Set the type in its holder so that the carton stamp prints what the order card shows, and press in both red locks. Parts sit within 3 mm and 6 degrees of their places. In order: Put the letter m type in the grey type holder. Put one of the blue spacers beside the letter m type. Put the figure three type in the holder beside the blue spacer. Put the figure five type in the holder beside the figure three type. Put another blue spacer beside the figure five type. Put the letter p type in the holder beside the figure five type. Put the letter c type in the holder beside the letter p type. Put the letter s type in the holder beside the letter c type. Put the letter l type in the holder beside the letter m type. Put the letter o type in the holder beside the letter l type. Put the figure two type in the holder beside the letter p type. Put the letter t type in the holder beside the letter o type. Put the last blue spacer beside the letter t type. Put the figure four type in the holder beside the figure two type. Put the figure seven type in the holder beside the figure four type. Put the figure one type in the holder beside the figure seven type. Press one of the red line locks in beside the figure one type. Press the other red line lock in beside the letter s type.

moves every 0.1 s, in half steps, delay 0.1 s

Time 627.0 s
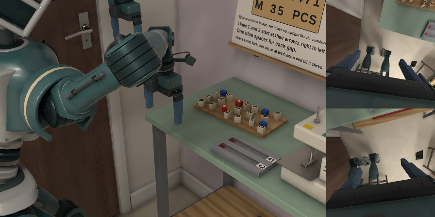C529 R494658521499600499562500422110e483585450 L467633600500600499562499422110e404596637

hold
R500496500 L500496500
R500484500e500484500 L500484500e500484500
R500470500e500468500 L500470500e500468500
R500458500e500460500 L500458500e500458500
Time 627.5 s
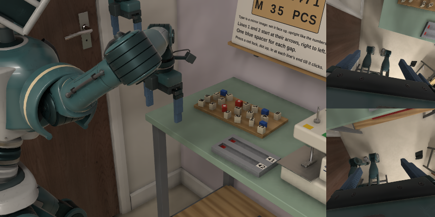C529 R494654522500600499562500422110e483581450 L467629600500600499562499422110e404592637

R500448500e498458498 L500448500e500456498
R500452500e498458500 L500452500e500456498
R500458500e498458500 L500458500e500458500
R500462500e500460500 L500462500e500462500
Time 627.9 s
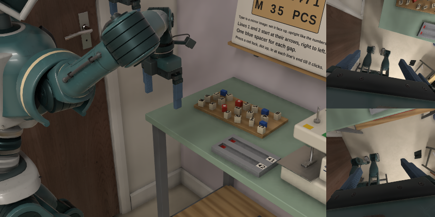C529 R494643521499600499563500422110e482572449 L467619600500600499562499422110e404582637

R500460500e500460500 L500460500e500460500
R500462500e500460500 L500462500e500460500
R500462500e500460500 L500462500e500460500
R500462500e502462500 L500462500e500462500
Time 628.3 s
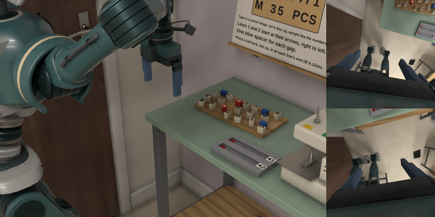C529 R494634522499600499562500422110e482563449 L467610600500600499562499422110e404573637

R500468500e504462500 L500468500e500464502
R500482500e504470502 L500482500e500474504
hold
hold
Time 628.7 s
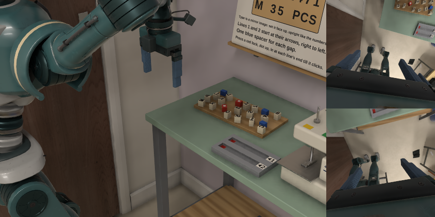C529 R494630522499600499562500422110e483557450 L467606600500600499563499422110e404568637

hold
hold
hold
L500500500
R499500506506508503500
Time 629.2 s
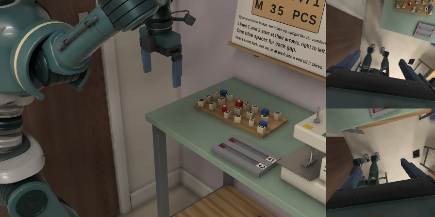C529 R494630522499600499562500422110e483557450 L467606600500600499562499422110e404568637

R499498514514520505500e497508488
R500494522521532510500e494512481
R503490534531544517500e490518473
R506484545540556522500e491526467
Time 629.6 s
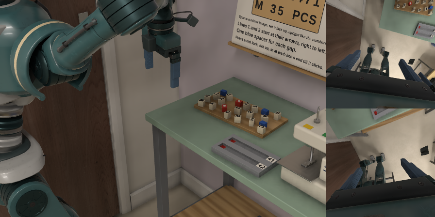C529 R494629527493598516542518411110e482560446 L467606600500600499563499422110e404568637

R513474553548566529500e490534461
R522462560553574539500e492542461
R532448563558580550500e494548461
R546434563563586560500
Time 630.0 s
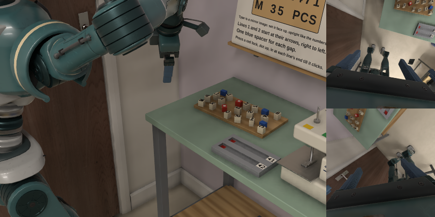C529 R497622538488584553489552415110e480568437 L467606600500600499562499422110e404568637

R561426556564586570500
R576420545567584579500
R588420530568578587500e504568478
R599424517571572595500
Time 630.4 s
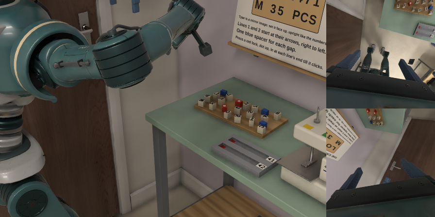C529 R512605550501542591418552477110e480582431 L467606600500600499563499422110e404568637

R604438506571564597500e517568494
R607454496569558597500
R603472492565550596500
R596492487562542590500
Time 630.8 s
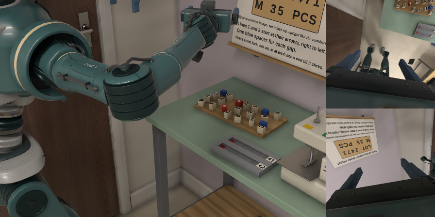C529 R539592549535499594412467533110e485595431 L467606599500600499562499422110e404568637

R585508488558536584500
R575514493553532575500
R561524494546528567500
R547528496537522556500
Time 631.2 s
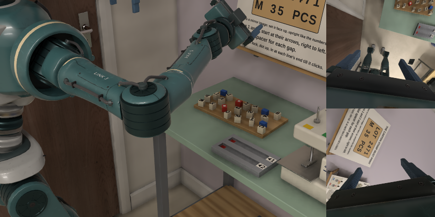C529 R554595547558491581450417527110e490604436 L467606600500600499562499422110e404568637

R536526497530518543500e518514518
R526520498521514532500
R516514499514510521500
R506510501507504511500
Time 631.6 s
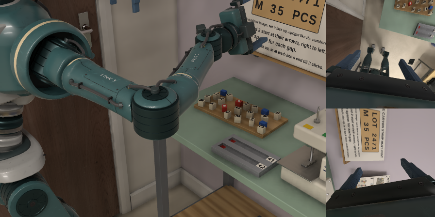C529 R562601547571496571483402511110e493607439 L467606600500600499563499422110e404568637

R502502500
hold
hold
R500500500500502500500
R504504500503504506500
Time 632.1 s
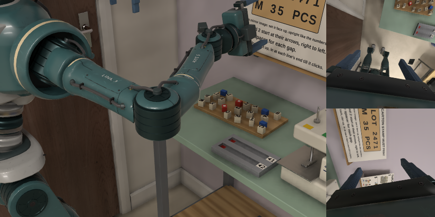C529 R562601547571496570484402510110e493607439 L467606600500600499562499422110e404568637

R510514505510506517500
R517528508519512530500
R523544510528518545500e521518528
R523562514533522559500
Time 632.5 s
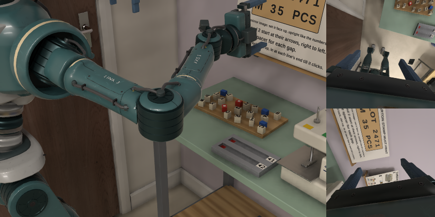C529 R565606548576501565502400500110e496611443 L467606600500600499563499422110e404568637

R514582521536528570500
R502606526537534582500
R481624530532538587500e528538561
R455636534525540593500
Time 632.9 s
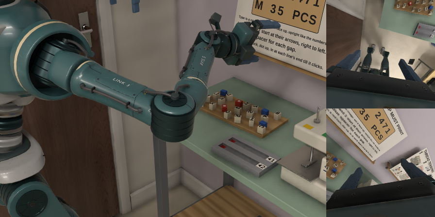C529 R567626553581531550551421467110e503619455 L467606600500600499562499422110e404568637

R426638535517542594500
R401630533508542591500
R381616527496540586500e513536574
R368596520487536579500
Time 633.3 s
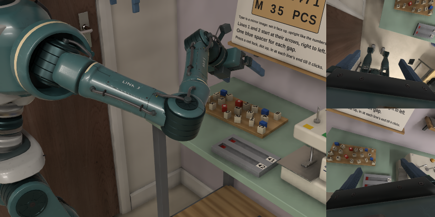C529 R548656560556576533574472439110e506628471 L467606600500600499562499422110e404568637

R366572512481530571500
R375548504476524560500
R392530498473518548500
R412516494477512536500
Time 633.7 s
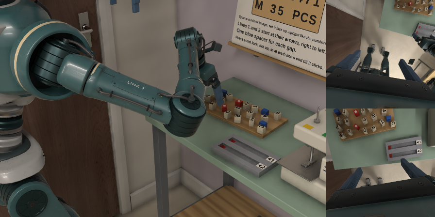C529 R519670563516598512566498425110e507634485 L467606600500600499562499422110e404568637

R438508494482508524500
R462502494489504515500
R484500497
hold
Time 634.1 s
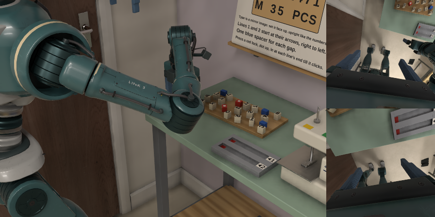C529 R507672561500600499562500422110e506636489 L467606600500600499562499422110e404568637

hold
hold
B506500500
B520500500
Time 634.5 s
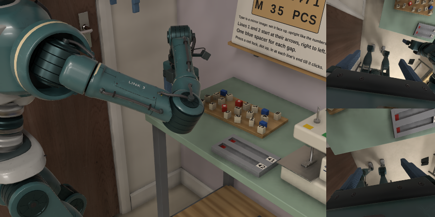C529 R507671562500600500562500422110e507636489 L467605600500600499562499422110e404568638

B536500500
B545500500
B545500500
B537500500
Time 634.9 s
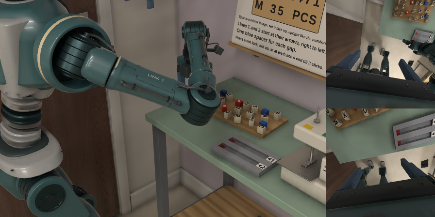C529 R522672573500600499562500422110e520636501 L481606612500600499563499422110e418568649

R496498500500500500500 B522500500
hold
B499500500
R498496496 B499500500
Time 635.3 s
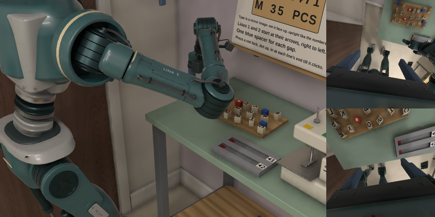C529 R526672577500600499562500422110e525636505 L485606615500600499562499422110e423568653

B502500500
B504500500
B505500500
B506500500
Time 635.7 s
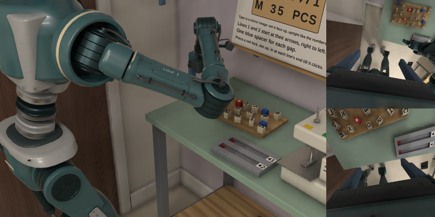C529 R527672578500600500562500422110e526636505 L487606616500600499562499422110e424568653

B507500500
B507500500
B507500500
B508500500
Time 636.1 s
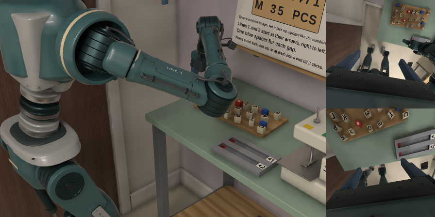C529 R529672579500600499562500422110e528636507 L489606618500600499562499422110e426568655

B509500500
B509500500
B509500500
B510500500
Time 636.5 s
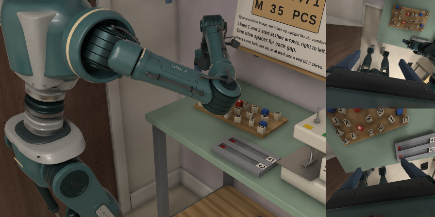C529 R533672582500600499562500422110e531636510 L492606620500600499562499422110e429568658

B511500501
B511500501
B510500500
B510500499
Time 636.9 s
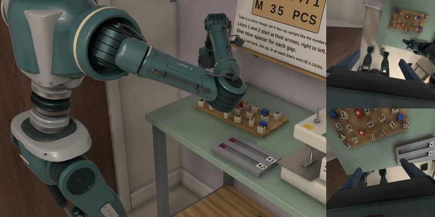C529 R537672585500600499563500422110e535636513 L496606623500600499563499422110e433568661

B510500500
B511500500
B510500500
B510500500
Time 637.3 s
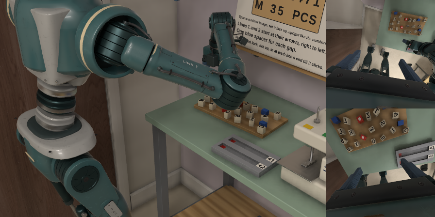C529 R540672588500600499563500422110e539636516 L499606626500600499563499422110e436568664

B510500500
B509500500
B508500500
B508500500
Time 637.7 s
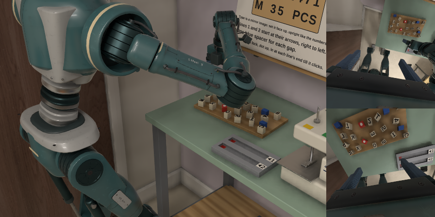C529 R543672590500600499563500422110e542636518 L502606629500600499563499422110e439568666

B508500500
B507500500
B506500500
B505500500
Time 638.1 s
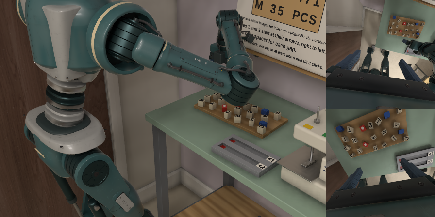C529 R545672592500600499563500422110e544636520 L505606631500600499563499422110e442568668

B504500500
B503500500
B502500500
B502500500
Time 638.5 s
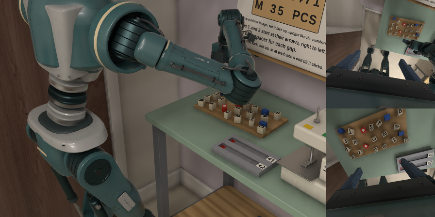C529 R546672593500600499563500422110e545636521 L506606631500600499563499422110e443568669

hold
hold
hold
hold
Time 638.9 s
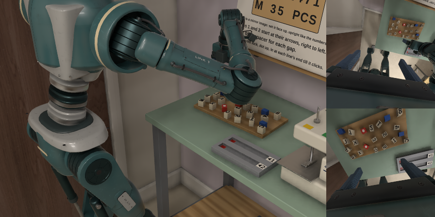C529 R547672593500600499563500422110e546636521 L506606632500600499563499422110e443568669

hold
hold
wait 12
R499502508500508500496
R499504516500516500489e503494514
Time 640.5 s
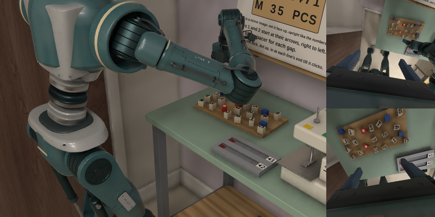C529 R546672595499600499559500419102e545636522 L506606632500600499563499422110e443568669

R496506524500526500500e506486519
R495506530500532500492e506484525
R493508533500534500500e505486529
R493508533500536500492e505488529
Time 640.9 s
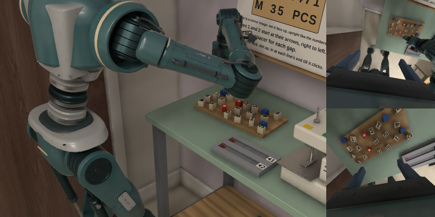C529 R545673600499600499541500409091e547633527 L506606632500600499563499422110e443568669

R495508534500536500500
R495506534500536500493
R493508533502534500500
R495508534502534500492
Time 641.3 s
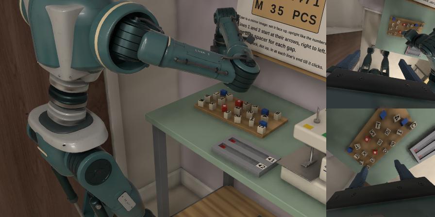C529 R544675608499600500514500401076e546634534 L506606632500600499563499422110e443568669

R495508534500536500500
R495508536500536500493
R495508536500536500500
R495508534500534498492
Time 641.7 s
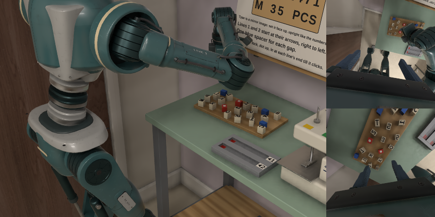C529 R543677616499600500486499401061e543636542 L506606632500600499563499422110e443568669

R493508531500534498500
R493508533500536500492e489500529
R495508534502536500500
R495506534502534500493
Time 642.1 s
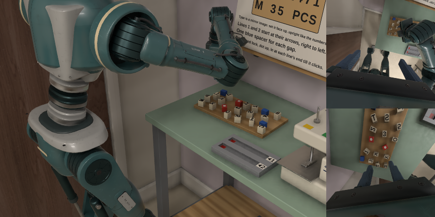C529 R542679624499600500460500408045e541636549 L506606632500600499563499422110e443568669

R495508534500534500500
R495508534500536500492
R495508534500536498500
R495508532500534498496
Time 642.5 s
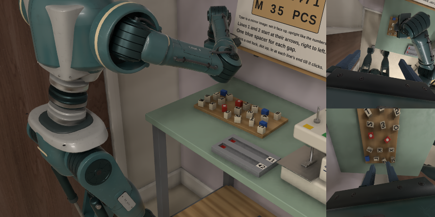C529 R541680631499600500437499423030e537637557 L506606632500600499563499422110e443568669

R495506528500528500500
R496504520500520500500
R499502510
R500500502502502500500
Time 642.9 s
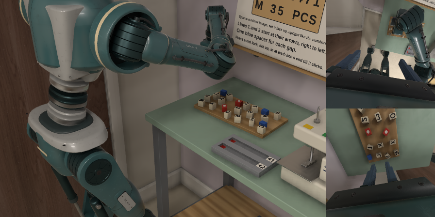C529 R540682636499600500425499433027e534637562 L506606632500600499563499422110e443568669

hold
hold
R498502500500492500500
R496506498500482500504
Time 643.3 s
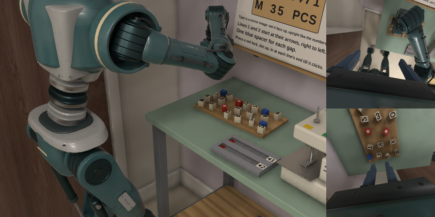C529 R540682636499600500427500432027e534637561 L506606632500600499563499422110e443568669

R493510493500472500500
R491512491500466500500
R491512491500464500497
R493514491500464500500
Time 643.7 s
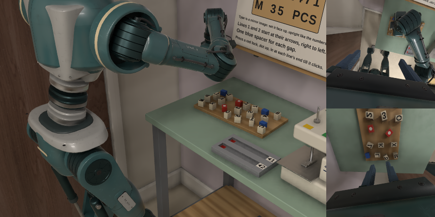C529 R538684634499600500445500416028e535638559 L506606632500600499563499422110e443568669

R491514491500464500500e507498489
R489512491500464500500
R491512491500464500500
R491514491500462500500
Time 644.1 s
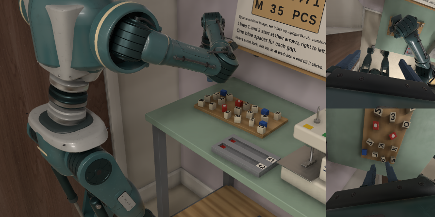C529 R535687631499600500474500403028e536638557 L506606632500600499563499422110e443568669

R491512491500462500505
R491512491500464500500
R491512491500464500500
R491512491500464500497
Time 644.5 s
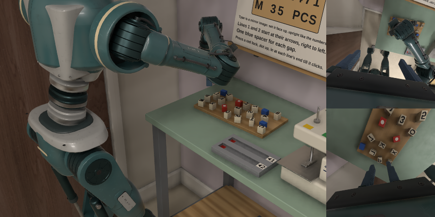C529 R534690630500600500499500400033e537639554 L506606632500600499563499422110e443568669

R491512491500464500500
R491514491500464500500
R491514491500464500500
R491512491500464500500
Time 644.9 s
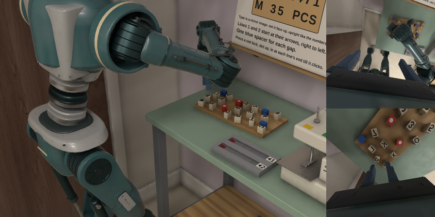C529 R531693627500600500531500405030e537640552 L506606632500600499563499422110e443568669

R491512491498464500500
R491512491498464500504e505494494
R491512491500464500500
R491514491500464500500
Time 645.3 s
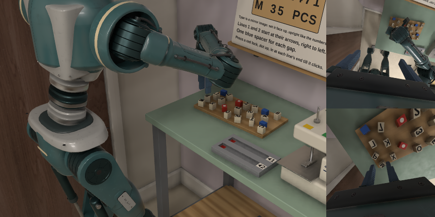C529 R530695625500600500553500415034e538639551 L506606632500600499563499422110e443568669

R491514491500464500500
R491512491500464502500
R491514491500464502500
R491514493500464500500
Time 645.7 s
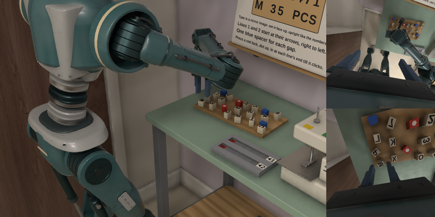C529 R528698623499600499575500434034e538640549 L506606632500600499563499422110e443568669

R493510493500472500503
R496506496500480500500
R498504498500490500495
hold
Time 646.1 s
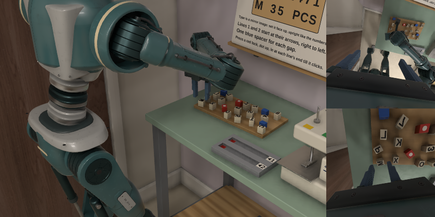C529 R527700622500600499585500447032e539640549 L506606632500600499563499422110e443568669

hold
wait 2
R500506500
R500512500
R500520500
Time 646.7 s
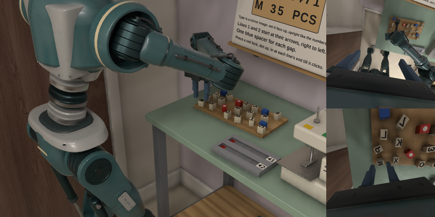C529 R527701622500600499584500446032e538641549 L506606632500600499563499422110e443568669

R500524500
R500522500
R500516500
R500508500
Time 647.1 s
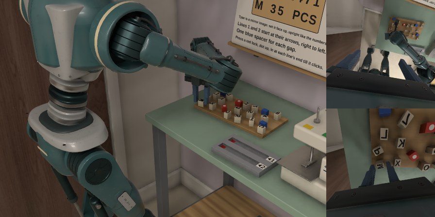C529 R527706622500600499584500446032e537642549 L506606632500600499563499422110e443568669

hold
hold
R500500500500500500494
hold
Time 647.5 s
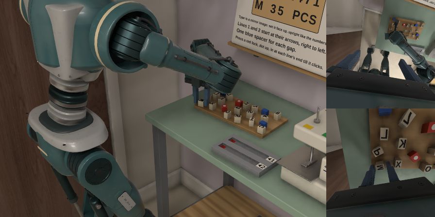C529 R527706622500600499584500446026e537643549 L506606632500600499563499422110e443568669

R500500500500500500494
hold
R500500500500500500494
hold
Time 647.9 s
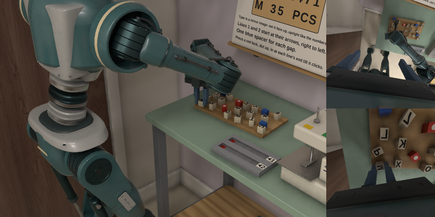C529 R527706622500600499584500446021e537643549 L506606632500600499563499422110e443568669

R500500500500500500494
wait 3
R500484500
R500468500e512482499
R502460496500502500500
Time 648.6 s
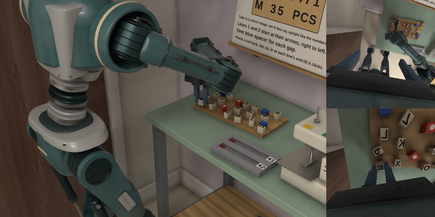C529 R527703622500600500584500446021e538641549 L506606632500600499563499422110e443568669

R505460488500506500500
R511466469500518500500
R517474449500530500500
R522484440500536500500
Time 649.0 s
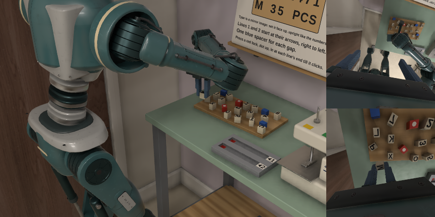C529 R529695616500600500576500436021e542639542 L506606632500600499563499422110e443568669

R524492438500536500500
R522496440498534500500
R519498446498532502500
R519500448500532502500
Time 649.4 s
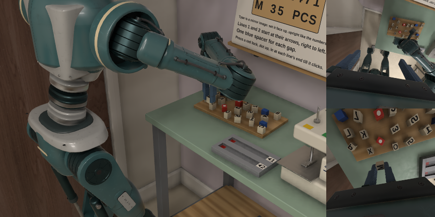C529 R533694603500600500557500418021e544639528 L506606632500600499563499422110e443568669

R519500448500532500500
R517500447500532500500
R517500447500534500500e503490448
R519502450498534500500
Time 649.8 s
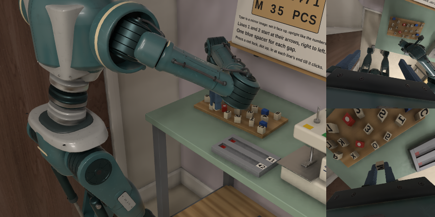C529 R537694591500600500534500406021e544638516 L506606632500600499563499422110e443568669

R521500450498532500500
R519500448500532500500
R517502447500532500500
R517502447500532500500
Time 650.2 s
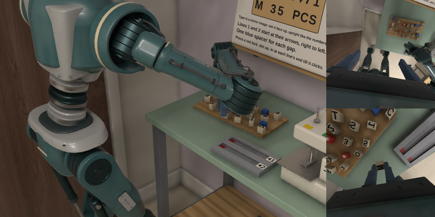C529 R541694579500600500509500400021e543636505 L506606632500600499563499422110e443568669

R519500450500532500500
R519502450500532500500
R519502448500532500500
R517500447500532500500
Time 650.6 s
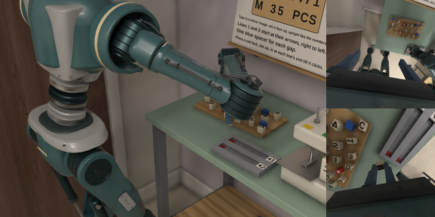C529 R546694568500600500484500401021e541632493 L506606632500600499563499422110e443568669

R519500450500532500500
R519502450500530502500
R517502449500530502500
R517502451500530500500
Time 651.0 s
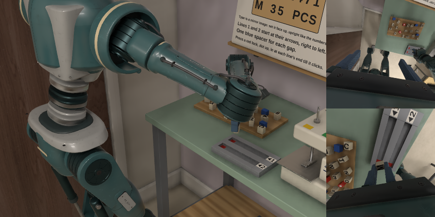C529 R550695556499600500458500409021e538626484 L506606632500600499563499422110e443568669

R517502451498528500500
R517502449498528500500
R519502450500528500500
R517504449500526500500
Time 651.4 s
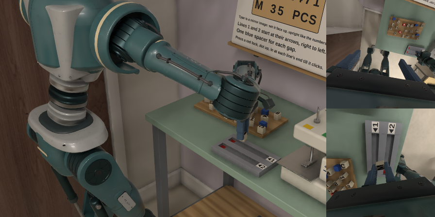C529 R553695546499600500442499419021e535620476 L506606632500600499563499422110e443568669

R517506451500524500500
R517518451500524500500
R516530453500522500500
R513532463500518500500
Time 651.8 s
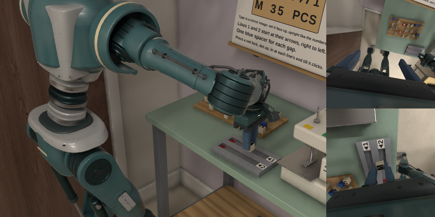C529 R557699535499600500428499431021e532615471 L506606632500600499563499422110e443568669

R508524475500512498500
R505512486
hold
hold
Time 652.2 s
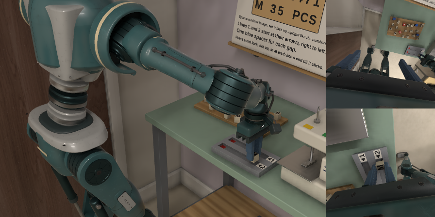C529 R558702532500600500424500435021e531614470 L506606632500600499563499422110e443568669

hold
R500502502
R502504502
R502506502
R502504502
hold
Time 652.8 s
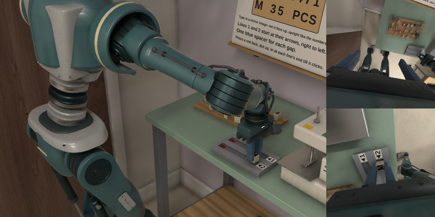C529 R559703532500600500424500435021e531615470 L506606632500600499563499422110e443568669

hold
R500502500
R500506500
R500508500
R500508500
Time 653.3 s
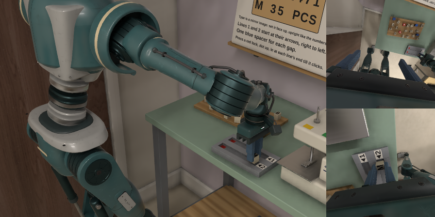C529 R559704532500600500424500435021e531615471 L506606632500600499563499422110e443568669

R498508500
R498510500
R500510500
R502504502
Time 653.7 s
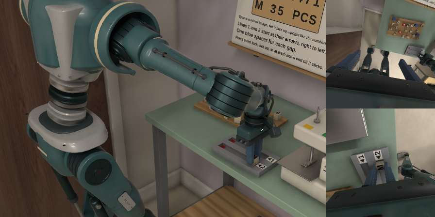C529 R559706532500600500424500435021e531616471 L506606632500600499563499422110e443568669

R500502502
hold
hold
R502500498
hold
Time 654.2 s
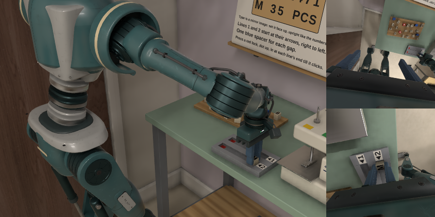C529 R559706532500600500424500435021e531617471 L506606632500600499563499422110e443568669

R502500498
R502500498
hold
hold
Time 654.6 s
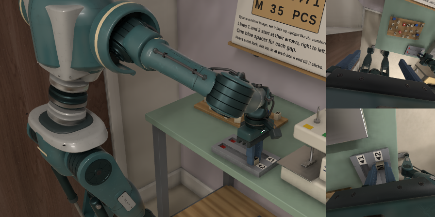C529 R559706532500600500424500435021e531616471 L506606632500600499563499422110e443568669

hold
R500500500500500500514
R500500500500500500510
hold
hold
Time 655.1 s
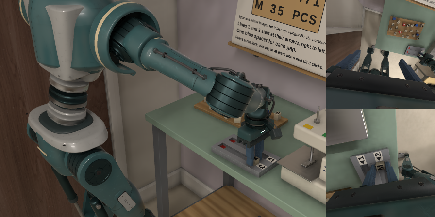C529 R559706532500600500424500435031e531616471 L506606632500600499563499422110e443568669

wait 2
R500496500
R500492500
R500486500
R500482502
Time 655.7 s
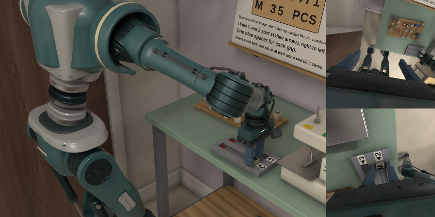C529 R559705532500600500424500435031e531615471 L506606632500600499563499422110e443568669

R499478506500498500500
R499474514500494500500
R498468540500480500500
R496466566500468502500e521526532
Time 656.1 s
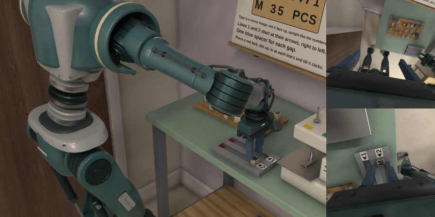C529 R559700534500600500427500432031e532616471 L506606632500600499563499422110e443568669

R493476574500464500500
R494490570500466500500
R494496570500466500500
R494498568500468500500
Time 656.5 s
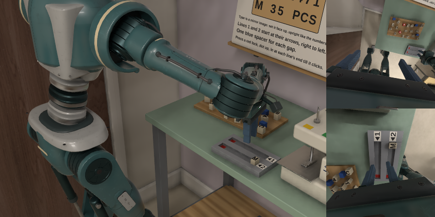C529 R557695550499600500448500415031e537624481 L506606632500600499563499422110e443568669

R494498566500468500500
R494498568500468500500
R494498568500468500500
R492500570500468500500
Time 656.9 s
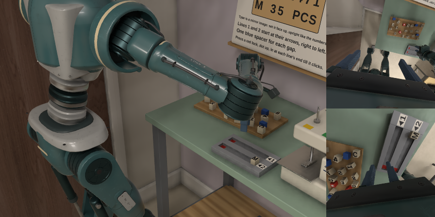C529 R556695565499600500471500404031e541631494 L506606632500600499563499422110e443568669

R492500570500468500500
R494500568500468500500e516512562
R494500568500468498500
R492498570500468498500
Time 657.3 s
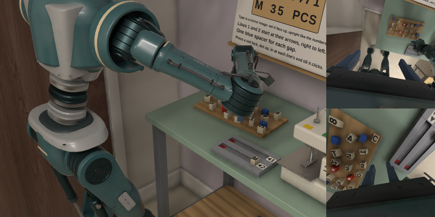C529 R554695582500600499499499400031e545635508 L506606632500600499563499422110e443568669

R491498572502466500500
R493500574502466500500
R493500576500466500500
R493500576500464500500
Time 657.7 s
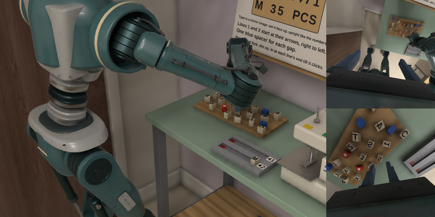C529 R553695596499600500521500402031e545637524 L506606632500600499563499422110e443568669

R493502578500464500500
R493502578500464500500
R493502576502466500500
R493504572502468498500
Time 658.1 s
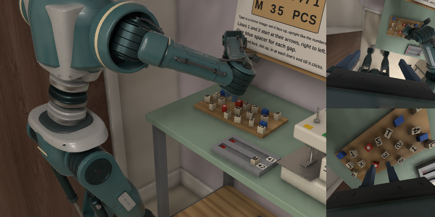C529 R551695613499600499548500412031e543637541 L506606632500600499563499422110e443568669

R496504568500470498500
R496504566500472500500
R494506560502476500500
R493508554502480500500
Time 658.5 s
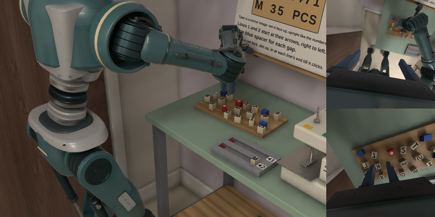C529 R550696628499600499566500425031e538635556 L506606632500600499563499422110e443568669

R495512550500484498500
R496516544500486498500
R497518536500490500500
R497514528500492500500
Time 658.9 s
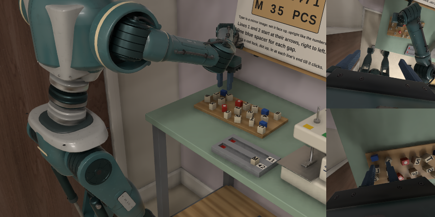C529 R549700639499600499575500434031e531633568 L506606632500600499563499422110e443568669

R499508516
hold
hold
hold
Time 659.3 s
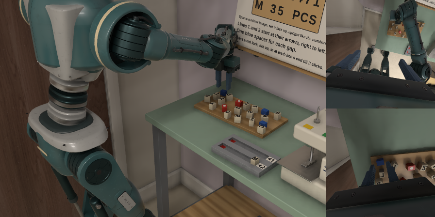C529 R549701642500600499577500436031e529633571 L506606632500600499563499422110e443568669

R500506500
R500512500
R500518500
R500520502
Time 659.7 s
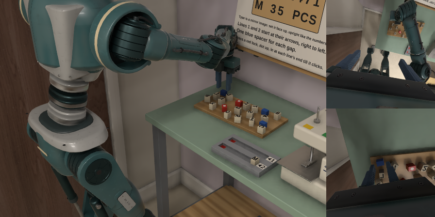C529 R549702641500600499577500436031e528634571 L506606632500600499563499422110e443568669

R500520502
R500516500
hold
R500502500
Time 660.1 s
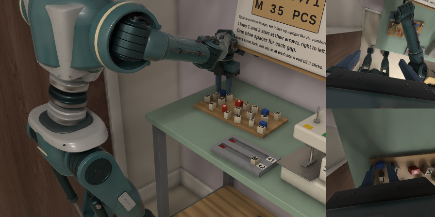C529 R549706642500600499577500436031e526634573 L506606632500600499563499422110e443568669

hold
hold
R500500500500500500494
hold
R500500500500500500494
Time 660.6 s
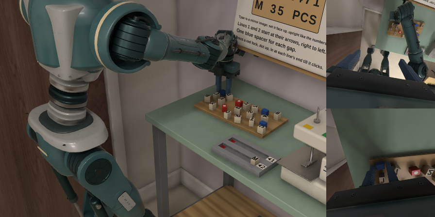C529 R549706642500600499577500436025e526634573 L506606632500600499563499422110e443568669

hold
R500500500500500500494
hold
R500500500500500500494
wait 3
R500490500
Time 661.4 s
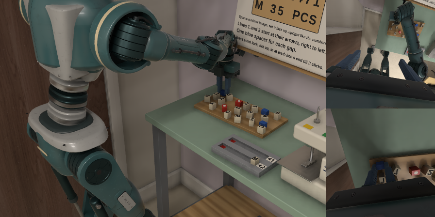C529 R549706642500600499577500436021e526634573 L506606632500600499563499422110e443568669

R500482500
R500476500
R500476500
R500474498500502500500e517488490
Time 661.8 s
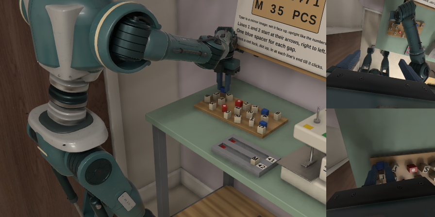C529 R549702642500600499577500436021e528633571 L506606632500600499563499422110e443568669

R501476490500506500500
R503478466500516500500
R503480442500528500500
R504486432500534502500
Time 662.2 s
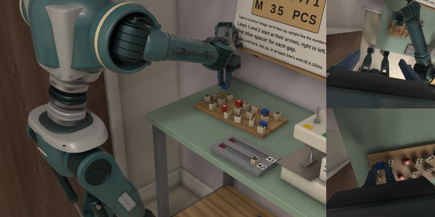C529 R550697635500600499568499427021e536633561 L506606632500600499563499422110e443568669

R504492432500534502500
R502496434500532502500
R504498438500532500500
R504500438498532500500
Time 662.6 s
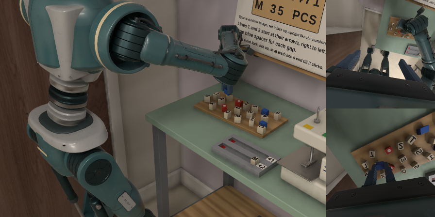C529 R550695620500600500547500412021e542637545 L506606632500600499563499422110e443568669

R506500438500530502500e514502439
R506500438500530502500
R504500436500530500500
R504500436498530500500
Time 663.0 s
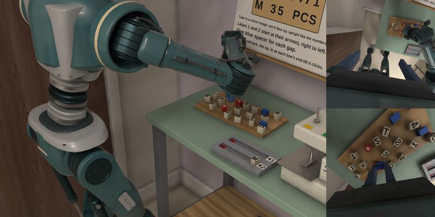C529 R551695606500600500525500403021e544638531 L506606632500600499563499422110e443568669

R506498436498530500500
R506500438500530500500
R504500436500530502500
R504500436500532502500
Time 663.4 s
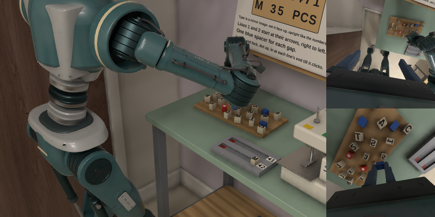C529 R552695592499600500502500400021e545638517 L506606632500600499563499422110e443568669

R506502434500532500500
R504502432500532500500
R505500430500534500500e494480433
R505502428500534500500
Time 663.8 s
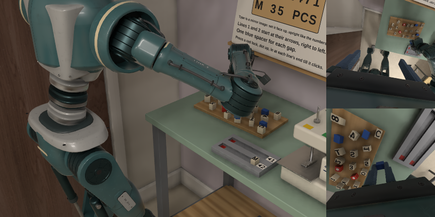C529 R553695577500600500476500403021e543635503 L506606632500600499563499422110e443568669

R505502428498534500500
R505502430500534502500
R506502432500534502500
R506502432500532500500
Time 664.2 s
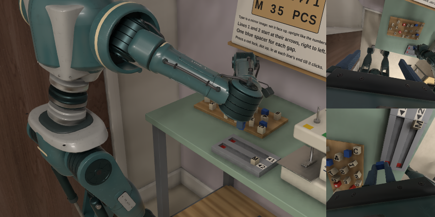C529 R554695562499600500451500413021e540630488 L506606632500600499563499422110e443568669

R506502434500528500500
R504504438498526500500
R501504442498524500500
R503504446500520500500
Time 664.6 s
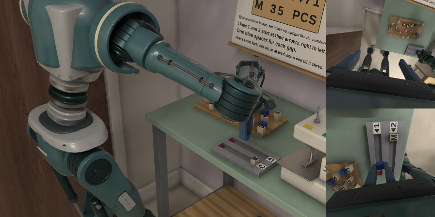C529 R555696548500600500434500424021e535622478 L506606632500600499563499422110e443568669

R503506448500518500500
R503508450500516500500
R502510456500514500500
R503512472500510500500
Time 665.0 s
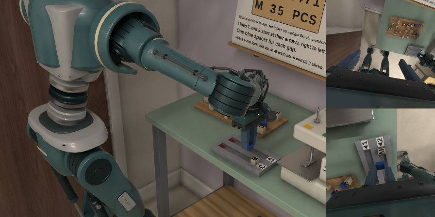C529 R556698537500600500425500433021e532615471 L506606632500600499563499422110e443568669

R501514486
R500514496
R500514500
R500514500
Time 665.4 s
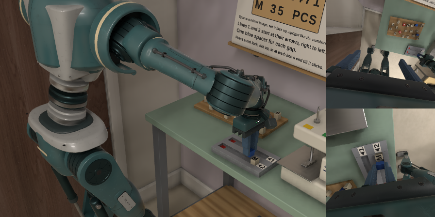C529 R556701535500600500424500435021e531615471 L506606632500600499563499422110e443568669

R500512500
R500508500
hold
hold
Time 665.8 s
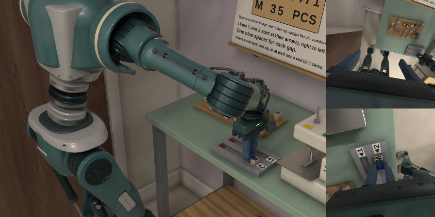C529 R556703535500600500424500435021e532616471 L506606632500600499563499422110e443568669

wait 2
R500502500
R500504500
R500504500
R500506500
R500508500
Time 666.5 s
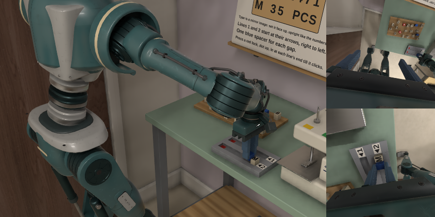C529 R556703535500600500424500435021e532617472 L506606632500600499563499422110e443568669

R500510500
R500510500
R500508500
R500506498
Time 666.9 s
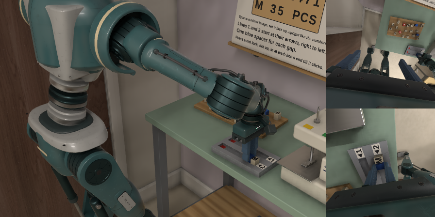C529 R556706535500600500424500435021e532618472 L506606632500600499563499422110e443568669

R502502498
R502500496
hold
R502500498
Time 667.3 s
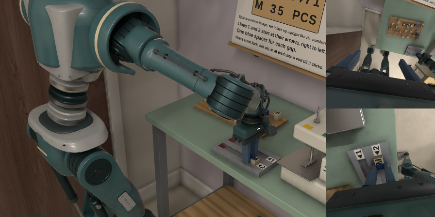C529 R556706535500600500424500435021e532618472 L506606632500600499563499422110e443568669

hold
hold
hold
R500500500500500500514
R500500500500500500510
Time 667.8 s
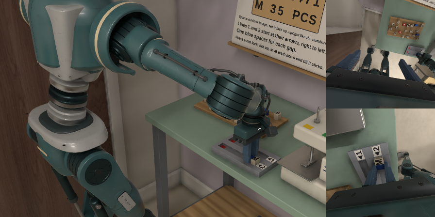C529 R557706535500600500424500435021e532618472 L506606632500600499563499422110e443568669

hold
hold
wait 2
R500496500
R500492500
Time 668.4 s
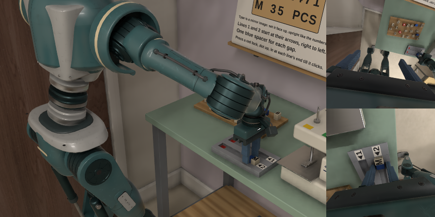C529 R557706535500600500424500435031e532618472 L506606632500600499563499422110e443568669

R500486500
R500482500
R500480502500498500500
R499476508500494500500
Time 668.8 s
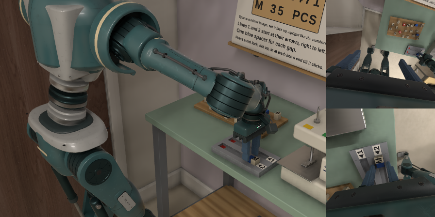C529 R557703535500600500424500435031e531616471 L506606632500600499563499422110e443568669

R500470522500482500500
R500468538500470500500
R500476546500466500500
R500488544500466500500
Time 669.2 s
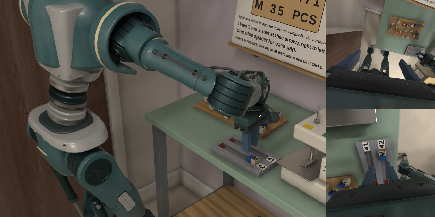C529 R557696541500600500436500423031e533618474 L506606632500600499563499422110e443568669

R502494544500466500500
R500496542500466500500
R500498540500468500500e515518532
R500500540500470500500
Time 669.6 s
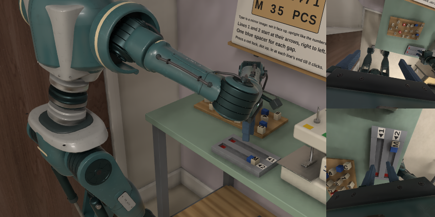C529 R557695550500600500458500409031e537624480 L506606632500600499563499422110e443568669

R500500540500468500500
R500500540500468500500
R500498540500468500500
R500498542500468500500
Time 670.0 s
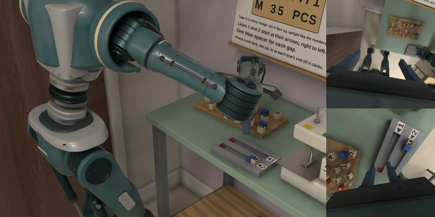C529 R557695559500600500482500402031e539628488 L506606632500600499563499422110e443568669

R500500542500470500500
R500500542500470500500
R500500542500468500500
R500500542500468500500
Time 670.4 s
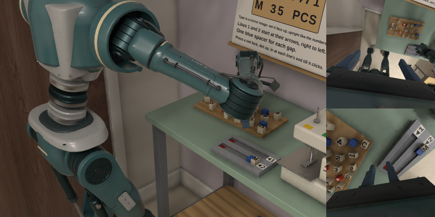C529 R557694568499600500506500400031e542632496 L506606632500600499563499422110e443568669

R502500544500468500500
R502500544500466500500
R500500544500464500500
R500500546500464500500
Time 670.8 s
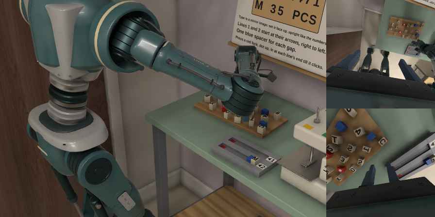C529 R557695578499600499531500405031e544635506 L506606632500600499563499422110e443568669

R500502546500466500500
R500502546500466500500
R500502546502466500500
R500504544502468500500
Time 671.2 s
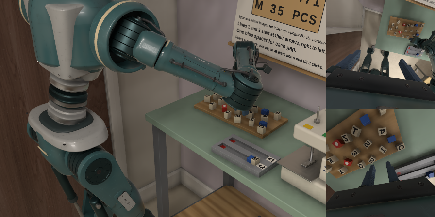C529 R557695588499600499556500417031e545636516 L506606632500600499563499422110e443568669

R500504542500472498500
R500504540500474498500
R500504538500476500500
R501508536500480500500e503496536
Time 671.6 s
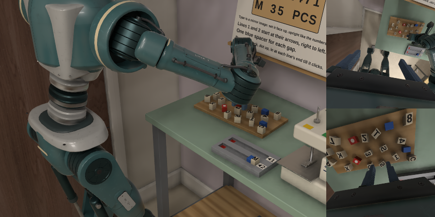C529 R557696597500600499573500431031e545637525 L506606632500600499563499422110e443568669

R499514536500482500500
R501518534502484500500
R500520524502488500500
R499520514500492500500
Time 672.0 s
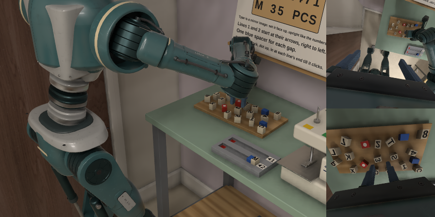C529 R557699605499600500581500442031e545637532 L506606632500600499563499422110e443568669

R499518506
R500516502
R500516500
R500516498
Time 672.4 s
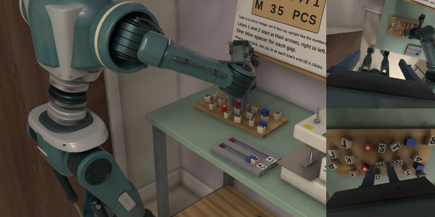C529 R557703606499600499583500444031e544638533 L506606632500600499563499422110e443568669

R500514498
R500510500
hold
hold
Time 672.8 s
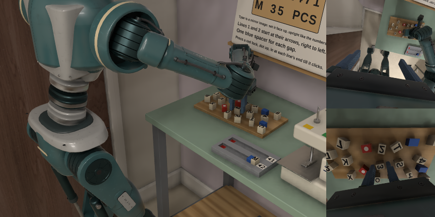C529 R557706606499600499583500444031e543639533 L506606632500600499563499422110e443568669

hold
R500500500500500500494
hold
R500500500500500500494
hold
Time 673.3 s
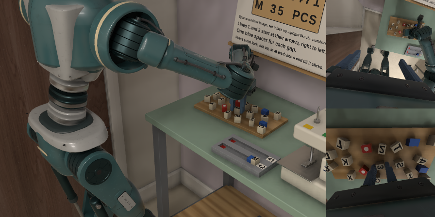C529 R557706606499600499583500444022e543639533 L506606632500600499563499422110e443568669

R500500500500500500494
hold
R500500500500500500494
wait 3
R500490500
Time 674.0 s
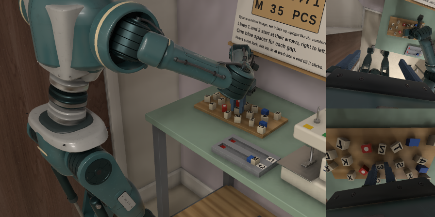C529 R557706606499600499583500444021e543639533 L506606632500600499563499422110e443568669

R500482500
R502476500
R500476500
R500476498500502500500
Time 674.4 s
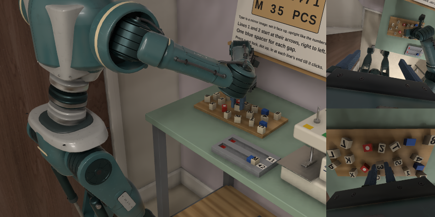C529 R557701606499600499583500444021e544638533 L506606632500600499563499422110e443568669

R501476492500506500500
R500478478500518500500
R497482464500532500500
R496488455500536500500
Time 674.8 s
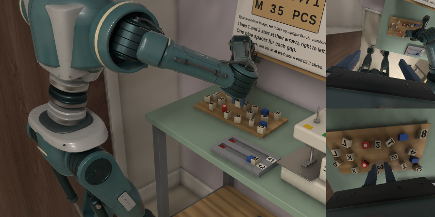C529 R557696601500600500574500433021e545637527 L506606632500600499563499422110e443568669

R498492456500536500500
R498496460500534500500
R498498462500532500500
R498498462500532502500e500492462
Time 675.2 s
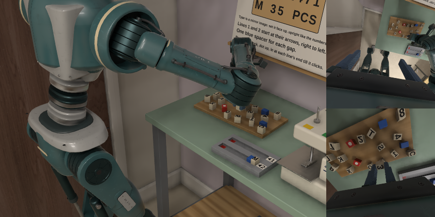C529 R556695592500600500554500416021e545637518 L506606632500600499563499422110e443568669

R498498460500532502500
R498500462498530500500
R498500462498530500500
R498500462500532500500
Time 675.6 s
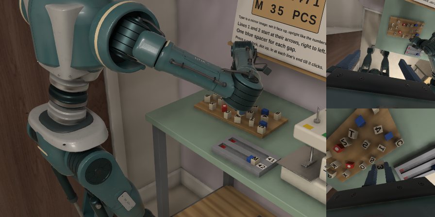C529 R556695583500600499532499405021e544636510 L506606632500600499563499422110e443568669

R498500462500532500500
R498500460500532500500
R498500460500532500500
R498500460500532500500
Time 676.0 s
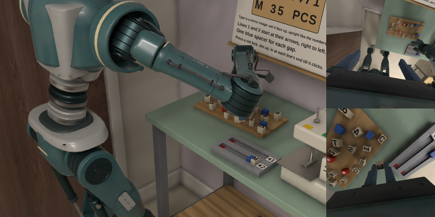C529 R555695574500600500504500400021e543634501 L506606632500600499563499422110e443568669

R498500458500532500500
R498500458500534502500
R498500458500534502500
R498502456500534500500
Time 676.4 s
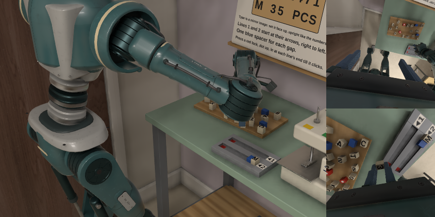C529 R555695565499600500481500402021e540632492 L506606632500600499563499422110e443568669

R498502456500536500500
R498502456500536500500
R498502456500534500500
R498502458500532500500
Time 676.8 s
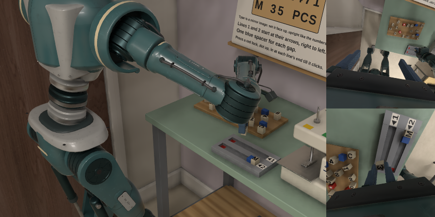C529 R554695554499600500452500412021e537627483 L506606632500600499563499422110e443568669

R498504460500530500500
R498504460500528500500
R498504462500526500500
R497504464500524500500
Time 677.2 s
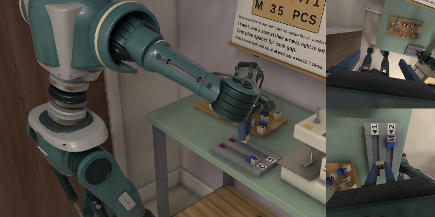C529 R554696547500600501436500423021e534622476 L506606632500600499563499422110e443568669

R499506466500522500500
R499508468500518500500
R497510470500516502500
R498512480500510500500
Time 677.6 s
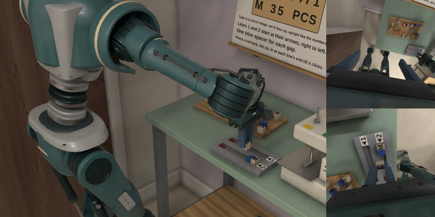C529 R553698540499600501426500433021e532617472 L506606632500600499563499422110e443568669

R499512488498504500500
R500514496
R500514500500500500500
R500514500
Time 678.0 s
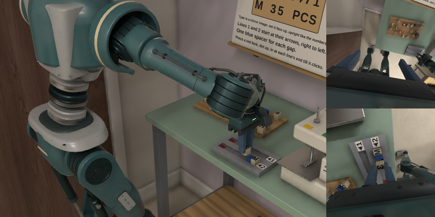C529 R553701538499600500424500435021e532618472 L506606632500600499563499422110e443568669

R500512500
R500508500
hold
hold
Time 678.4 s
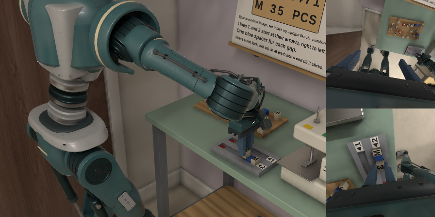C529 R553702538499600500424500435021e532618472 L506606632500600499563499422110e443568669

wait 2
R502500500
R502502502
R500504502
R500508500
R500510500
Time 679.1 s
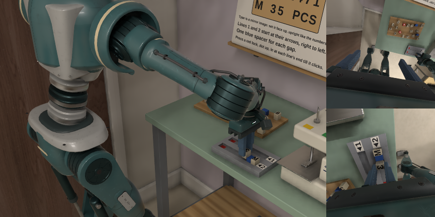C529 R554703538500600500424500435021e532619472 L506606632500600499563499422110e443568669

R500508500
R500508500
R500510500
R502508500
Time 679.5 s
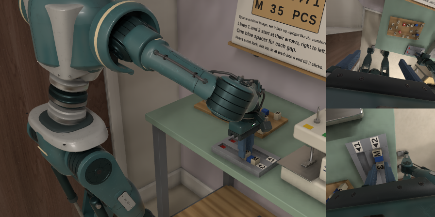C529 R554705538499600500424500435021e532620473 L506606632500600499563499422110e443568669

R502504498
R504500498
hold
R502500498
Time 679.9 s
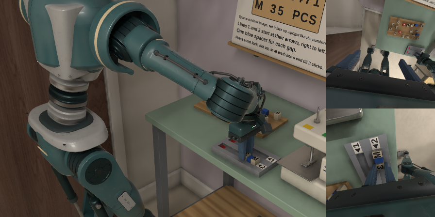C529 R554706538499600500424499435021e532620473 L506606632500600499563499422110e443568669

hold
hold
hold
R500500500500500500514
R500500500500500500510
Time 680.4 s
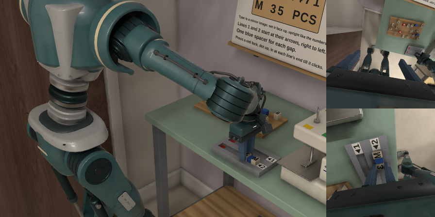C529 R554706538499600500424500435023e532620473 L506606632500600499563499422110e443568669

hold
hold
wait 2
R500496500
R500490500
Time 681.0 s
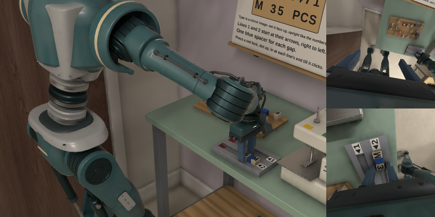C529 R554706538499600500424500435031e532620473 L506606632500600499563499422110e443568669

R500486500
R500484500
R500480502500498500500
R499476506500492500500
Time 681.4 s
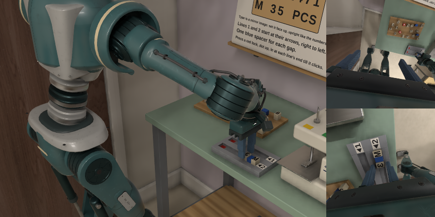C529 R554702538500600500425500434031e532618472 L506606632500600499563499422110e443568669

R501472516500480500500
R502470526500468500500
R501476532500462500500
R499486532500462500500
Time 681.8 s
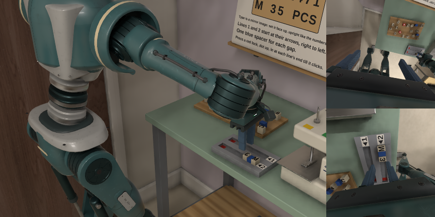C529 R554696542500600500438500422031e533619474 L506606632500600499563499422110e443568669

R501494532500464500500
R501498530500468500500e514514521
R501498528500468500500
R501498528500468500500
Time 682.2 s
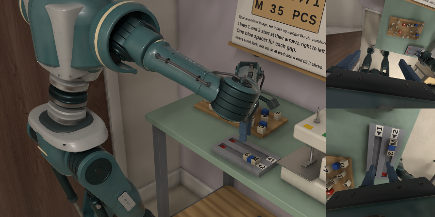C529 R554695549500600500461500408031e536623479 L506606632500600499563499422110e443568669

R501500528500468500500
R501500528500466500500
R499500528500466500500
R499500528500468500500
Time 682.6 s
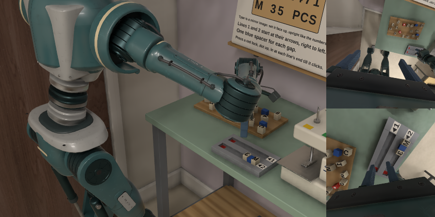C529 R554695555499600500486500401031e538627483 L506606632500600499563499422110e443568669

R499500528500468500500
R501498528500468500500
R501498528500466500500
R501500528500466500500
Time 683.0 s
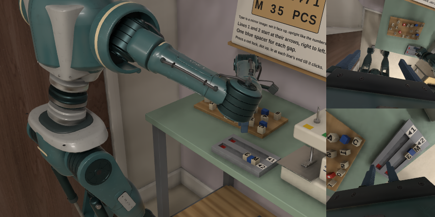C529 R555694561499600500511500401031e540630489 L506606632500600499563499422110e443568669

R501500530500468500500
R501502532500466500500
R501502532500464500500
R501500530500464500500
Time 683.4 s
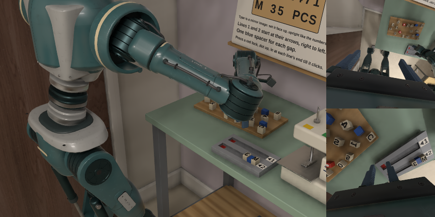C529 R555695568499600500537500407031e542632495 L506606632500600499563499422110e443568669

R501500530500464500500
R501500532500464500500
R501502532500464500500
R501502532500466500500
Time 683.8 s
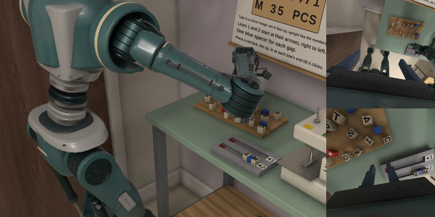C529 R555695575499600499561500421031e543634502 L506606632500600499563499422110e443568669

R499502530500466500500
R499502530502466500500
R499502530502470500500
R499504528500472500500
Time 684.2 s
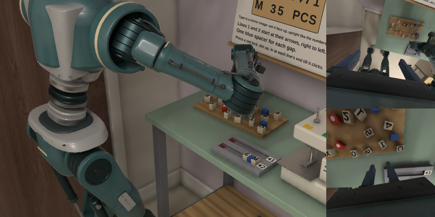C529 R555695581499600500580500440031e544635508 L506606632500600499563499422110e443568669

R501504528500474498500
R503506528500476498500
R502512526500476500500
R500518526500478500500
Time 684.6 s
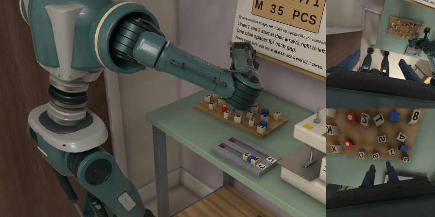C529 R556697588500600499590500457031e545637515 L506606632500600499563499422110e443568669

R500520522500484500500e502502522
R501520516500490500500
R501520506
R500520500
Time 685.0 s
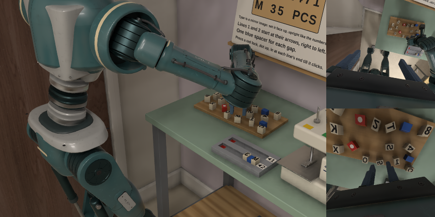C529 R556701592500600499594500467031e545638519 L506606632500600499563499422110e443568669

R500518500
R500516500
R500514500
R500510500
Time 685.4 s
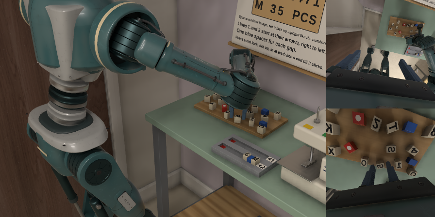C529 R556705592500600499594500467031e544639519 L506606632500600499563499422110e443568669

hold
hold
hold
R500500500500500500494
hold
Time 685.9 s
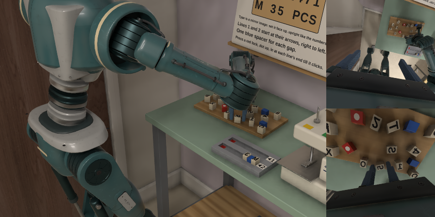C529 R556706592500600499594500467031e544639519 L506606632500600499563499422110e443568669

R500500500500500500494
R500500500500500500494
hold
R500500500500500500494
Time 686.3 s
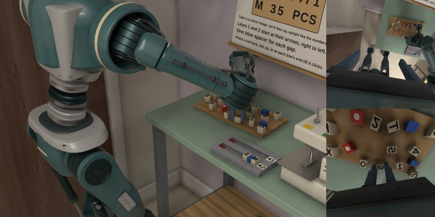C529 R556706592500600499594500467021e544639519 L506606632500600499563499422110e443568669

hold
R500500500500500500494
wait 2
R500492500
R500482500
R500476500
R500474498
R500474498500502500500
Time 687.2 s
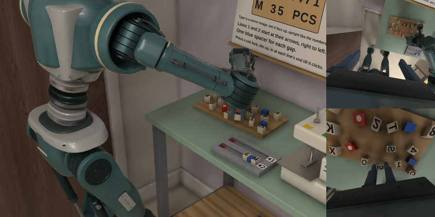C529 R556702592500600499594500467021e545638518 L506606632500600499563499422110e443568669

R498478496500506500500
R499480488500516500500
R498482478500528500500
R497488470500536500500
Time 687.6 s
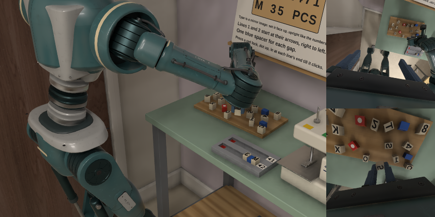C529 R556697590500600499591500458021e545636515 L506606632500600499563499422110e443568669

R497492470500538500500
R498496474500536500500
R498498474500532502500
R498498474500532502500
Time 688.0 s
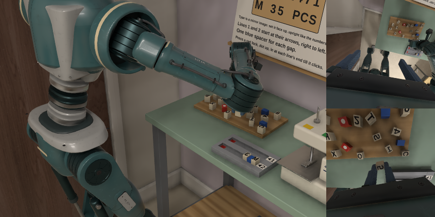C529 R555695583500600499576500435021e544636509 L506606632500600499563499422110e443568669

R496498474500532500500
R496500476500530500500
R498498476500532500500
R498500474500532500500e496490476
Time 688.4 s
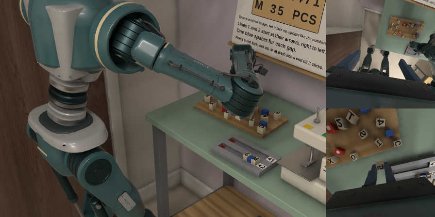C529 R554695577499600500555500416021e543636503 L506606632500600499563499422110e443568669

R498498474500532500500
R498498474500532500500
R496500474500530500500
R498500474500530500500
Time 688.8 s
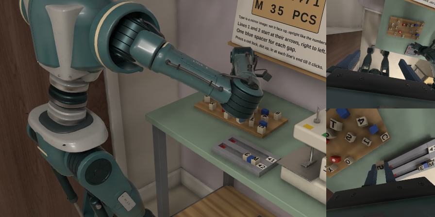C529 R554695572500600500536500407021e542634497 L506606632500600499563499422110e443568669

R498500476500532500500
R498500474500532500500
R496500474500532500500
R496502474500534502500
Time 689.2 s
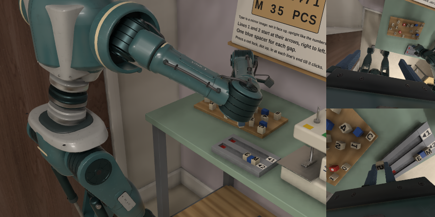C529 R553695566500600500512500401021e540632492 L506606632500600499563499422110e443568669

R496500474500534502500
R497500472500534500500
R499500472498534500500
R499502472500534500500
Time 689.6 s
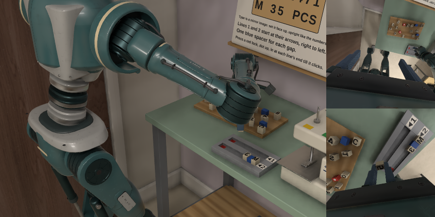C529 R552695560499600500482500402021e538630486 L506606632500600499563499422110e443568669

R499502470500536500500
R497502470500534500500
R497502472500532500500
R498502474500532500500
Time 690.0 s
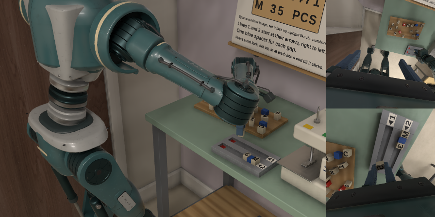C529 R552695554499600500460500408021e536627481 L506606632500600499563499422110e443568669

R498502476500530500500
R496504474500528500500
R498504474500526500500
R498504474500524500500
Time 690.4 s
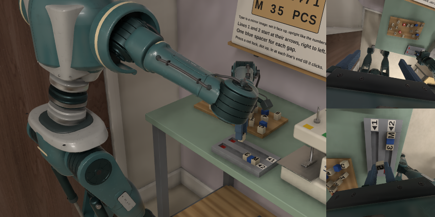C529 R551696548500600500440500420021e534623476 L506606632500600499563499422110e443568669

R498506476500522500500
R498508476500520500500
R498510480500518500500
R498512484500514500500
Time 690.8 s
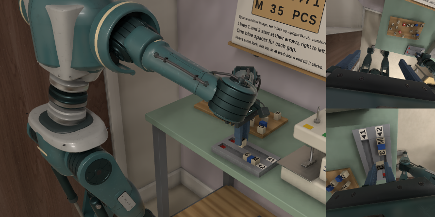C529 R551697543500600501427500431021e532620473 L506606632500600499563499422110e443568669

R499512492
R500514496
R500516500
R500514500
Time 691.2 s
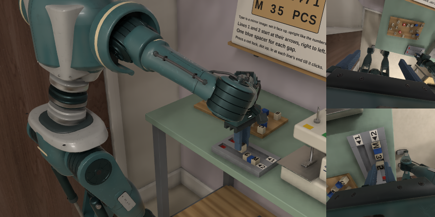C529 R551700541500600501424500435021e532620473 L506606632500600499563499422110e443568669

R500512500
hold
R500502500
R500500500500502500500
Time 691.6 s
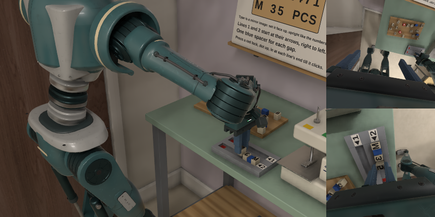C529 R551702541500600501424500434021e532621473 L506606632500600499563499422110e443568669

hold
hold
hold
R500502500
R500504500
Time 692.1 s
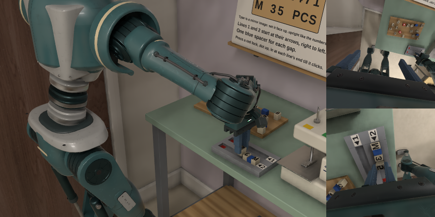C529 R551703541500600501424500435021e532621473 L506606632500600499563499422110e443568669

R500506500
R500506500
R500508500
R500508500
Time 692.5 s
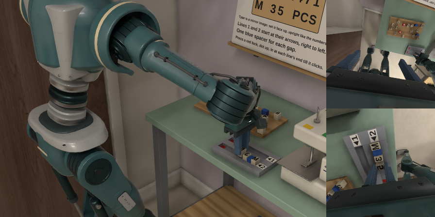C529 R551704541500600501424500435021e532622473 L506606632500600499563499422110e443568669

R500508500
R500510500
R500506498
R502502496
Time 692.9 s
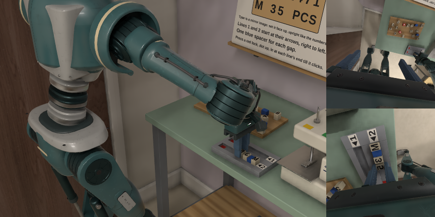C529 R551706541500600501424500435021e532623474 L506606632500600499563499422110e443568669

hold
R502500498
R502500498
hold
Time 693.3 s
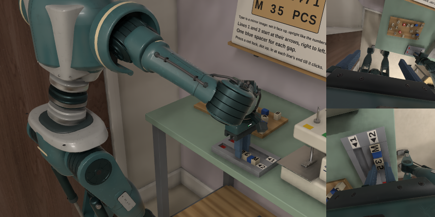C529 R551706541500600501424500435021e532622473 L506606632500600499563499422110e443568669

hold
hold
R500500500500500500515
R500500500500500500510
hold
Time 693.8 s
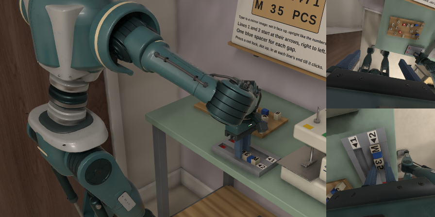C529 R551706540500600501424500435031e532622473 L506606632500600499563499422110e443568669

hold
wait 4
R500498500
R500494500
R500488500
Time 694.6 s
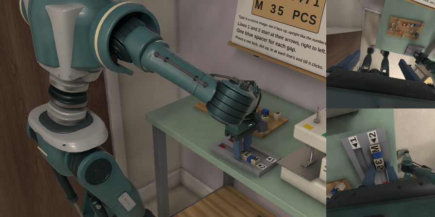C529 R551706540500600501424500435031e532622473 L506606632500600499563499422110e443568669

R500482500
R502478500500498500500
R504474504500494500500
R508468517500482500500
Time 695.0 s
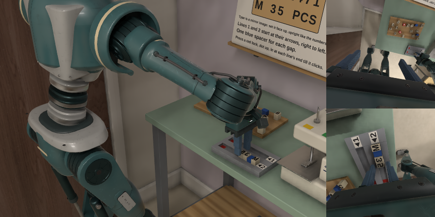C529 R552701541500600501425500434031e532620473 L506606632500600499563499422110e443568669

R516466528500470500500
R517476532500466500500
R517488530498468500500e516516526
R517494530498468500500
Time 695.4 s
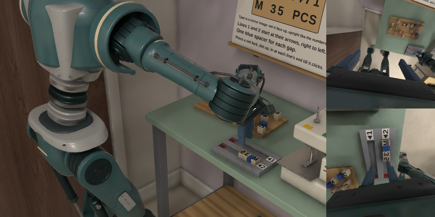C529 R555695546500600501441500419031e534623477 L506606632500600499563499422110e443568669

R517498530500468500500
R515500530500468500500
R517498530500468500503
R517498530500470500500
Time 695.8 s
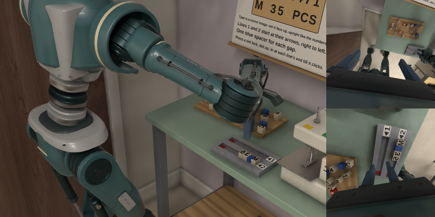C529 R559695554499600500465500406034e537627483 L506606632500600499563499422110e443568669

R517500532500470500496
R517500530500468500500
R517500530500468500500
R517500530500468500500
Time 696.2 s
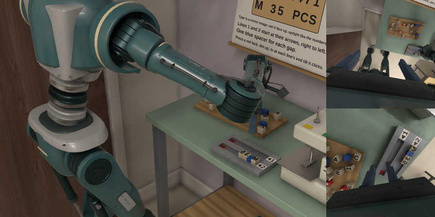C529 R562694559499600500486499401030e540631490 L506606632500600499563499422110e443568669

R517500532500468500500
R517500532500468500500
R519500532500466500503
R521502534502464498500
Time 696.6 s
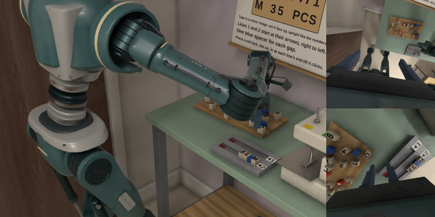C529 R566695566499600499511499401030e542633497 L506606632500600499563499422110e443568669

R519502536502464498500
R517502534500466500500
R517504532500468500503
R517504530500470500496
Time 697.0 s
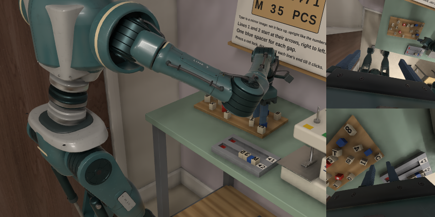C529 R571695575499600500541500409033e544635505 L506606632500600499563499422110e443568669

R518504528500474500500
R514506525500480500500
R512508523500484498500
R512514519500484498500
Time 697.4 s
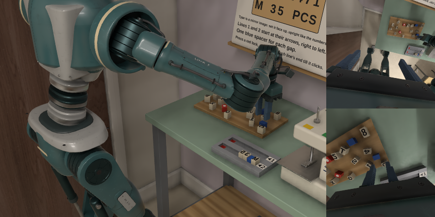C529 R574696580499600499554500416029e545635512 L506606632500600499563499422110e443568669

R510518517500486500500
R507518515500492500500
R505516511500494500500
hold
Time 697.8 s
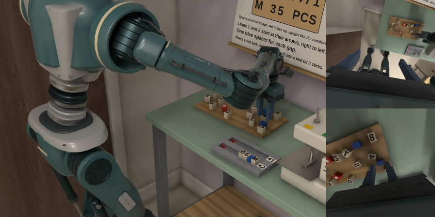C529 R576700583499600499562500421029e545637516 L506606632500600499563499422110e443568669

R502502502
hold
hold
R500504500
R500512500
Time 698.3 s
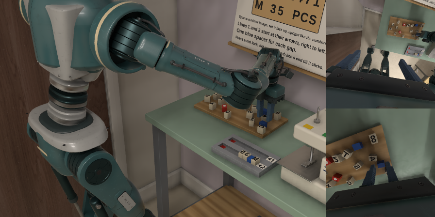C529 R577701584499600499562500422029e545637517 L506606632500600499563499422110e443568669

R500518500
R500520498
R498518498
R498514500
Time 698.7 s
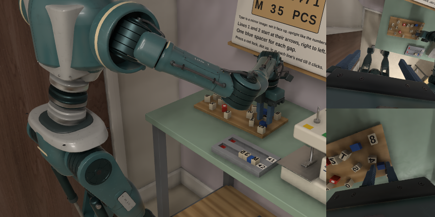C529 R577705583499600499562500422029e544638517 L506606632500600499563499422110e443568669

R500508502
hold
hold
hold
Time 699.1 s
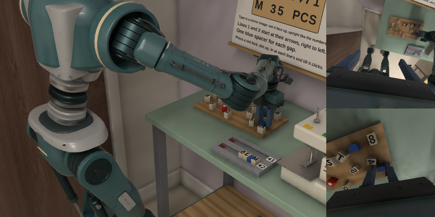C529 R576706583499600499562500422029e544639517 L506606632500600499563499422110e443568669

R500498500500500500494
hold
R500500500500500500494
hold
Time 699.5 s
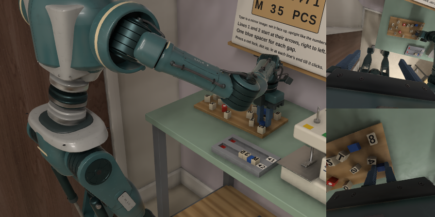C529 R576706583499600499562500422022e544639517 L506606632500600499563499422110e443568669

hold
hold
R500500500500500500494
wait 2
R500492500e504490496
R500484500
R500478498
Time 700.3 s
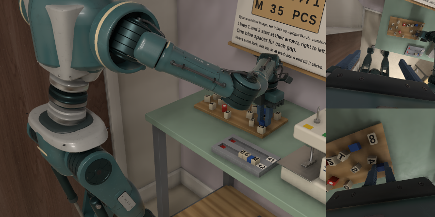C529 R576704583499600499562500422021e545637517 L506606632500600499563499422110e443568669

R500474498
R500474498
R498476496500496500500
R489478487500482500500
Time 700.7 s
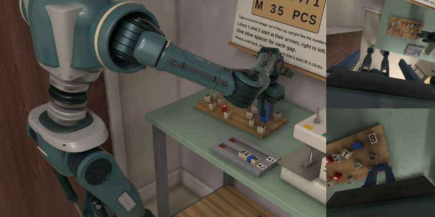C529 R576699583500600499563500423021e545635515 L506606632500600499563499422110e443568669

R484480476500470500500
R481486472500466500500
R481494472500466502500
R482498474500468502500
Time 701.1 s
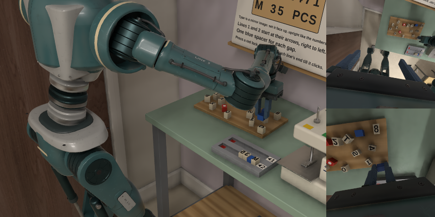C529 R572696577500600500580500440021e545633508 L506606632500600499563499422110e443568669

R482498476500470500500
R482498476500470500500
R482498474500470500500
R482498474500470500500
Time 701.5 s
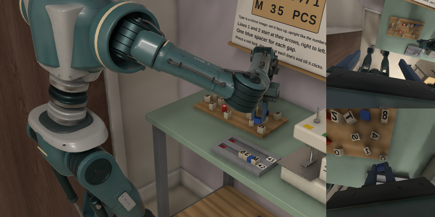C529 R569695572500600500592500461021e544631501 L506606632500600499563499422110e443568669

R482500474500468500500
R482500474500470500500
R482500474500470502500
R482500476500470502500
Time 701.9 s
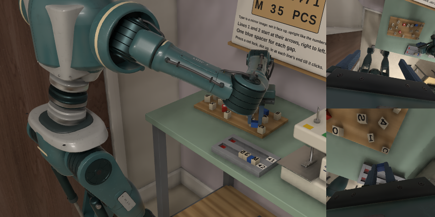C529 R565695566500600500599500484021e543629495 L506606632500600499563499422110e443568669

R480500474500468500500
R481500472500468500500
R481502472500468500500
R481502472500466500500
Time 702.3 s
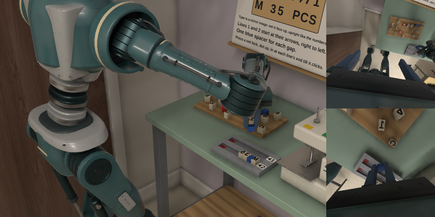C529 R560695559500600500599500512021e541626489 L506606632500600499563499422110e443568669

R481502472498464500500
R481502472500466500500
R481502472500466500500
R481502472500468500500
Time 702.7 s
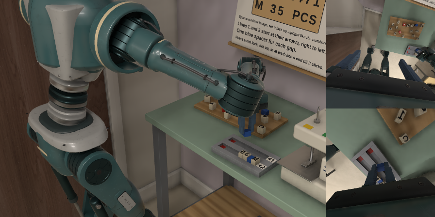C529 R556695554500600500594500535021e539623483 L506606632500600499563499422110e443568669

R480504474500470500500
R482504476500474500500
R484504478500476500500
R486506479500480500500
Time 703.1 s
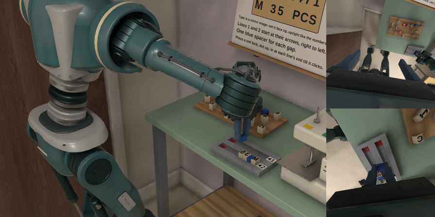C529 R552696548501600500584500554021e536620478 L506606632500600499563499422110e443568669

R486506481500482502500
R486508481500484500500
R488510483500488500500
R493510489500492500500
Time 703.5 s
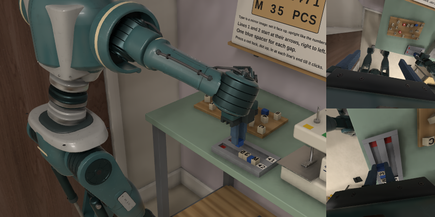C529 R549698544501600500577500564021e535618475 L506606632500600499563499422110e443568669

R496512496
R500514498
R502514500
R500514500
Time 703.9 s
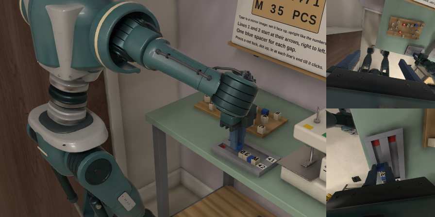C529 R549701544501600500576500565021e535619475 L506606632500600499563499422110e443568669

R500512500
R500506500
hold
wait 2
R498502498
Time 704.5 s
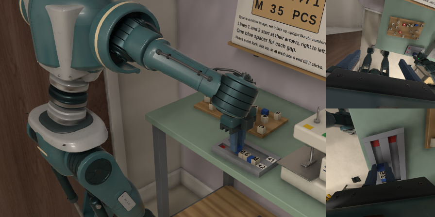C529 R549703544501600500576500565021e535619476 L506606632500600499563499422110e443568669

R498504498
R500504500
R500506500
R500508500
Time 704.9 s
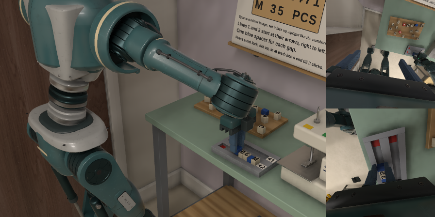C529 R549704543501600500576500565021e535620476 L506606632500600499563499422110e443568669

R500510500
R500510500
R500510498
R500506498
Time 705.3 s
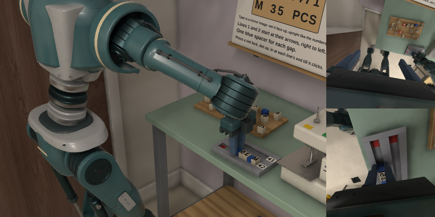C529 R549706543501600500576499565021e535620476 L506606632500600499563499422110e443568669

R502504498
R502502496
hold
R502500496
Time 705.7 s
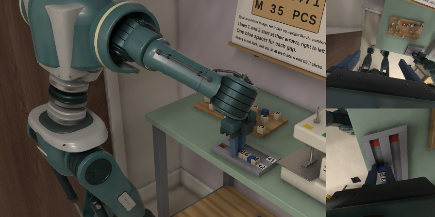C529 R549706543501600500576500565021e535620476 L506606632500600499563499422110e443568669

hold
hold
R500500500500500500514
R500500500500500500510
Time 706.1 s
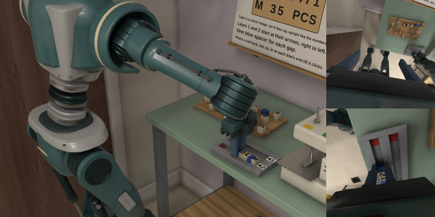C529 R550706543501600500576500565031e534620476 L506606632500600499563499422110e443568669

R500500500
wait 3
R500496500
R500490500
R500482500
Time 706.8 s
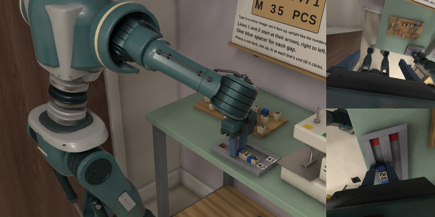C529 R549705543501600500576500565031e534620476 L506606632500600499563499422110e443568669

R500478502
R499470514498506500500
R495464532500512500500
R489468555500518500500e521514532
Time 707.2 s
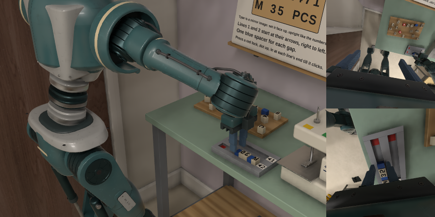C529 R549700545501600500578500563031e535619476 L506606632500600499563499422110e443568669

R487474573500526500500
R487484579500528500500
R485494579500528500500
R484498581500530500500
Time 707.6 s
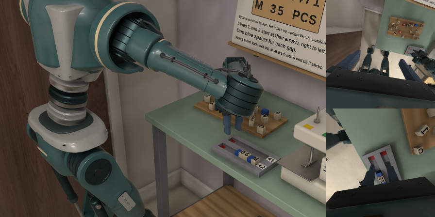C529 R546695560501600500588500547031e541627489 L506606632500600499563499422110e443568669

R484498583500530500500
R484500583500530500500
R484498585500530500500
R486498585500530500500
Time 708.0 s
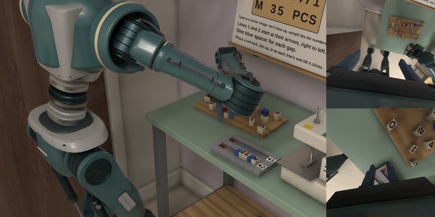C529 R542694581500600499598500522031e544635507 L506606632500600499563499422110e443568669

R484500585500528500500
R484500587502530500500
R483500591502532500500
R484502589500530498500
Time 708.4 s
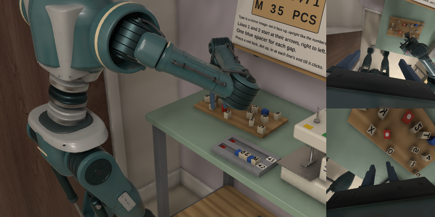C529 R539694598500600499600500501031e543641526 L506606632500600499563499422110e443568669

R484504585500528498500
R485506579500526500500
R487506573502524500500
R490508563502518498500
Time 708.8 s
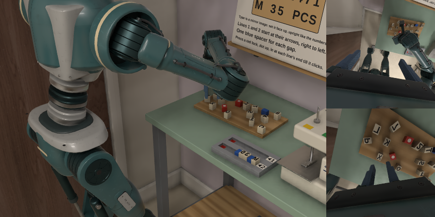C529 R535695617500600499598500480031e539643544 L506606632500600499563499422110e443568669

R491514553500514500500
R492520545500512500500
R492524537502508498500
R496524522
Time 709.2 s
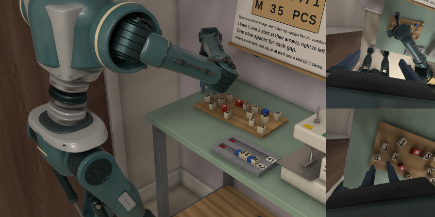C529 R534699628500600499595500470031e534644555 L506606632500600499563499422110e443568669

R499522506500502500500e495500506
R500520500
R500518500
R500516500
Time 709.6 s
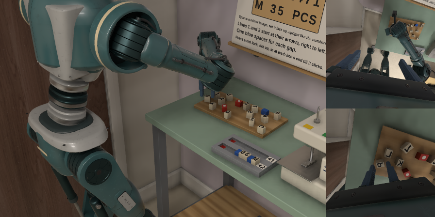C529 R533704630500600499595500468031e533644556 L506606632500600499563499422110e443568669

R500512500
hold
hold
hold
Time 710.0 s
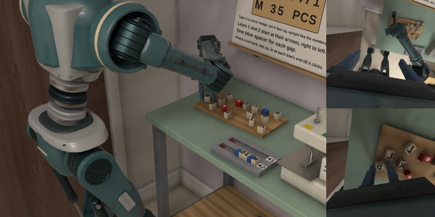C529 R533706630500600499595500468031e532645556 L506606632500600499563499422110e443568669

R500500500500500500494
hold
R500500500500500500494
hold
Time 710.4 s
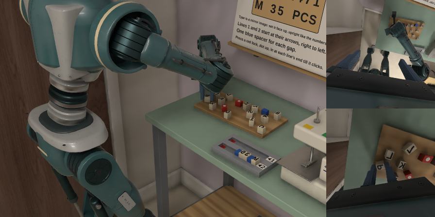C529 R533706630500600499595500468022e532645556 L506606632500600499563499422110e443568669

R500500500500500500494
hold
R500500500500500500494
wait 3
R500490500
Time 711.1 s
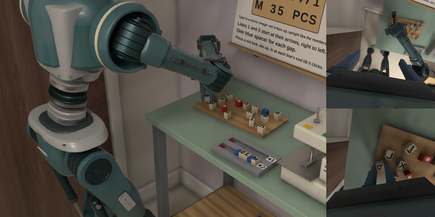C529 R533706630500600499595500468021e532645556 L506606632500600499563499422110e443568669

R500480502
R500476502
R500476500
R502476496500502500500
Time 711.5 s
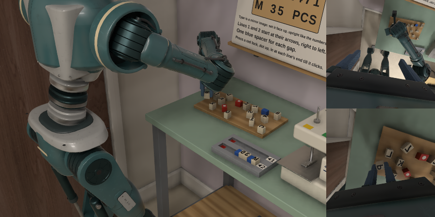C529 R533700630500600499595500468021e533643556 L506606632500600499563499422110e443568669

R503476492500506500500
R504480476500518500500
R506484462500530500500
R506488452500534502500
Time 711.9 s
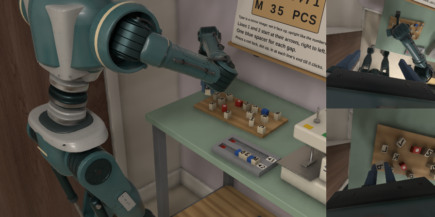C529 R534696625500600499590499456021e536644550 L506606632500600499563499422110e443568669

R506492452500536502500
R508496455500536500500
R506498458498534500500
R506498458498532500500
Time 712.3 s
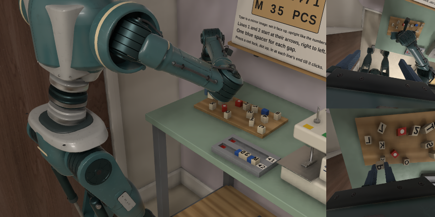C529 R535695614500600499572500431021e537646541 L506606632500600499563499422110e443568669

R506498458500532500500
R508498459500532500500e506502458
R508500459500532500500
R506500458500532500500
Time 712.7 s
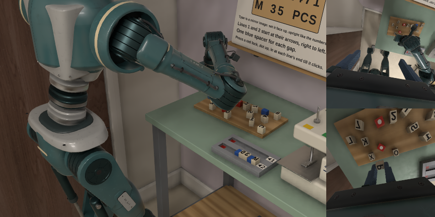C529 R537695606500600500556500417021e538647531 L506606632500600499563499422110e443568669

R506500458500532500500
R506500458500530500500
R506500456498532502500
R506500458498532502500
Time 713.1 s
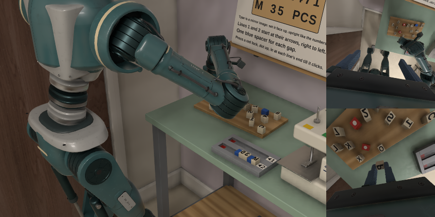C529 R538695597499600499534500406021e538649522 L506606632500600499563499422110e443568669

R508500459500532500500
R508500457500532500500
R506500456500532500500
R506500456500532500500
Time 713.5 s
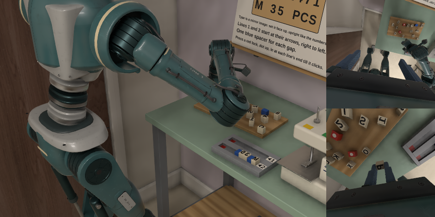C529 R539695587499600500509500400021e537649513 L506606632500600499563499422110e443568669

R508500455500534500500
R506500454500534500500
R506502454500534500500
R506504454498536500500e494486455
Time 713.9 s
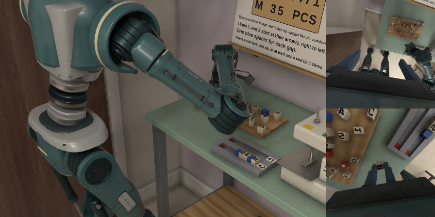C529 R541695577499600500483500401021e535648502 L506606632500600499563499422110e443568669

R506504454498536500500
R506502454500534500500
R506502452500532500500
R506502454500532500500
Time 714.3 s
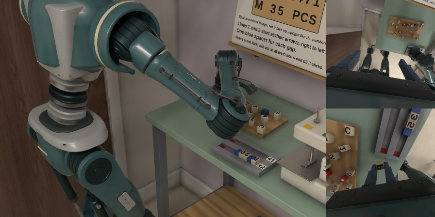C529 R542695567500600500457500410021e533644492 L506606632500600499563499422110e443568669

R508504457500530500500
R508504459500528500500
R506502458500526500500
R506504460500524500500
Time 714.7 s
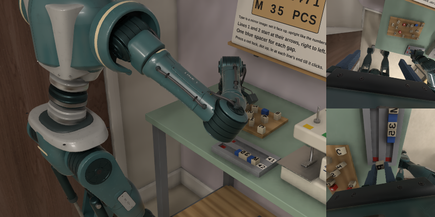C529 R544696558500600500438500421021e531640483 L506606632500600499563499422110e443568669

R506506460500524500500
R508508459500522500500
R506510462500518500500
R504510474500512500500
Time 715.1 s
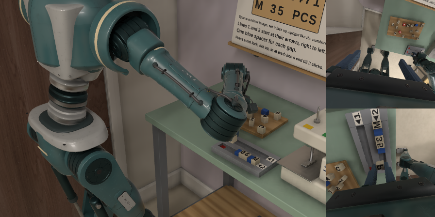C529 R545698549500600501426500433021e529633476 L506606632500600499563499422110e443568669

R501512486500506500500
R501514494
R500516498
R500516500
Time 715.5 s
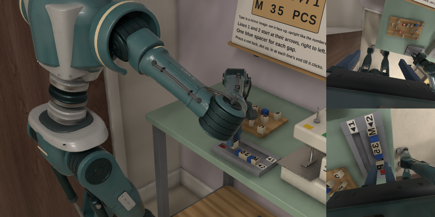C529 R545701547500600501424500435021e528633475 L506606632500600499563499422110e443568669

R500512500
R500506500
hold
hold
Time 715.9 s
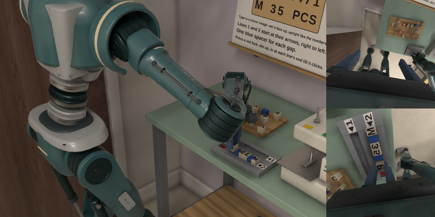C529 R545702547500600501424500435021e527634475 L506606632500600499563499422110e443568669

R502500502
R502502502
hold
R500504500
R500506500
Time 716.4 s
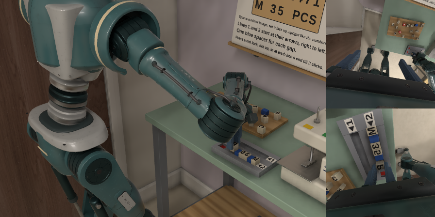C529 R546703547500600500424500435021e527634475 L506606632500600499563499422110e443568669

R500508502
R500510502
R500510500
R502512498
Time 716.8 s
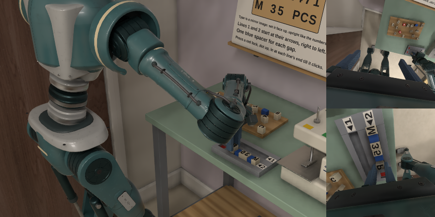C529 R546704547500600500424500435021e527635476 L506605632500600499563499422110e443568669

hold
R504504498
R504500498
R504500498
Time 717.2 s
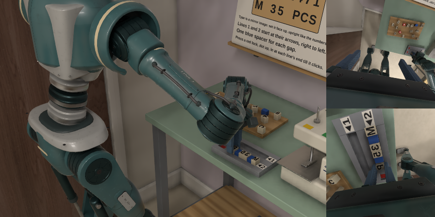C529 R546706547499600500424500435021e527636476 L506606632500600499563499422110e443568669

R504500498
R504500498
hold
hold
R502500500500500500515
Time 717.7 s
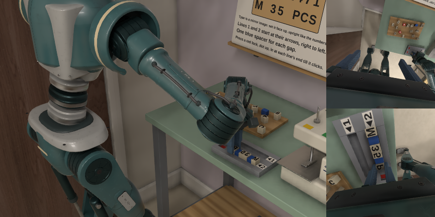C529 R546706547499600500424500435021e527635475 L506606632500600499563499422110e443568669

R502500500500500500510
hold
hold
hold
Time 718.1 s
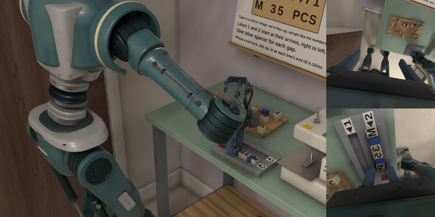C529 R546706547499600501424500435031e527635476 L506606632500600499563499422110e443568669

hold
R500496498
R500492498
R500488500
R500484500
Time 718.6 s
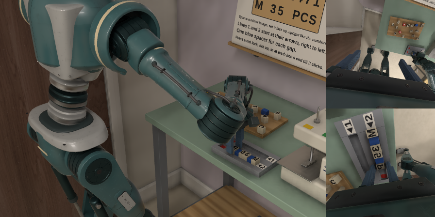C529 R546704547499600500424500435031e527634475 L506606632500600499563499422110e443568669

R500480502
R502478504500496500500
R509470509500484500500
R515466515500472500500
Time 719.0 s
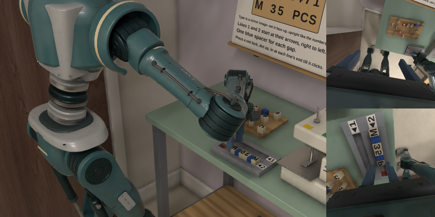C529 R547699548499600500428500431031e528633475 L506606632500600499563499422110e443568669

R518474520500466500500
R516486520500466500500
R516494518500468500500
R516498518500468500500
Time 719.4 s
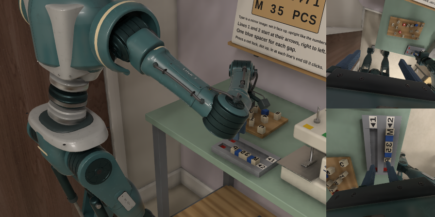C529 R551695552499600500448500415031e531634479 L506606632500600499563499422110e443568669

R517500516500470500500
R516500518500470500500
R516498518500470500500
R516498518500470500500
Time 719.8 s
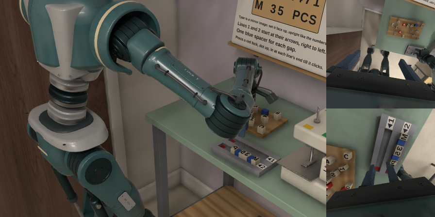C529 R555695556499600500472500404031e533637484 L506606632500600499563499422110e443568669

R516500518500470498500
R514500517500468498500
R514500517500468500500
R516500518500470500500
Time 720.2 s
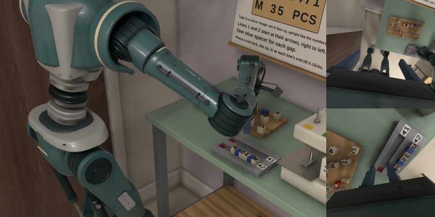C529 R558695559499600500494500400031e534638488 L506606632500600499563499422110e443568669

R516500520500470500500
R518500520500468500500
R518500520500466500500
R518502520500466500500
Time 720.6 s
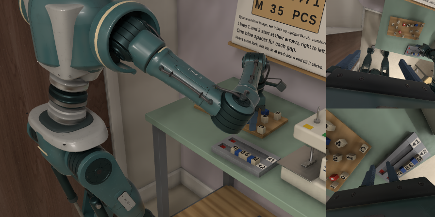C529 R562695563499600500519500402031e537639493 L506606632500600499563499422110e443568669

R516502520500466500500
R516502520500466500500
R518502518500468500500
R516502518500470500500
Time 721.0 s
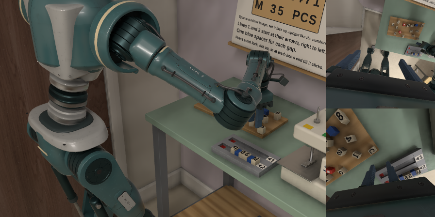C529 R566695568499600499546500411031e538640498 L506606632500600499563499422110e443568669

R514504517500472498500
R514504517500476498500
R515506515500480500500
R513510513500482500500
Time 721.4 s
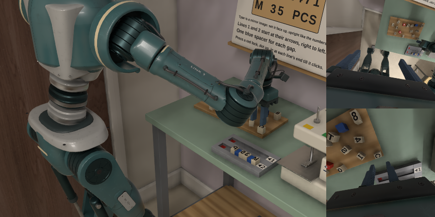C529 R569696571500600499560500420031e540640502 L506606632500600499563499422110e443568669

R513514513500484500500
R511518511500486500500
R507520509500490500500
R506520505
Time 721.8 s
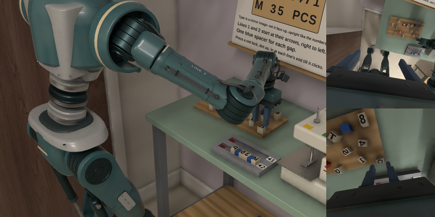C529 R572700573499600499568500427031e540642506 L506606632500600499563499422110e443568669

R502518502
R498516500
R500514500
R502514500
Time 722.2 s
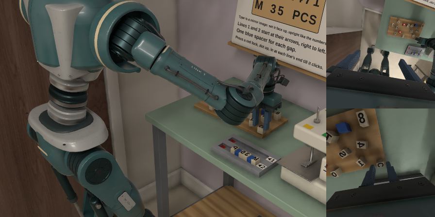C529 R572704574499600499568500427031e540643507 L506606632500600499563499422110e443568669

R500514500
R500510500
R500504500
hold
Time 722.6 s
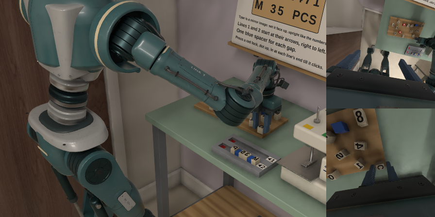C529 R572706574500600499568500427031e539644507 L506606632500600499563499422110e443568669

hold
R500500500502500500494
hold
R500500498500500500494
hold
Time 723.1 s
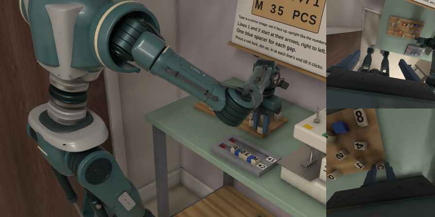C529 R572706574499600500568500427022e539644507 L506606632500600499563499422110e443568669

R500500500500500500494
hold
R500500500500500500494
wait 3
R500492500
R500484500
R500478500
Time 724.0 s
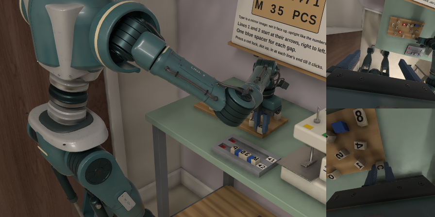C529 R572705573499600500568500427021e539643506 L506606632500600499563499422110e443568669

R500474500
R500474500
R498476500500504500500
R491478491500518500500
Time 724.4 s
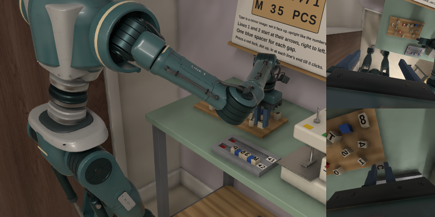C529 R572699573500600500568500426021e540641506 L506606632500600499563499422110e443568669

R483480484500530500500e500490478
R479486484500534500500
R479492484500534500500
R481496484500532502500
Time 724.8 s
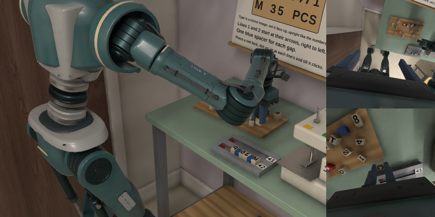C529 R568695571500600500550500413021e539640500 L506606632500600499563499422110e443568669

R481498484500530502500
R481498484500530500500
R481498486500530500500
R481500484498532500500
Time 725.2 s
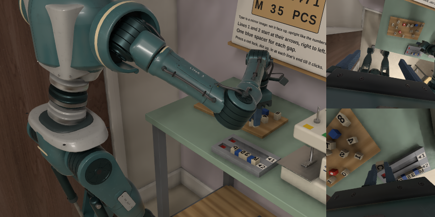C529 R564695567500600500528500404021e538640496 L506606632500600499563499422110e443568669

R483500484500532500500
R483500484500530500500
R481498486500530502500
R481498484500530502500
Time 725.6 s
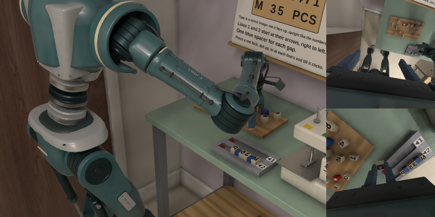C529 R560695564500600500504500400021e536640492 L506606632500600499563499422110e443568669

R481500484500530500500
R479502484500532500500
R479502484500534500500
R479502484500534500500
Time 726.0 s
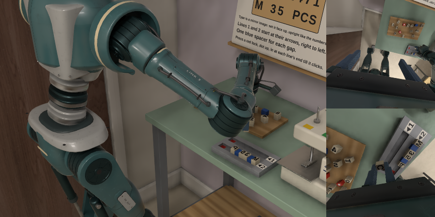C529 R555695561499600500479500402021e534640488 L506606632500600499563499422110e443568669

R479502484500534500500
R480502482500534500500
R480502482500534500500
R479502484500532500500
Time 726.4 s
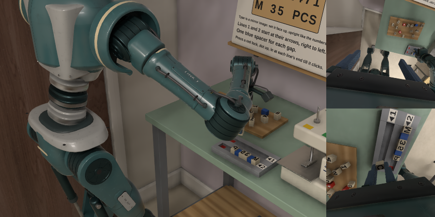C529 R551695557500600500454500411021e531639484 L506606632500600499563499422110e443568669

R479504484500530500500e496490482
R481504484500528502500
R483504486500524502500
R485506487500520500500
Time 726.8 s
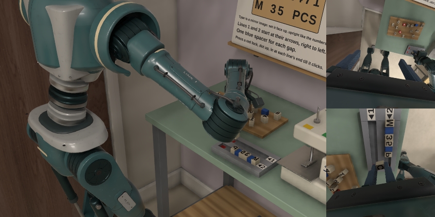C529 R547696554499600501435500424021e530637480 L506606632500600499563499422110e443568669

R485506487500518500500
R487508489500516500500
R489510491500512500500
R493512493500508500500
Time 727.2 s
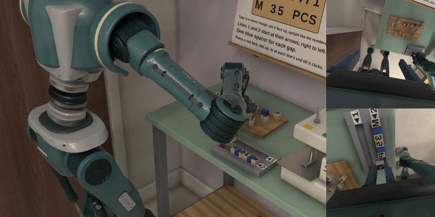C529 R543698551499600501425500434021e528636477 L506606632500600499563499422110e443568669

R496512498
R500514500
R500514500
R498514500
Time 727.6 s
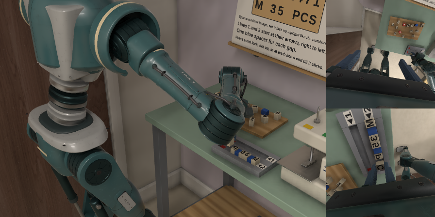C529 R543700550499600501424500435021e528637477 L506606632500600499563499422110e443568669

R498512500
R500506500
hold
hold
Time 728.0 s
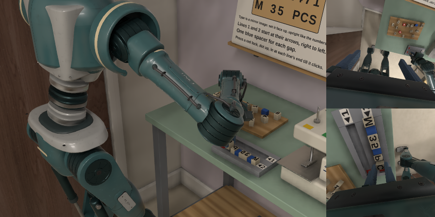C529 R543702550499600501424500435021e527638477 L506606632500600499563499422110e443568669

R502500500
R502502500
R502504502
R500504500
R500506500
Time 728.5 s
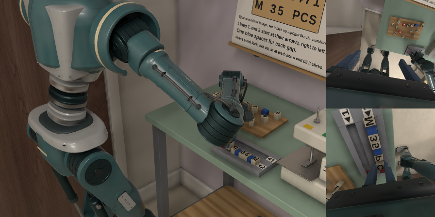C529 R543703551499600501424500435021e527638477 L506606632500600499563499422110e443568669

R500508500
R500510500
R500510500
R500512498
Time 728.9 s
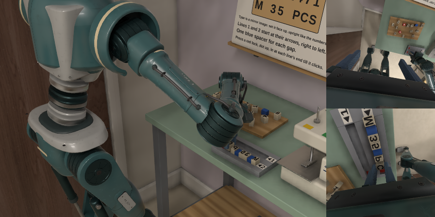C529 R543704551500600501424500435021e527639478 L506605632500600499563499422110e443568669

R502514498
R504510498
R504500496
hold
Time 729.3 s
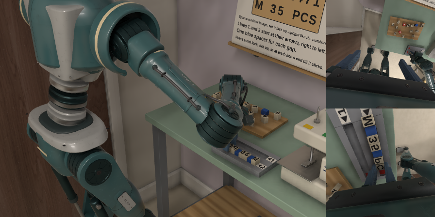C529 R543706550499600500424500435021e527639477 L506606632500600499563499422110e443568669

R502500498
R502500498
hold
hold
hold
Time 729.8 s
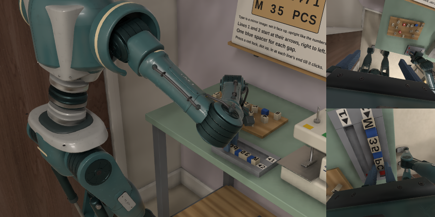C529 R544706550499600501424500435021e527639477 L506606632500600499563499422110e443568669

R500500500500500500515
R500500500500500500510
hold
hold
hold
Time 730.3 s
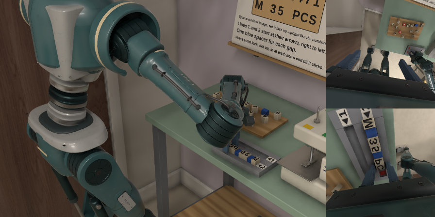C529 R544706550499600501424500435031e527639477 L506606632500600499563499422110e443568669

hold
R500496500
R500492500
R500488500
R502484500
R502478502500498500500
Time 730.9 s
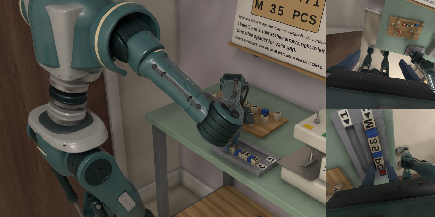C529 R544703550499600501424500435031e527637477 L506606632500600499563499422110e443568669

R503476506500492500500
R508472517500480500500
R514470527500468500500
R513476531498464500500
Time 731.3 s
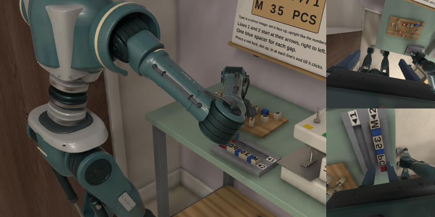C529 R545698552499600501432500427031e529638479 L506606632500600499563499422110e443568669

R513486531498464500500
R513494531500466500500
R513498529500468500500
R514498527500468500500
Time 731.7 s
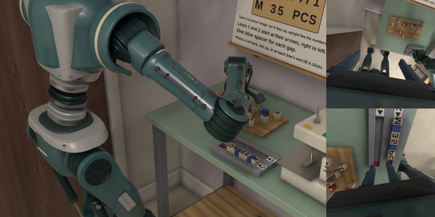C529 R548695559499600500454500411031e532641486 L506606632500600499563499422110e443568669

R514498527500468500500
R513498529502468500500
R513500529500468500500
R513500529500468500500
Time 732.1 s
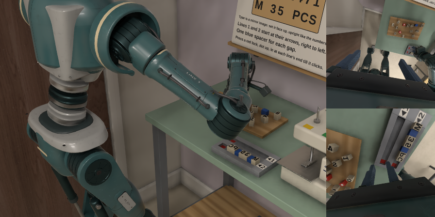C529 R551695565499600500477500403031e535643493 L506606632500600499563499422110e443568669

R514500527500466500500
R514500527500468500500
R513500529500468498500
R515500530500468498500
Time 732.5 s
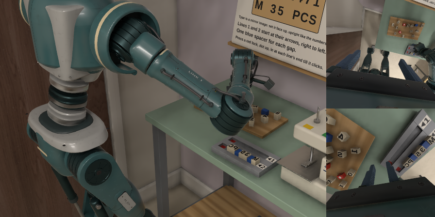C529 R554695572499600499506499400031e537644499 L506606632500600499563499422110e443568669

R515500530500466500500
R513500531502466500500
R513500531502466500500
R515500532500464500500
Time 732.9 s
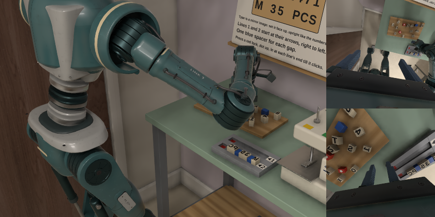C529 R557695578499600500528500404031e539644506 L506606632500600499563499422110e443568669

R515500534500464500500
R515502532500464500500
R515502532500464500500
R513502531500466500500
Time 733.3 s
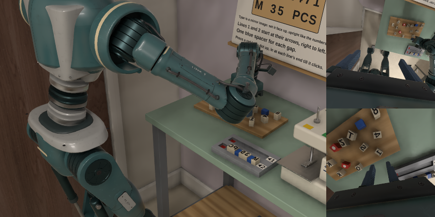C529 R561695585499600499554500416031e541644514 L506606632500600499563499422110e443568669

R513502529500468498500
R514502527500470498500
R514502527500472500500
R514504527500476500500
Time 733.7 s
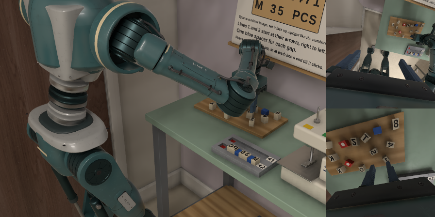C529 R564696591500600499573500432031e542643521 L506606632500600499563499422110e443568669

R512508527500478500500
R512512525500480500500
R510518523502482500500
R508520519502486500500
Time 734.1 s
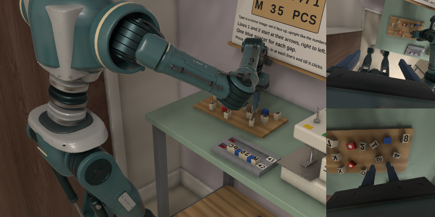C529 R567698597499600499583500445031e542643527 L506606632500600499563499422110e443568669

R507520513500490498500
R503518506e499498508
R500518502500500500500
R500516500
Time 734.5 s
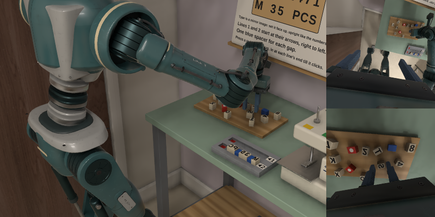C529 R568702599500600499587500450031e542643530 L506605632500600499563499422110e443568669

R500516500
R502514500
R500510500
R500506500
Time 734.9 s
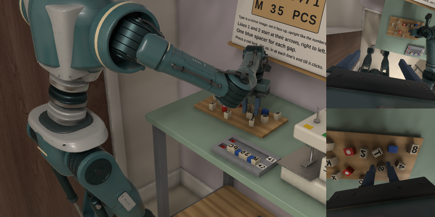C529 R568706599500600499586500450031e541644530 L506606632500600499563499422110e443568669

hold
hold
hold
R500500500500500500494
hold
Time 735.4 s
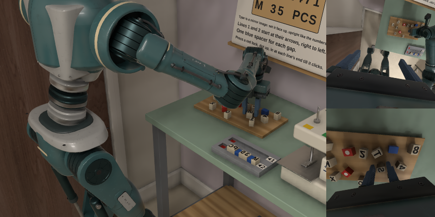C529 R568706599500600499586500450026e541644530 L506606632500600499563499422110e443568669

hold
R500500500500500500494
hold
R500500500500500500494
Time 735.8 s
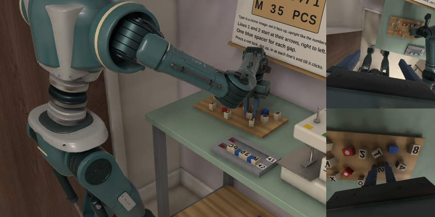C529 R568706599500600499586500450021e541644530 L506606632500600499563499422110e443568669

hold
R500500500500500500494
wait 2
R500490500
R500482500
R500476500
R500474500
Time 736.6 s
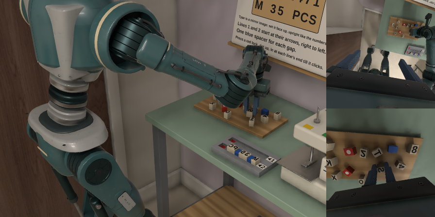C529 R568704599500600499587500450021e542643530 L506606632500600499563499422110e443568669

R500474498500498500500
R497476494500494500500
R488478481500486500500
R481480470500476500500
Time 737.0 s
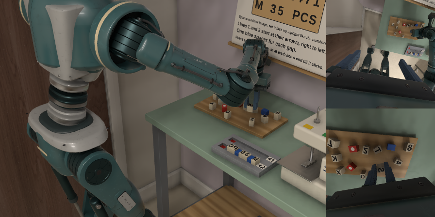C529 R567698598500600500588500453021e543641527 L506606632500600499563499422110e443568669

R479488464500472502500
R479494464500472502500
R477496462500470500500
R475498462498468500500
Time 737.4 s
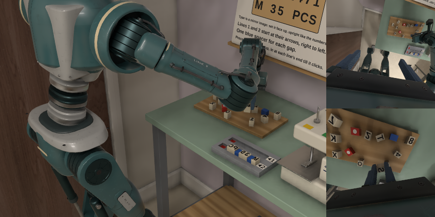C529 R563695591500600500596500473021e543640517 L506606632500600499563499422110e443568669

R476498460498468500500
R476498458500468502500
R476500458500466502500
R476500460500466500500
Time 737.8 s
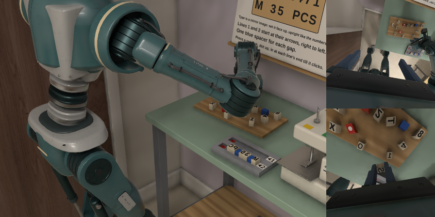C529 R557695580500600499600500501021e543638507 L506606632500600499563499422110e443568669

R476500458500468500500
R476500458500468500500
R474502455500466502500
R472502455500464502500
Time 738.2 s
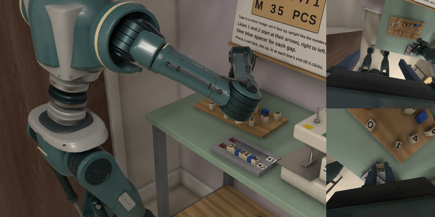C529 R552695572500600500597500523021e541635497 L506606632500600499563499422110e443568669

R472502453500464500500
R474504455500466500500
R476504458500468500500
R479504462500474500500
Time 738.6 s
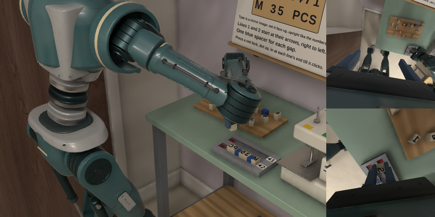C529 R546695562500600500587500549021e538630487 L506606632500600499563499422110e443568669

R481506466498480500500
R484508472498484500500
R488508477500486500500
R490508481500490502500
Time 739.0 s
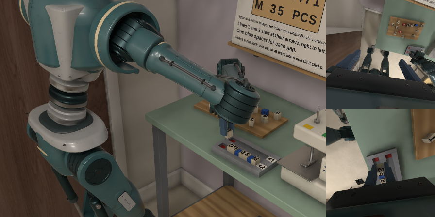C529 R542697555501600499579500562021e536627482 L506606632500600499563499422110e443568669

R493510487500494500500
R496512496500496500500
R498514498
R500516500
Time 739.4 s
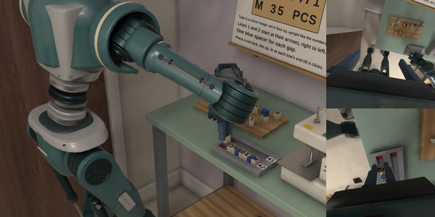C529 R541699553500600499576500565021e536626480 L506606632500600499563499422110e443568669

R500516500
R500512500
R500506500
hold
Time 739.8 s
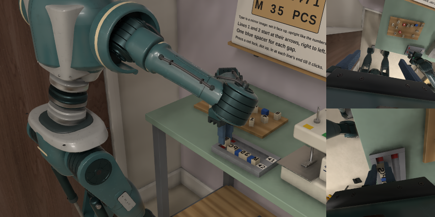C529 R541702553500600499576500565021e536628481 L506606632500600499563499422110e443568669

hold
R500500500
R500502500
R500504500
R500504500
R500506500
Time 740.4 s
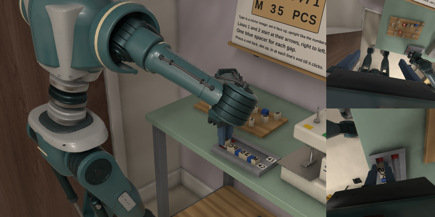C529 R541703553500600499576500565021e536628481 L506606632500600499563499422110e443568669

R500508500
R500510500
R500510500
R500508498
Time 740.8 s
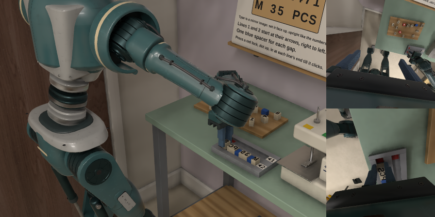C529 R541705553500600499576500565021e535629481 L506606632500600499563499422110e443568669

R502506498
R502504496
R502502496
R504500496
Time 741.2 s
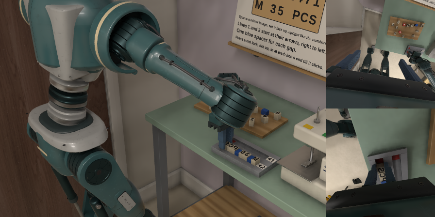C529 R541706552500600499576500565021e535629481 L506606632500600499563499422110e443568669

R504500496
hold
hold
hold
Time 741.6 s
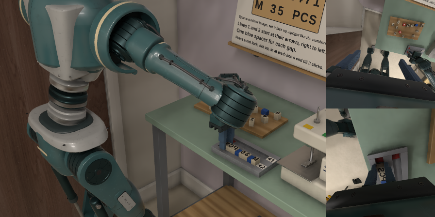C529 R542706552500600499576500565021e535628481 L506606632500600499563499422110e443568669

R502500498500500498514
R502500498500500498510
hold
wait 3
R498494500
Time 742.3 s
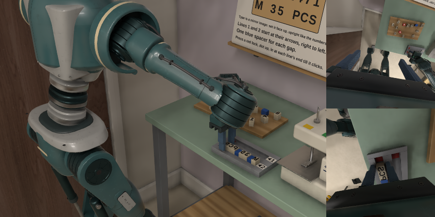C529 R542706551501600500576500565031e535628481 L506606632500600499563499422110e443568669

R498490500
R500486500
R502484502
R502482502
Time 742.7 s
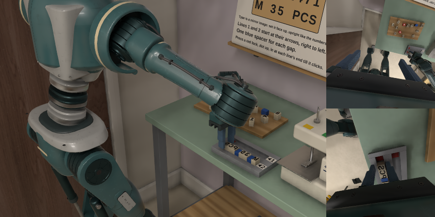C529 R542703552501600500576500565031e535627480 L506606632500600499563499422110e443568669

R500482502500504500500
R499482508500512502500
R501482516500520502500e509498513
R500480526500528500500
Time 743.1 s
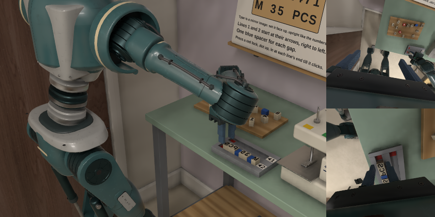C529 R542698554500600499583500556031e536626481 L506605632500600499563499422110e443568669

R499480530500534500500
R499484532500536500500
R501490532500538500500
R501494530500536500500
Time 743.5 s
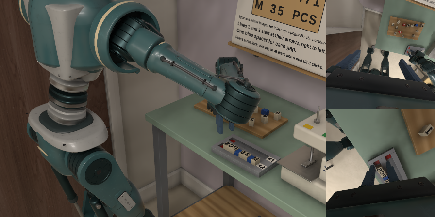C529 R542695560500600499594500534031e538630486 L506606632500600499563499422110e443568669

R501498528500532500500
R500500526500530500500
R498500526500530500500
R499500528500530500500
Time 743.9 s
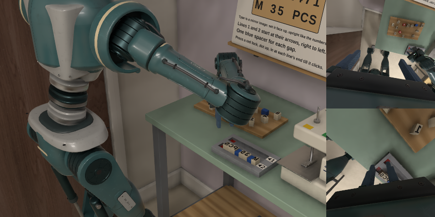C529 R542695566500600499599500510031e539634492 L506606632500600499563499422110e443568669

R501498528500530500500
R502498526500530500500
R501498528500530498500
R499500528500528498500
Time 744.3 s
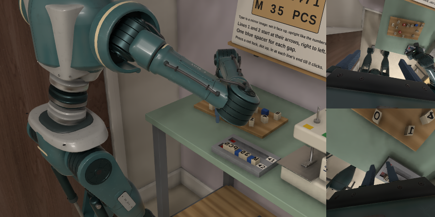C529 R542695573500600499599500487031e540638498 L506606632500600499563499422110e443568669

R500500526500530500500
R500500526500530500500
R500498526500530500500
R500498526500530500500
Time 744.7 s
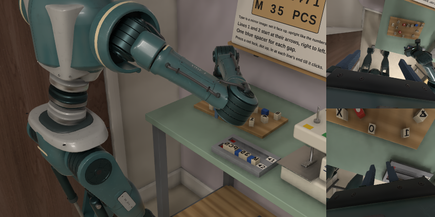C529 R541695578500600499593500464031e540641504 L506606632500600499563499422110e443568669

R500500526500530500503
R499500528500530500500
R501500528500530500500
R501500528500530500496
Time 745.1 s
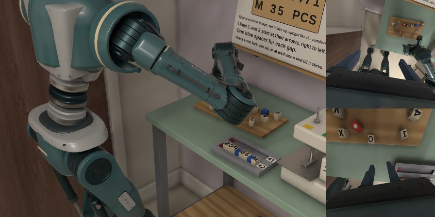C529 R541695585500600499582500443034e540644510 L506606632500600499563499422110e443568669

R499500528502530500500
R500500526502528500500
R500500526500528500500
R499500528500530500500
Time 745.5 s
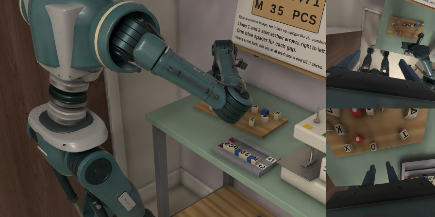C529 R541695591499600499567500426030e539647516 L506606632500600499563499422110e443568669

R499500528500530500500
R499500528500530498500
R499498528500532498500
R499500528500532500500
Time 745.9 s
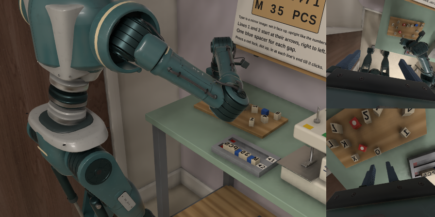C529 R541695597500600500548500412030e537649523 L506606632500600499563499422110e443568669

R501502528500530500500e497502528
R499502528500530500500
R500500526500532500500
R500500526500532500500
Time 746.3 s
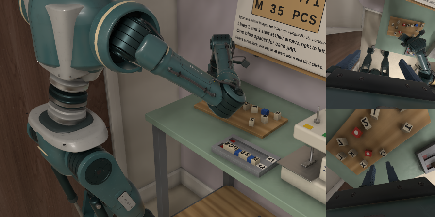C529 R541695603499600499525500403030e536650529 L506606632500600499563499422110e443568669

R499500528500532500500
R499500530500530500500
R501502528500530500500
R501502528502532500500
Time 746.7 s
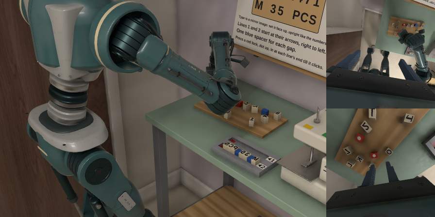C529 R541695610499600499501499400030e534652536 L506606632500600499563499422110e443568669

R499502528502532498503
R499500528500530498500
R499500528500530500500
R501502528500530500496
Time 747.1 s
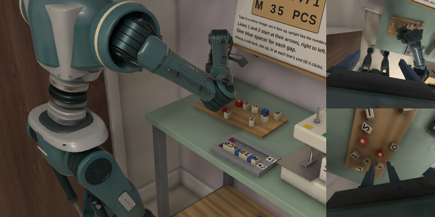C529 R541695616499600500477500403033e532653543 L506606632500600499563499422110e443568669

R499502530500528500500
R499502530500528500500
R499502530500528500500
R501502530500528500500
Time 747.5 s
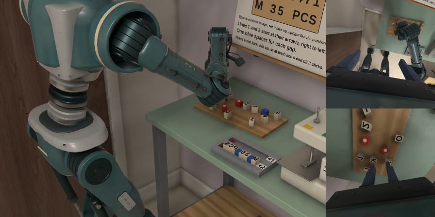C529 R541696623499600500456499410029e529652550 L506606632500600499563499422110e443568669

R499502530500528498500
R499506532500528498500
R501508534502528500500
R501514536502526500500
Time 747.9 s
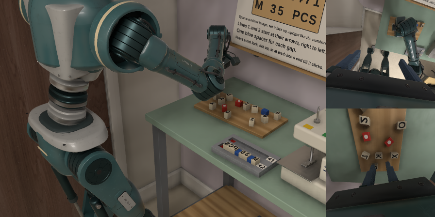C529 R541697630499600500437500422029e526651557 L506606632500600499563499422110e443568669

R499518536500524500500
R500520526500518500500
R501518514500510498500
R501518506
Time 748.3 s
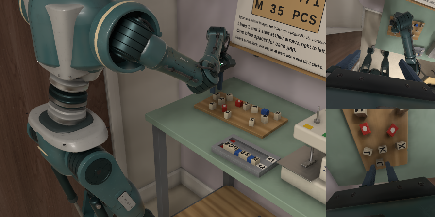C529 R541701636499600500427499431029e522650564 L506606632500600499563499422110e443568669

R500516502
R500516500
R500514500
R500512500
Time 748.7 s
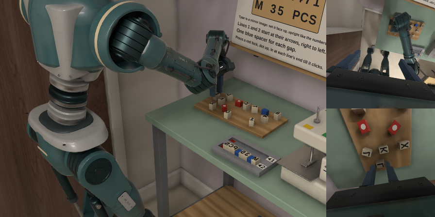C529 R541705636500600500427500432029e521650564 L506606632500600499563499422110e443568669

R500510500e504500496
hold
hold
R500500500
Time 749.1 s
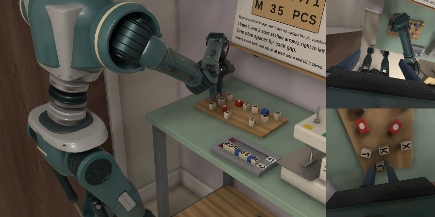C529 R541706636500600500427500431029e522650564 L506606632500600499563499422110e443568669

hold
R500500500500500500494
hold
R498500500500500500494
hold
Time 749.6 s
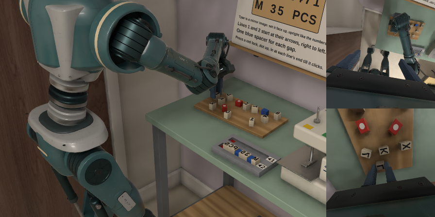C529 R541706636500600500427500431022e522650564 L506606632500600499563499422110e443568669

R500500500500500500494
hold
R500500500500502500494
hold
R500500500
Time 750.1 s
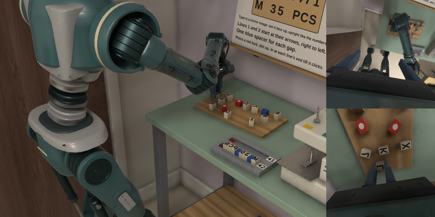C529 R541706636500600500427500432021e522650564 L506606632500600499563499422110e443568669

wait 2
R500490500
R500480500
R500474498
R500472498
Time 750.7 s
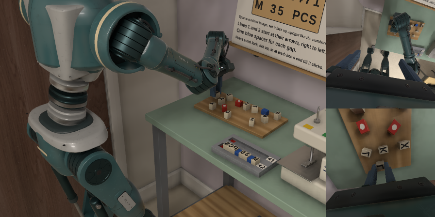C529 R541703636500600500427500432021e523650563 L506606632500600499563499422110e443568669

R505472488
R509474473
R515480447500500502500
R519484425
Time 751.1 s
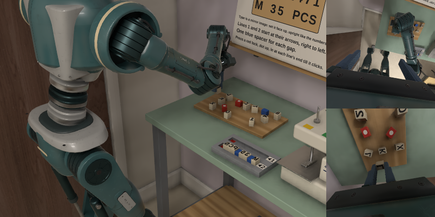C529 R542697632500600500427500432021e526652557 L506606632500600499563499422110e443568669

R522492420
R521496424e521512428
R519496425500502500500
R519496423
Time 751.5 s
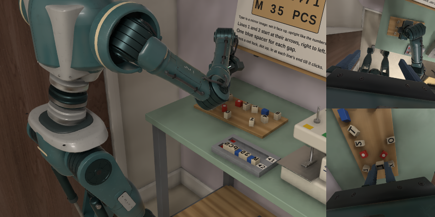C529 R547695615500600501427500432021e530655540 L506606632500600499563499422110e443568669

R521500422
R521500424498502502500
R521500424
R521500424
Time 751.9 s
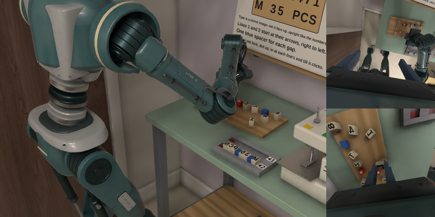C529 R552695598499600501426500433021e532656525 L506606632500600499563499422110e443568669

R521500422
R521500422e503486424
R522502420500502500500
R522502418
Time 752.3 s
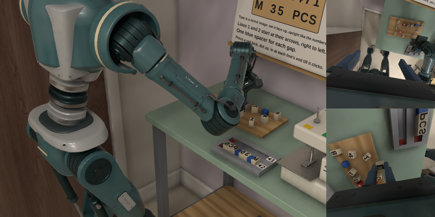C529 R556695580499600500425500433021e532654508 L506606632500600499563499422110e443568669

R522502416
R524502418
R523504424498502500500
R521504428
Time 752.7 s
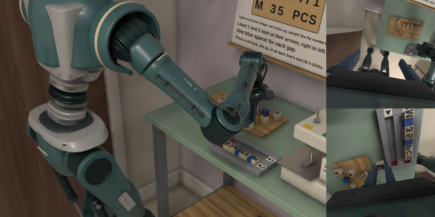C529 R561695561499600501425500434021e530649492 L506606632500600499563499422110e443568669

R518504433
R516506441
R515508445
R513510449
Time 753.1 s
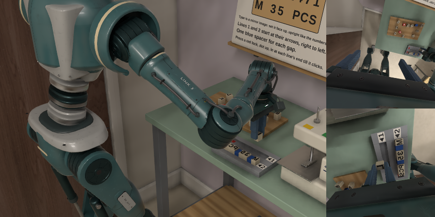C529 R565697547499600500424499434021e527643481 L506606632500600499563499422110e443568669

R510512461
R506512474
R503514488
R502516498
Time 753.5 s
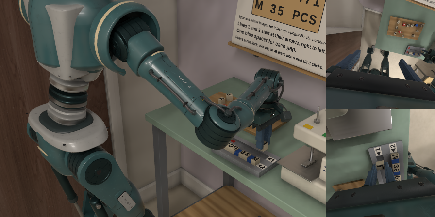C529 R567699540499600500424499434021e525640477 L506606632500600499563499422110e443568669

R500518502
R500514502
R500508500
hold
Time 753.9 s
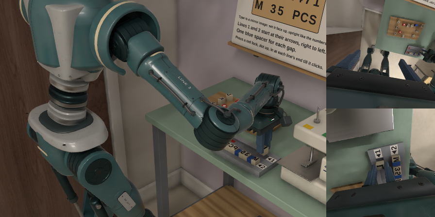C529 R567702540499600500424499434021e525642478 L506606632500600499563499422110e443568669

hold
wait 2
R500502500
R500504500
R500504500
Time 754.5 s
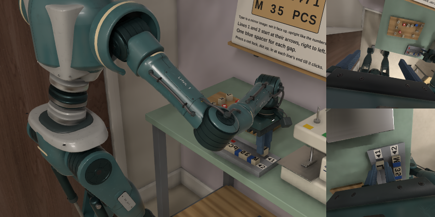C529 R567703540499600500424499435021e525642478 L506606632500600499563499422110e443568669

R500506500
R500508500
R500510500
R500510500
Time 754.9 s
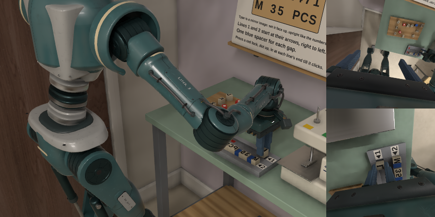C529 R567705540499600500424499435021e525643478 L506606632500600499563499422110e443568669

R500508500
R500506498
hold
R502500496
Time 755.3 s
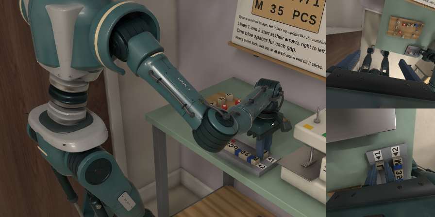C529 R567706540499600500424500435021e524643478 L506606632500600499563499422110e443568669

R504500496
hold
hold
R500500500
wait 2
R500500500502502500515
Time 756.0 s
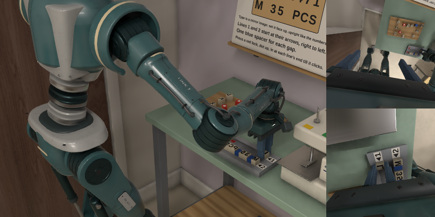C529 R568706539499600500424499434021e524643478 L506606632500600499563499422110e443568669

R500500500502502500510
R500500500500500500500
hold
hold
hold
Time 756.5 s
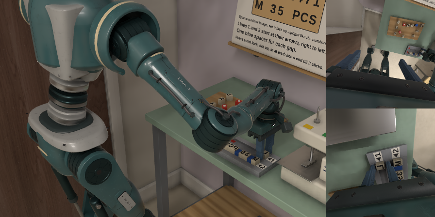C529 R568706539499600500424500435031e524643478 L506606632500600499563499422110e443568669

R500496500
R500490500
R500484498e507486495
R498478500
R495470510
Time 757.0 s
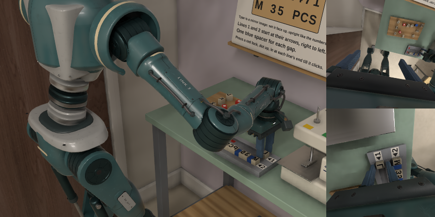C529 R568703539499600500424500435031e525640477 L506606632500600499563499422110e443568669

R492464523
R488466541500498500500
R483474557
R478484566500498500500
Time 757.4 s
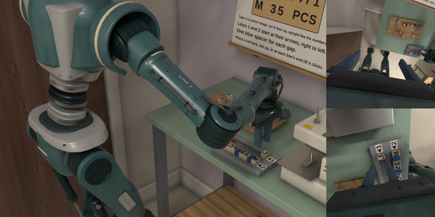C529 R566696546499600501425500434031e528643482 L506606632500600499563499422110e443568669

R475494574500496500500
R472498580
R472498582500498500500
R472500584500498500500
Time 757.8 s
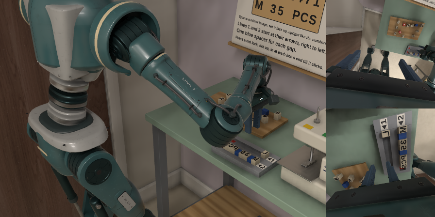C529 R559694565499600500426500433031e530650496 L506606632500600499563499422110e443568669

R474500586500498500500
R472502588500498500500
R472504588500496500500
R472504584
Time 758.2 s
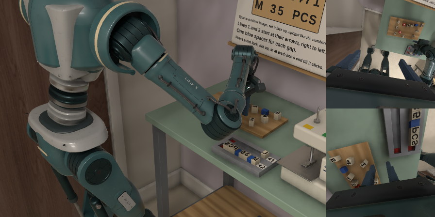C529 R554695582499600500427499432031e531656514 L506606632500600499563499422110e443568669

R475506574
R478510558502498500500
R484514547
R489520535
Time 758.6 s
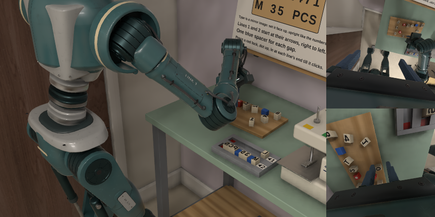C529 R548697598499600500428500430031e530658527 L506606632500600499563499422110e443568669

R491524527e498500520
R497524516
R498520504
R498520498
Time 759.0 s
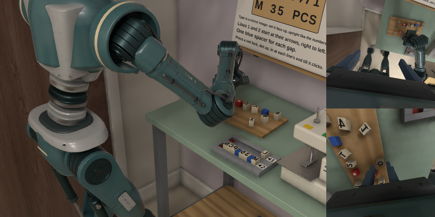C529 R547702602499600500428500430031e529658529 L506606632500600499563499422110e443568669

R500520498
R500516500
R500510500
R500506500
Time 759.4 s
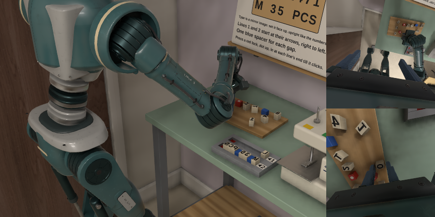C529 R547705602499600501428500430031e528659529 L506606632500600499563499422110e443568669

hold
hold
hold
R500500500500500500494
hold
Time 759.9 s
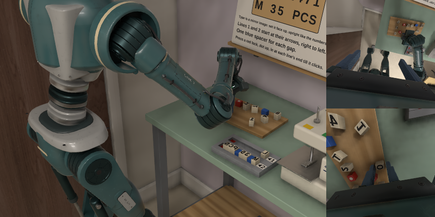C529 R547706602499600501428500430031e528659529 L506606632500600499563499422110e443568669

R500500500500500500494
hold
R500500500500500500494
hold
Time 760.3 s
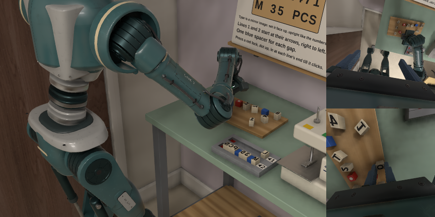C529 R547706602499600501428500430022e528659529 L506606632500600499563499422110e443568669

R500500500500500500494
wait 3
R500490500
R500480500
R502472500
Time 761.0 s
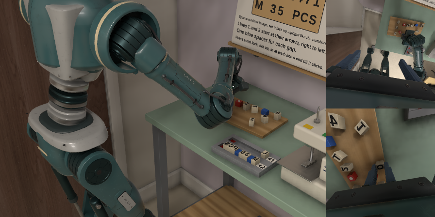C529 R547704602499600501428500430021e529659529 L506606632500600499563499422110e443568669

R502472498
R503472492
R504472480
R511478463
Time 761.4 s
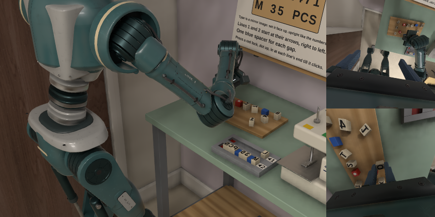C529 R548697600499600501428500430021e530658528 L506606632500600499563499422110e443568669

R517486445498502500500
R520492434
R523496426500502500500
R524498420500504500500
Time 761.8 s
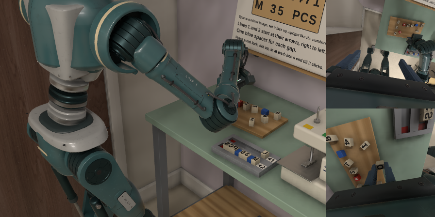C529 R551695588500600500428500431021e531656515 L506606632500600499563499422110e443568669

R524498416e501478422
R524500414500502500500
R526502414500502502500
R526504414500504502500
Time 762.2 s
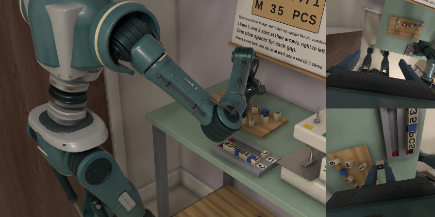C529 R557695569500600501426500433021e530651497 L506606632500600499563499422110e443568669

R528504414
R523504424498502500500
R518506435
R515508449500502500500
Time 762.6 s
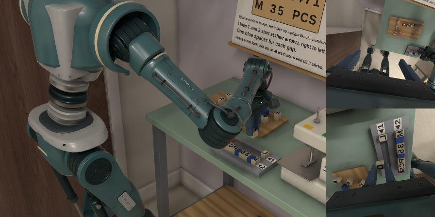C529 R562696551499600500425499434021e527644483 L506606632500600499563499422110e443568669

R512510461
R509512473
R504514482
R501516492
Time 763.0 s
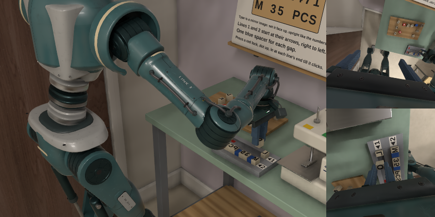C529 R564698543499600501424500435021e526641479 L506606632500600499563499422110e443568669

R500516498
R500516500
R500514500
hold
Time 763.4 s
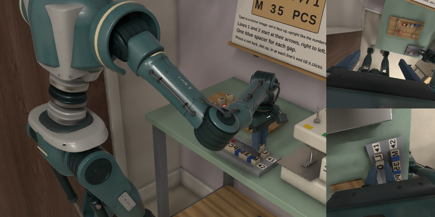C529 R564702543499600500424500435021e525642479 L506606632500600499563499422110e443568669

hold
hold
R500502502
R502502502
R502504500
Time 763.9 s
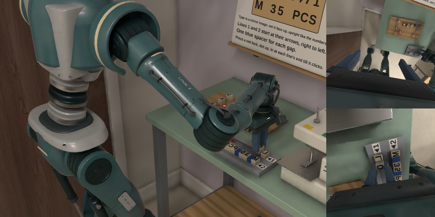C529 R564703543499600500424500435021e525643479 L506606632500600499563499422110e443568669

hold
R500506500
R500508500
R500510500
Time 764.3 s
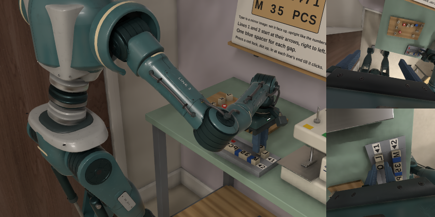C529 R565704543499600501424500435021e525643479 L506606632500600499563499422110e443568669

R500510500
R500512498
R500514498
R502506498
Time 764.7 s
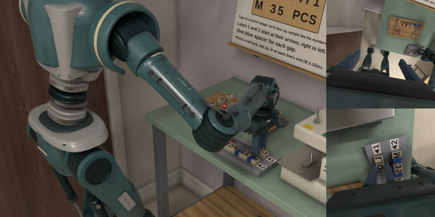C529 R565706543499600500424500435021e524644480 L506606632500600499563499422110e443568669

R502500498
hold
R502500498
hold
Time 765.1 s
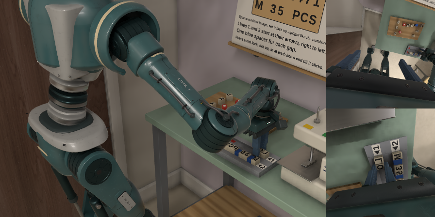C529 R565706543499600501424500435021e524644480 L506606632500600499563499422110e443568669

hold
hold
R500500500500500500515
R500500500500500500510
hold
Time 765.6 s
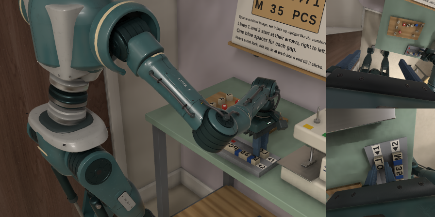C529 R565706542499600500424500435029e524644479 L506606632500600499563499422110e443568669

hold
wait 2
R500496500
R500492500
R500484500
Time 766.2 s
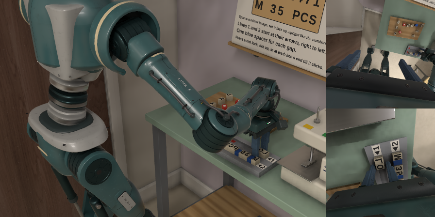C529 R565705542499600500424500435031e525644479 L506606632500600499563499422110e443568669

R500480502
R499472510
R500466522500502500500
R500466540
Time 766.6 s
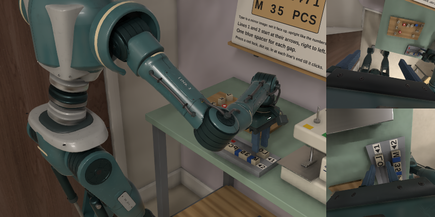C529 R565700544499600501424500435031e526643480 L506606632500600499563499422110e443568669

R501472558500502500500
R502484568500504500500
R501494574500504500500
R501498580500504500500
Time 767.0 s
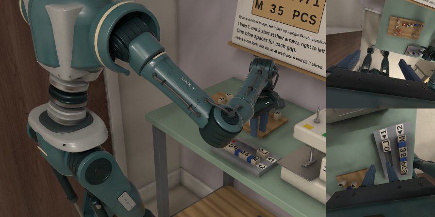C529 R565695557499600500422500437031e530649493 L506606632500600499563499422110e443568669

R502498583500504500500
R502500585500504500500
R502500585500504498500
R500500584500504498500
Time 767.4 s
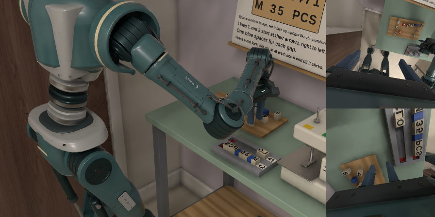C529 R566695576499600500421499439031e533653511 L506606632500600499563499422110e443568669

R502502587500504500500
R502504589500506500500
R502504589e505490581
R503504581502504498500
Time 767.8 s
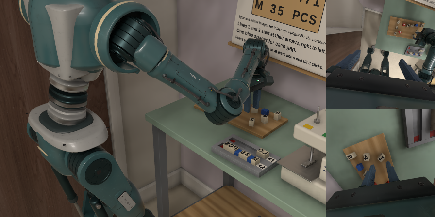C529 R566696595499600500418499442031e535652531 L506606632500600499563499422110e443568669

R501504570
R499510556
R500516546500502500500
R501520536
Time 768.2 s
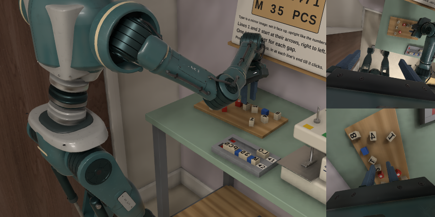C529 R566697610499600500417500444031e534650544 L506606632500600499563499422110e443568669

R502522526
R501520514
R500518504
R500518498
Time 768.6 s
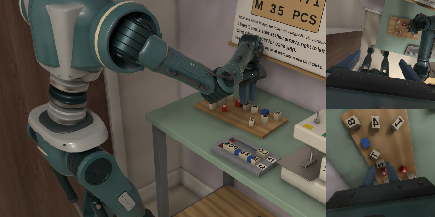C529 R567702615499600500417499444031e532650548 L506606632500600499563499422110e443568669

R500518498
R500516500
R500512500
R500506500
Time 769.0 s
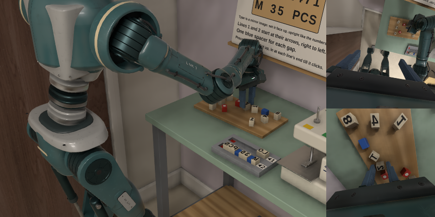C529 R567706614499600500417500444031e532651548 L506606632500600499563499422110e443568669

hold
hold
R500500500500500500494
hold
hold
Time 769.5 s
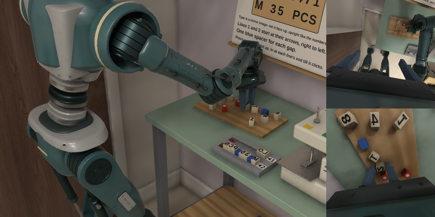C529 R567706614499600500417500444026e531651548 L506606632500600499563499422110e443568669

R500500500500500500494
hold
R500500500500500500494
hold
R500500500500500500494
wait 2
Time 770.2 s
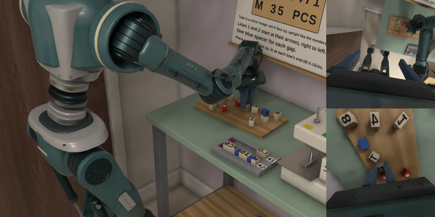C529 R567706614500600500417500444021e531651548 L506606632500600499563499422110e443568669

R500492500
R500482500
R500476500
R500474500
R500478498
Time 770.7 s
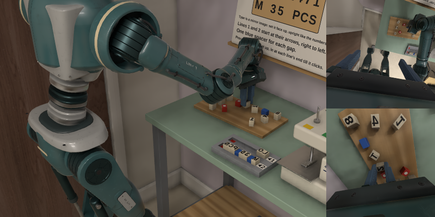C529 R567702614500600500417500444021e532650547 L506606632500600499563499422110e443568669

R500482498
R500486496500492500500
R499488492500484500500
R497490486500476500500
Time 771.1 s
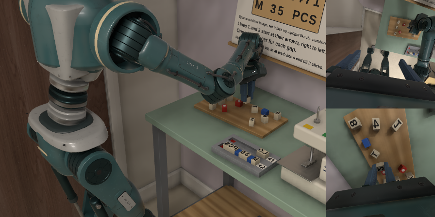C529 R567698614500600500419500441021e533649546 L506606632500600499563499422110e443568669

R496490482500470500500
R496492478500466502500e513496471
R496494478500464502500
R496494480500464500500
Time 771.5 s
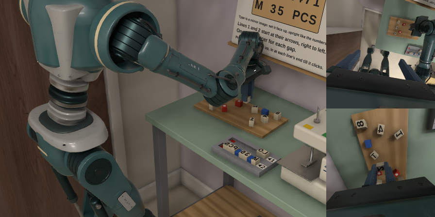C529 R566696609499600500436500423021e536649540 L506606632500600499563499422110e443568669

R496496482500468500500
R498498482500470500500
R498500482500470500500
R496500482500472500500
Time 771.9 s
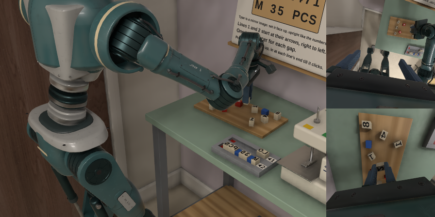C529 R565695605500600500457500410021e537649535 L506606632500600499563499422110e443568669

R496500484500472502500
R498500484500472502500
R498498484500472500500
R496498482500470500500
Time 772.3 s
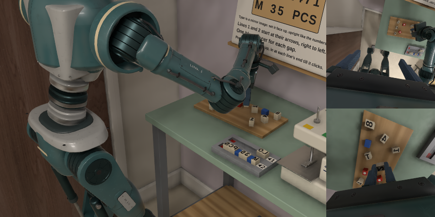C529 R564695600499600500480500402021e538649530 L506606632500600499563499422110e443568669

R496498482500470500500
R498500482500472500500
R498500482498472500500
R496500482500472500500
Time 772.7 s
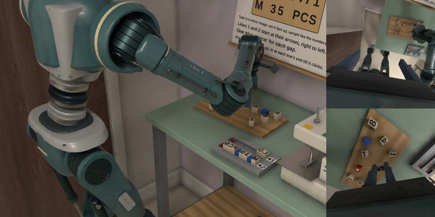C529 R563695597499600500500500400021e539648526 L506606632500600499563499422110e443568669

R496500482500472500500
R496500484500472500500
R498500484500472500500
R498500484500470500500e508488479
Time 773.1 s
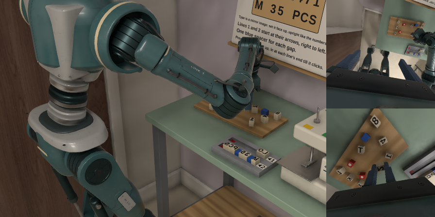C529 R562695592500600500525500403021e539647521 L506606632500600499563499422110e443568669

R498498482500470500500
R498498482500472500500
R498500482500472502500
R496500482500472502500
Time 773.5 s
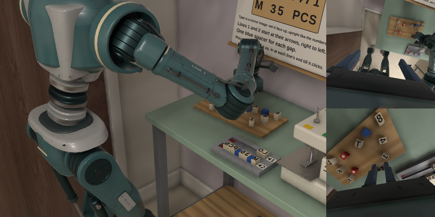C529 R562695588500600500543500410021e540645516 L506606632500600499563499422110e443568669

R496500482500472500500
R498500482500472500500
R498500484500470500500
R496500482500470500500
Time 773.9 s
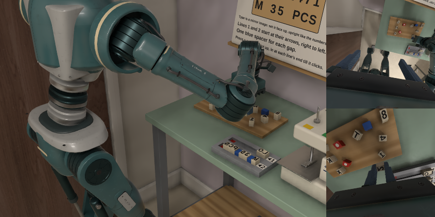C529 R561695584499600500565500424021e541643512 L506606632500600499563499422110e443568669

R496500482500472500500
R496500482500472500500
R498500482500470500500
R498500482500470500500
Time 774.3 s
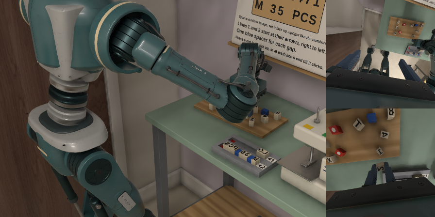C529 R560695580500600500579500438021e541642507 L506606632500600499563499422110e443568669

R498500482500472500500
R496500484500470500500
R496500482498470500500
R496502482500470500500
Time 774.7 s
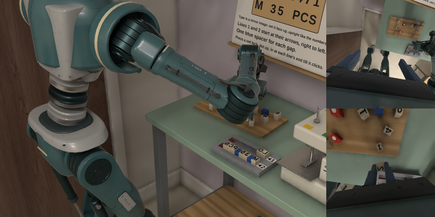C529 R560695576500600500591500458021e541640503 L506606632500600499563499422110e443568669

R498502482500470500500
R498500482500470500500
R498500482500472500500
R496502484500472500500
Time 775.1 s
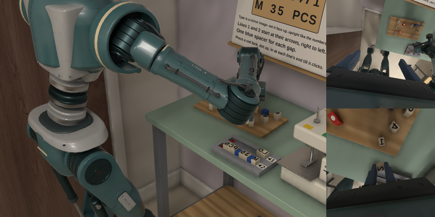C529 R559695572500600499598500480021e540638499 L506606632500600499563499422110e443568669

R496502482500470500500
R496502482500470500500
R496502482500472500500
R496502482500472500500
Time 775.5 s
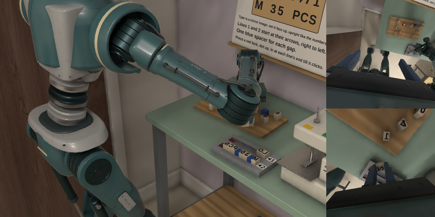C529 R558695567500600500600500505021e540636495 L506606632500600499563499422110e443568669

R498500480500472500500
R498500480500472500500
R498502482500472500500
R496502482500472500500
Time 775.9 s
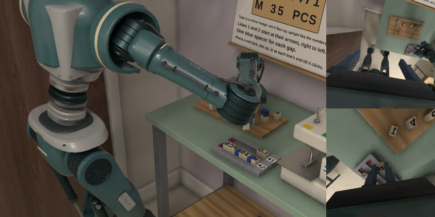C529 R558696563501600500596500527021e539633491 L506606632500600499563499422110e443568669

R496502480500474500500
R496502480500474500500
R496504480500474500500
R496506478500472500500
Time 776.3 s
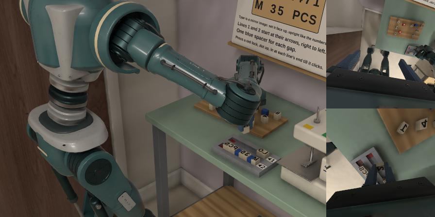C529 R557696559501600500590499544021e538631487 L506606632500600499563499422110e443568669

R496506474500470500500
R496508474500472500500
R496510478500478500500
R497512488498488500500
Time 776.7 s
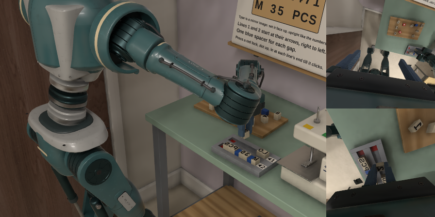C529 R556698554501600500578499562021e537628482 L506606632500600499563499422110e443568669

R498512496498494500500
R500512500
R500514500
R500514498
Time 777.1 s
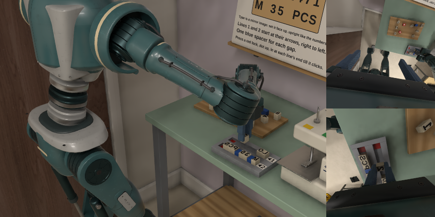C529 R556700553501600499576500565021e537629483 L506606632500600499563499422110e443568669

R500510498
hold
R500502502
hold
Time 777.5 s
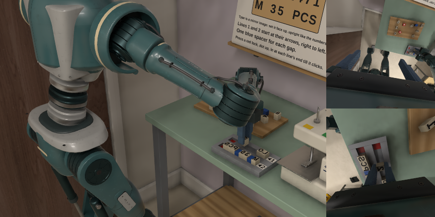C529 R556702553501600499576500565021e536629483 L506606632500600499563499422110e443568669

R500500500
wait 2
R502502500
hold
R500504502
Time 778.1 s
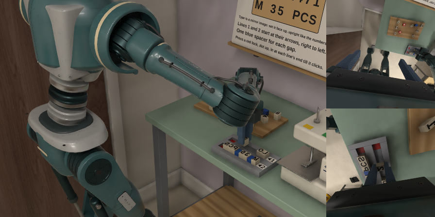C529 R556703553501600499576500565021e536629483 L506606632500600499563499422110e443568669

R500506502
R500508500
R500510500
R498510500
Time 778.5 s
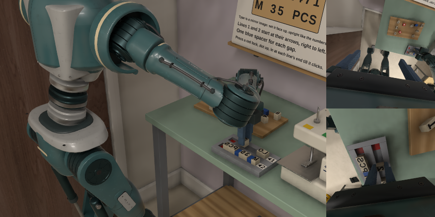C529 R556704553501600499576500565021e536630483 L506606632500600499563499422110e443568669

R500510500
R502508498
hold
R502500496
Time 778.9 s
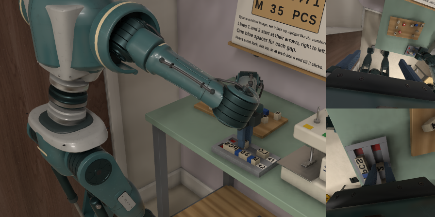C529 R556706553501600499576500565021e536631484 L506606632500600499563499422110e443568669

hold
hold
hold
R500500500502500500515
R500500500502500500510
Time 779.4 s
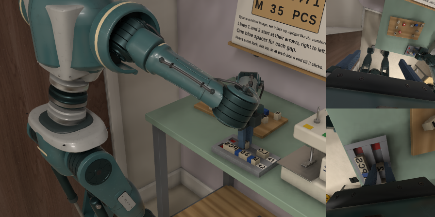C529 R557706552501600499576500565021e536630483 L506606632500600499563499422110e443568669

R500500500500500500500
hold
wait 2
R500498500
R500494500
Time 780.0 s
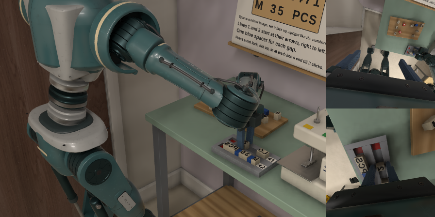C529 R557706552501600500576500565031e536630483 L506606632500600499563499422110e443568669

R500486500
R500482500
R500478502500502500500
R501476506500504500500
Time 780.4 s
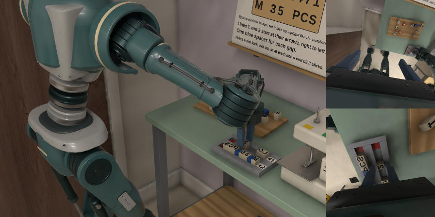C529 R556702553501600500576499565031e536629483 L506606632500600499563499422110e443568669

R508470521500512500500
R513466537500520500500
R514474547500524502500e518512542
R513488551500526502500
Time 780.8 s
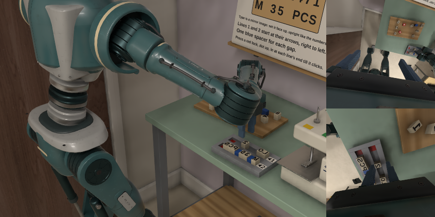C529 R558696558501600500583499556031e539630488 L506606632500600499563499422110e443568669

R517496558500528500500
R518498562500530500503
R520496566500534500500
R522498570500534498496
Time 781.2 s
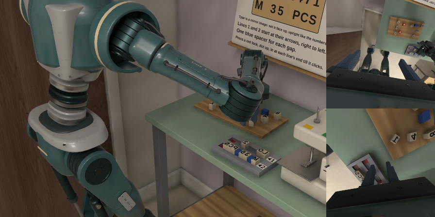C529 R563695573500600500594500533034e542636501 L506606632500600499563499422110e443568669

R522500570500534498500
R522500570500536500500
R523502574500536500500
R523504576500536498500
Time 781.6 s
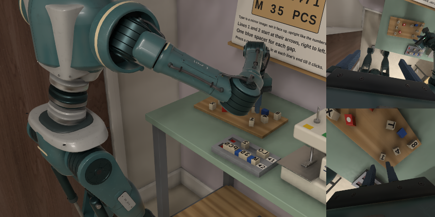C529 R567695587500600499600501509029e543640519 L506606632500600499563499422110e443568669

R519506572500534498500
R518506564500530498503
R515508552500522500500
R512510541502516500500
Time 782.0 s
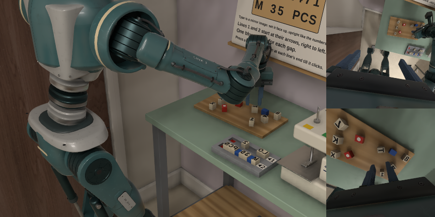C529 R571696603499600499599500483032e542640535 L506606632500600499563499422110e443568669

R511514533502512498496
R508516525500508498500
R504518516500506500500
R503516508
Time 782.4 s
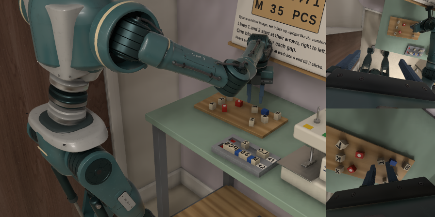C529 R573699609500600499597500477028e541640542 L506606632500600499563499422110e443568669

R502510504
hold
hold
hold
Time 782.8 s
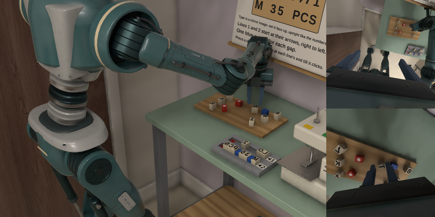C529 R573701610500600499597500476028e540641543 L506606632500600499563499422110e443568669

R502504498
R504508498
R502514498
R500518500
R500518500
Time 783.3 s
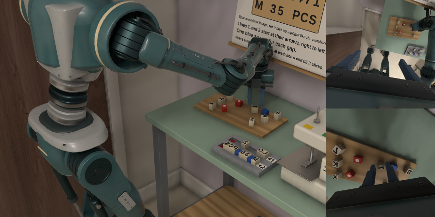C529 R574703609500600499597500476028e540641543 L506606632500600499563499422110e443568669

R500516500
R500510500
hold
hold
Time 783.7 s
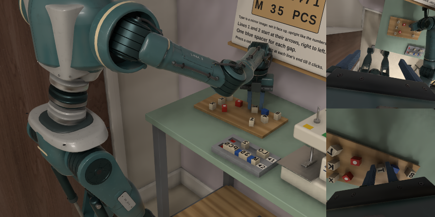C529 R574706609500600499597500476028e539642544 L506606632500600499563499422110e443568669

R500498500500500500494
hold
R500500500500500500494
R500500500500500500494
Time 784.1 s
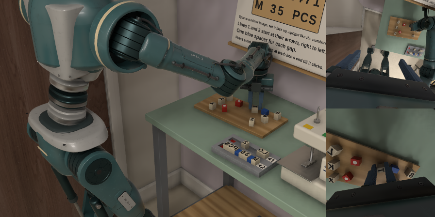C529 R574706609500600499597500476021e539642544 L506606632500600499563499422110e443568669

hold
R500500500500500500494
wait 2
R500492500
R500482500
R500476500
R500474500
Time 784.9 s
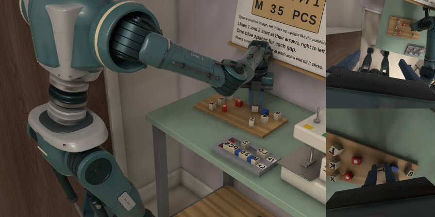C529 R574703609500600499597500476021e540641543 L506606632500600499563499422110e443568669

R500474496500498500500
R499474490500496500500
R494478473500488500500
R490482457500480500500
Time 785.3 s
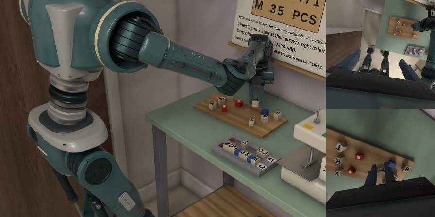C529 R574698608500600500598500479021e542640539 L506606632500600499563499422110e443568669

R491486445500476500500
R490492439500472502500e512494433
R488496435500470502500
R487498428498468500500
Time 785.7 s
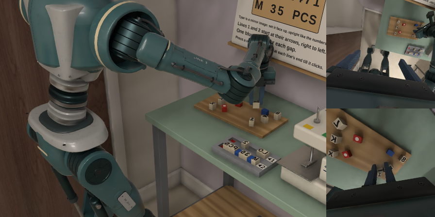C529 R571695595500600500600500499021e544640523 L506606632500600499563499422110e443568669

R485500422498466500500
R485500420500466502500
R487500422500466502500
R485502424500466500500
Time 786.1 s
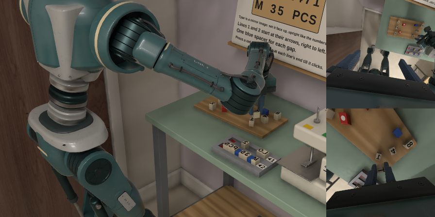C529 R568695578500600500597500524021e543637506 L506606632500600499563499422110e443568669

R485504422500464500500
R485504422500466502500
R487504424500468502500
R486506432500472500500
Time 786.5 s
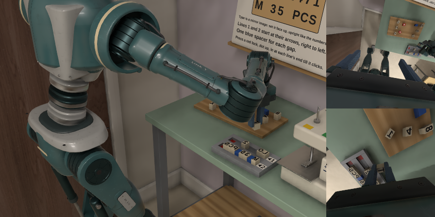C529 R565695561500600500587500549021e539631489 L506606632500600499563499422110e443568669

R489506443500478500500
R492506455498484500500
R495508463498488500500
R495510469500492500500
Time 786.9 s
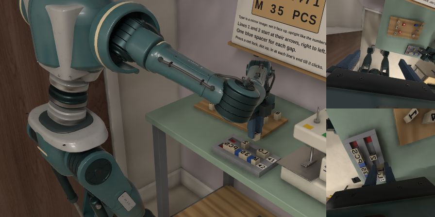C529 R563697549501600499578500562021e536625480 L506606632500600499563499422110e443568669

R496512480500496500500
R497514490500498500500
R500514498500498500500
R500514500
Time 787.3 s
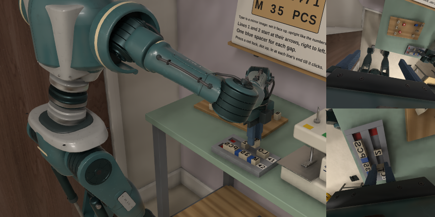C529 R562700545501600500576500565021e535624479 L506606632500600499563499422110e443568669

R500514500
R500512500
hold
R500502500
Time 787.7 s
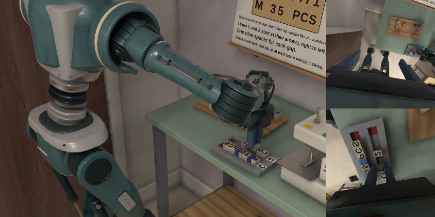C529 R562702545501600500576500565021e535625479 L506606632500600499563499422110e443568669

hold
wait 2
R502502502
R502504502
R500504500
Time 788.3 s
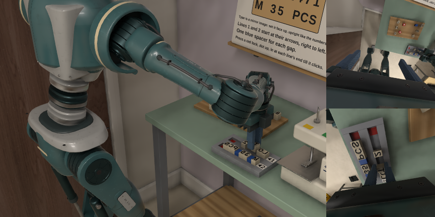C529 R562703546501600500576500565021e535626479 L506606632500600499563499422110e443568669

R500506500
R500508500
R500508500
R500510500
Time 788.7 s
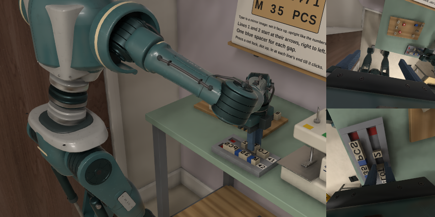C529 R562704546501600500576500565021e535626480 L506606632500600499563499422110e443568669

R500508500
R502506498
R502504496
R503502494
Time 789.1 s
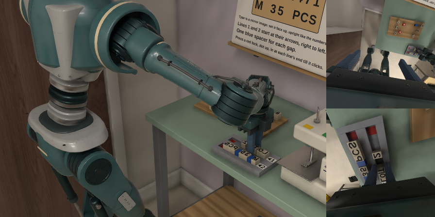C529 R563706545501600500576500565021e535627480 L506606632500600499563499422110e443568669

R505500494
hold
hold
hold
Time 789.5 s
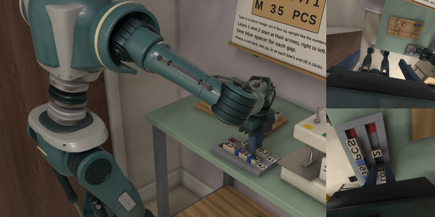C529 R563706545501600500576500565021e535626480 L506606632500600499563499422110e443568669

R500500498500500500514
R500500498500500500510
R500500500
hold
hold
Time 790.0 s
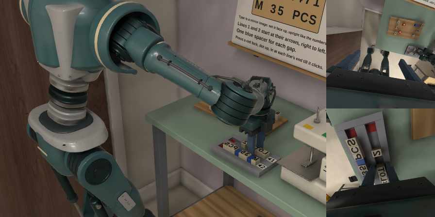C529 R563706544501600500576500565031e535626479 L506606632500600499563499422110e443568669

hold
R500496500
R502492500
R502488500
R500484500
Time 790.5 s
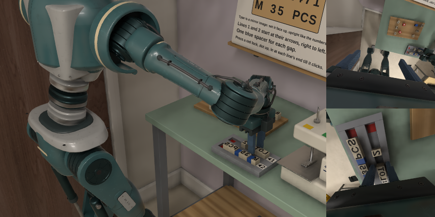C529 R563704545501600500576500565031e535626479 L506606632500600499563499422110e443568669

R500478502500502500500
R501474508500506500500
R508468523500518500500
R513466535500530500500
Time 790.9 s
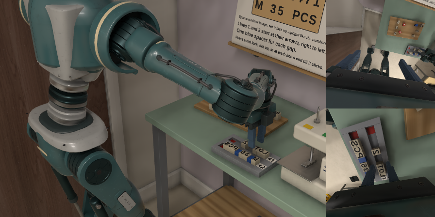C529 R564698547501600500580500560031e536625480 L506606632500600499563499422110e443568669

R512476541500534500500
R512488541500534500500
R512496539500532500500
R511498537500532500500
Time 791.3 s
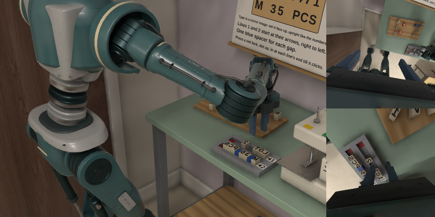C529 R567695556501600500593500538031e539630487 L506606632500600499563499422110e443568669

R510498539500532500500
R512498539500532500500e513514537
R512498539500532500500
R510500541500532500500
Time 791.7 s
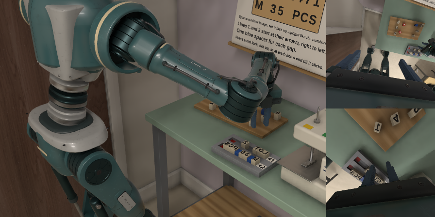C529 R569695564500600499599500513031e541633495 L506606632500600499563499422110e443568669

R512500541500530500500
R512500539500530500500
R512502541500532500500
R512502541500534500500
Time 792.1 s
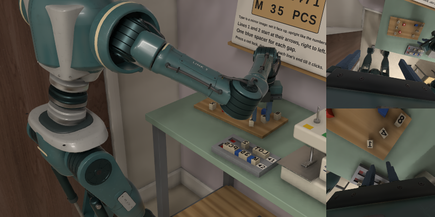C529 R572695573500600499599500489031e543637505 L506606632500600499563499422110e443568669

R514500543500534498500
R514500545500534498500
R514500545500536500500
R514502543500536500500
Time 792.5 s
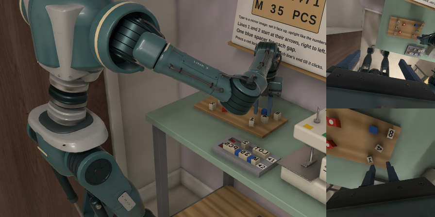C529 R575695583500600499593500462031e544639516 L506606632500600499563499422110e443568669

R514502543500534500500
R514504541500532498500
R512504539502528498500
R511504537502526500500
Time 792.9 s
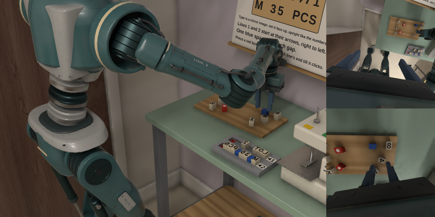C529 R578696594500600500579500439031e543641526 L506606632500600499563499422110e443568669

R511506533500522500500
R511508531500518498500
R507514529500516498500
R506520527500514500500
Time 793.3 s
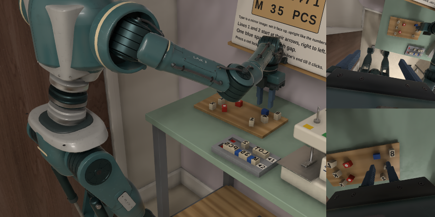C529 R580698600500600499571500429031e542641535 L506606632500600499563499422110e443568669

R506522519500508500500
R505520509500504500500
R502518502
R500518500
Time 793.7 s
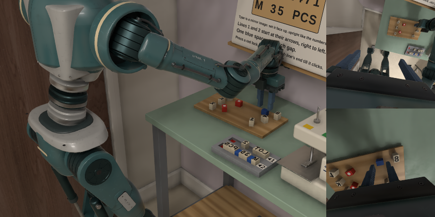C529 R581702602499600499567500426031e541641539 L506606632500600499563499422110e443568669

R498516500
R500514500
R500512500
R500510500
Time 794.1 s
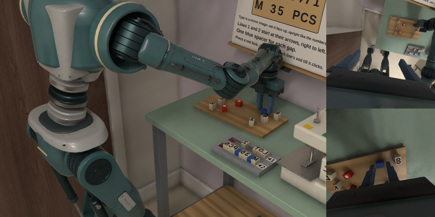C529 R580706602499600499567500426031e540642540 L506606632500600499563499422110e443568669

R500506500
hold
hold
R500500500500500500494
hold
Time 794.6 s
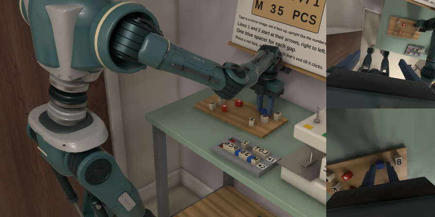C529 R581706602499600499567500426031e540642540 L506606632500600499563499422110e443568669

R500500500500500500494
hold
R500500500500500500494
hold
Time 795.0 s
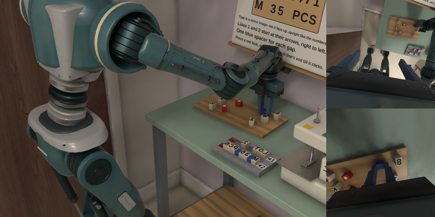C529 R581706602499600499567500426022e540642540 L506606632500600499563499422110e443568669

R500500500500500500494
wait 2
R500492500
R500482500
R500476500
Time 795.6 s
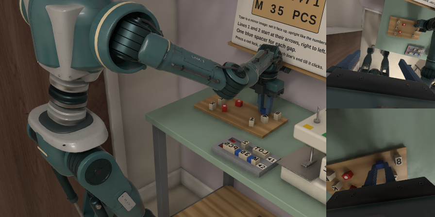C529 R580704602500600499567500426021e541642540 L506606632500600499563499422110e443568669

R500476498
R500476498500502500500
R498476496500506500500
R494476483500516500500e509494473
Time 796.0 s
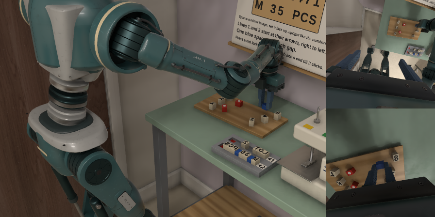C529 R580699602500600500566500425021e542641538 L506606632500600499563499422110e443568669

R489478469500528500500
R485486462500534500500
R485492462500534502500
R487496465500532502500
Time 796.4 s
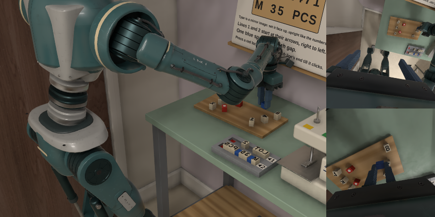C529 R577695593500600500543500410021e542642528 L506606632500600499563499422110e443568669

R487498465500530500500
R487500467500530500500
R487500467500530500500
R487498465500530502500
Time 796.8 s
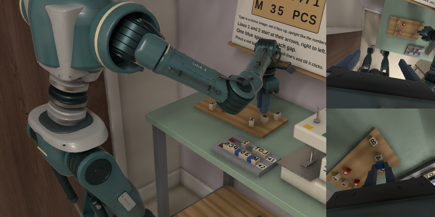C529 R574695587500600500524500403021e541644520 L506606632500600499563499422110e443568669

R485498462500530502500
R485500464500530500500
R485500466498530500500
R487500467498532500500
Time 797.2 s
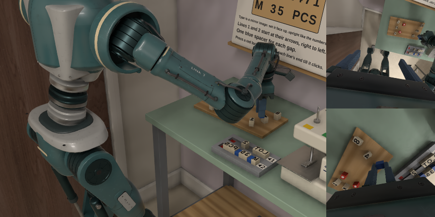C529 R571695578500600500498500400021e539645511 L506606632500600499563499422110e443568669

R487500465500532500500
R485500462500532500500
R486502460500532502500
R485502462500534502500
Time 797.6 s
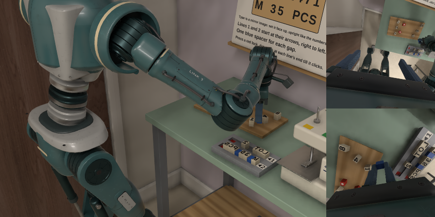C529 R568695571499600500476500403021e537646503 L506606632500600499563499422110e443568669

R485502462500534500500
R484504460500534500500e488490457
R484504460500534500500
R485502462500532500500
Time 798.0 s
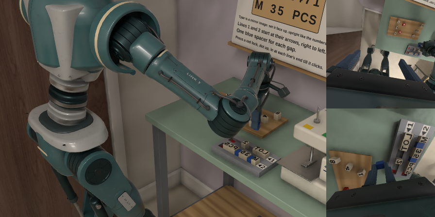C529 R565696562500600500451500413021e534644494 L506606632500600499563499422110e443568669

R487504465500530500500
R487504467500526500500
R487504469500522502500
R489504471500520500500
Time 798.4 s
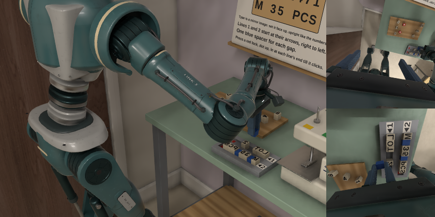C529 R562696555499600500434500425021e531643486 L506606632500600499563499422110e443568669

R490506473500518500500
R490508477500516500500
R492510479500512500500
R493512485500508500500
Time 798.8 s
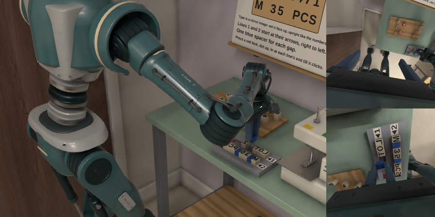C529 R560698550500600501425500433021e528641481 L506606632500600499563499422110e443568669

R497512492
R500514496
R500516500
R500514502
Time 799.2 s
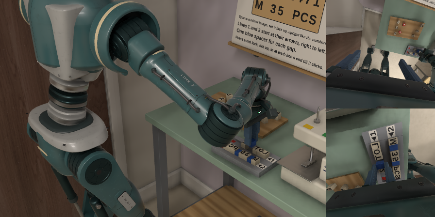C529 R559702549499600501424500435021e528641480 L506606632500600499563499422110e443568669

R500512500
hold
hold
R500500500
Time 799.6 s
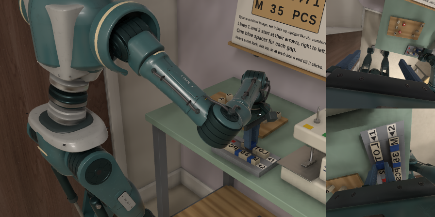C529 R559703549500600501424500435021e527642481 L506606632500600499563499422110e443568669

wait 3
R502502502
R502504502
R500504500
R500506500
R500508500
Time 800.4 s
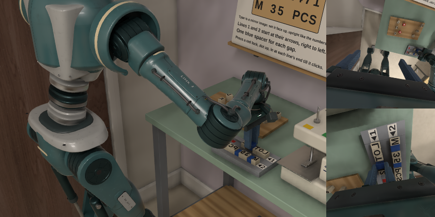C529 R559704549500600500424500435021e527642481 L506606632500600499563499422110e443568669

R500508500
R500508500
R500508500
R502506498
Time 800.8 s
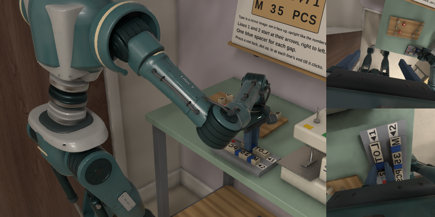C529 R559705549499600501424500435021e527643481 L506606632500600499563499422110e443568669

hold
R502502496
R502500496
hold
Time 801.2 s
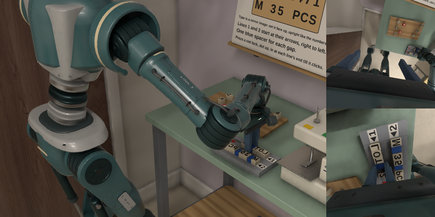C529 R560706548500600500424500435021e527643481 L506606632500600499563499422110e443568669

hold
hold
R500500500500500500515
R500500500500500500510
hold
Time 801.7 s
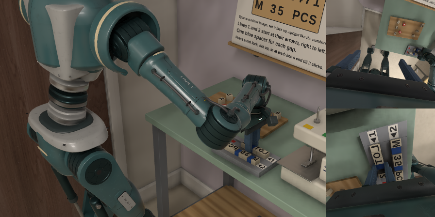C529 R560706548500600501424500435031e527643481 L506606632500600499563499422110e443568669

hold
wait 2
R500496500
R500492500
R502488500
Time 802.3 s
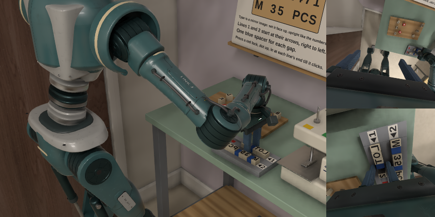C529 R560705548500600500424500435031e527642481 L506606632500600499563499422110e443568669

R500484500
R500478502500498500500
R501474506500494500500
R508468517500486500500
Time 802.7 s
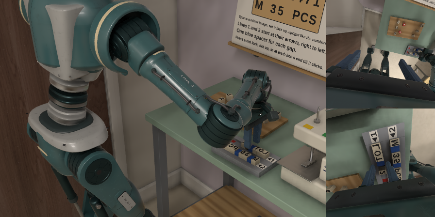C529 R560701549500600501426500433031e528641481 L506606632500600499563499422110e443568669

R514466527500476500500
R513476533500470502500
R513488533500470500500
R513496533500470500500
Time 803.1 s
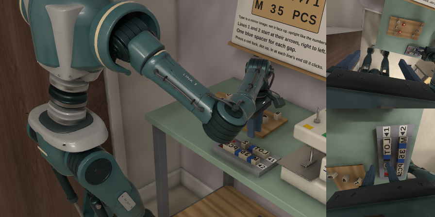C529 R563695555499600500441500419031e531642487 L506606632500600499563499422110e443568669

R515498536500468500500
R517498538500468500500
R517498536500468500500
R517500536500468500500
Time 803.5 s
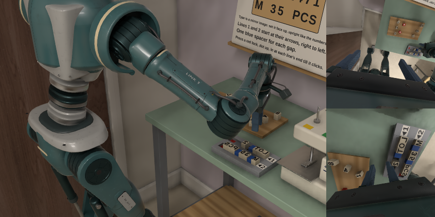C529 R567695563499600500463500407031e535644495 L506606632500600499563499422110e443568669

R517500538500466498500
R516498540500466498500
R516500540500468500500
R518502540500466500500
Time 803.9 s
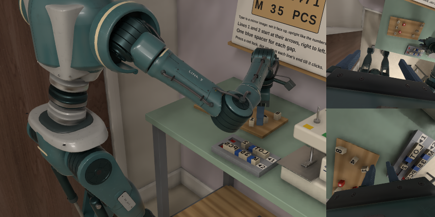C529 R570695572499600500488500401031e538645504 L506606632500600499563499422110e443568669

R518502540500464500500
R518502542500464500500
R518502542500464500500
R516504540502468500500
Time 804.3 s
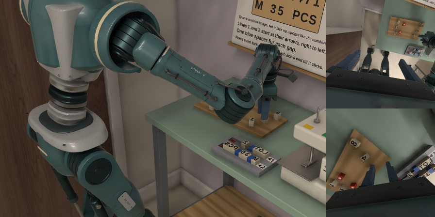C529 R574695581499600499516499401031e540644515 L506606632500600499563499422110e443568669

R515506536502472498500
R513506529500476498500
R512508525500482500500
R510512525500486500500
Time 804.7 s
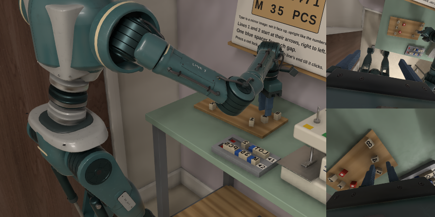C529 R577697587499600500534500406031e541644522 L506606632500600499563499422110e443568669

R508518521500488500500
R507520515500492500500
R503520508500496500500
R502518504500498498500
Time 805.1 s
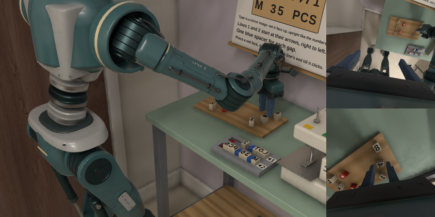C529 R579701591499600499540500408031e541644527 L506606632500600499563499422110e443568669

R500518500
R500516500
R500516500
R500514500
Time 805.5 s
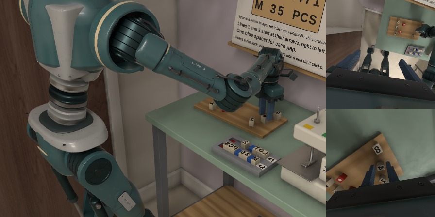C529 R579705591500600499540499409031e540645527 L506606632500600499563499422110e443568669

R500510500
hold
R500502500
hold
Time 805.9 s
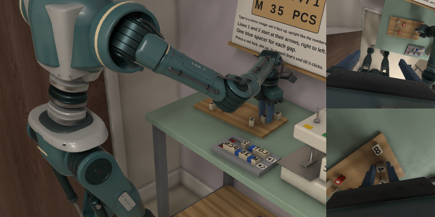C529 R579706591500600499540499409031e540646527 L506606632500600499563499422110e443568669

hold
R500500500500500500494
hold
R500498500500500500494
hold
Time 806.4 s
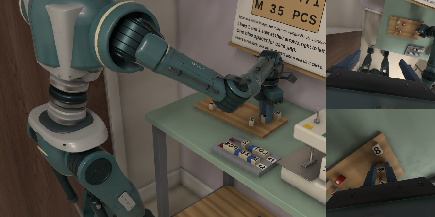C529 R579706591500600499540499409022e540646527 L506606632500600499563499422110e443568669

R502500500500500500494
hold
R500500500500500500494
hold
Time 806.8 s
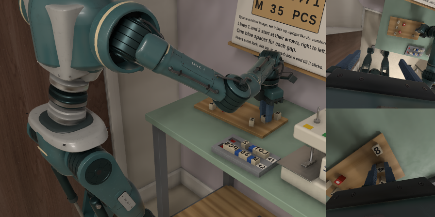C529 R579706591500600499540499409021e540646528 L506606632500600499563499422110e443568669

hold
R500492500
R500482500
R500476500
R498474500
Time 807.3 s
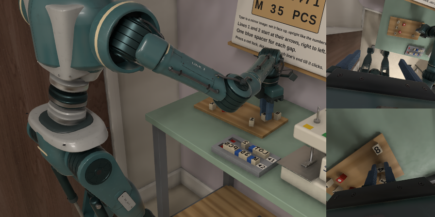C529 R579703591500600499540499409021e541645527 L506606632500600499563499422110e443568669

R498474498500498502500
R496478496500492502500
R491480487500480500500
R486480481500468500500e507488469
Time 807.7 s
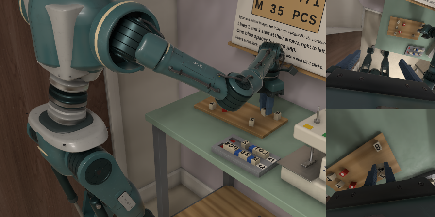C529 R578698590500600499547500412021e542643524 L506606632500600499563499422110e443568669

R482488478500464500500
R484492480500464500500
R484496480500466502500
R484498480500468502500
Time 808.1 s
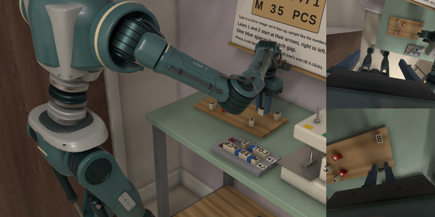C529 R574695585500600499570500428021e542642517 L506606632500600499563499422110e443568669

R484500480500468500500
R486498481500468500500
R486498481500468500500
R484498480500468500500
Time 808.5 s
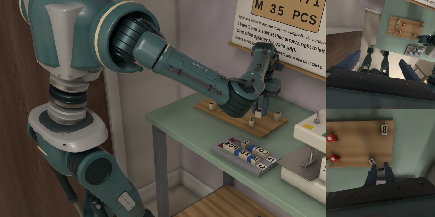C529 R571695580500600500585500448021e542641512 L506606632500600499563499422110e443568669

R484498480500468500500
R486500481500468500500
R486500481500468500500
R484500480500468502500
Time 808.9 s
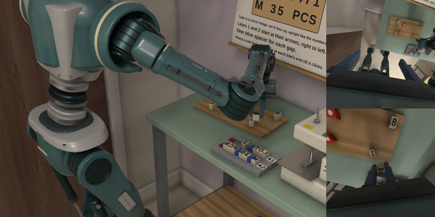C529 R567695575500600500596500474021e542639506 L506606632500600499563499422110e443568669

R484500478500468502500
R484500478500468500500
R484500478500468500500
R484500480500466500500
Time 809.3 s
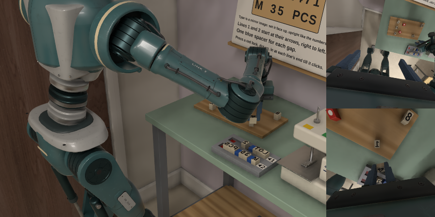C529 R564695571500600500600500495021e541637500 L506606632500600499563499422110e443568669

R482502480500464500500
R482504476500464500500
R482504476500464500500
R482502478500464500500
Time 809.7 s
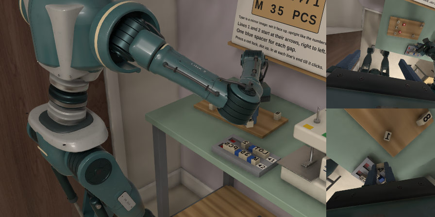C529 R560695566500600500597500523021e540635495 L506606632500600499563499422110e443568669

R482502478500466500500
R484502478500470500500
R486502481500472500500
R486502481500474500500
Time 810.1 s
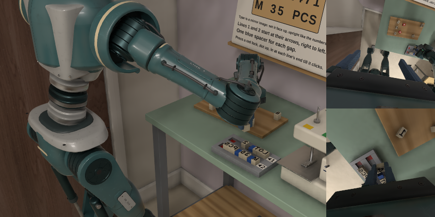C529 R557696562501600500589500546021e539632490 L506606632500600499563499422110e443568669

R486504483500476500500
R486506483498478500500
R486508483498480502500
R487510485500484500500
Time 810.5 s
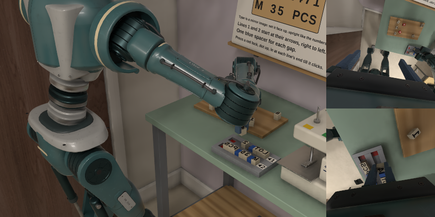C529 R554697558500600499579500561021e538631486 L506606632500600499563499422110e443568669

R493512489502490500500
R496514496500494500500
R498514498
R500514500
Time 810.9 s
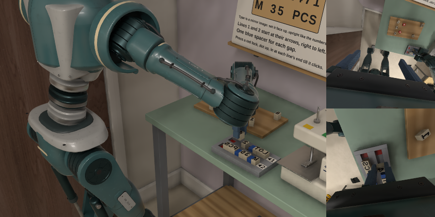C529 R553700556501600499576500565021e537631485 L506606632500600499563499422110e443568669

R500514500
R500512500
R500508500
hold
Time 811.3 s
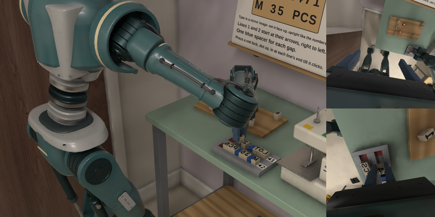C529 R553703556501600499576500565021e537632485 L506606632500600499563499422110e443568669

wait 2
R500500502
R502502502
hold
R500504500
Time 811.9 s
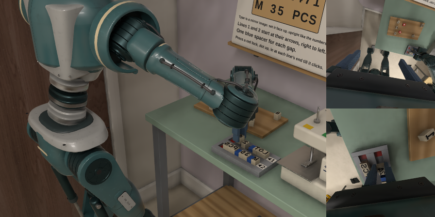C529 R553703557501600499576500565021e537632485 L506606632500600499563499422110e443568669

R500506500
R500508500
R500510500
R500510500
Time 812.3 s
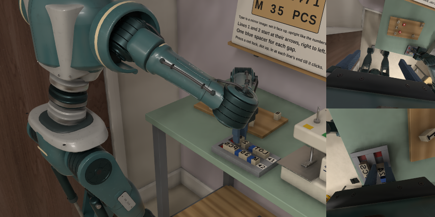C529 R553705557501600499576500565021e536633486 L506606632500600499563499422110e443568669

R500508498
R502506496
R504504496
R504500496
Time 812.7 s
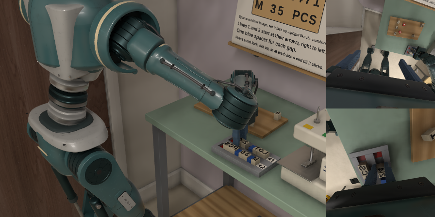C529 R553706556501600499576500565021e536633486 L506606632500600499563499422110e443568669

R504498496
R504500496
R505500494
R505500494
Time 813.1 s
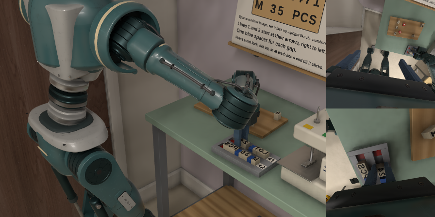C529 R554706555501600499576500565021e536632485 L506606632500600499563499422110e443568669

R505500494
R504500496
R504500496
R505500494
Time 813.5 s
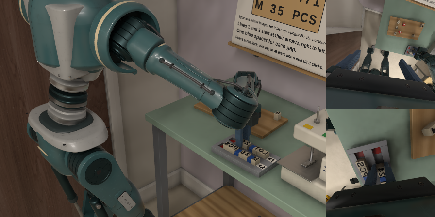C529 R555706554501600499576500565021e536632484 L506606632500600499563499422110e443568669

R505500494
R504500496
R502500496
R502500496
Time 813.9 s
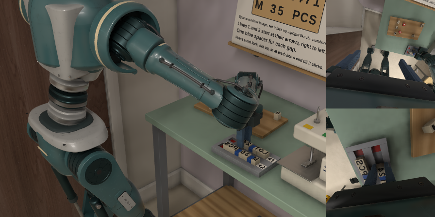C529 R556706553501600500576500565021e536631484 L506606632500600499563499422110e443568669

hold
hold
R502500498500500500514
R502500498500500500510
hold
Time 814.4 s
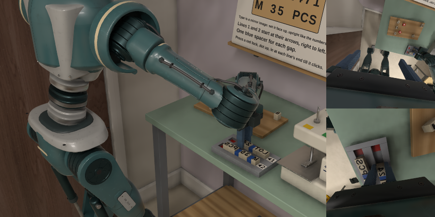C529 R556706553500600500576500565031e536631484 L506606632500600499563499422110e443568669

hold
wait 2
R498496500
R498490500
R500484500
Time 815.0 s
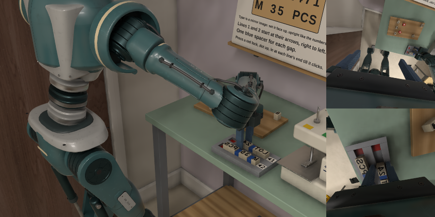C529 R556705553500600500576500565031e536630483 L506606632500600499563499422110e443568669

R500480502
R499472512500502500500
R500466524500506500500
R498468544500510500500e517508532
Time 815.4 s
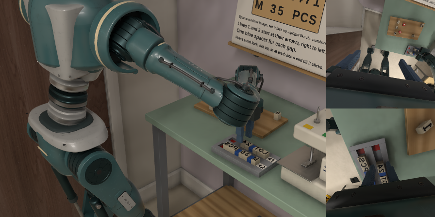C529 R556699555501600500577500564031e537630484 L506606632500600499563499422110e443568669

R498472562500514500500
R499482572500516500500
R497492576500516500503
R497498578500516500500
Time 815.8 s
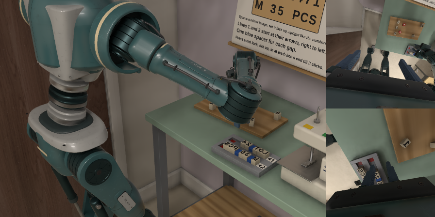C529 R555695571501600500584500554033e541635497 L506606632500600499563499422110e443568669

R498498582500518500496
R498498584500518500500
R498500584500518500500
R498502584500518500500
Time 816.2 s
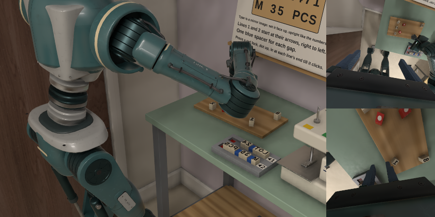C529 R555695591500600499591500540029e543641515 L506606632500600499563499422110e443568669

R498502584500518500500
R500502586500518498500
R498502588500518498503
R498502584502518500500
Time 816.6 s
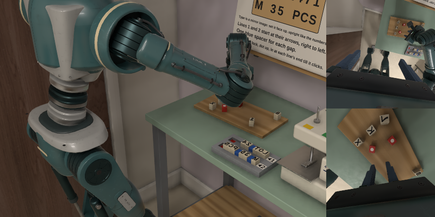C529 R555695608500600499596500529029e541643535 L506606632500600499563499422110e443568669

R499504578502516500500
R500506568500512498496
R499506558500510498500
R500512548502508498500
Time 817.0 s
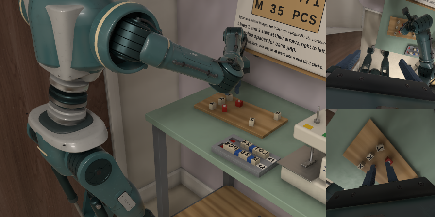C529 R554696624500600499598500519028e537641551 L506606632500600499563499422110e443568669

R498518540502506500500
R497520528500504500500
R500518518
R501510508
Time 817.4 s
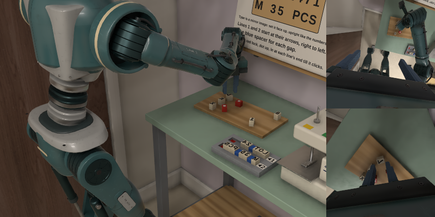C529 R554701630500600499599500516028e533641559 L506606632500600499563499422110e443568669

hold
hold
R500504502500494500500
R500510502500490500500
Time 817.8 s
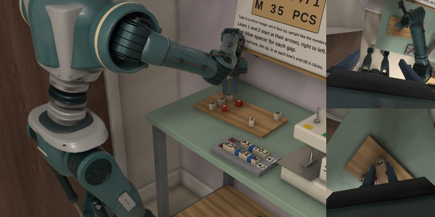C529 R554701631500600499598500517028e533641560 L506606632500600499563499422110e443568669

R500514502502492500500
R500516500
R500516498
R500516500
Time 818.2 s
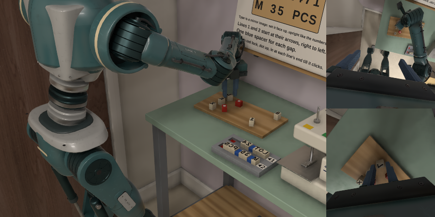C529 R554704631500600500598500521028e532642560 L506606632500600499563499422110e443568669

R500510500
hold
hold
R500500500500500500494
hold
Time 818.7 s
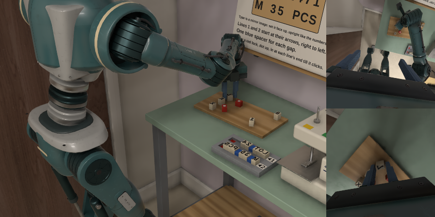C529 R554706631500600500598500521028e532642560 L506606632500600499563499422110e443568669

R500500500500500500494
hold
R500500500500500500494
R500500500498500500494
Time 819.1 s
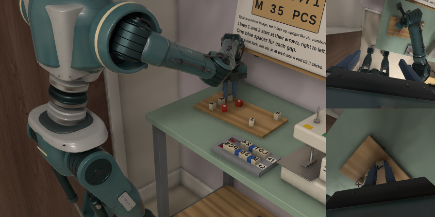C529 R554706631500600500598500521021e532642560 L506606632500600499563499422110e443568669

hold
R500500500500500500500
hold
hold
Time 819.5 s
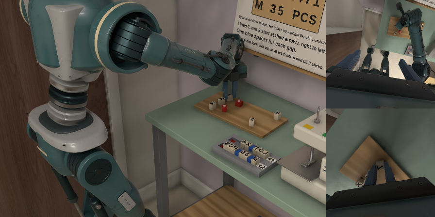C529 R554706631500600499598500521021e532642560 L506606632500600499563499422110e443568669

R500492500
R500482500
R502476500
R502476500
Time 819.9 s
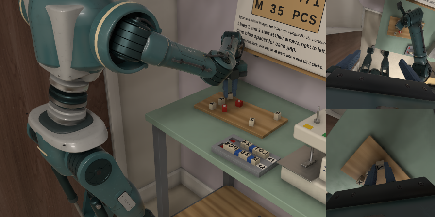C529 R554703631500600499598500521021e533641560 L506606632500600499563499422110e443568669

R500478500
R500480498500502500500
R501484492500512500500
R500486482500522500500
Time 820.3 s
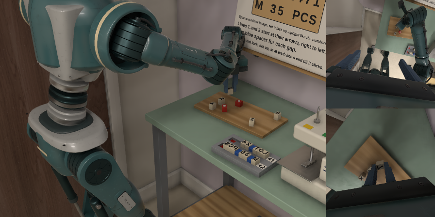C529 R554698629500600499599500515021e534640558 L506606632500600499563499422110e443568669

R498488474500528500500
R499488468500534500500e513504465
R497492468500536502500
R497496468500534502500
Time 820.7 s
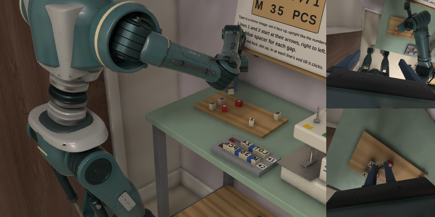C529 R554695624500600500600500492021e537642551 L506605632500600499563499422110e443568669

R499498470498532500500
R501498472498530500500
R501498472500530500500
R501500472500530500500
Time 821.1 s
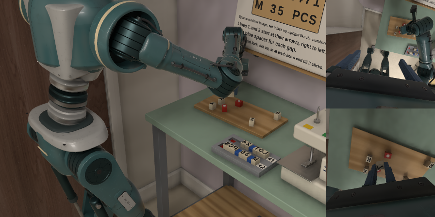C529 R554695617500600499595500469021e537645544 L506606632500600499563499422110e443568669

R498500474500530500500
R499500472500530500500
R499498472500530500500
R499500472500530502500
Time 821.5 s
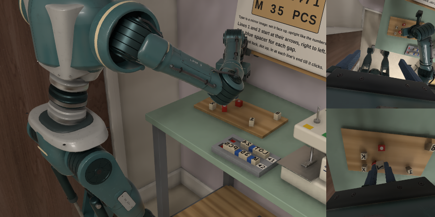C529 R553695610500600500583500445021e537647538 L506606632500600499563499422110e443568669

R498500474500528502500
R498500474500528500500
R500500474500530500500
R501500472498530500500
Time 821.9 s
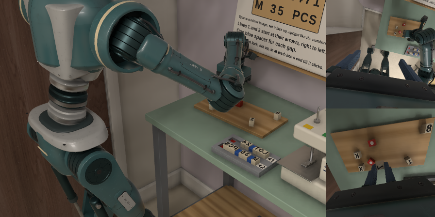C529 R553695605499600500571500429021e537649533 L506606632500600499563499422110e443568669

R499500472500530500500
R499500472500530500500
R501500472500528500500
R499500472500528500500
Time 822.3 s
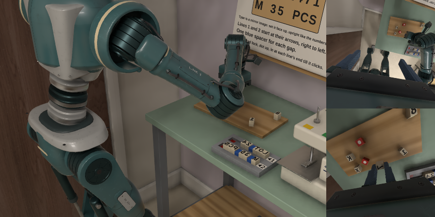C529 R553695598500600500551500414021e536651527 L506606632500600499563499422110e443568669

R499500472500530500500
R501500472498530500500e500504474
R501500472498530500500
R499500472500530500500
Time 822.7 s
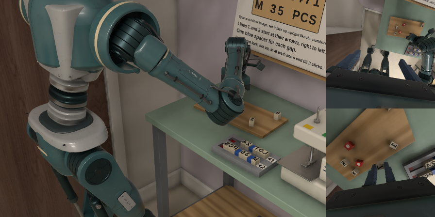C529 R552695593500600499532499405021e535653521 L506606632500600499563499422110e443568669

R499500472500530500500
R499500472500532500500
R499500472500532500500
R499502470500532500500
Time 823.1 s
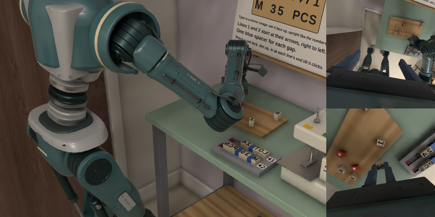C529 R552695586500600500508500400021e533654515 L506606632500600499563499422110e443568669

R499502470500532502500
R501502472500530500500
R501502472500530500500
R499502470500532500500
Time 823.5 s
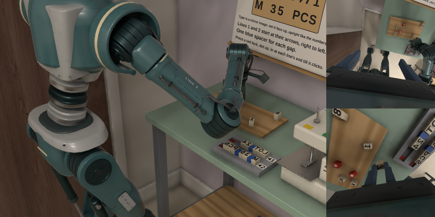C529 R552695580499600500484500401021e531656510 L506606632500600499563499422110e443568669

R499500470500532500500
R501502470500530500500
R501502472500528500500e499488470
R501502472500528500500e505480466
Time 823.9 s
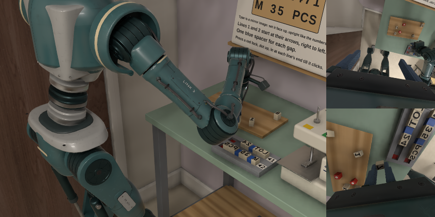C529 R552695573500600500458500409021e529655503 L506605632500600499563499422110e443568669

R499502472500528500500
R499504472500528500500
R499504472500526500500
R499502470498524500500
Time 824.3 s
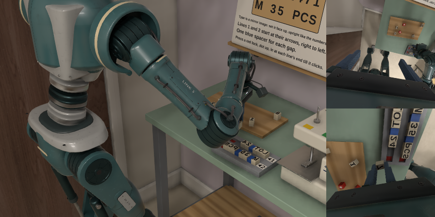C529 R552696566500600500440500420021e527654497 L506606632500600499563499422110e443568669

R499504470498524502500
R499506468500524500500
R499508468500522500500
R499510470500520500500
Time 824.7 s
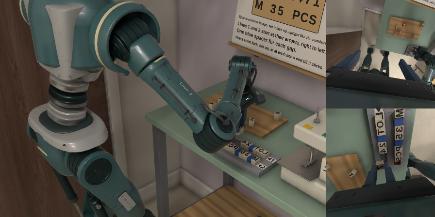C529 R551698560499600500427500432021e525653491 L506606632500600499563499422110e443568669

R500512482500512500500
R501512492500506500500e497496490
R500514498
R500514500
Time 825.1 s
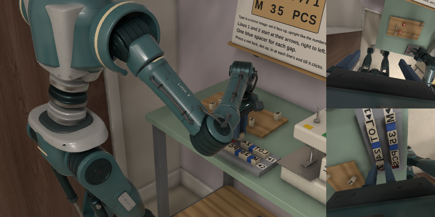C529 R552700558499600500424500435021e523653488 L506606632500600499563499422110e443568669

R500514500
R500512500
hold
hold
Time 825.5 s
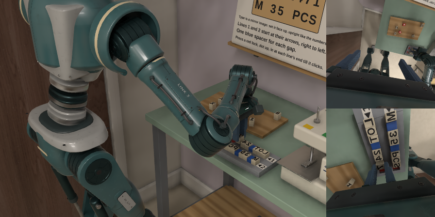C529 R552702558499600500424500435021e523654488 L506606632500600499563499422110e443568669

hold
R500502500
hold
R500502502
R500504502
R500506500
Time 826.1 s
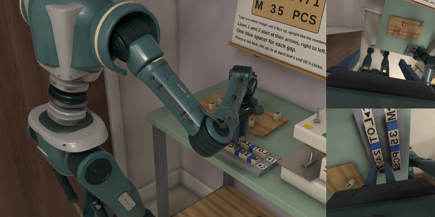C529 R552703558499600500424500435021e523654489 L506606632500600499563499422110e443568669

R500508500
R500508500
R500508500
R500508498
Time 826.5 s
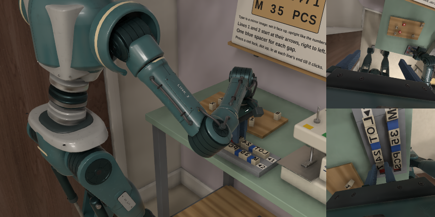C529 R552705558499600500424500435021e522654489 L506606632500600499563499422110e443568669

R500506498
R502502496
R502500496
R502500496
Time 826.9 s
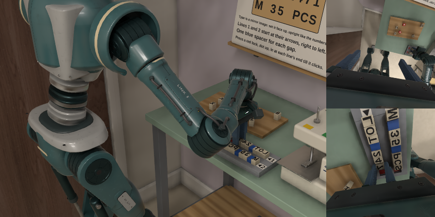C529 R552706557500600500424500435021e522654488 L506606632500600499563499422110e443568669

hold
hold
hold
R500500500500500500515
R500500500500500500510
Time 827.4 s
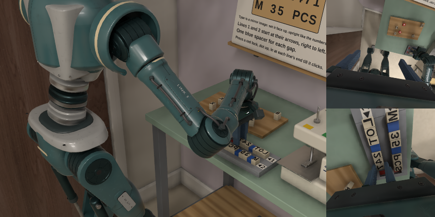C529 R552706557500600500424500435021e522654488 L506606632500600499563499422110e443568669

hold
hold
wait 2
R502498500
R502494500
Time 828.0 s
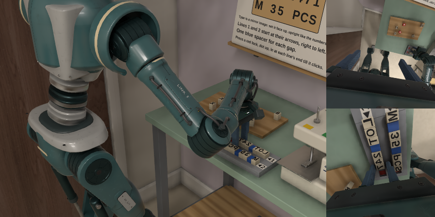C529 R552705557500600500424500435031e522654488 L506606632500600499563499422110e443568669

R500488500
R500484500
R500482500
R502478502500498500500
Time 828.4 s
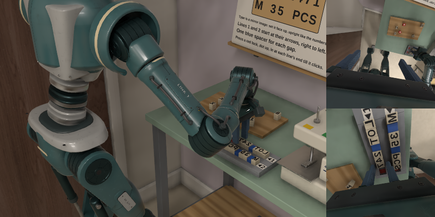C529 R552702557500600500424500435031e523653488 L506606632500600499563499422110e443568669

R505470509500496500500
R507466515500492500500
R510474525500486500500
R513484533500482500500
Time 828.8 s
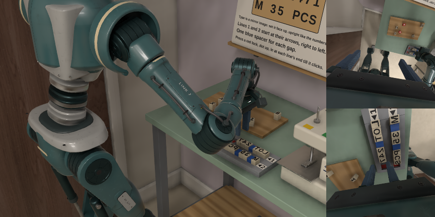C529 R554696560500600500429500430031e526652491 L506606632500600499563499422110e443568669

R520492544500476500500
R525496555500468500500
R528498563500466500500
R528500565500466500500
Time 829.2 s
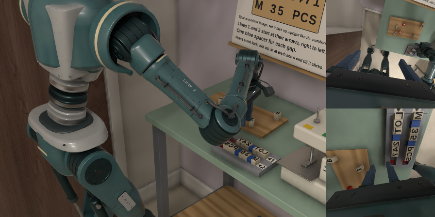C529 R559695572499600500446500416031e531653503 L506606632500600499563499422110e443568669

R528504565500468500500
R526508561500470500500
R520510544500478500500
R512512527502488498500
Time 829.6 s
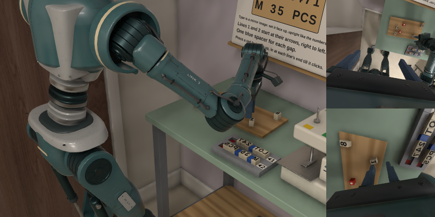C529 R565696584499600499465499406031e535652517 L506606632500600499563499422110e443568669

R506516517502494498500
R505518511500496500500
R503518506
R502518504
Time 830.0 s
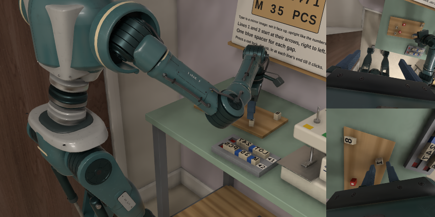C529 R566700587499600500469499405031e535653519 L506606632500600499563499422110e443568669

R500518502
R500516500
R500516500
R500514500
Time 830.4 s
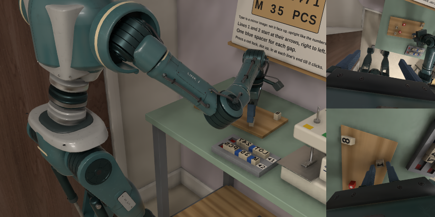C529 R566704587499600500469499405031e534654520 L506606632500600499563499422110e443568669

R500512500
R500510500
hold
hold
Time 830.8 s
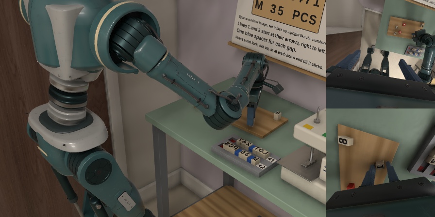C529 R566706587499600500469499405031e533654520 L506606632500600499563499422110e443568669

hold
R500500500500500500494
hold
R500500500500500500494
R500500500500500500494
hold
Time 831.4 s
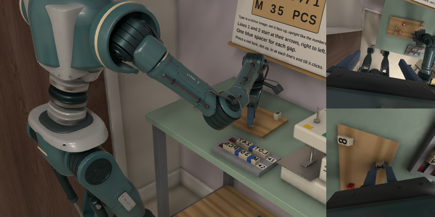C529 R566706587499600500469499405022e533654520 L506606632500600499563499422110e443568669

R500500500500500500494
hold
R500500500500500500494
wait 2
R500492500
R500484500
R500478500
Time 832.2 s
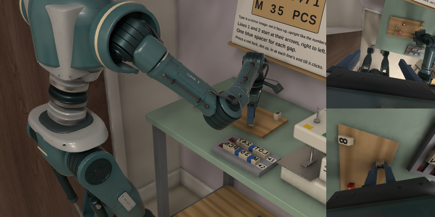C529 R566704587499600500469500405021e534654520 L506606632500600499563499422110e443568669

R500476500
R500476498
R498476498
R495476491500504500500
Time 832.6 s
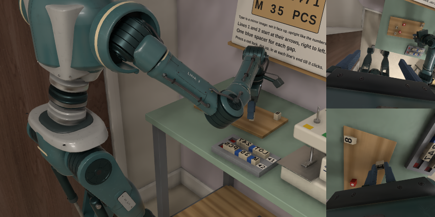C529 R565699587499600500469500405021e535653519 L506606632500600499563499422110e443568669

R491478485500510500500e504494480
R486486477500514500500
R481492470500518500500
R474496459500526500500
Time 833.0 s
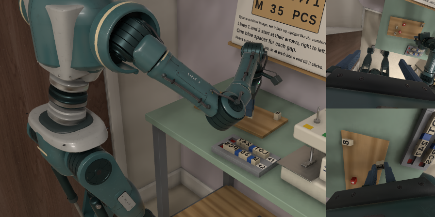C529 R562695582500600500459500409021e534653514 L506606632500600499563499422110e443568669

R469496449500532500500
R465500445500534502500
R463502442500534502500
R465506447500532500500
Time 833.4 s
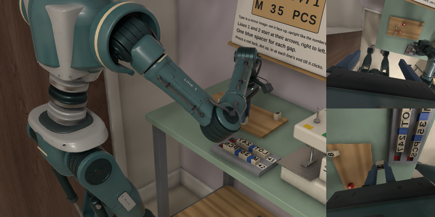C529 R555695570499600501437500422021e529655501 L506606632500600499563499422110e443568669

R468508451498530500500
R477508464498520500500
R486508479500510500500
R493510487500506502500
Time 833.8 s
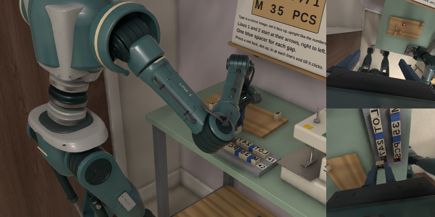C529 R550697562500600500426500433021e524655493 L506606632500600499563499422110e443568669

R495510489500504502500
R497512494500502500500
R498512498
R498514500
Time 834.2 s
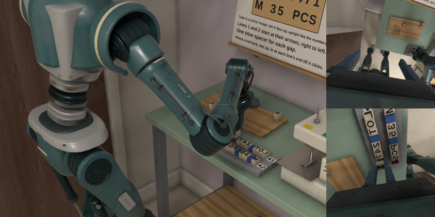C529 R549699561499600500424500435021e523655491 L506606632500600499563499422110e443568669

R500514500
R500514500
R500512500
R500506500
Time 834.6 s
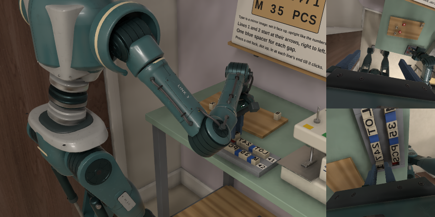C529 R549702561499600500424500435021e522656491 L506606632500600499563499422110e443568669

hold
R500500500
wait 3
R500502500
hold
R500504500
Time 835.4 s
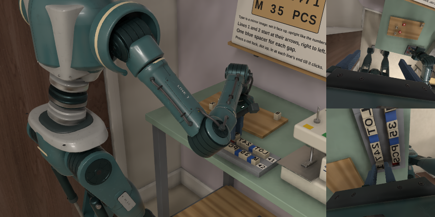C529 R549703561499600500424500435021e522656491 L506606632500600499563499422110e443568669

R500506500
R500510500
R500510500
R500510500
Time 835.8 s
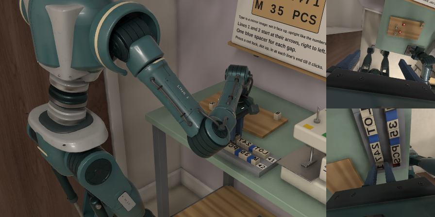C529 R549704561499600500424500435021e522656491 L506606632500600499563499422110e443568669

R502508498
R502506498
R502504498
R502502496
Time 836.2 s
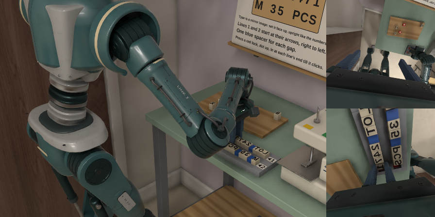C529 R549706561499600500424500435021e521656491 L506606632500600499563499422110e443568669

R502500496
R502500496
hold
hold
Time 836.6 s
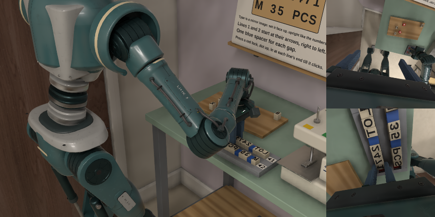C529 R550706560499600500424500435021e521656490 L506606632500600499563499422110e443568669

R500500500500500500514
R500500500500500500510
hold
hold
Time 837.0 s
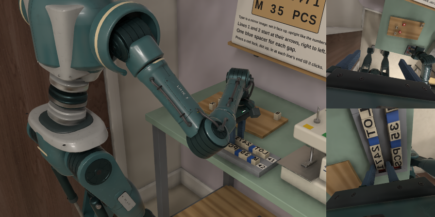C529 R550706560499600500424500435031e521656490 L506606632500600499563499422110e443568669

hold
hold
R500496500
R500492500
R500486500
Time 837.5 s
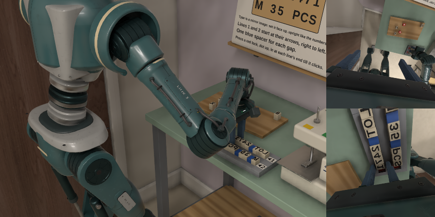C529 R550705560499600500424500435031e521656490 L506606632500600499563499422110e443568669

R500482500e508490497
R500476504500498500500
R499470512500496500500
R500466526500488500500
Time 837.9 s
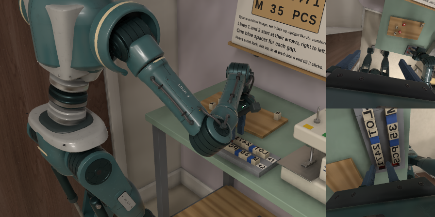C529 R550700561500600501425500434031e524654491 L506606632500600499563499422110e443568669

R498468542500480500500
R497478556500476500500
R496490564500472500500
R493496574500466500500
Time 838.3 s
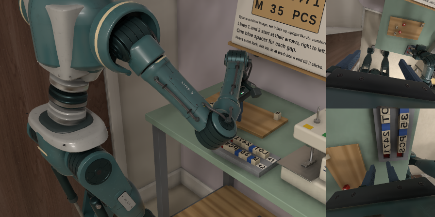C529 R549695573499600500439500421031e528656502 L506606632500600499563499422110e443568669

R494498582500464500500
R494500584500464500500
R494502584500462500500
R494504586500462500500
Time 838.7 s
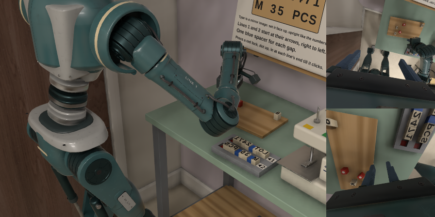C529 R547695591499600500463499407031e531656520 L506606632500600499563499422110e443568669

R496504586502464500500
R495504574502470500500
R496508560502478498500
R496514544500486498500
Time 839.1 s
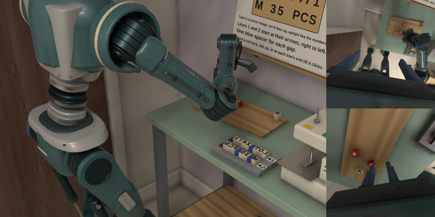C529 R547696607499600500486500401031e532655535 L506606632500600499563499422110e443568669

R495518532500490500500
R498520522502492500500
R499520514
R499520506
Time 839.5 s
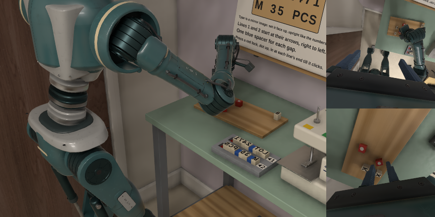C529 R546700612499600500492500400031e531655539 L506606632500600499563499422110e443568669

R500520502500500500500
R500518500
R500518500
R500514500
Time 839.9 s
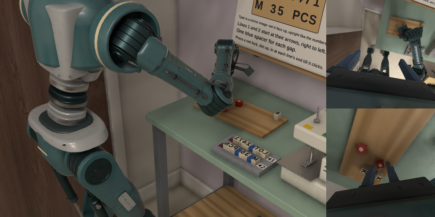C529 R546705613499600500492500400031e530656540 L506606632500600499563499422110e443568669

R500510500
R500506500
hold
hold
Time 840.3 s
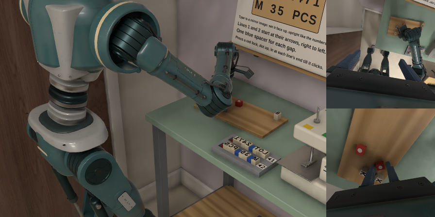C529 R546706613499600500492500400031e529656540 L506606632500600499563499422110e443568669

R500500500500500500494
hold
R500500500500500500494
hold
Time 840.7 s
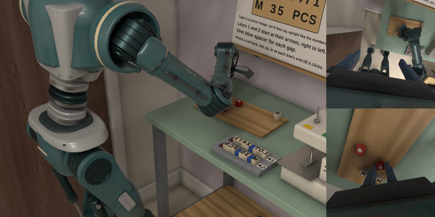C529 R546706613499600500492500400022e529656540 L506606632500600499563499422110e443568669

R500500500500500500494
hold
R500500500500500500494
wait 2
R500492500
R500482500
R502476500
R502474498
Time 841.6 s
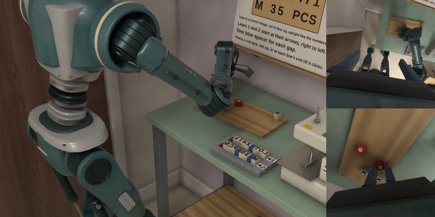C529 R546703613499600500492500400021e530655540 L506606632500600499563499422110e443568669

R500474498e510488497
R501476494500502500500
R500478482500510500500
R499480468500516500500
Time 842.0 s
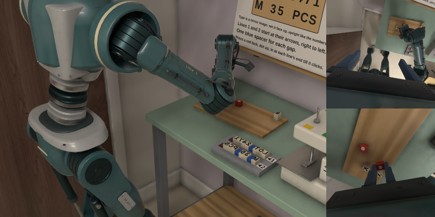C529 R546698612500600500490500401021e532654538 L506606632500600499563499422110e443568669

R502486458500520500500
R503492450500524502500
R502496440498530502500
R501498430498534500500
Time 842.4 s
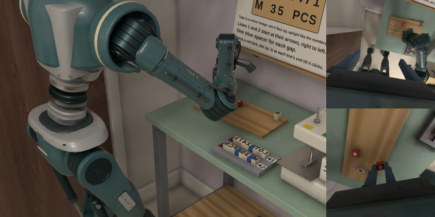C529 R546695602499600500473500404021e532656528 L506606632500600499563499422110e443568669

R501498428500534500500e507496426
R501498426500534500500
R501502424500536500500e497492423
R499504422500536502500
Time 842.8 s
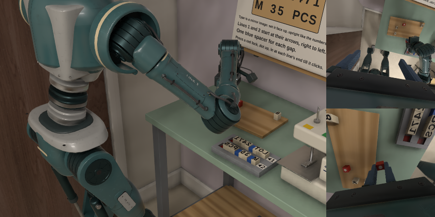C529 R547695585500600501448500414021e532655511 L506606632500600499563499422110e443568669

R501506424500534502500
R502508432498530500500
R501508448498522500500
R502506462500514500500
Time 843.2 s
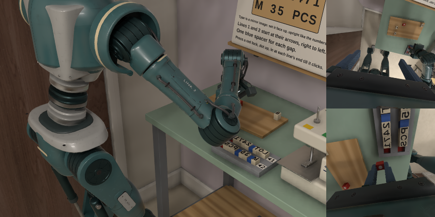C529 R547696570500600500429500430021e528653496 L506606632500600499563499422110e443568669

R501506472500508500500
R500508478500506500500
R501508486
R501510494500502500500
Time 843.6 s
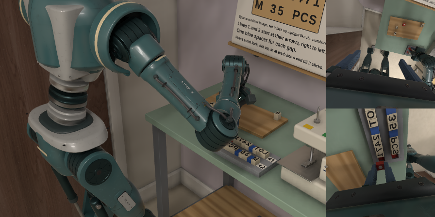C529 R547698564500600501425500434021e526652491 L506606632500600499563499422110e443568669

R500510498
R498508500
R498504500
R500502500
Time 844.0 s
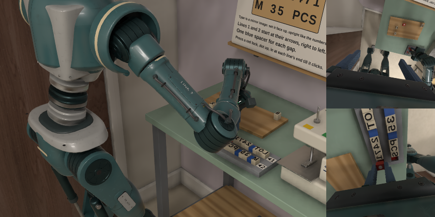C529 R547699563500600501424500435021e526652491 L506606632500600499563499422110e443568669

hold
R500500500
R500500500500500500490
hold
R500502500
R500506500
R500508500
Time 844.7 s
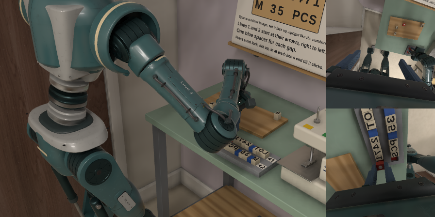C529 R547700563500600501424500435021e526653491 L506606632500600499563499422110e443568669

R500508500
R500508500
R500508500
R500510500
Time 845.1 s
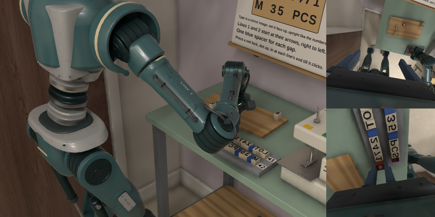C529 R547702563500600501424500435021e525653491 L506606632500600499563499422110e443568669

R500510500
R500510500
R500510500
R498510500
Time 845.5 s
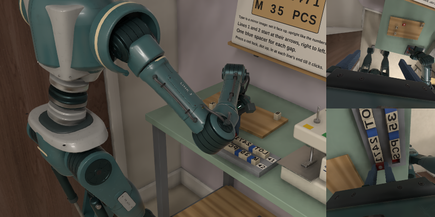C529 R547704563500600501424500435021e525654491 L506606632500600499563499422110e443568669

R498510500
R500508500
R500506500
hold
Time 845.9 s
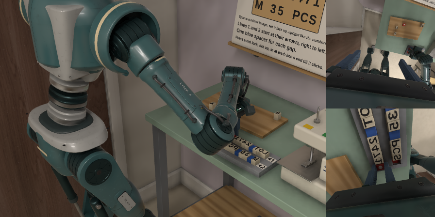C529 R547706563500600501424500435021e524654491 L506606632500600499563499422110e443568669

hold
hold
R498504500
R498506500
R498508500
hold
R498510500
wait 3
R498512500
R498514500
R500516500
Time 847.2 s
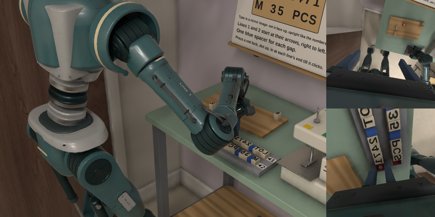C529 R547706563500600500424500435021e524654491 L506605632500600499563499422110e443568669

R500518500
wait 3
R498516500
R500512500
R498508500
R498504500
R498502500
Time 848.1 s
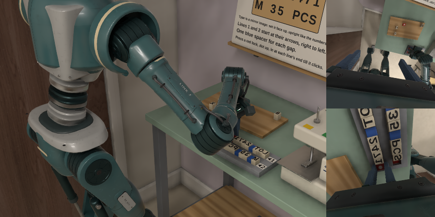C529 R547706563500600500424500435021e524654491 L506606632500600499563499422110e443568669

R498498500
R500496500
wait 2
R498494500500500500514
R498494500500500500510
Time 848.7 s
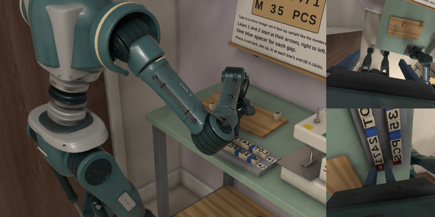C529 R547706563500600501424500435022e524654491 L506606632500600499563499422110e443568669

R500496500
hold
hold
hold
R500498500
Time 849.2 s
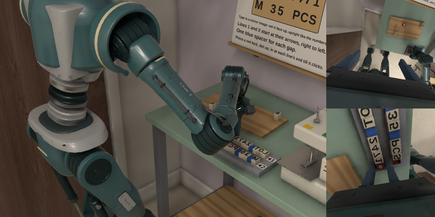C529 R547705563500600501424500435031e524654491 L506606632500600499563499422110e443568669

R500494500
R500490500
R500486500
R500480502500498500500
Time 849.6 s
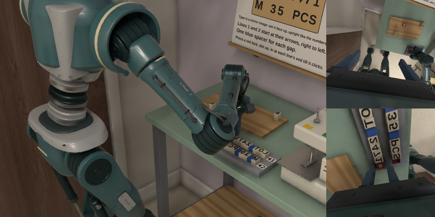C529 R547703563500600501424500435031e525654491 L506606632500600499563499422110e443568669

R501476506500492500500
R506470521500480500500
R509468535500468500500
R508476539500464500500
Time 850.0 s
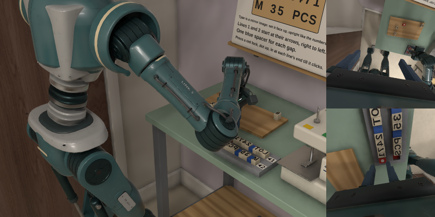C529 R548697568500600501435500424031e528653495 L506606632500600499563499422110e443568669

R509488537498466500500
R509494535500468500500
R509498535500468500500
R509498535500468500500
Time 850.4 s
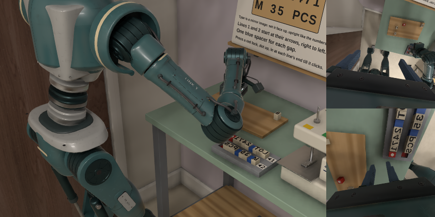C529 R550695576500600500456500410031e532653504 L506606632500600499563499422110e443568669

R509498535500468500500
R509500535500468500500
R507500535500468500500
R507500535500468500500
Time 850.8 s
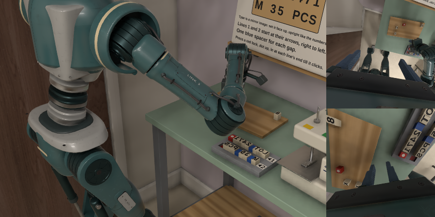C529 R551695583499600499480499402031e534652511 L506606632500600499563499422110e443568669

R509500537502468500500
R511500537502468500500
R509500537500468500500
R509500537500468500500
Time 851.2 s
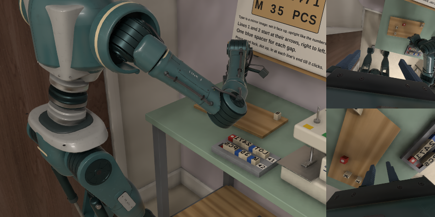C529 R553695591499600500505500400031e536651519 L506606632500600499563499422110e443568669

R509500537500466500500
R509500537500464500500
R508500539500464500500
R510502541500464500500
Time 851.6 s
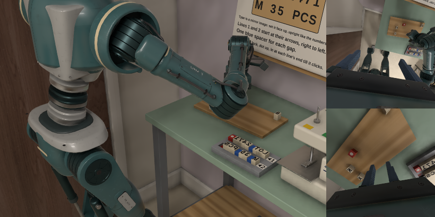C529 R556695601499600499535499406031e538649527 L506606632500600499563499422110e443568669

R510502539502464498500e507482535
R508502539502466498500
R507502537500468500500
R507504535500470500500
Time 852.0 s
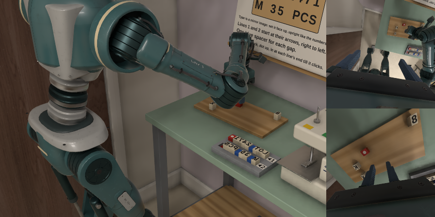C529 R558695608499600499556500417031e539645536 L506606632500600499563499422110e443568669

R509504535500472500500
R509504533500476500500
R507508529500480500500
R508514527502482498500
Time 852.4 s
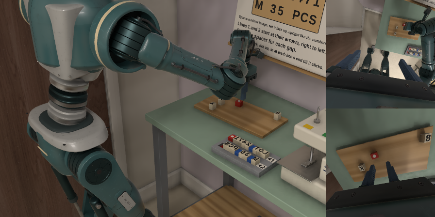C529 R560697616499600499572500430031e538643544 L506606632500600499563499422110e443568669

R508518527502484498500
R506520519500488500500
R501520512
R499518506500498500500
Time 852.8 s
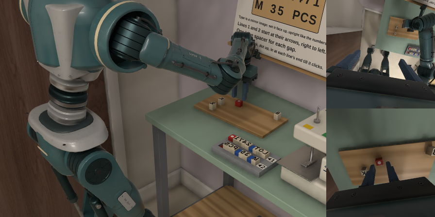C529 R561702620500600499577500436031e537643549 L506606632500600499563499422110e443568669

R500516502
R500516500
R500516500
R500512500
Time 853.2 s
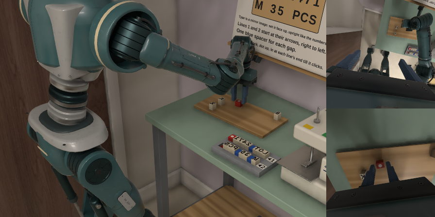C529 R561705620500600499577500436031e536644550 L506606632500600499563499422110e443568669

R500510500
hold
hold
hold
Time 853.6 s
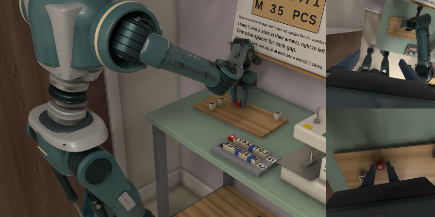C529 R561706620500600499577500436031e535644550 L506606632500600499563499422110e443568669

R500500500500500500494
hold
R500500500500500500494
hold
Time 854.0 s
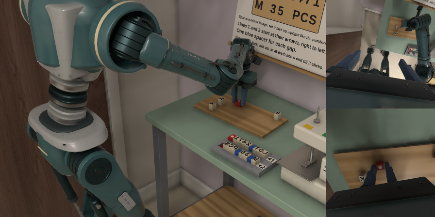C529 R561706620500600499577500436022e535644550 L506606632500600499563499422110e443568669

R500500500500500500494
hold
R500500500500500500494
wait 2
R500492500
R500482500
R500476500
R500474500
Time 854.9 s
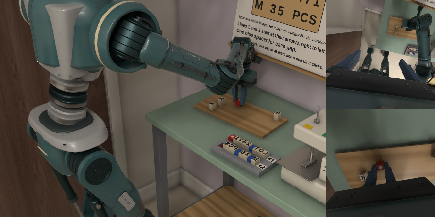C529 R561703620500600499577500436021e536643549 L506606632500600499563499422110e443568669

R498476498500502500500
R497478494500504500500
R494480479500516500500
R489480465500528500500
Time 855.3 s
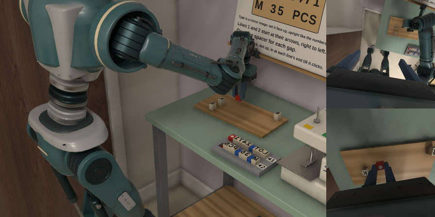C529 R560698619500600500575500434021e538643546 L506606632500600499563499422110e443568669

R488486459500534500500
R486492459500536502500
R486496460500534502500e506510458
R487498463500530500500
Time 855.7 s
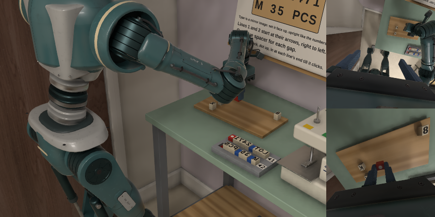C529 R557695610500600500555500417021e539646536 L506606632500600499563499422110e443568669

R487498463498530500500
R487498463498530502500
R487498463500530502500
R488498461500530500500
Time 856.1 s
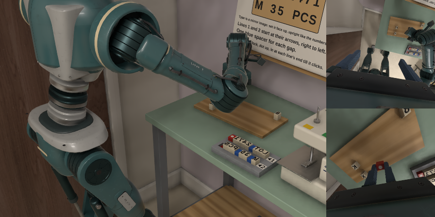C529 R554695602499600500534500406021e538648528 L506606632500600499563499422110e443568669

R488500461500532500500
R487500463500532500500
R488500461500530500500
R486500460500530500500
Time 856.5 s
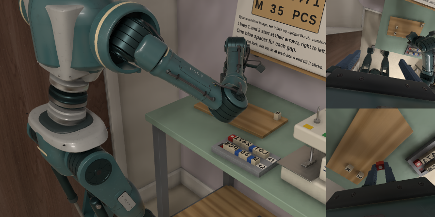C529 R551695593500600500510500401021e536651519 L506606632500600499563499422110e443568669

R486500460500530500500
R488500461500532500500
R488502461498532502500
R486502459498534502500
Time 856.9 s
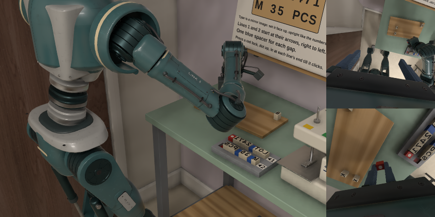C529 R548695584500600500486500401021e534652510 L506606632500600499563499422110e443568669

R484502458500534500500
R484502456500534500500
R486504457500534500500
R486504459500534500500
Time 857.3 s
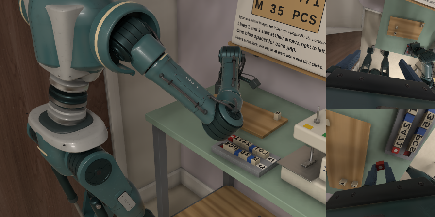C529 R544695574499600500458500409021e530653501 L506606632500600499563499422110e443568669

R486502459500532500500e488490457
R488502461500528500500
R487504463500526500500
R487506467498524502500
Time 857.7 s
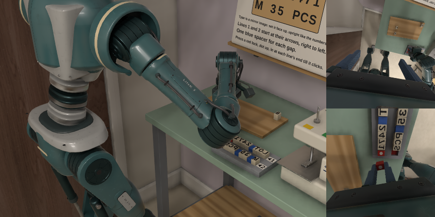C529 R542696566500600501440500420021e527651492 L506606632500600499563499422110e443568669

R489504467498522502500
R489504469500518500500
R489506471500516500500
R490506473500514500500
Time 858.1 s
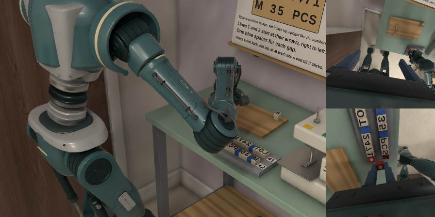C529 R539697558499600500427500432021e524649485 L506606632500600499563499422110e443568669

R496508484500508500500
R499510494500504500500
R498510498
R498508500
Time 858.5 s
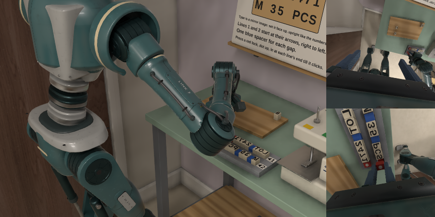C529 R538699556499600500424500435021e523648482 L506606632500600499563499422110e443568669

hold
R500502500
hold
hold
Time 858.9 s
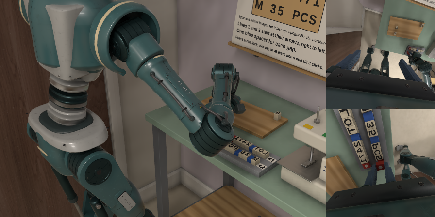C529 R538700556499600500424500435021e523648482 L506606632500600499563499422110e443568669

R502502500500500500490
hold
R500504500
R500506500
R500508500
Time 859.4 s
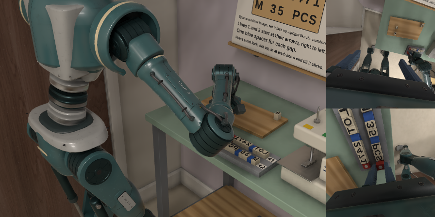C529 R538701556499600500424500435021e523649482 L506606632500600499563499422110e443568669

R500510500
R500510498
R500510498
R500508500
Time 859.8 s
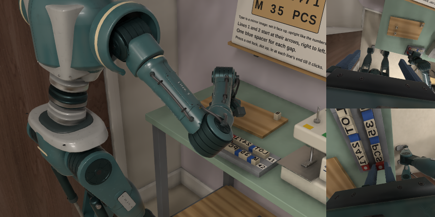C529 R538703556499600500424499435021e522649482 L506606632500600499563499422110e443568669

R500508502
R500510500
R500510500
R500508500
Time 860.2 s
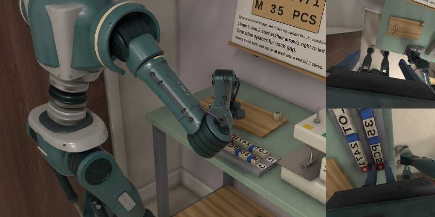C529 R538705556499600500424500435021e522650482 L506606632500600499563499422110e443568669

R500508500
R500506500
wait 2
R500504500
R500506498
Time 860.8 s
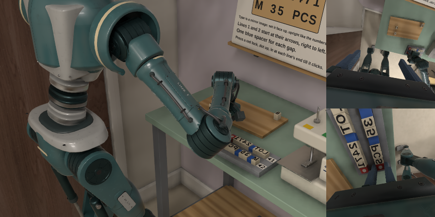C529 R538706556499600500424500435021e521650482 L506606632500600499563499422110e443568669

R500508498
R502508498
R502512498
R502514498
hold
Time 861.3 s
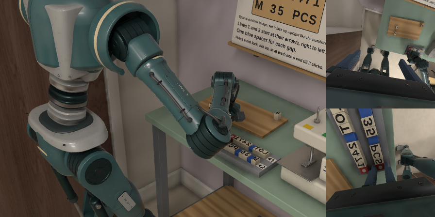C529 R538706556499600500424500435021e521650482 L506606632500600499563499422110e443568669

R502516498
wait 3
R502514498
R502510498
R502506498
R502504498
R502500498
R502498498
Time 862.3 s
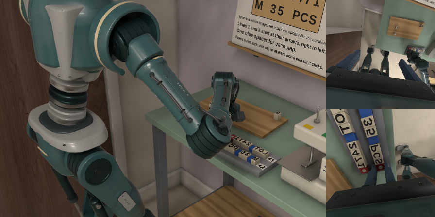C529 R538706556499600500424500435021e521650482 L506606632500600499563499422110e443568669

R502496498
hold
R502494498
R500498500
hold
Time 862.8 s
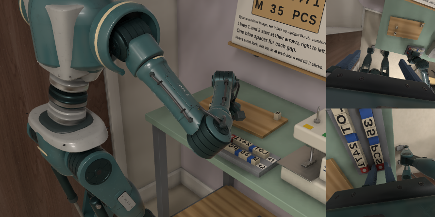C529 R538705556499600500424500435021e521650482 L506605632500600499563499422110e443568669

hold
R500496500
R500492500
R500488500
R500484500
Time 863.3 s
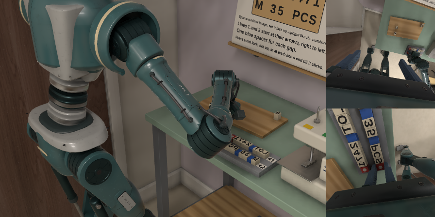C529 R538704556499600500424500435021e522650482 L506606632500600499563499422110e443568669

R500484500
R500486500
R500488502
R500490502
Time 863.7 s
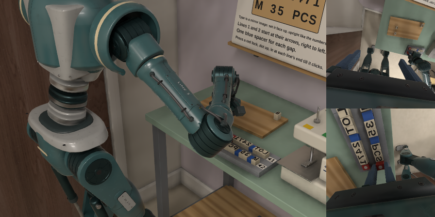C529 R538701556499600500424500435021e522649482 L506606632500600499563499422110e443568669

hold
hold
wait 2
R498504500
R498506500
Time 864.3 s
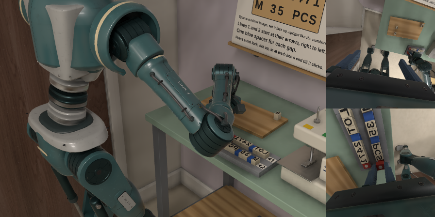C529 R538700556499600500424500435021e523649482 L506606632500600499563499422110e443568669

R500508500
R500508500
R500508500
R500510500
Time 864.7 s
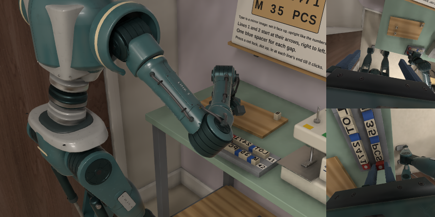C529 R538702556499600500424500435021e522649482 L506606632500600499563499422110e443568669

R500510500
R500508500
R500508500
R500510500
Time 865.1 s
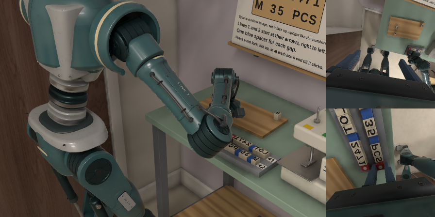C529 R538704556499600500424499435021e522650482 L506606632500600499563499422110e443568669

R500510500
R500508500
R500508500
hold
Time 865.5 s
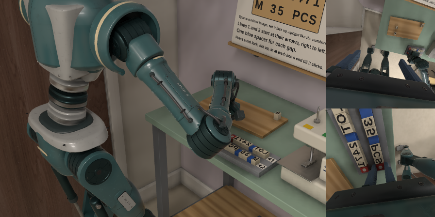C529 R538706556499600500424500435021e521651483 L506606632500600499563499422110e443568669

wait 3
R498504500
R498506500
R498510500
R498512500
R498514500
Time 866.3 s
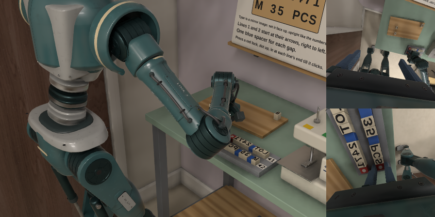C529 R538706556500600500424500435021e521651482 L506605632500600499563499422110e443568669

R498518500
R498520500
R498524500
R498526500
R498526500
hold
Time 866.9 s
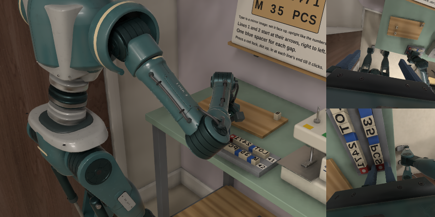C529 R538706556500600500424500435021e521651483 L506606632500600499563499422110e443568669

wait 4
R498518500
R498514500
R498508500
R498504500
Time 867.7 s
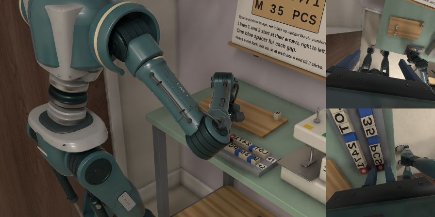C529 R538707556500600500424500435021e521651483 L506606632500600499563499422110e443568669

R498500500
R498496500
R498492500
R498490500
hold
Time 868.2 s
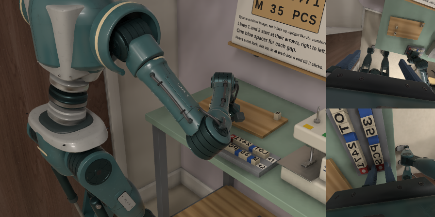C529 R538706556500600500424500435021e521651482 L506605632500600499563499422110e443568669

hold
R500500500
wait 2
R500496500
R500492500
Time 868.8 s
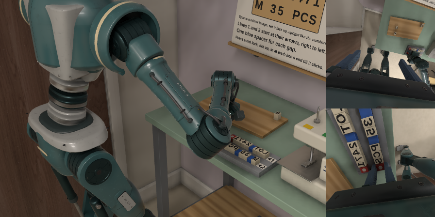C529 R538705556499600500424500435021e521650483 L506606632500600499563499422110e443568669

R500488500
R500486500
R500486500
R502486500
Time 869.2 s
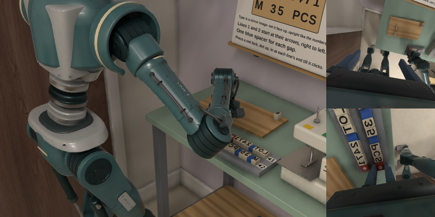C529 R538702556499600500424500435021e522650482 L506606632500600499563499422110e443568669

R502490500
R500494500
R498496500
hold
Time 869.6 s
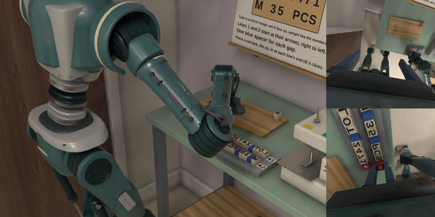C529 R538700556499600500424500435021e522649482 L506606632500600499563499422110e443568669

R500500500
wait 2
R500502500
R502504500
R500506500
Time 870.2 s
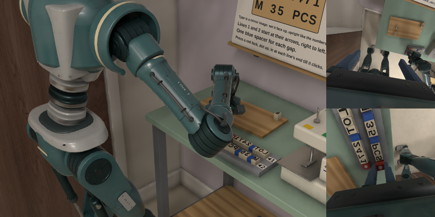C529 R538701556499600500424500435021e522649482 L506606632500600499563499422110e443568669

R500506500
R500508500
R500510500
R500510500
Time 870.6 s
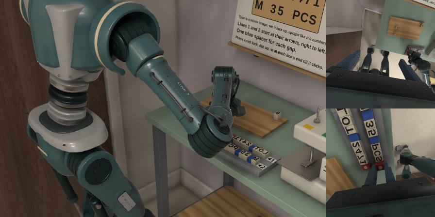C529 R538702556499600500424499435021e522650482 L506606632500600499563499422110e443568669

R502510500
R502510500
R500510500
R498508500
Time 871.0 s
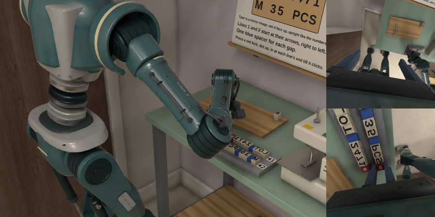C529 R538705556499600500424500435021e521650483 L506606632500600499563499422110e443568669

R500508500
R500510500
R500510500
Re502496498
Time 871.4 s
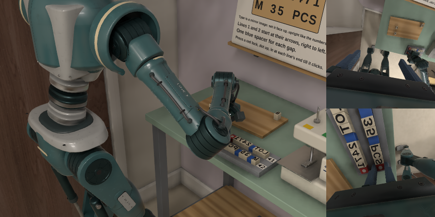C529 R538707556499600500424500435021e521651483 L506606632500600499563499422110e443568669

R500502500
R500502500
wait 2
R500504500
R500506500
R500510500
hold
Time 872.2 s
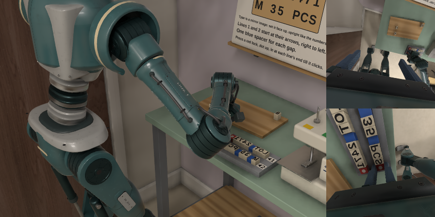C529 R538707556500600500424500435021e521650483 L506605632500600499563499422110e443568669

R500512500
hold
hold
R500510500
R500508500
R500506500
R500504500
R500502500
hold
R500500500
hold
R500498500
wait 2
R500498500500500500514
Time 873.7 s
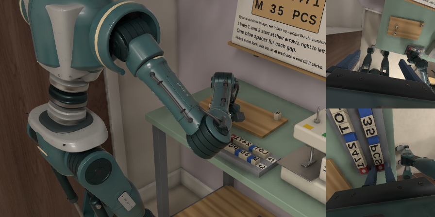C529 R538707556500600500424500435021e521650483 L506606632500600499563499422110e443568669

R500498500500500500511
hold
hold
hold
hold
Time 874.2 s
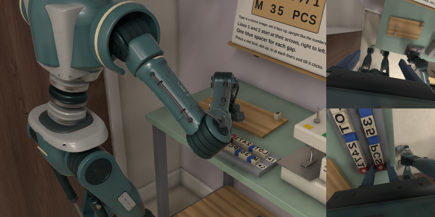C529 R538706556500600500424500435032e521650482 L506606632500600499563499422110e443568669

R500496500
R500492500
R500484500
R500478500500500500505
R500474500
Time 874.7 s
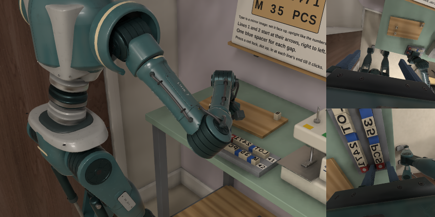C529 R538704556500600500424500435032e522649482 L506606632500600499563499422110e443568669

R502470500500500500516
R506464499
R509458495500500502526
R513454491
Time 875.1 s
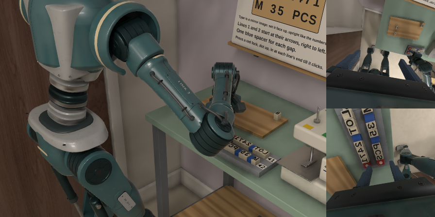C529 R539696556500600500424500435055e524647482 L506606632500600499563499422110e443568669

R515452491500500500526
R515450491
R517450490500500500523
R519452490e521462490
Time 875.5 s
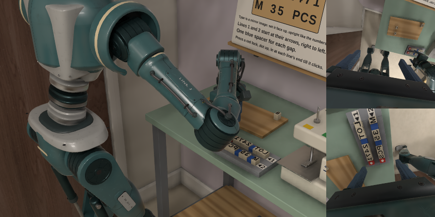C529 R543684553499600501424500435095e527642481 L506606632500600499563499422110e443568669

R519452490500500500515e525450488
R517458490
R515466491e513468491
R509482495
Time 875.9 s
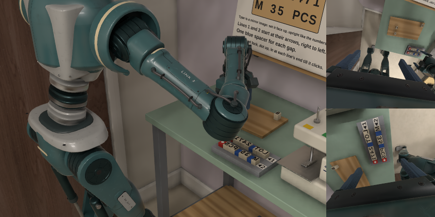C529 R546675551500600501424500435110e531633478 L506606632500600499563499422110e443568669

R502494498
hold
hold
hold
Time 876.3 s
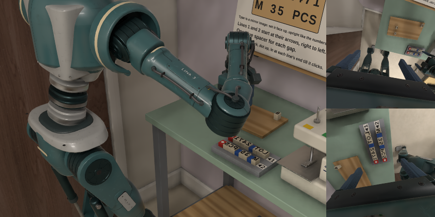C529 R547674551499600501424500435110e531632478 L506606632500600499563499422110e443568669

hold
hold
hold
hold
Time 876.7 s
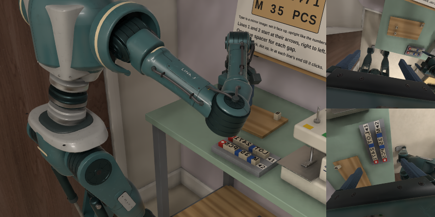C529 R547674551499600500424500435110e531632478 L506606632500600499563499422110e443568669

hold
hold
hold
hold
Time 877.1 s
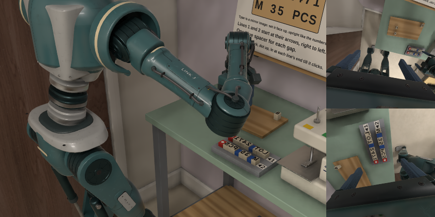C529 R547674551499600500424500435110e531632478 L506606632500600499563499422110e443568669

done
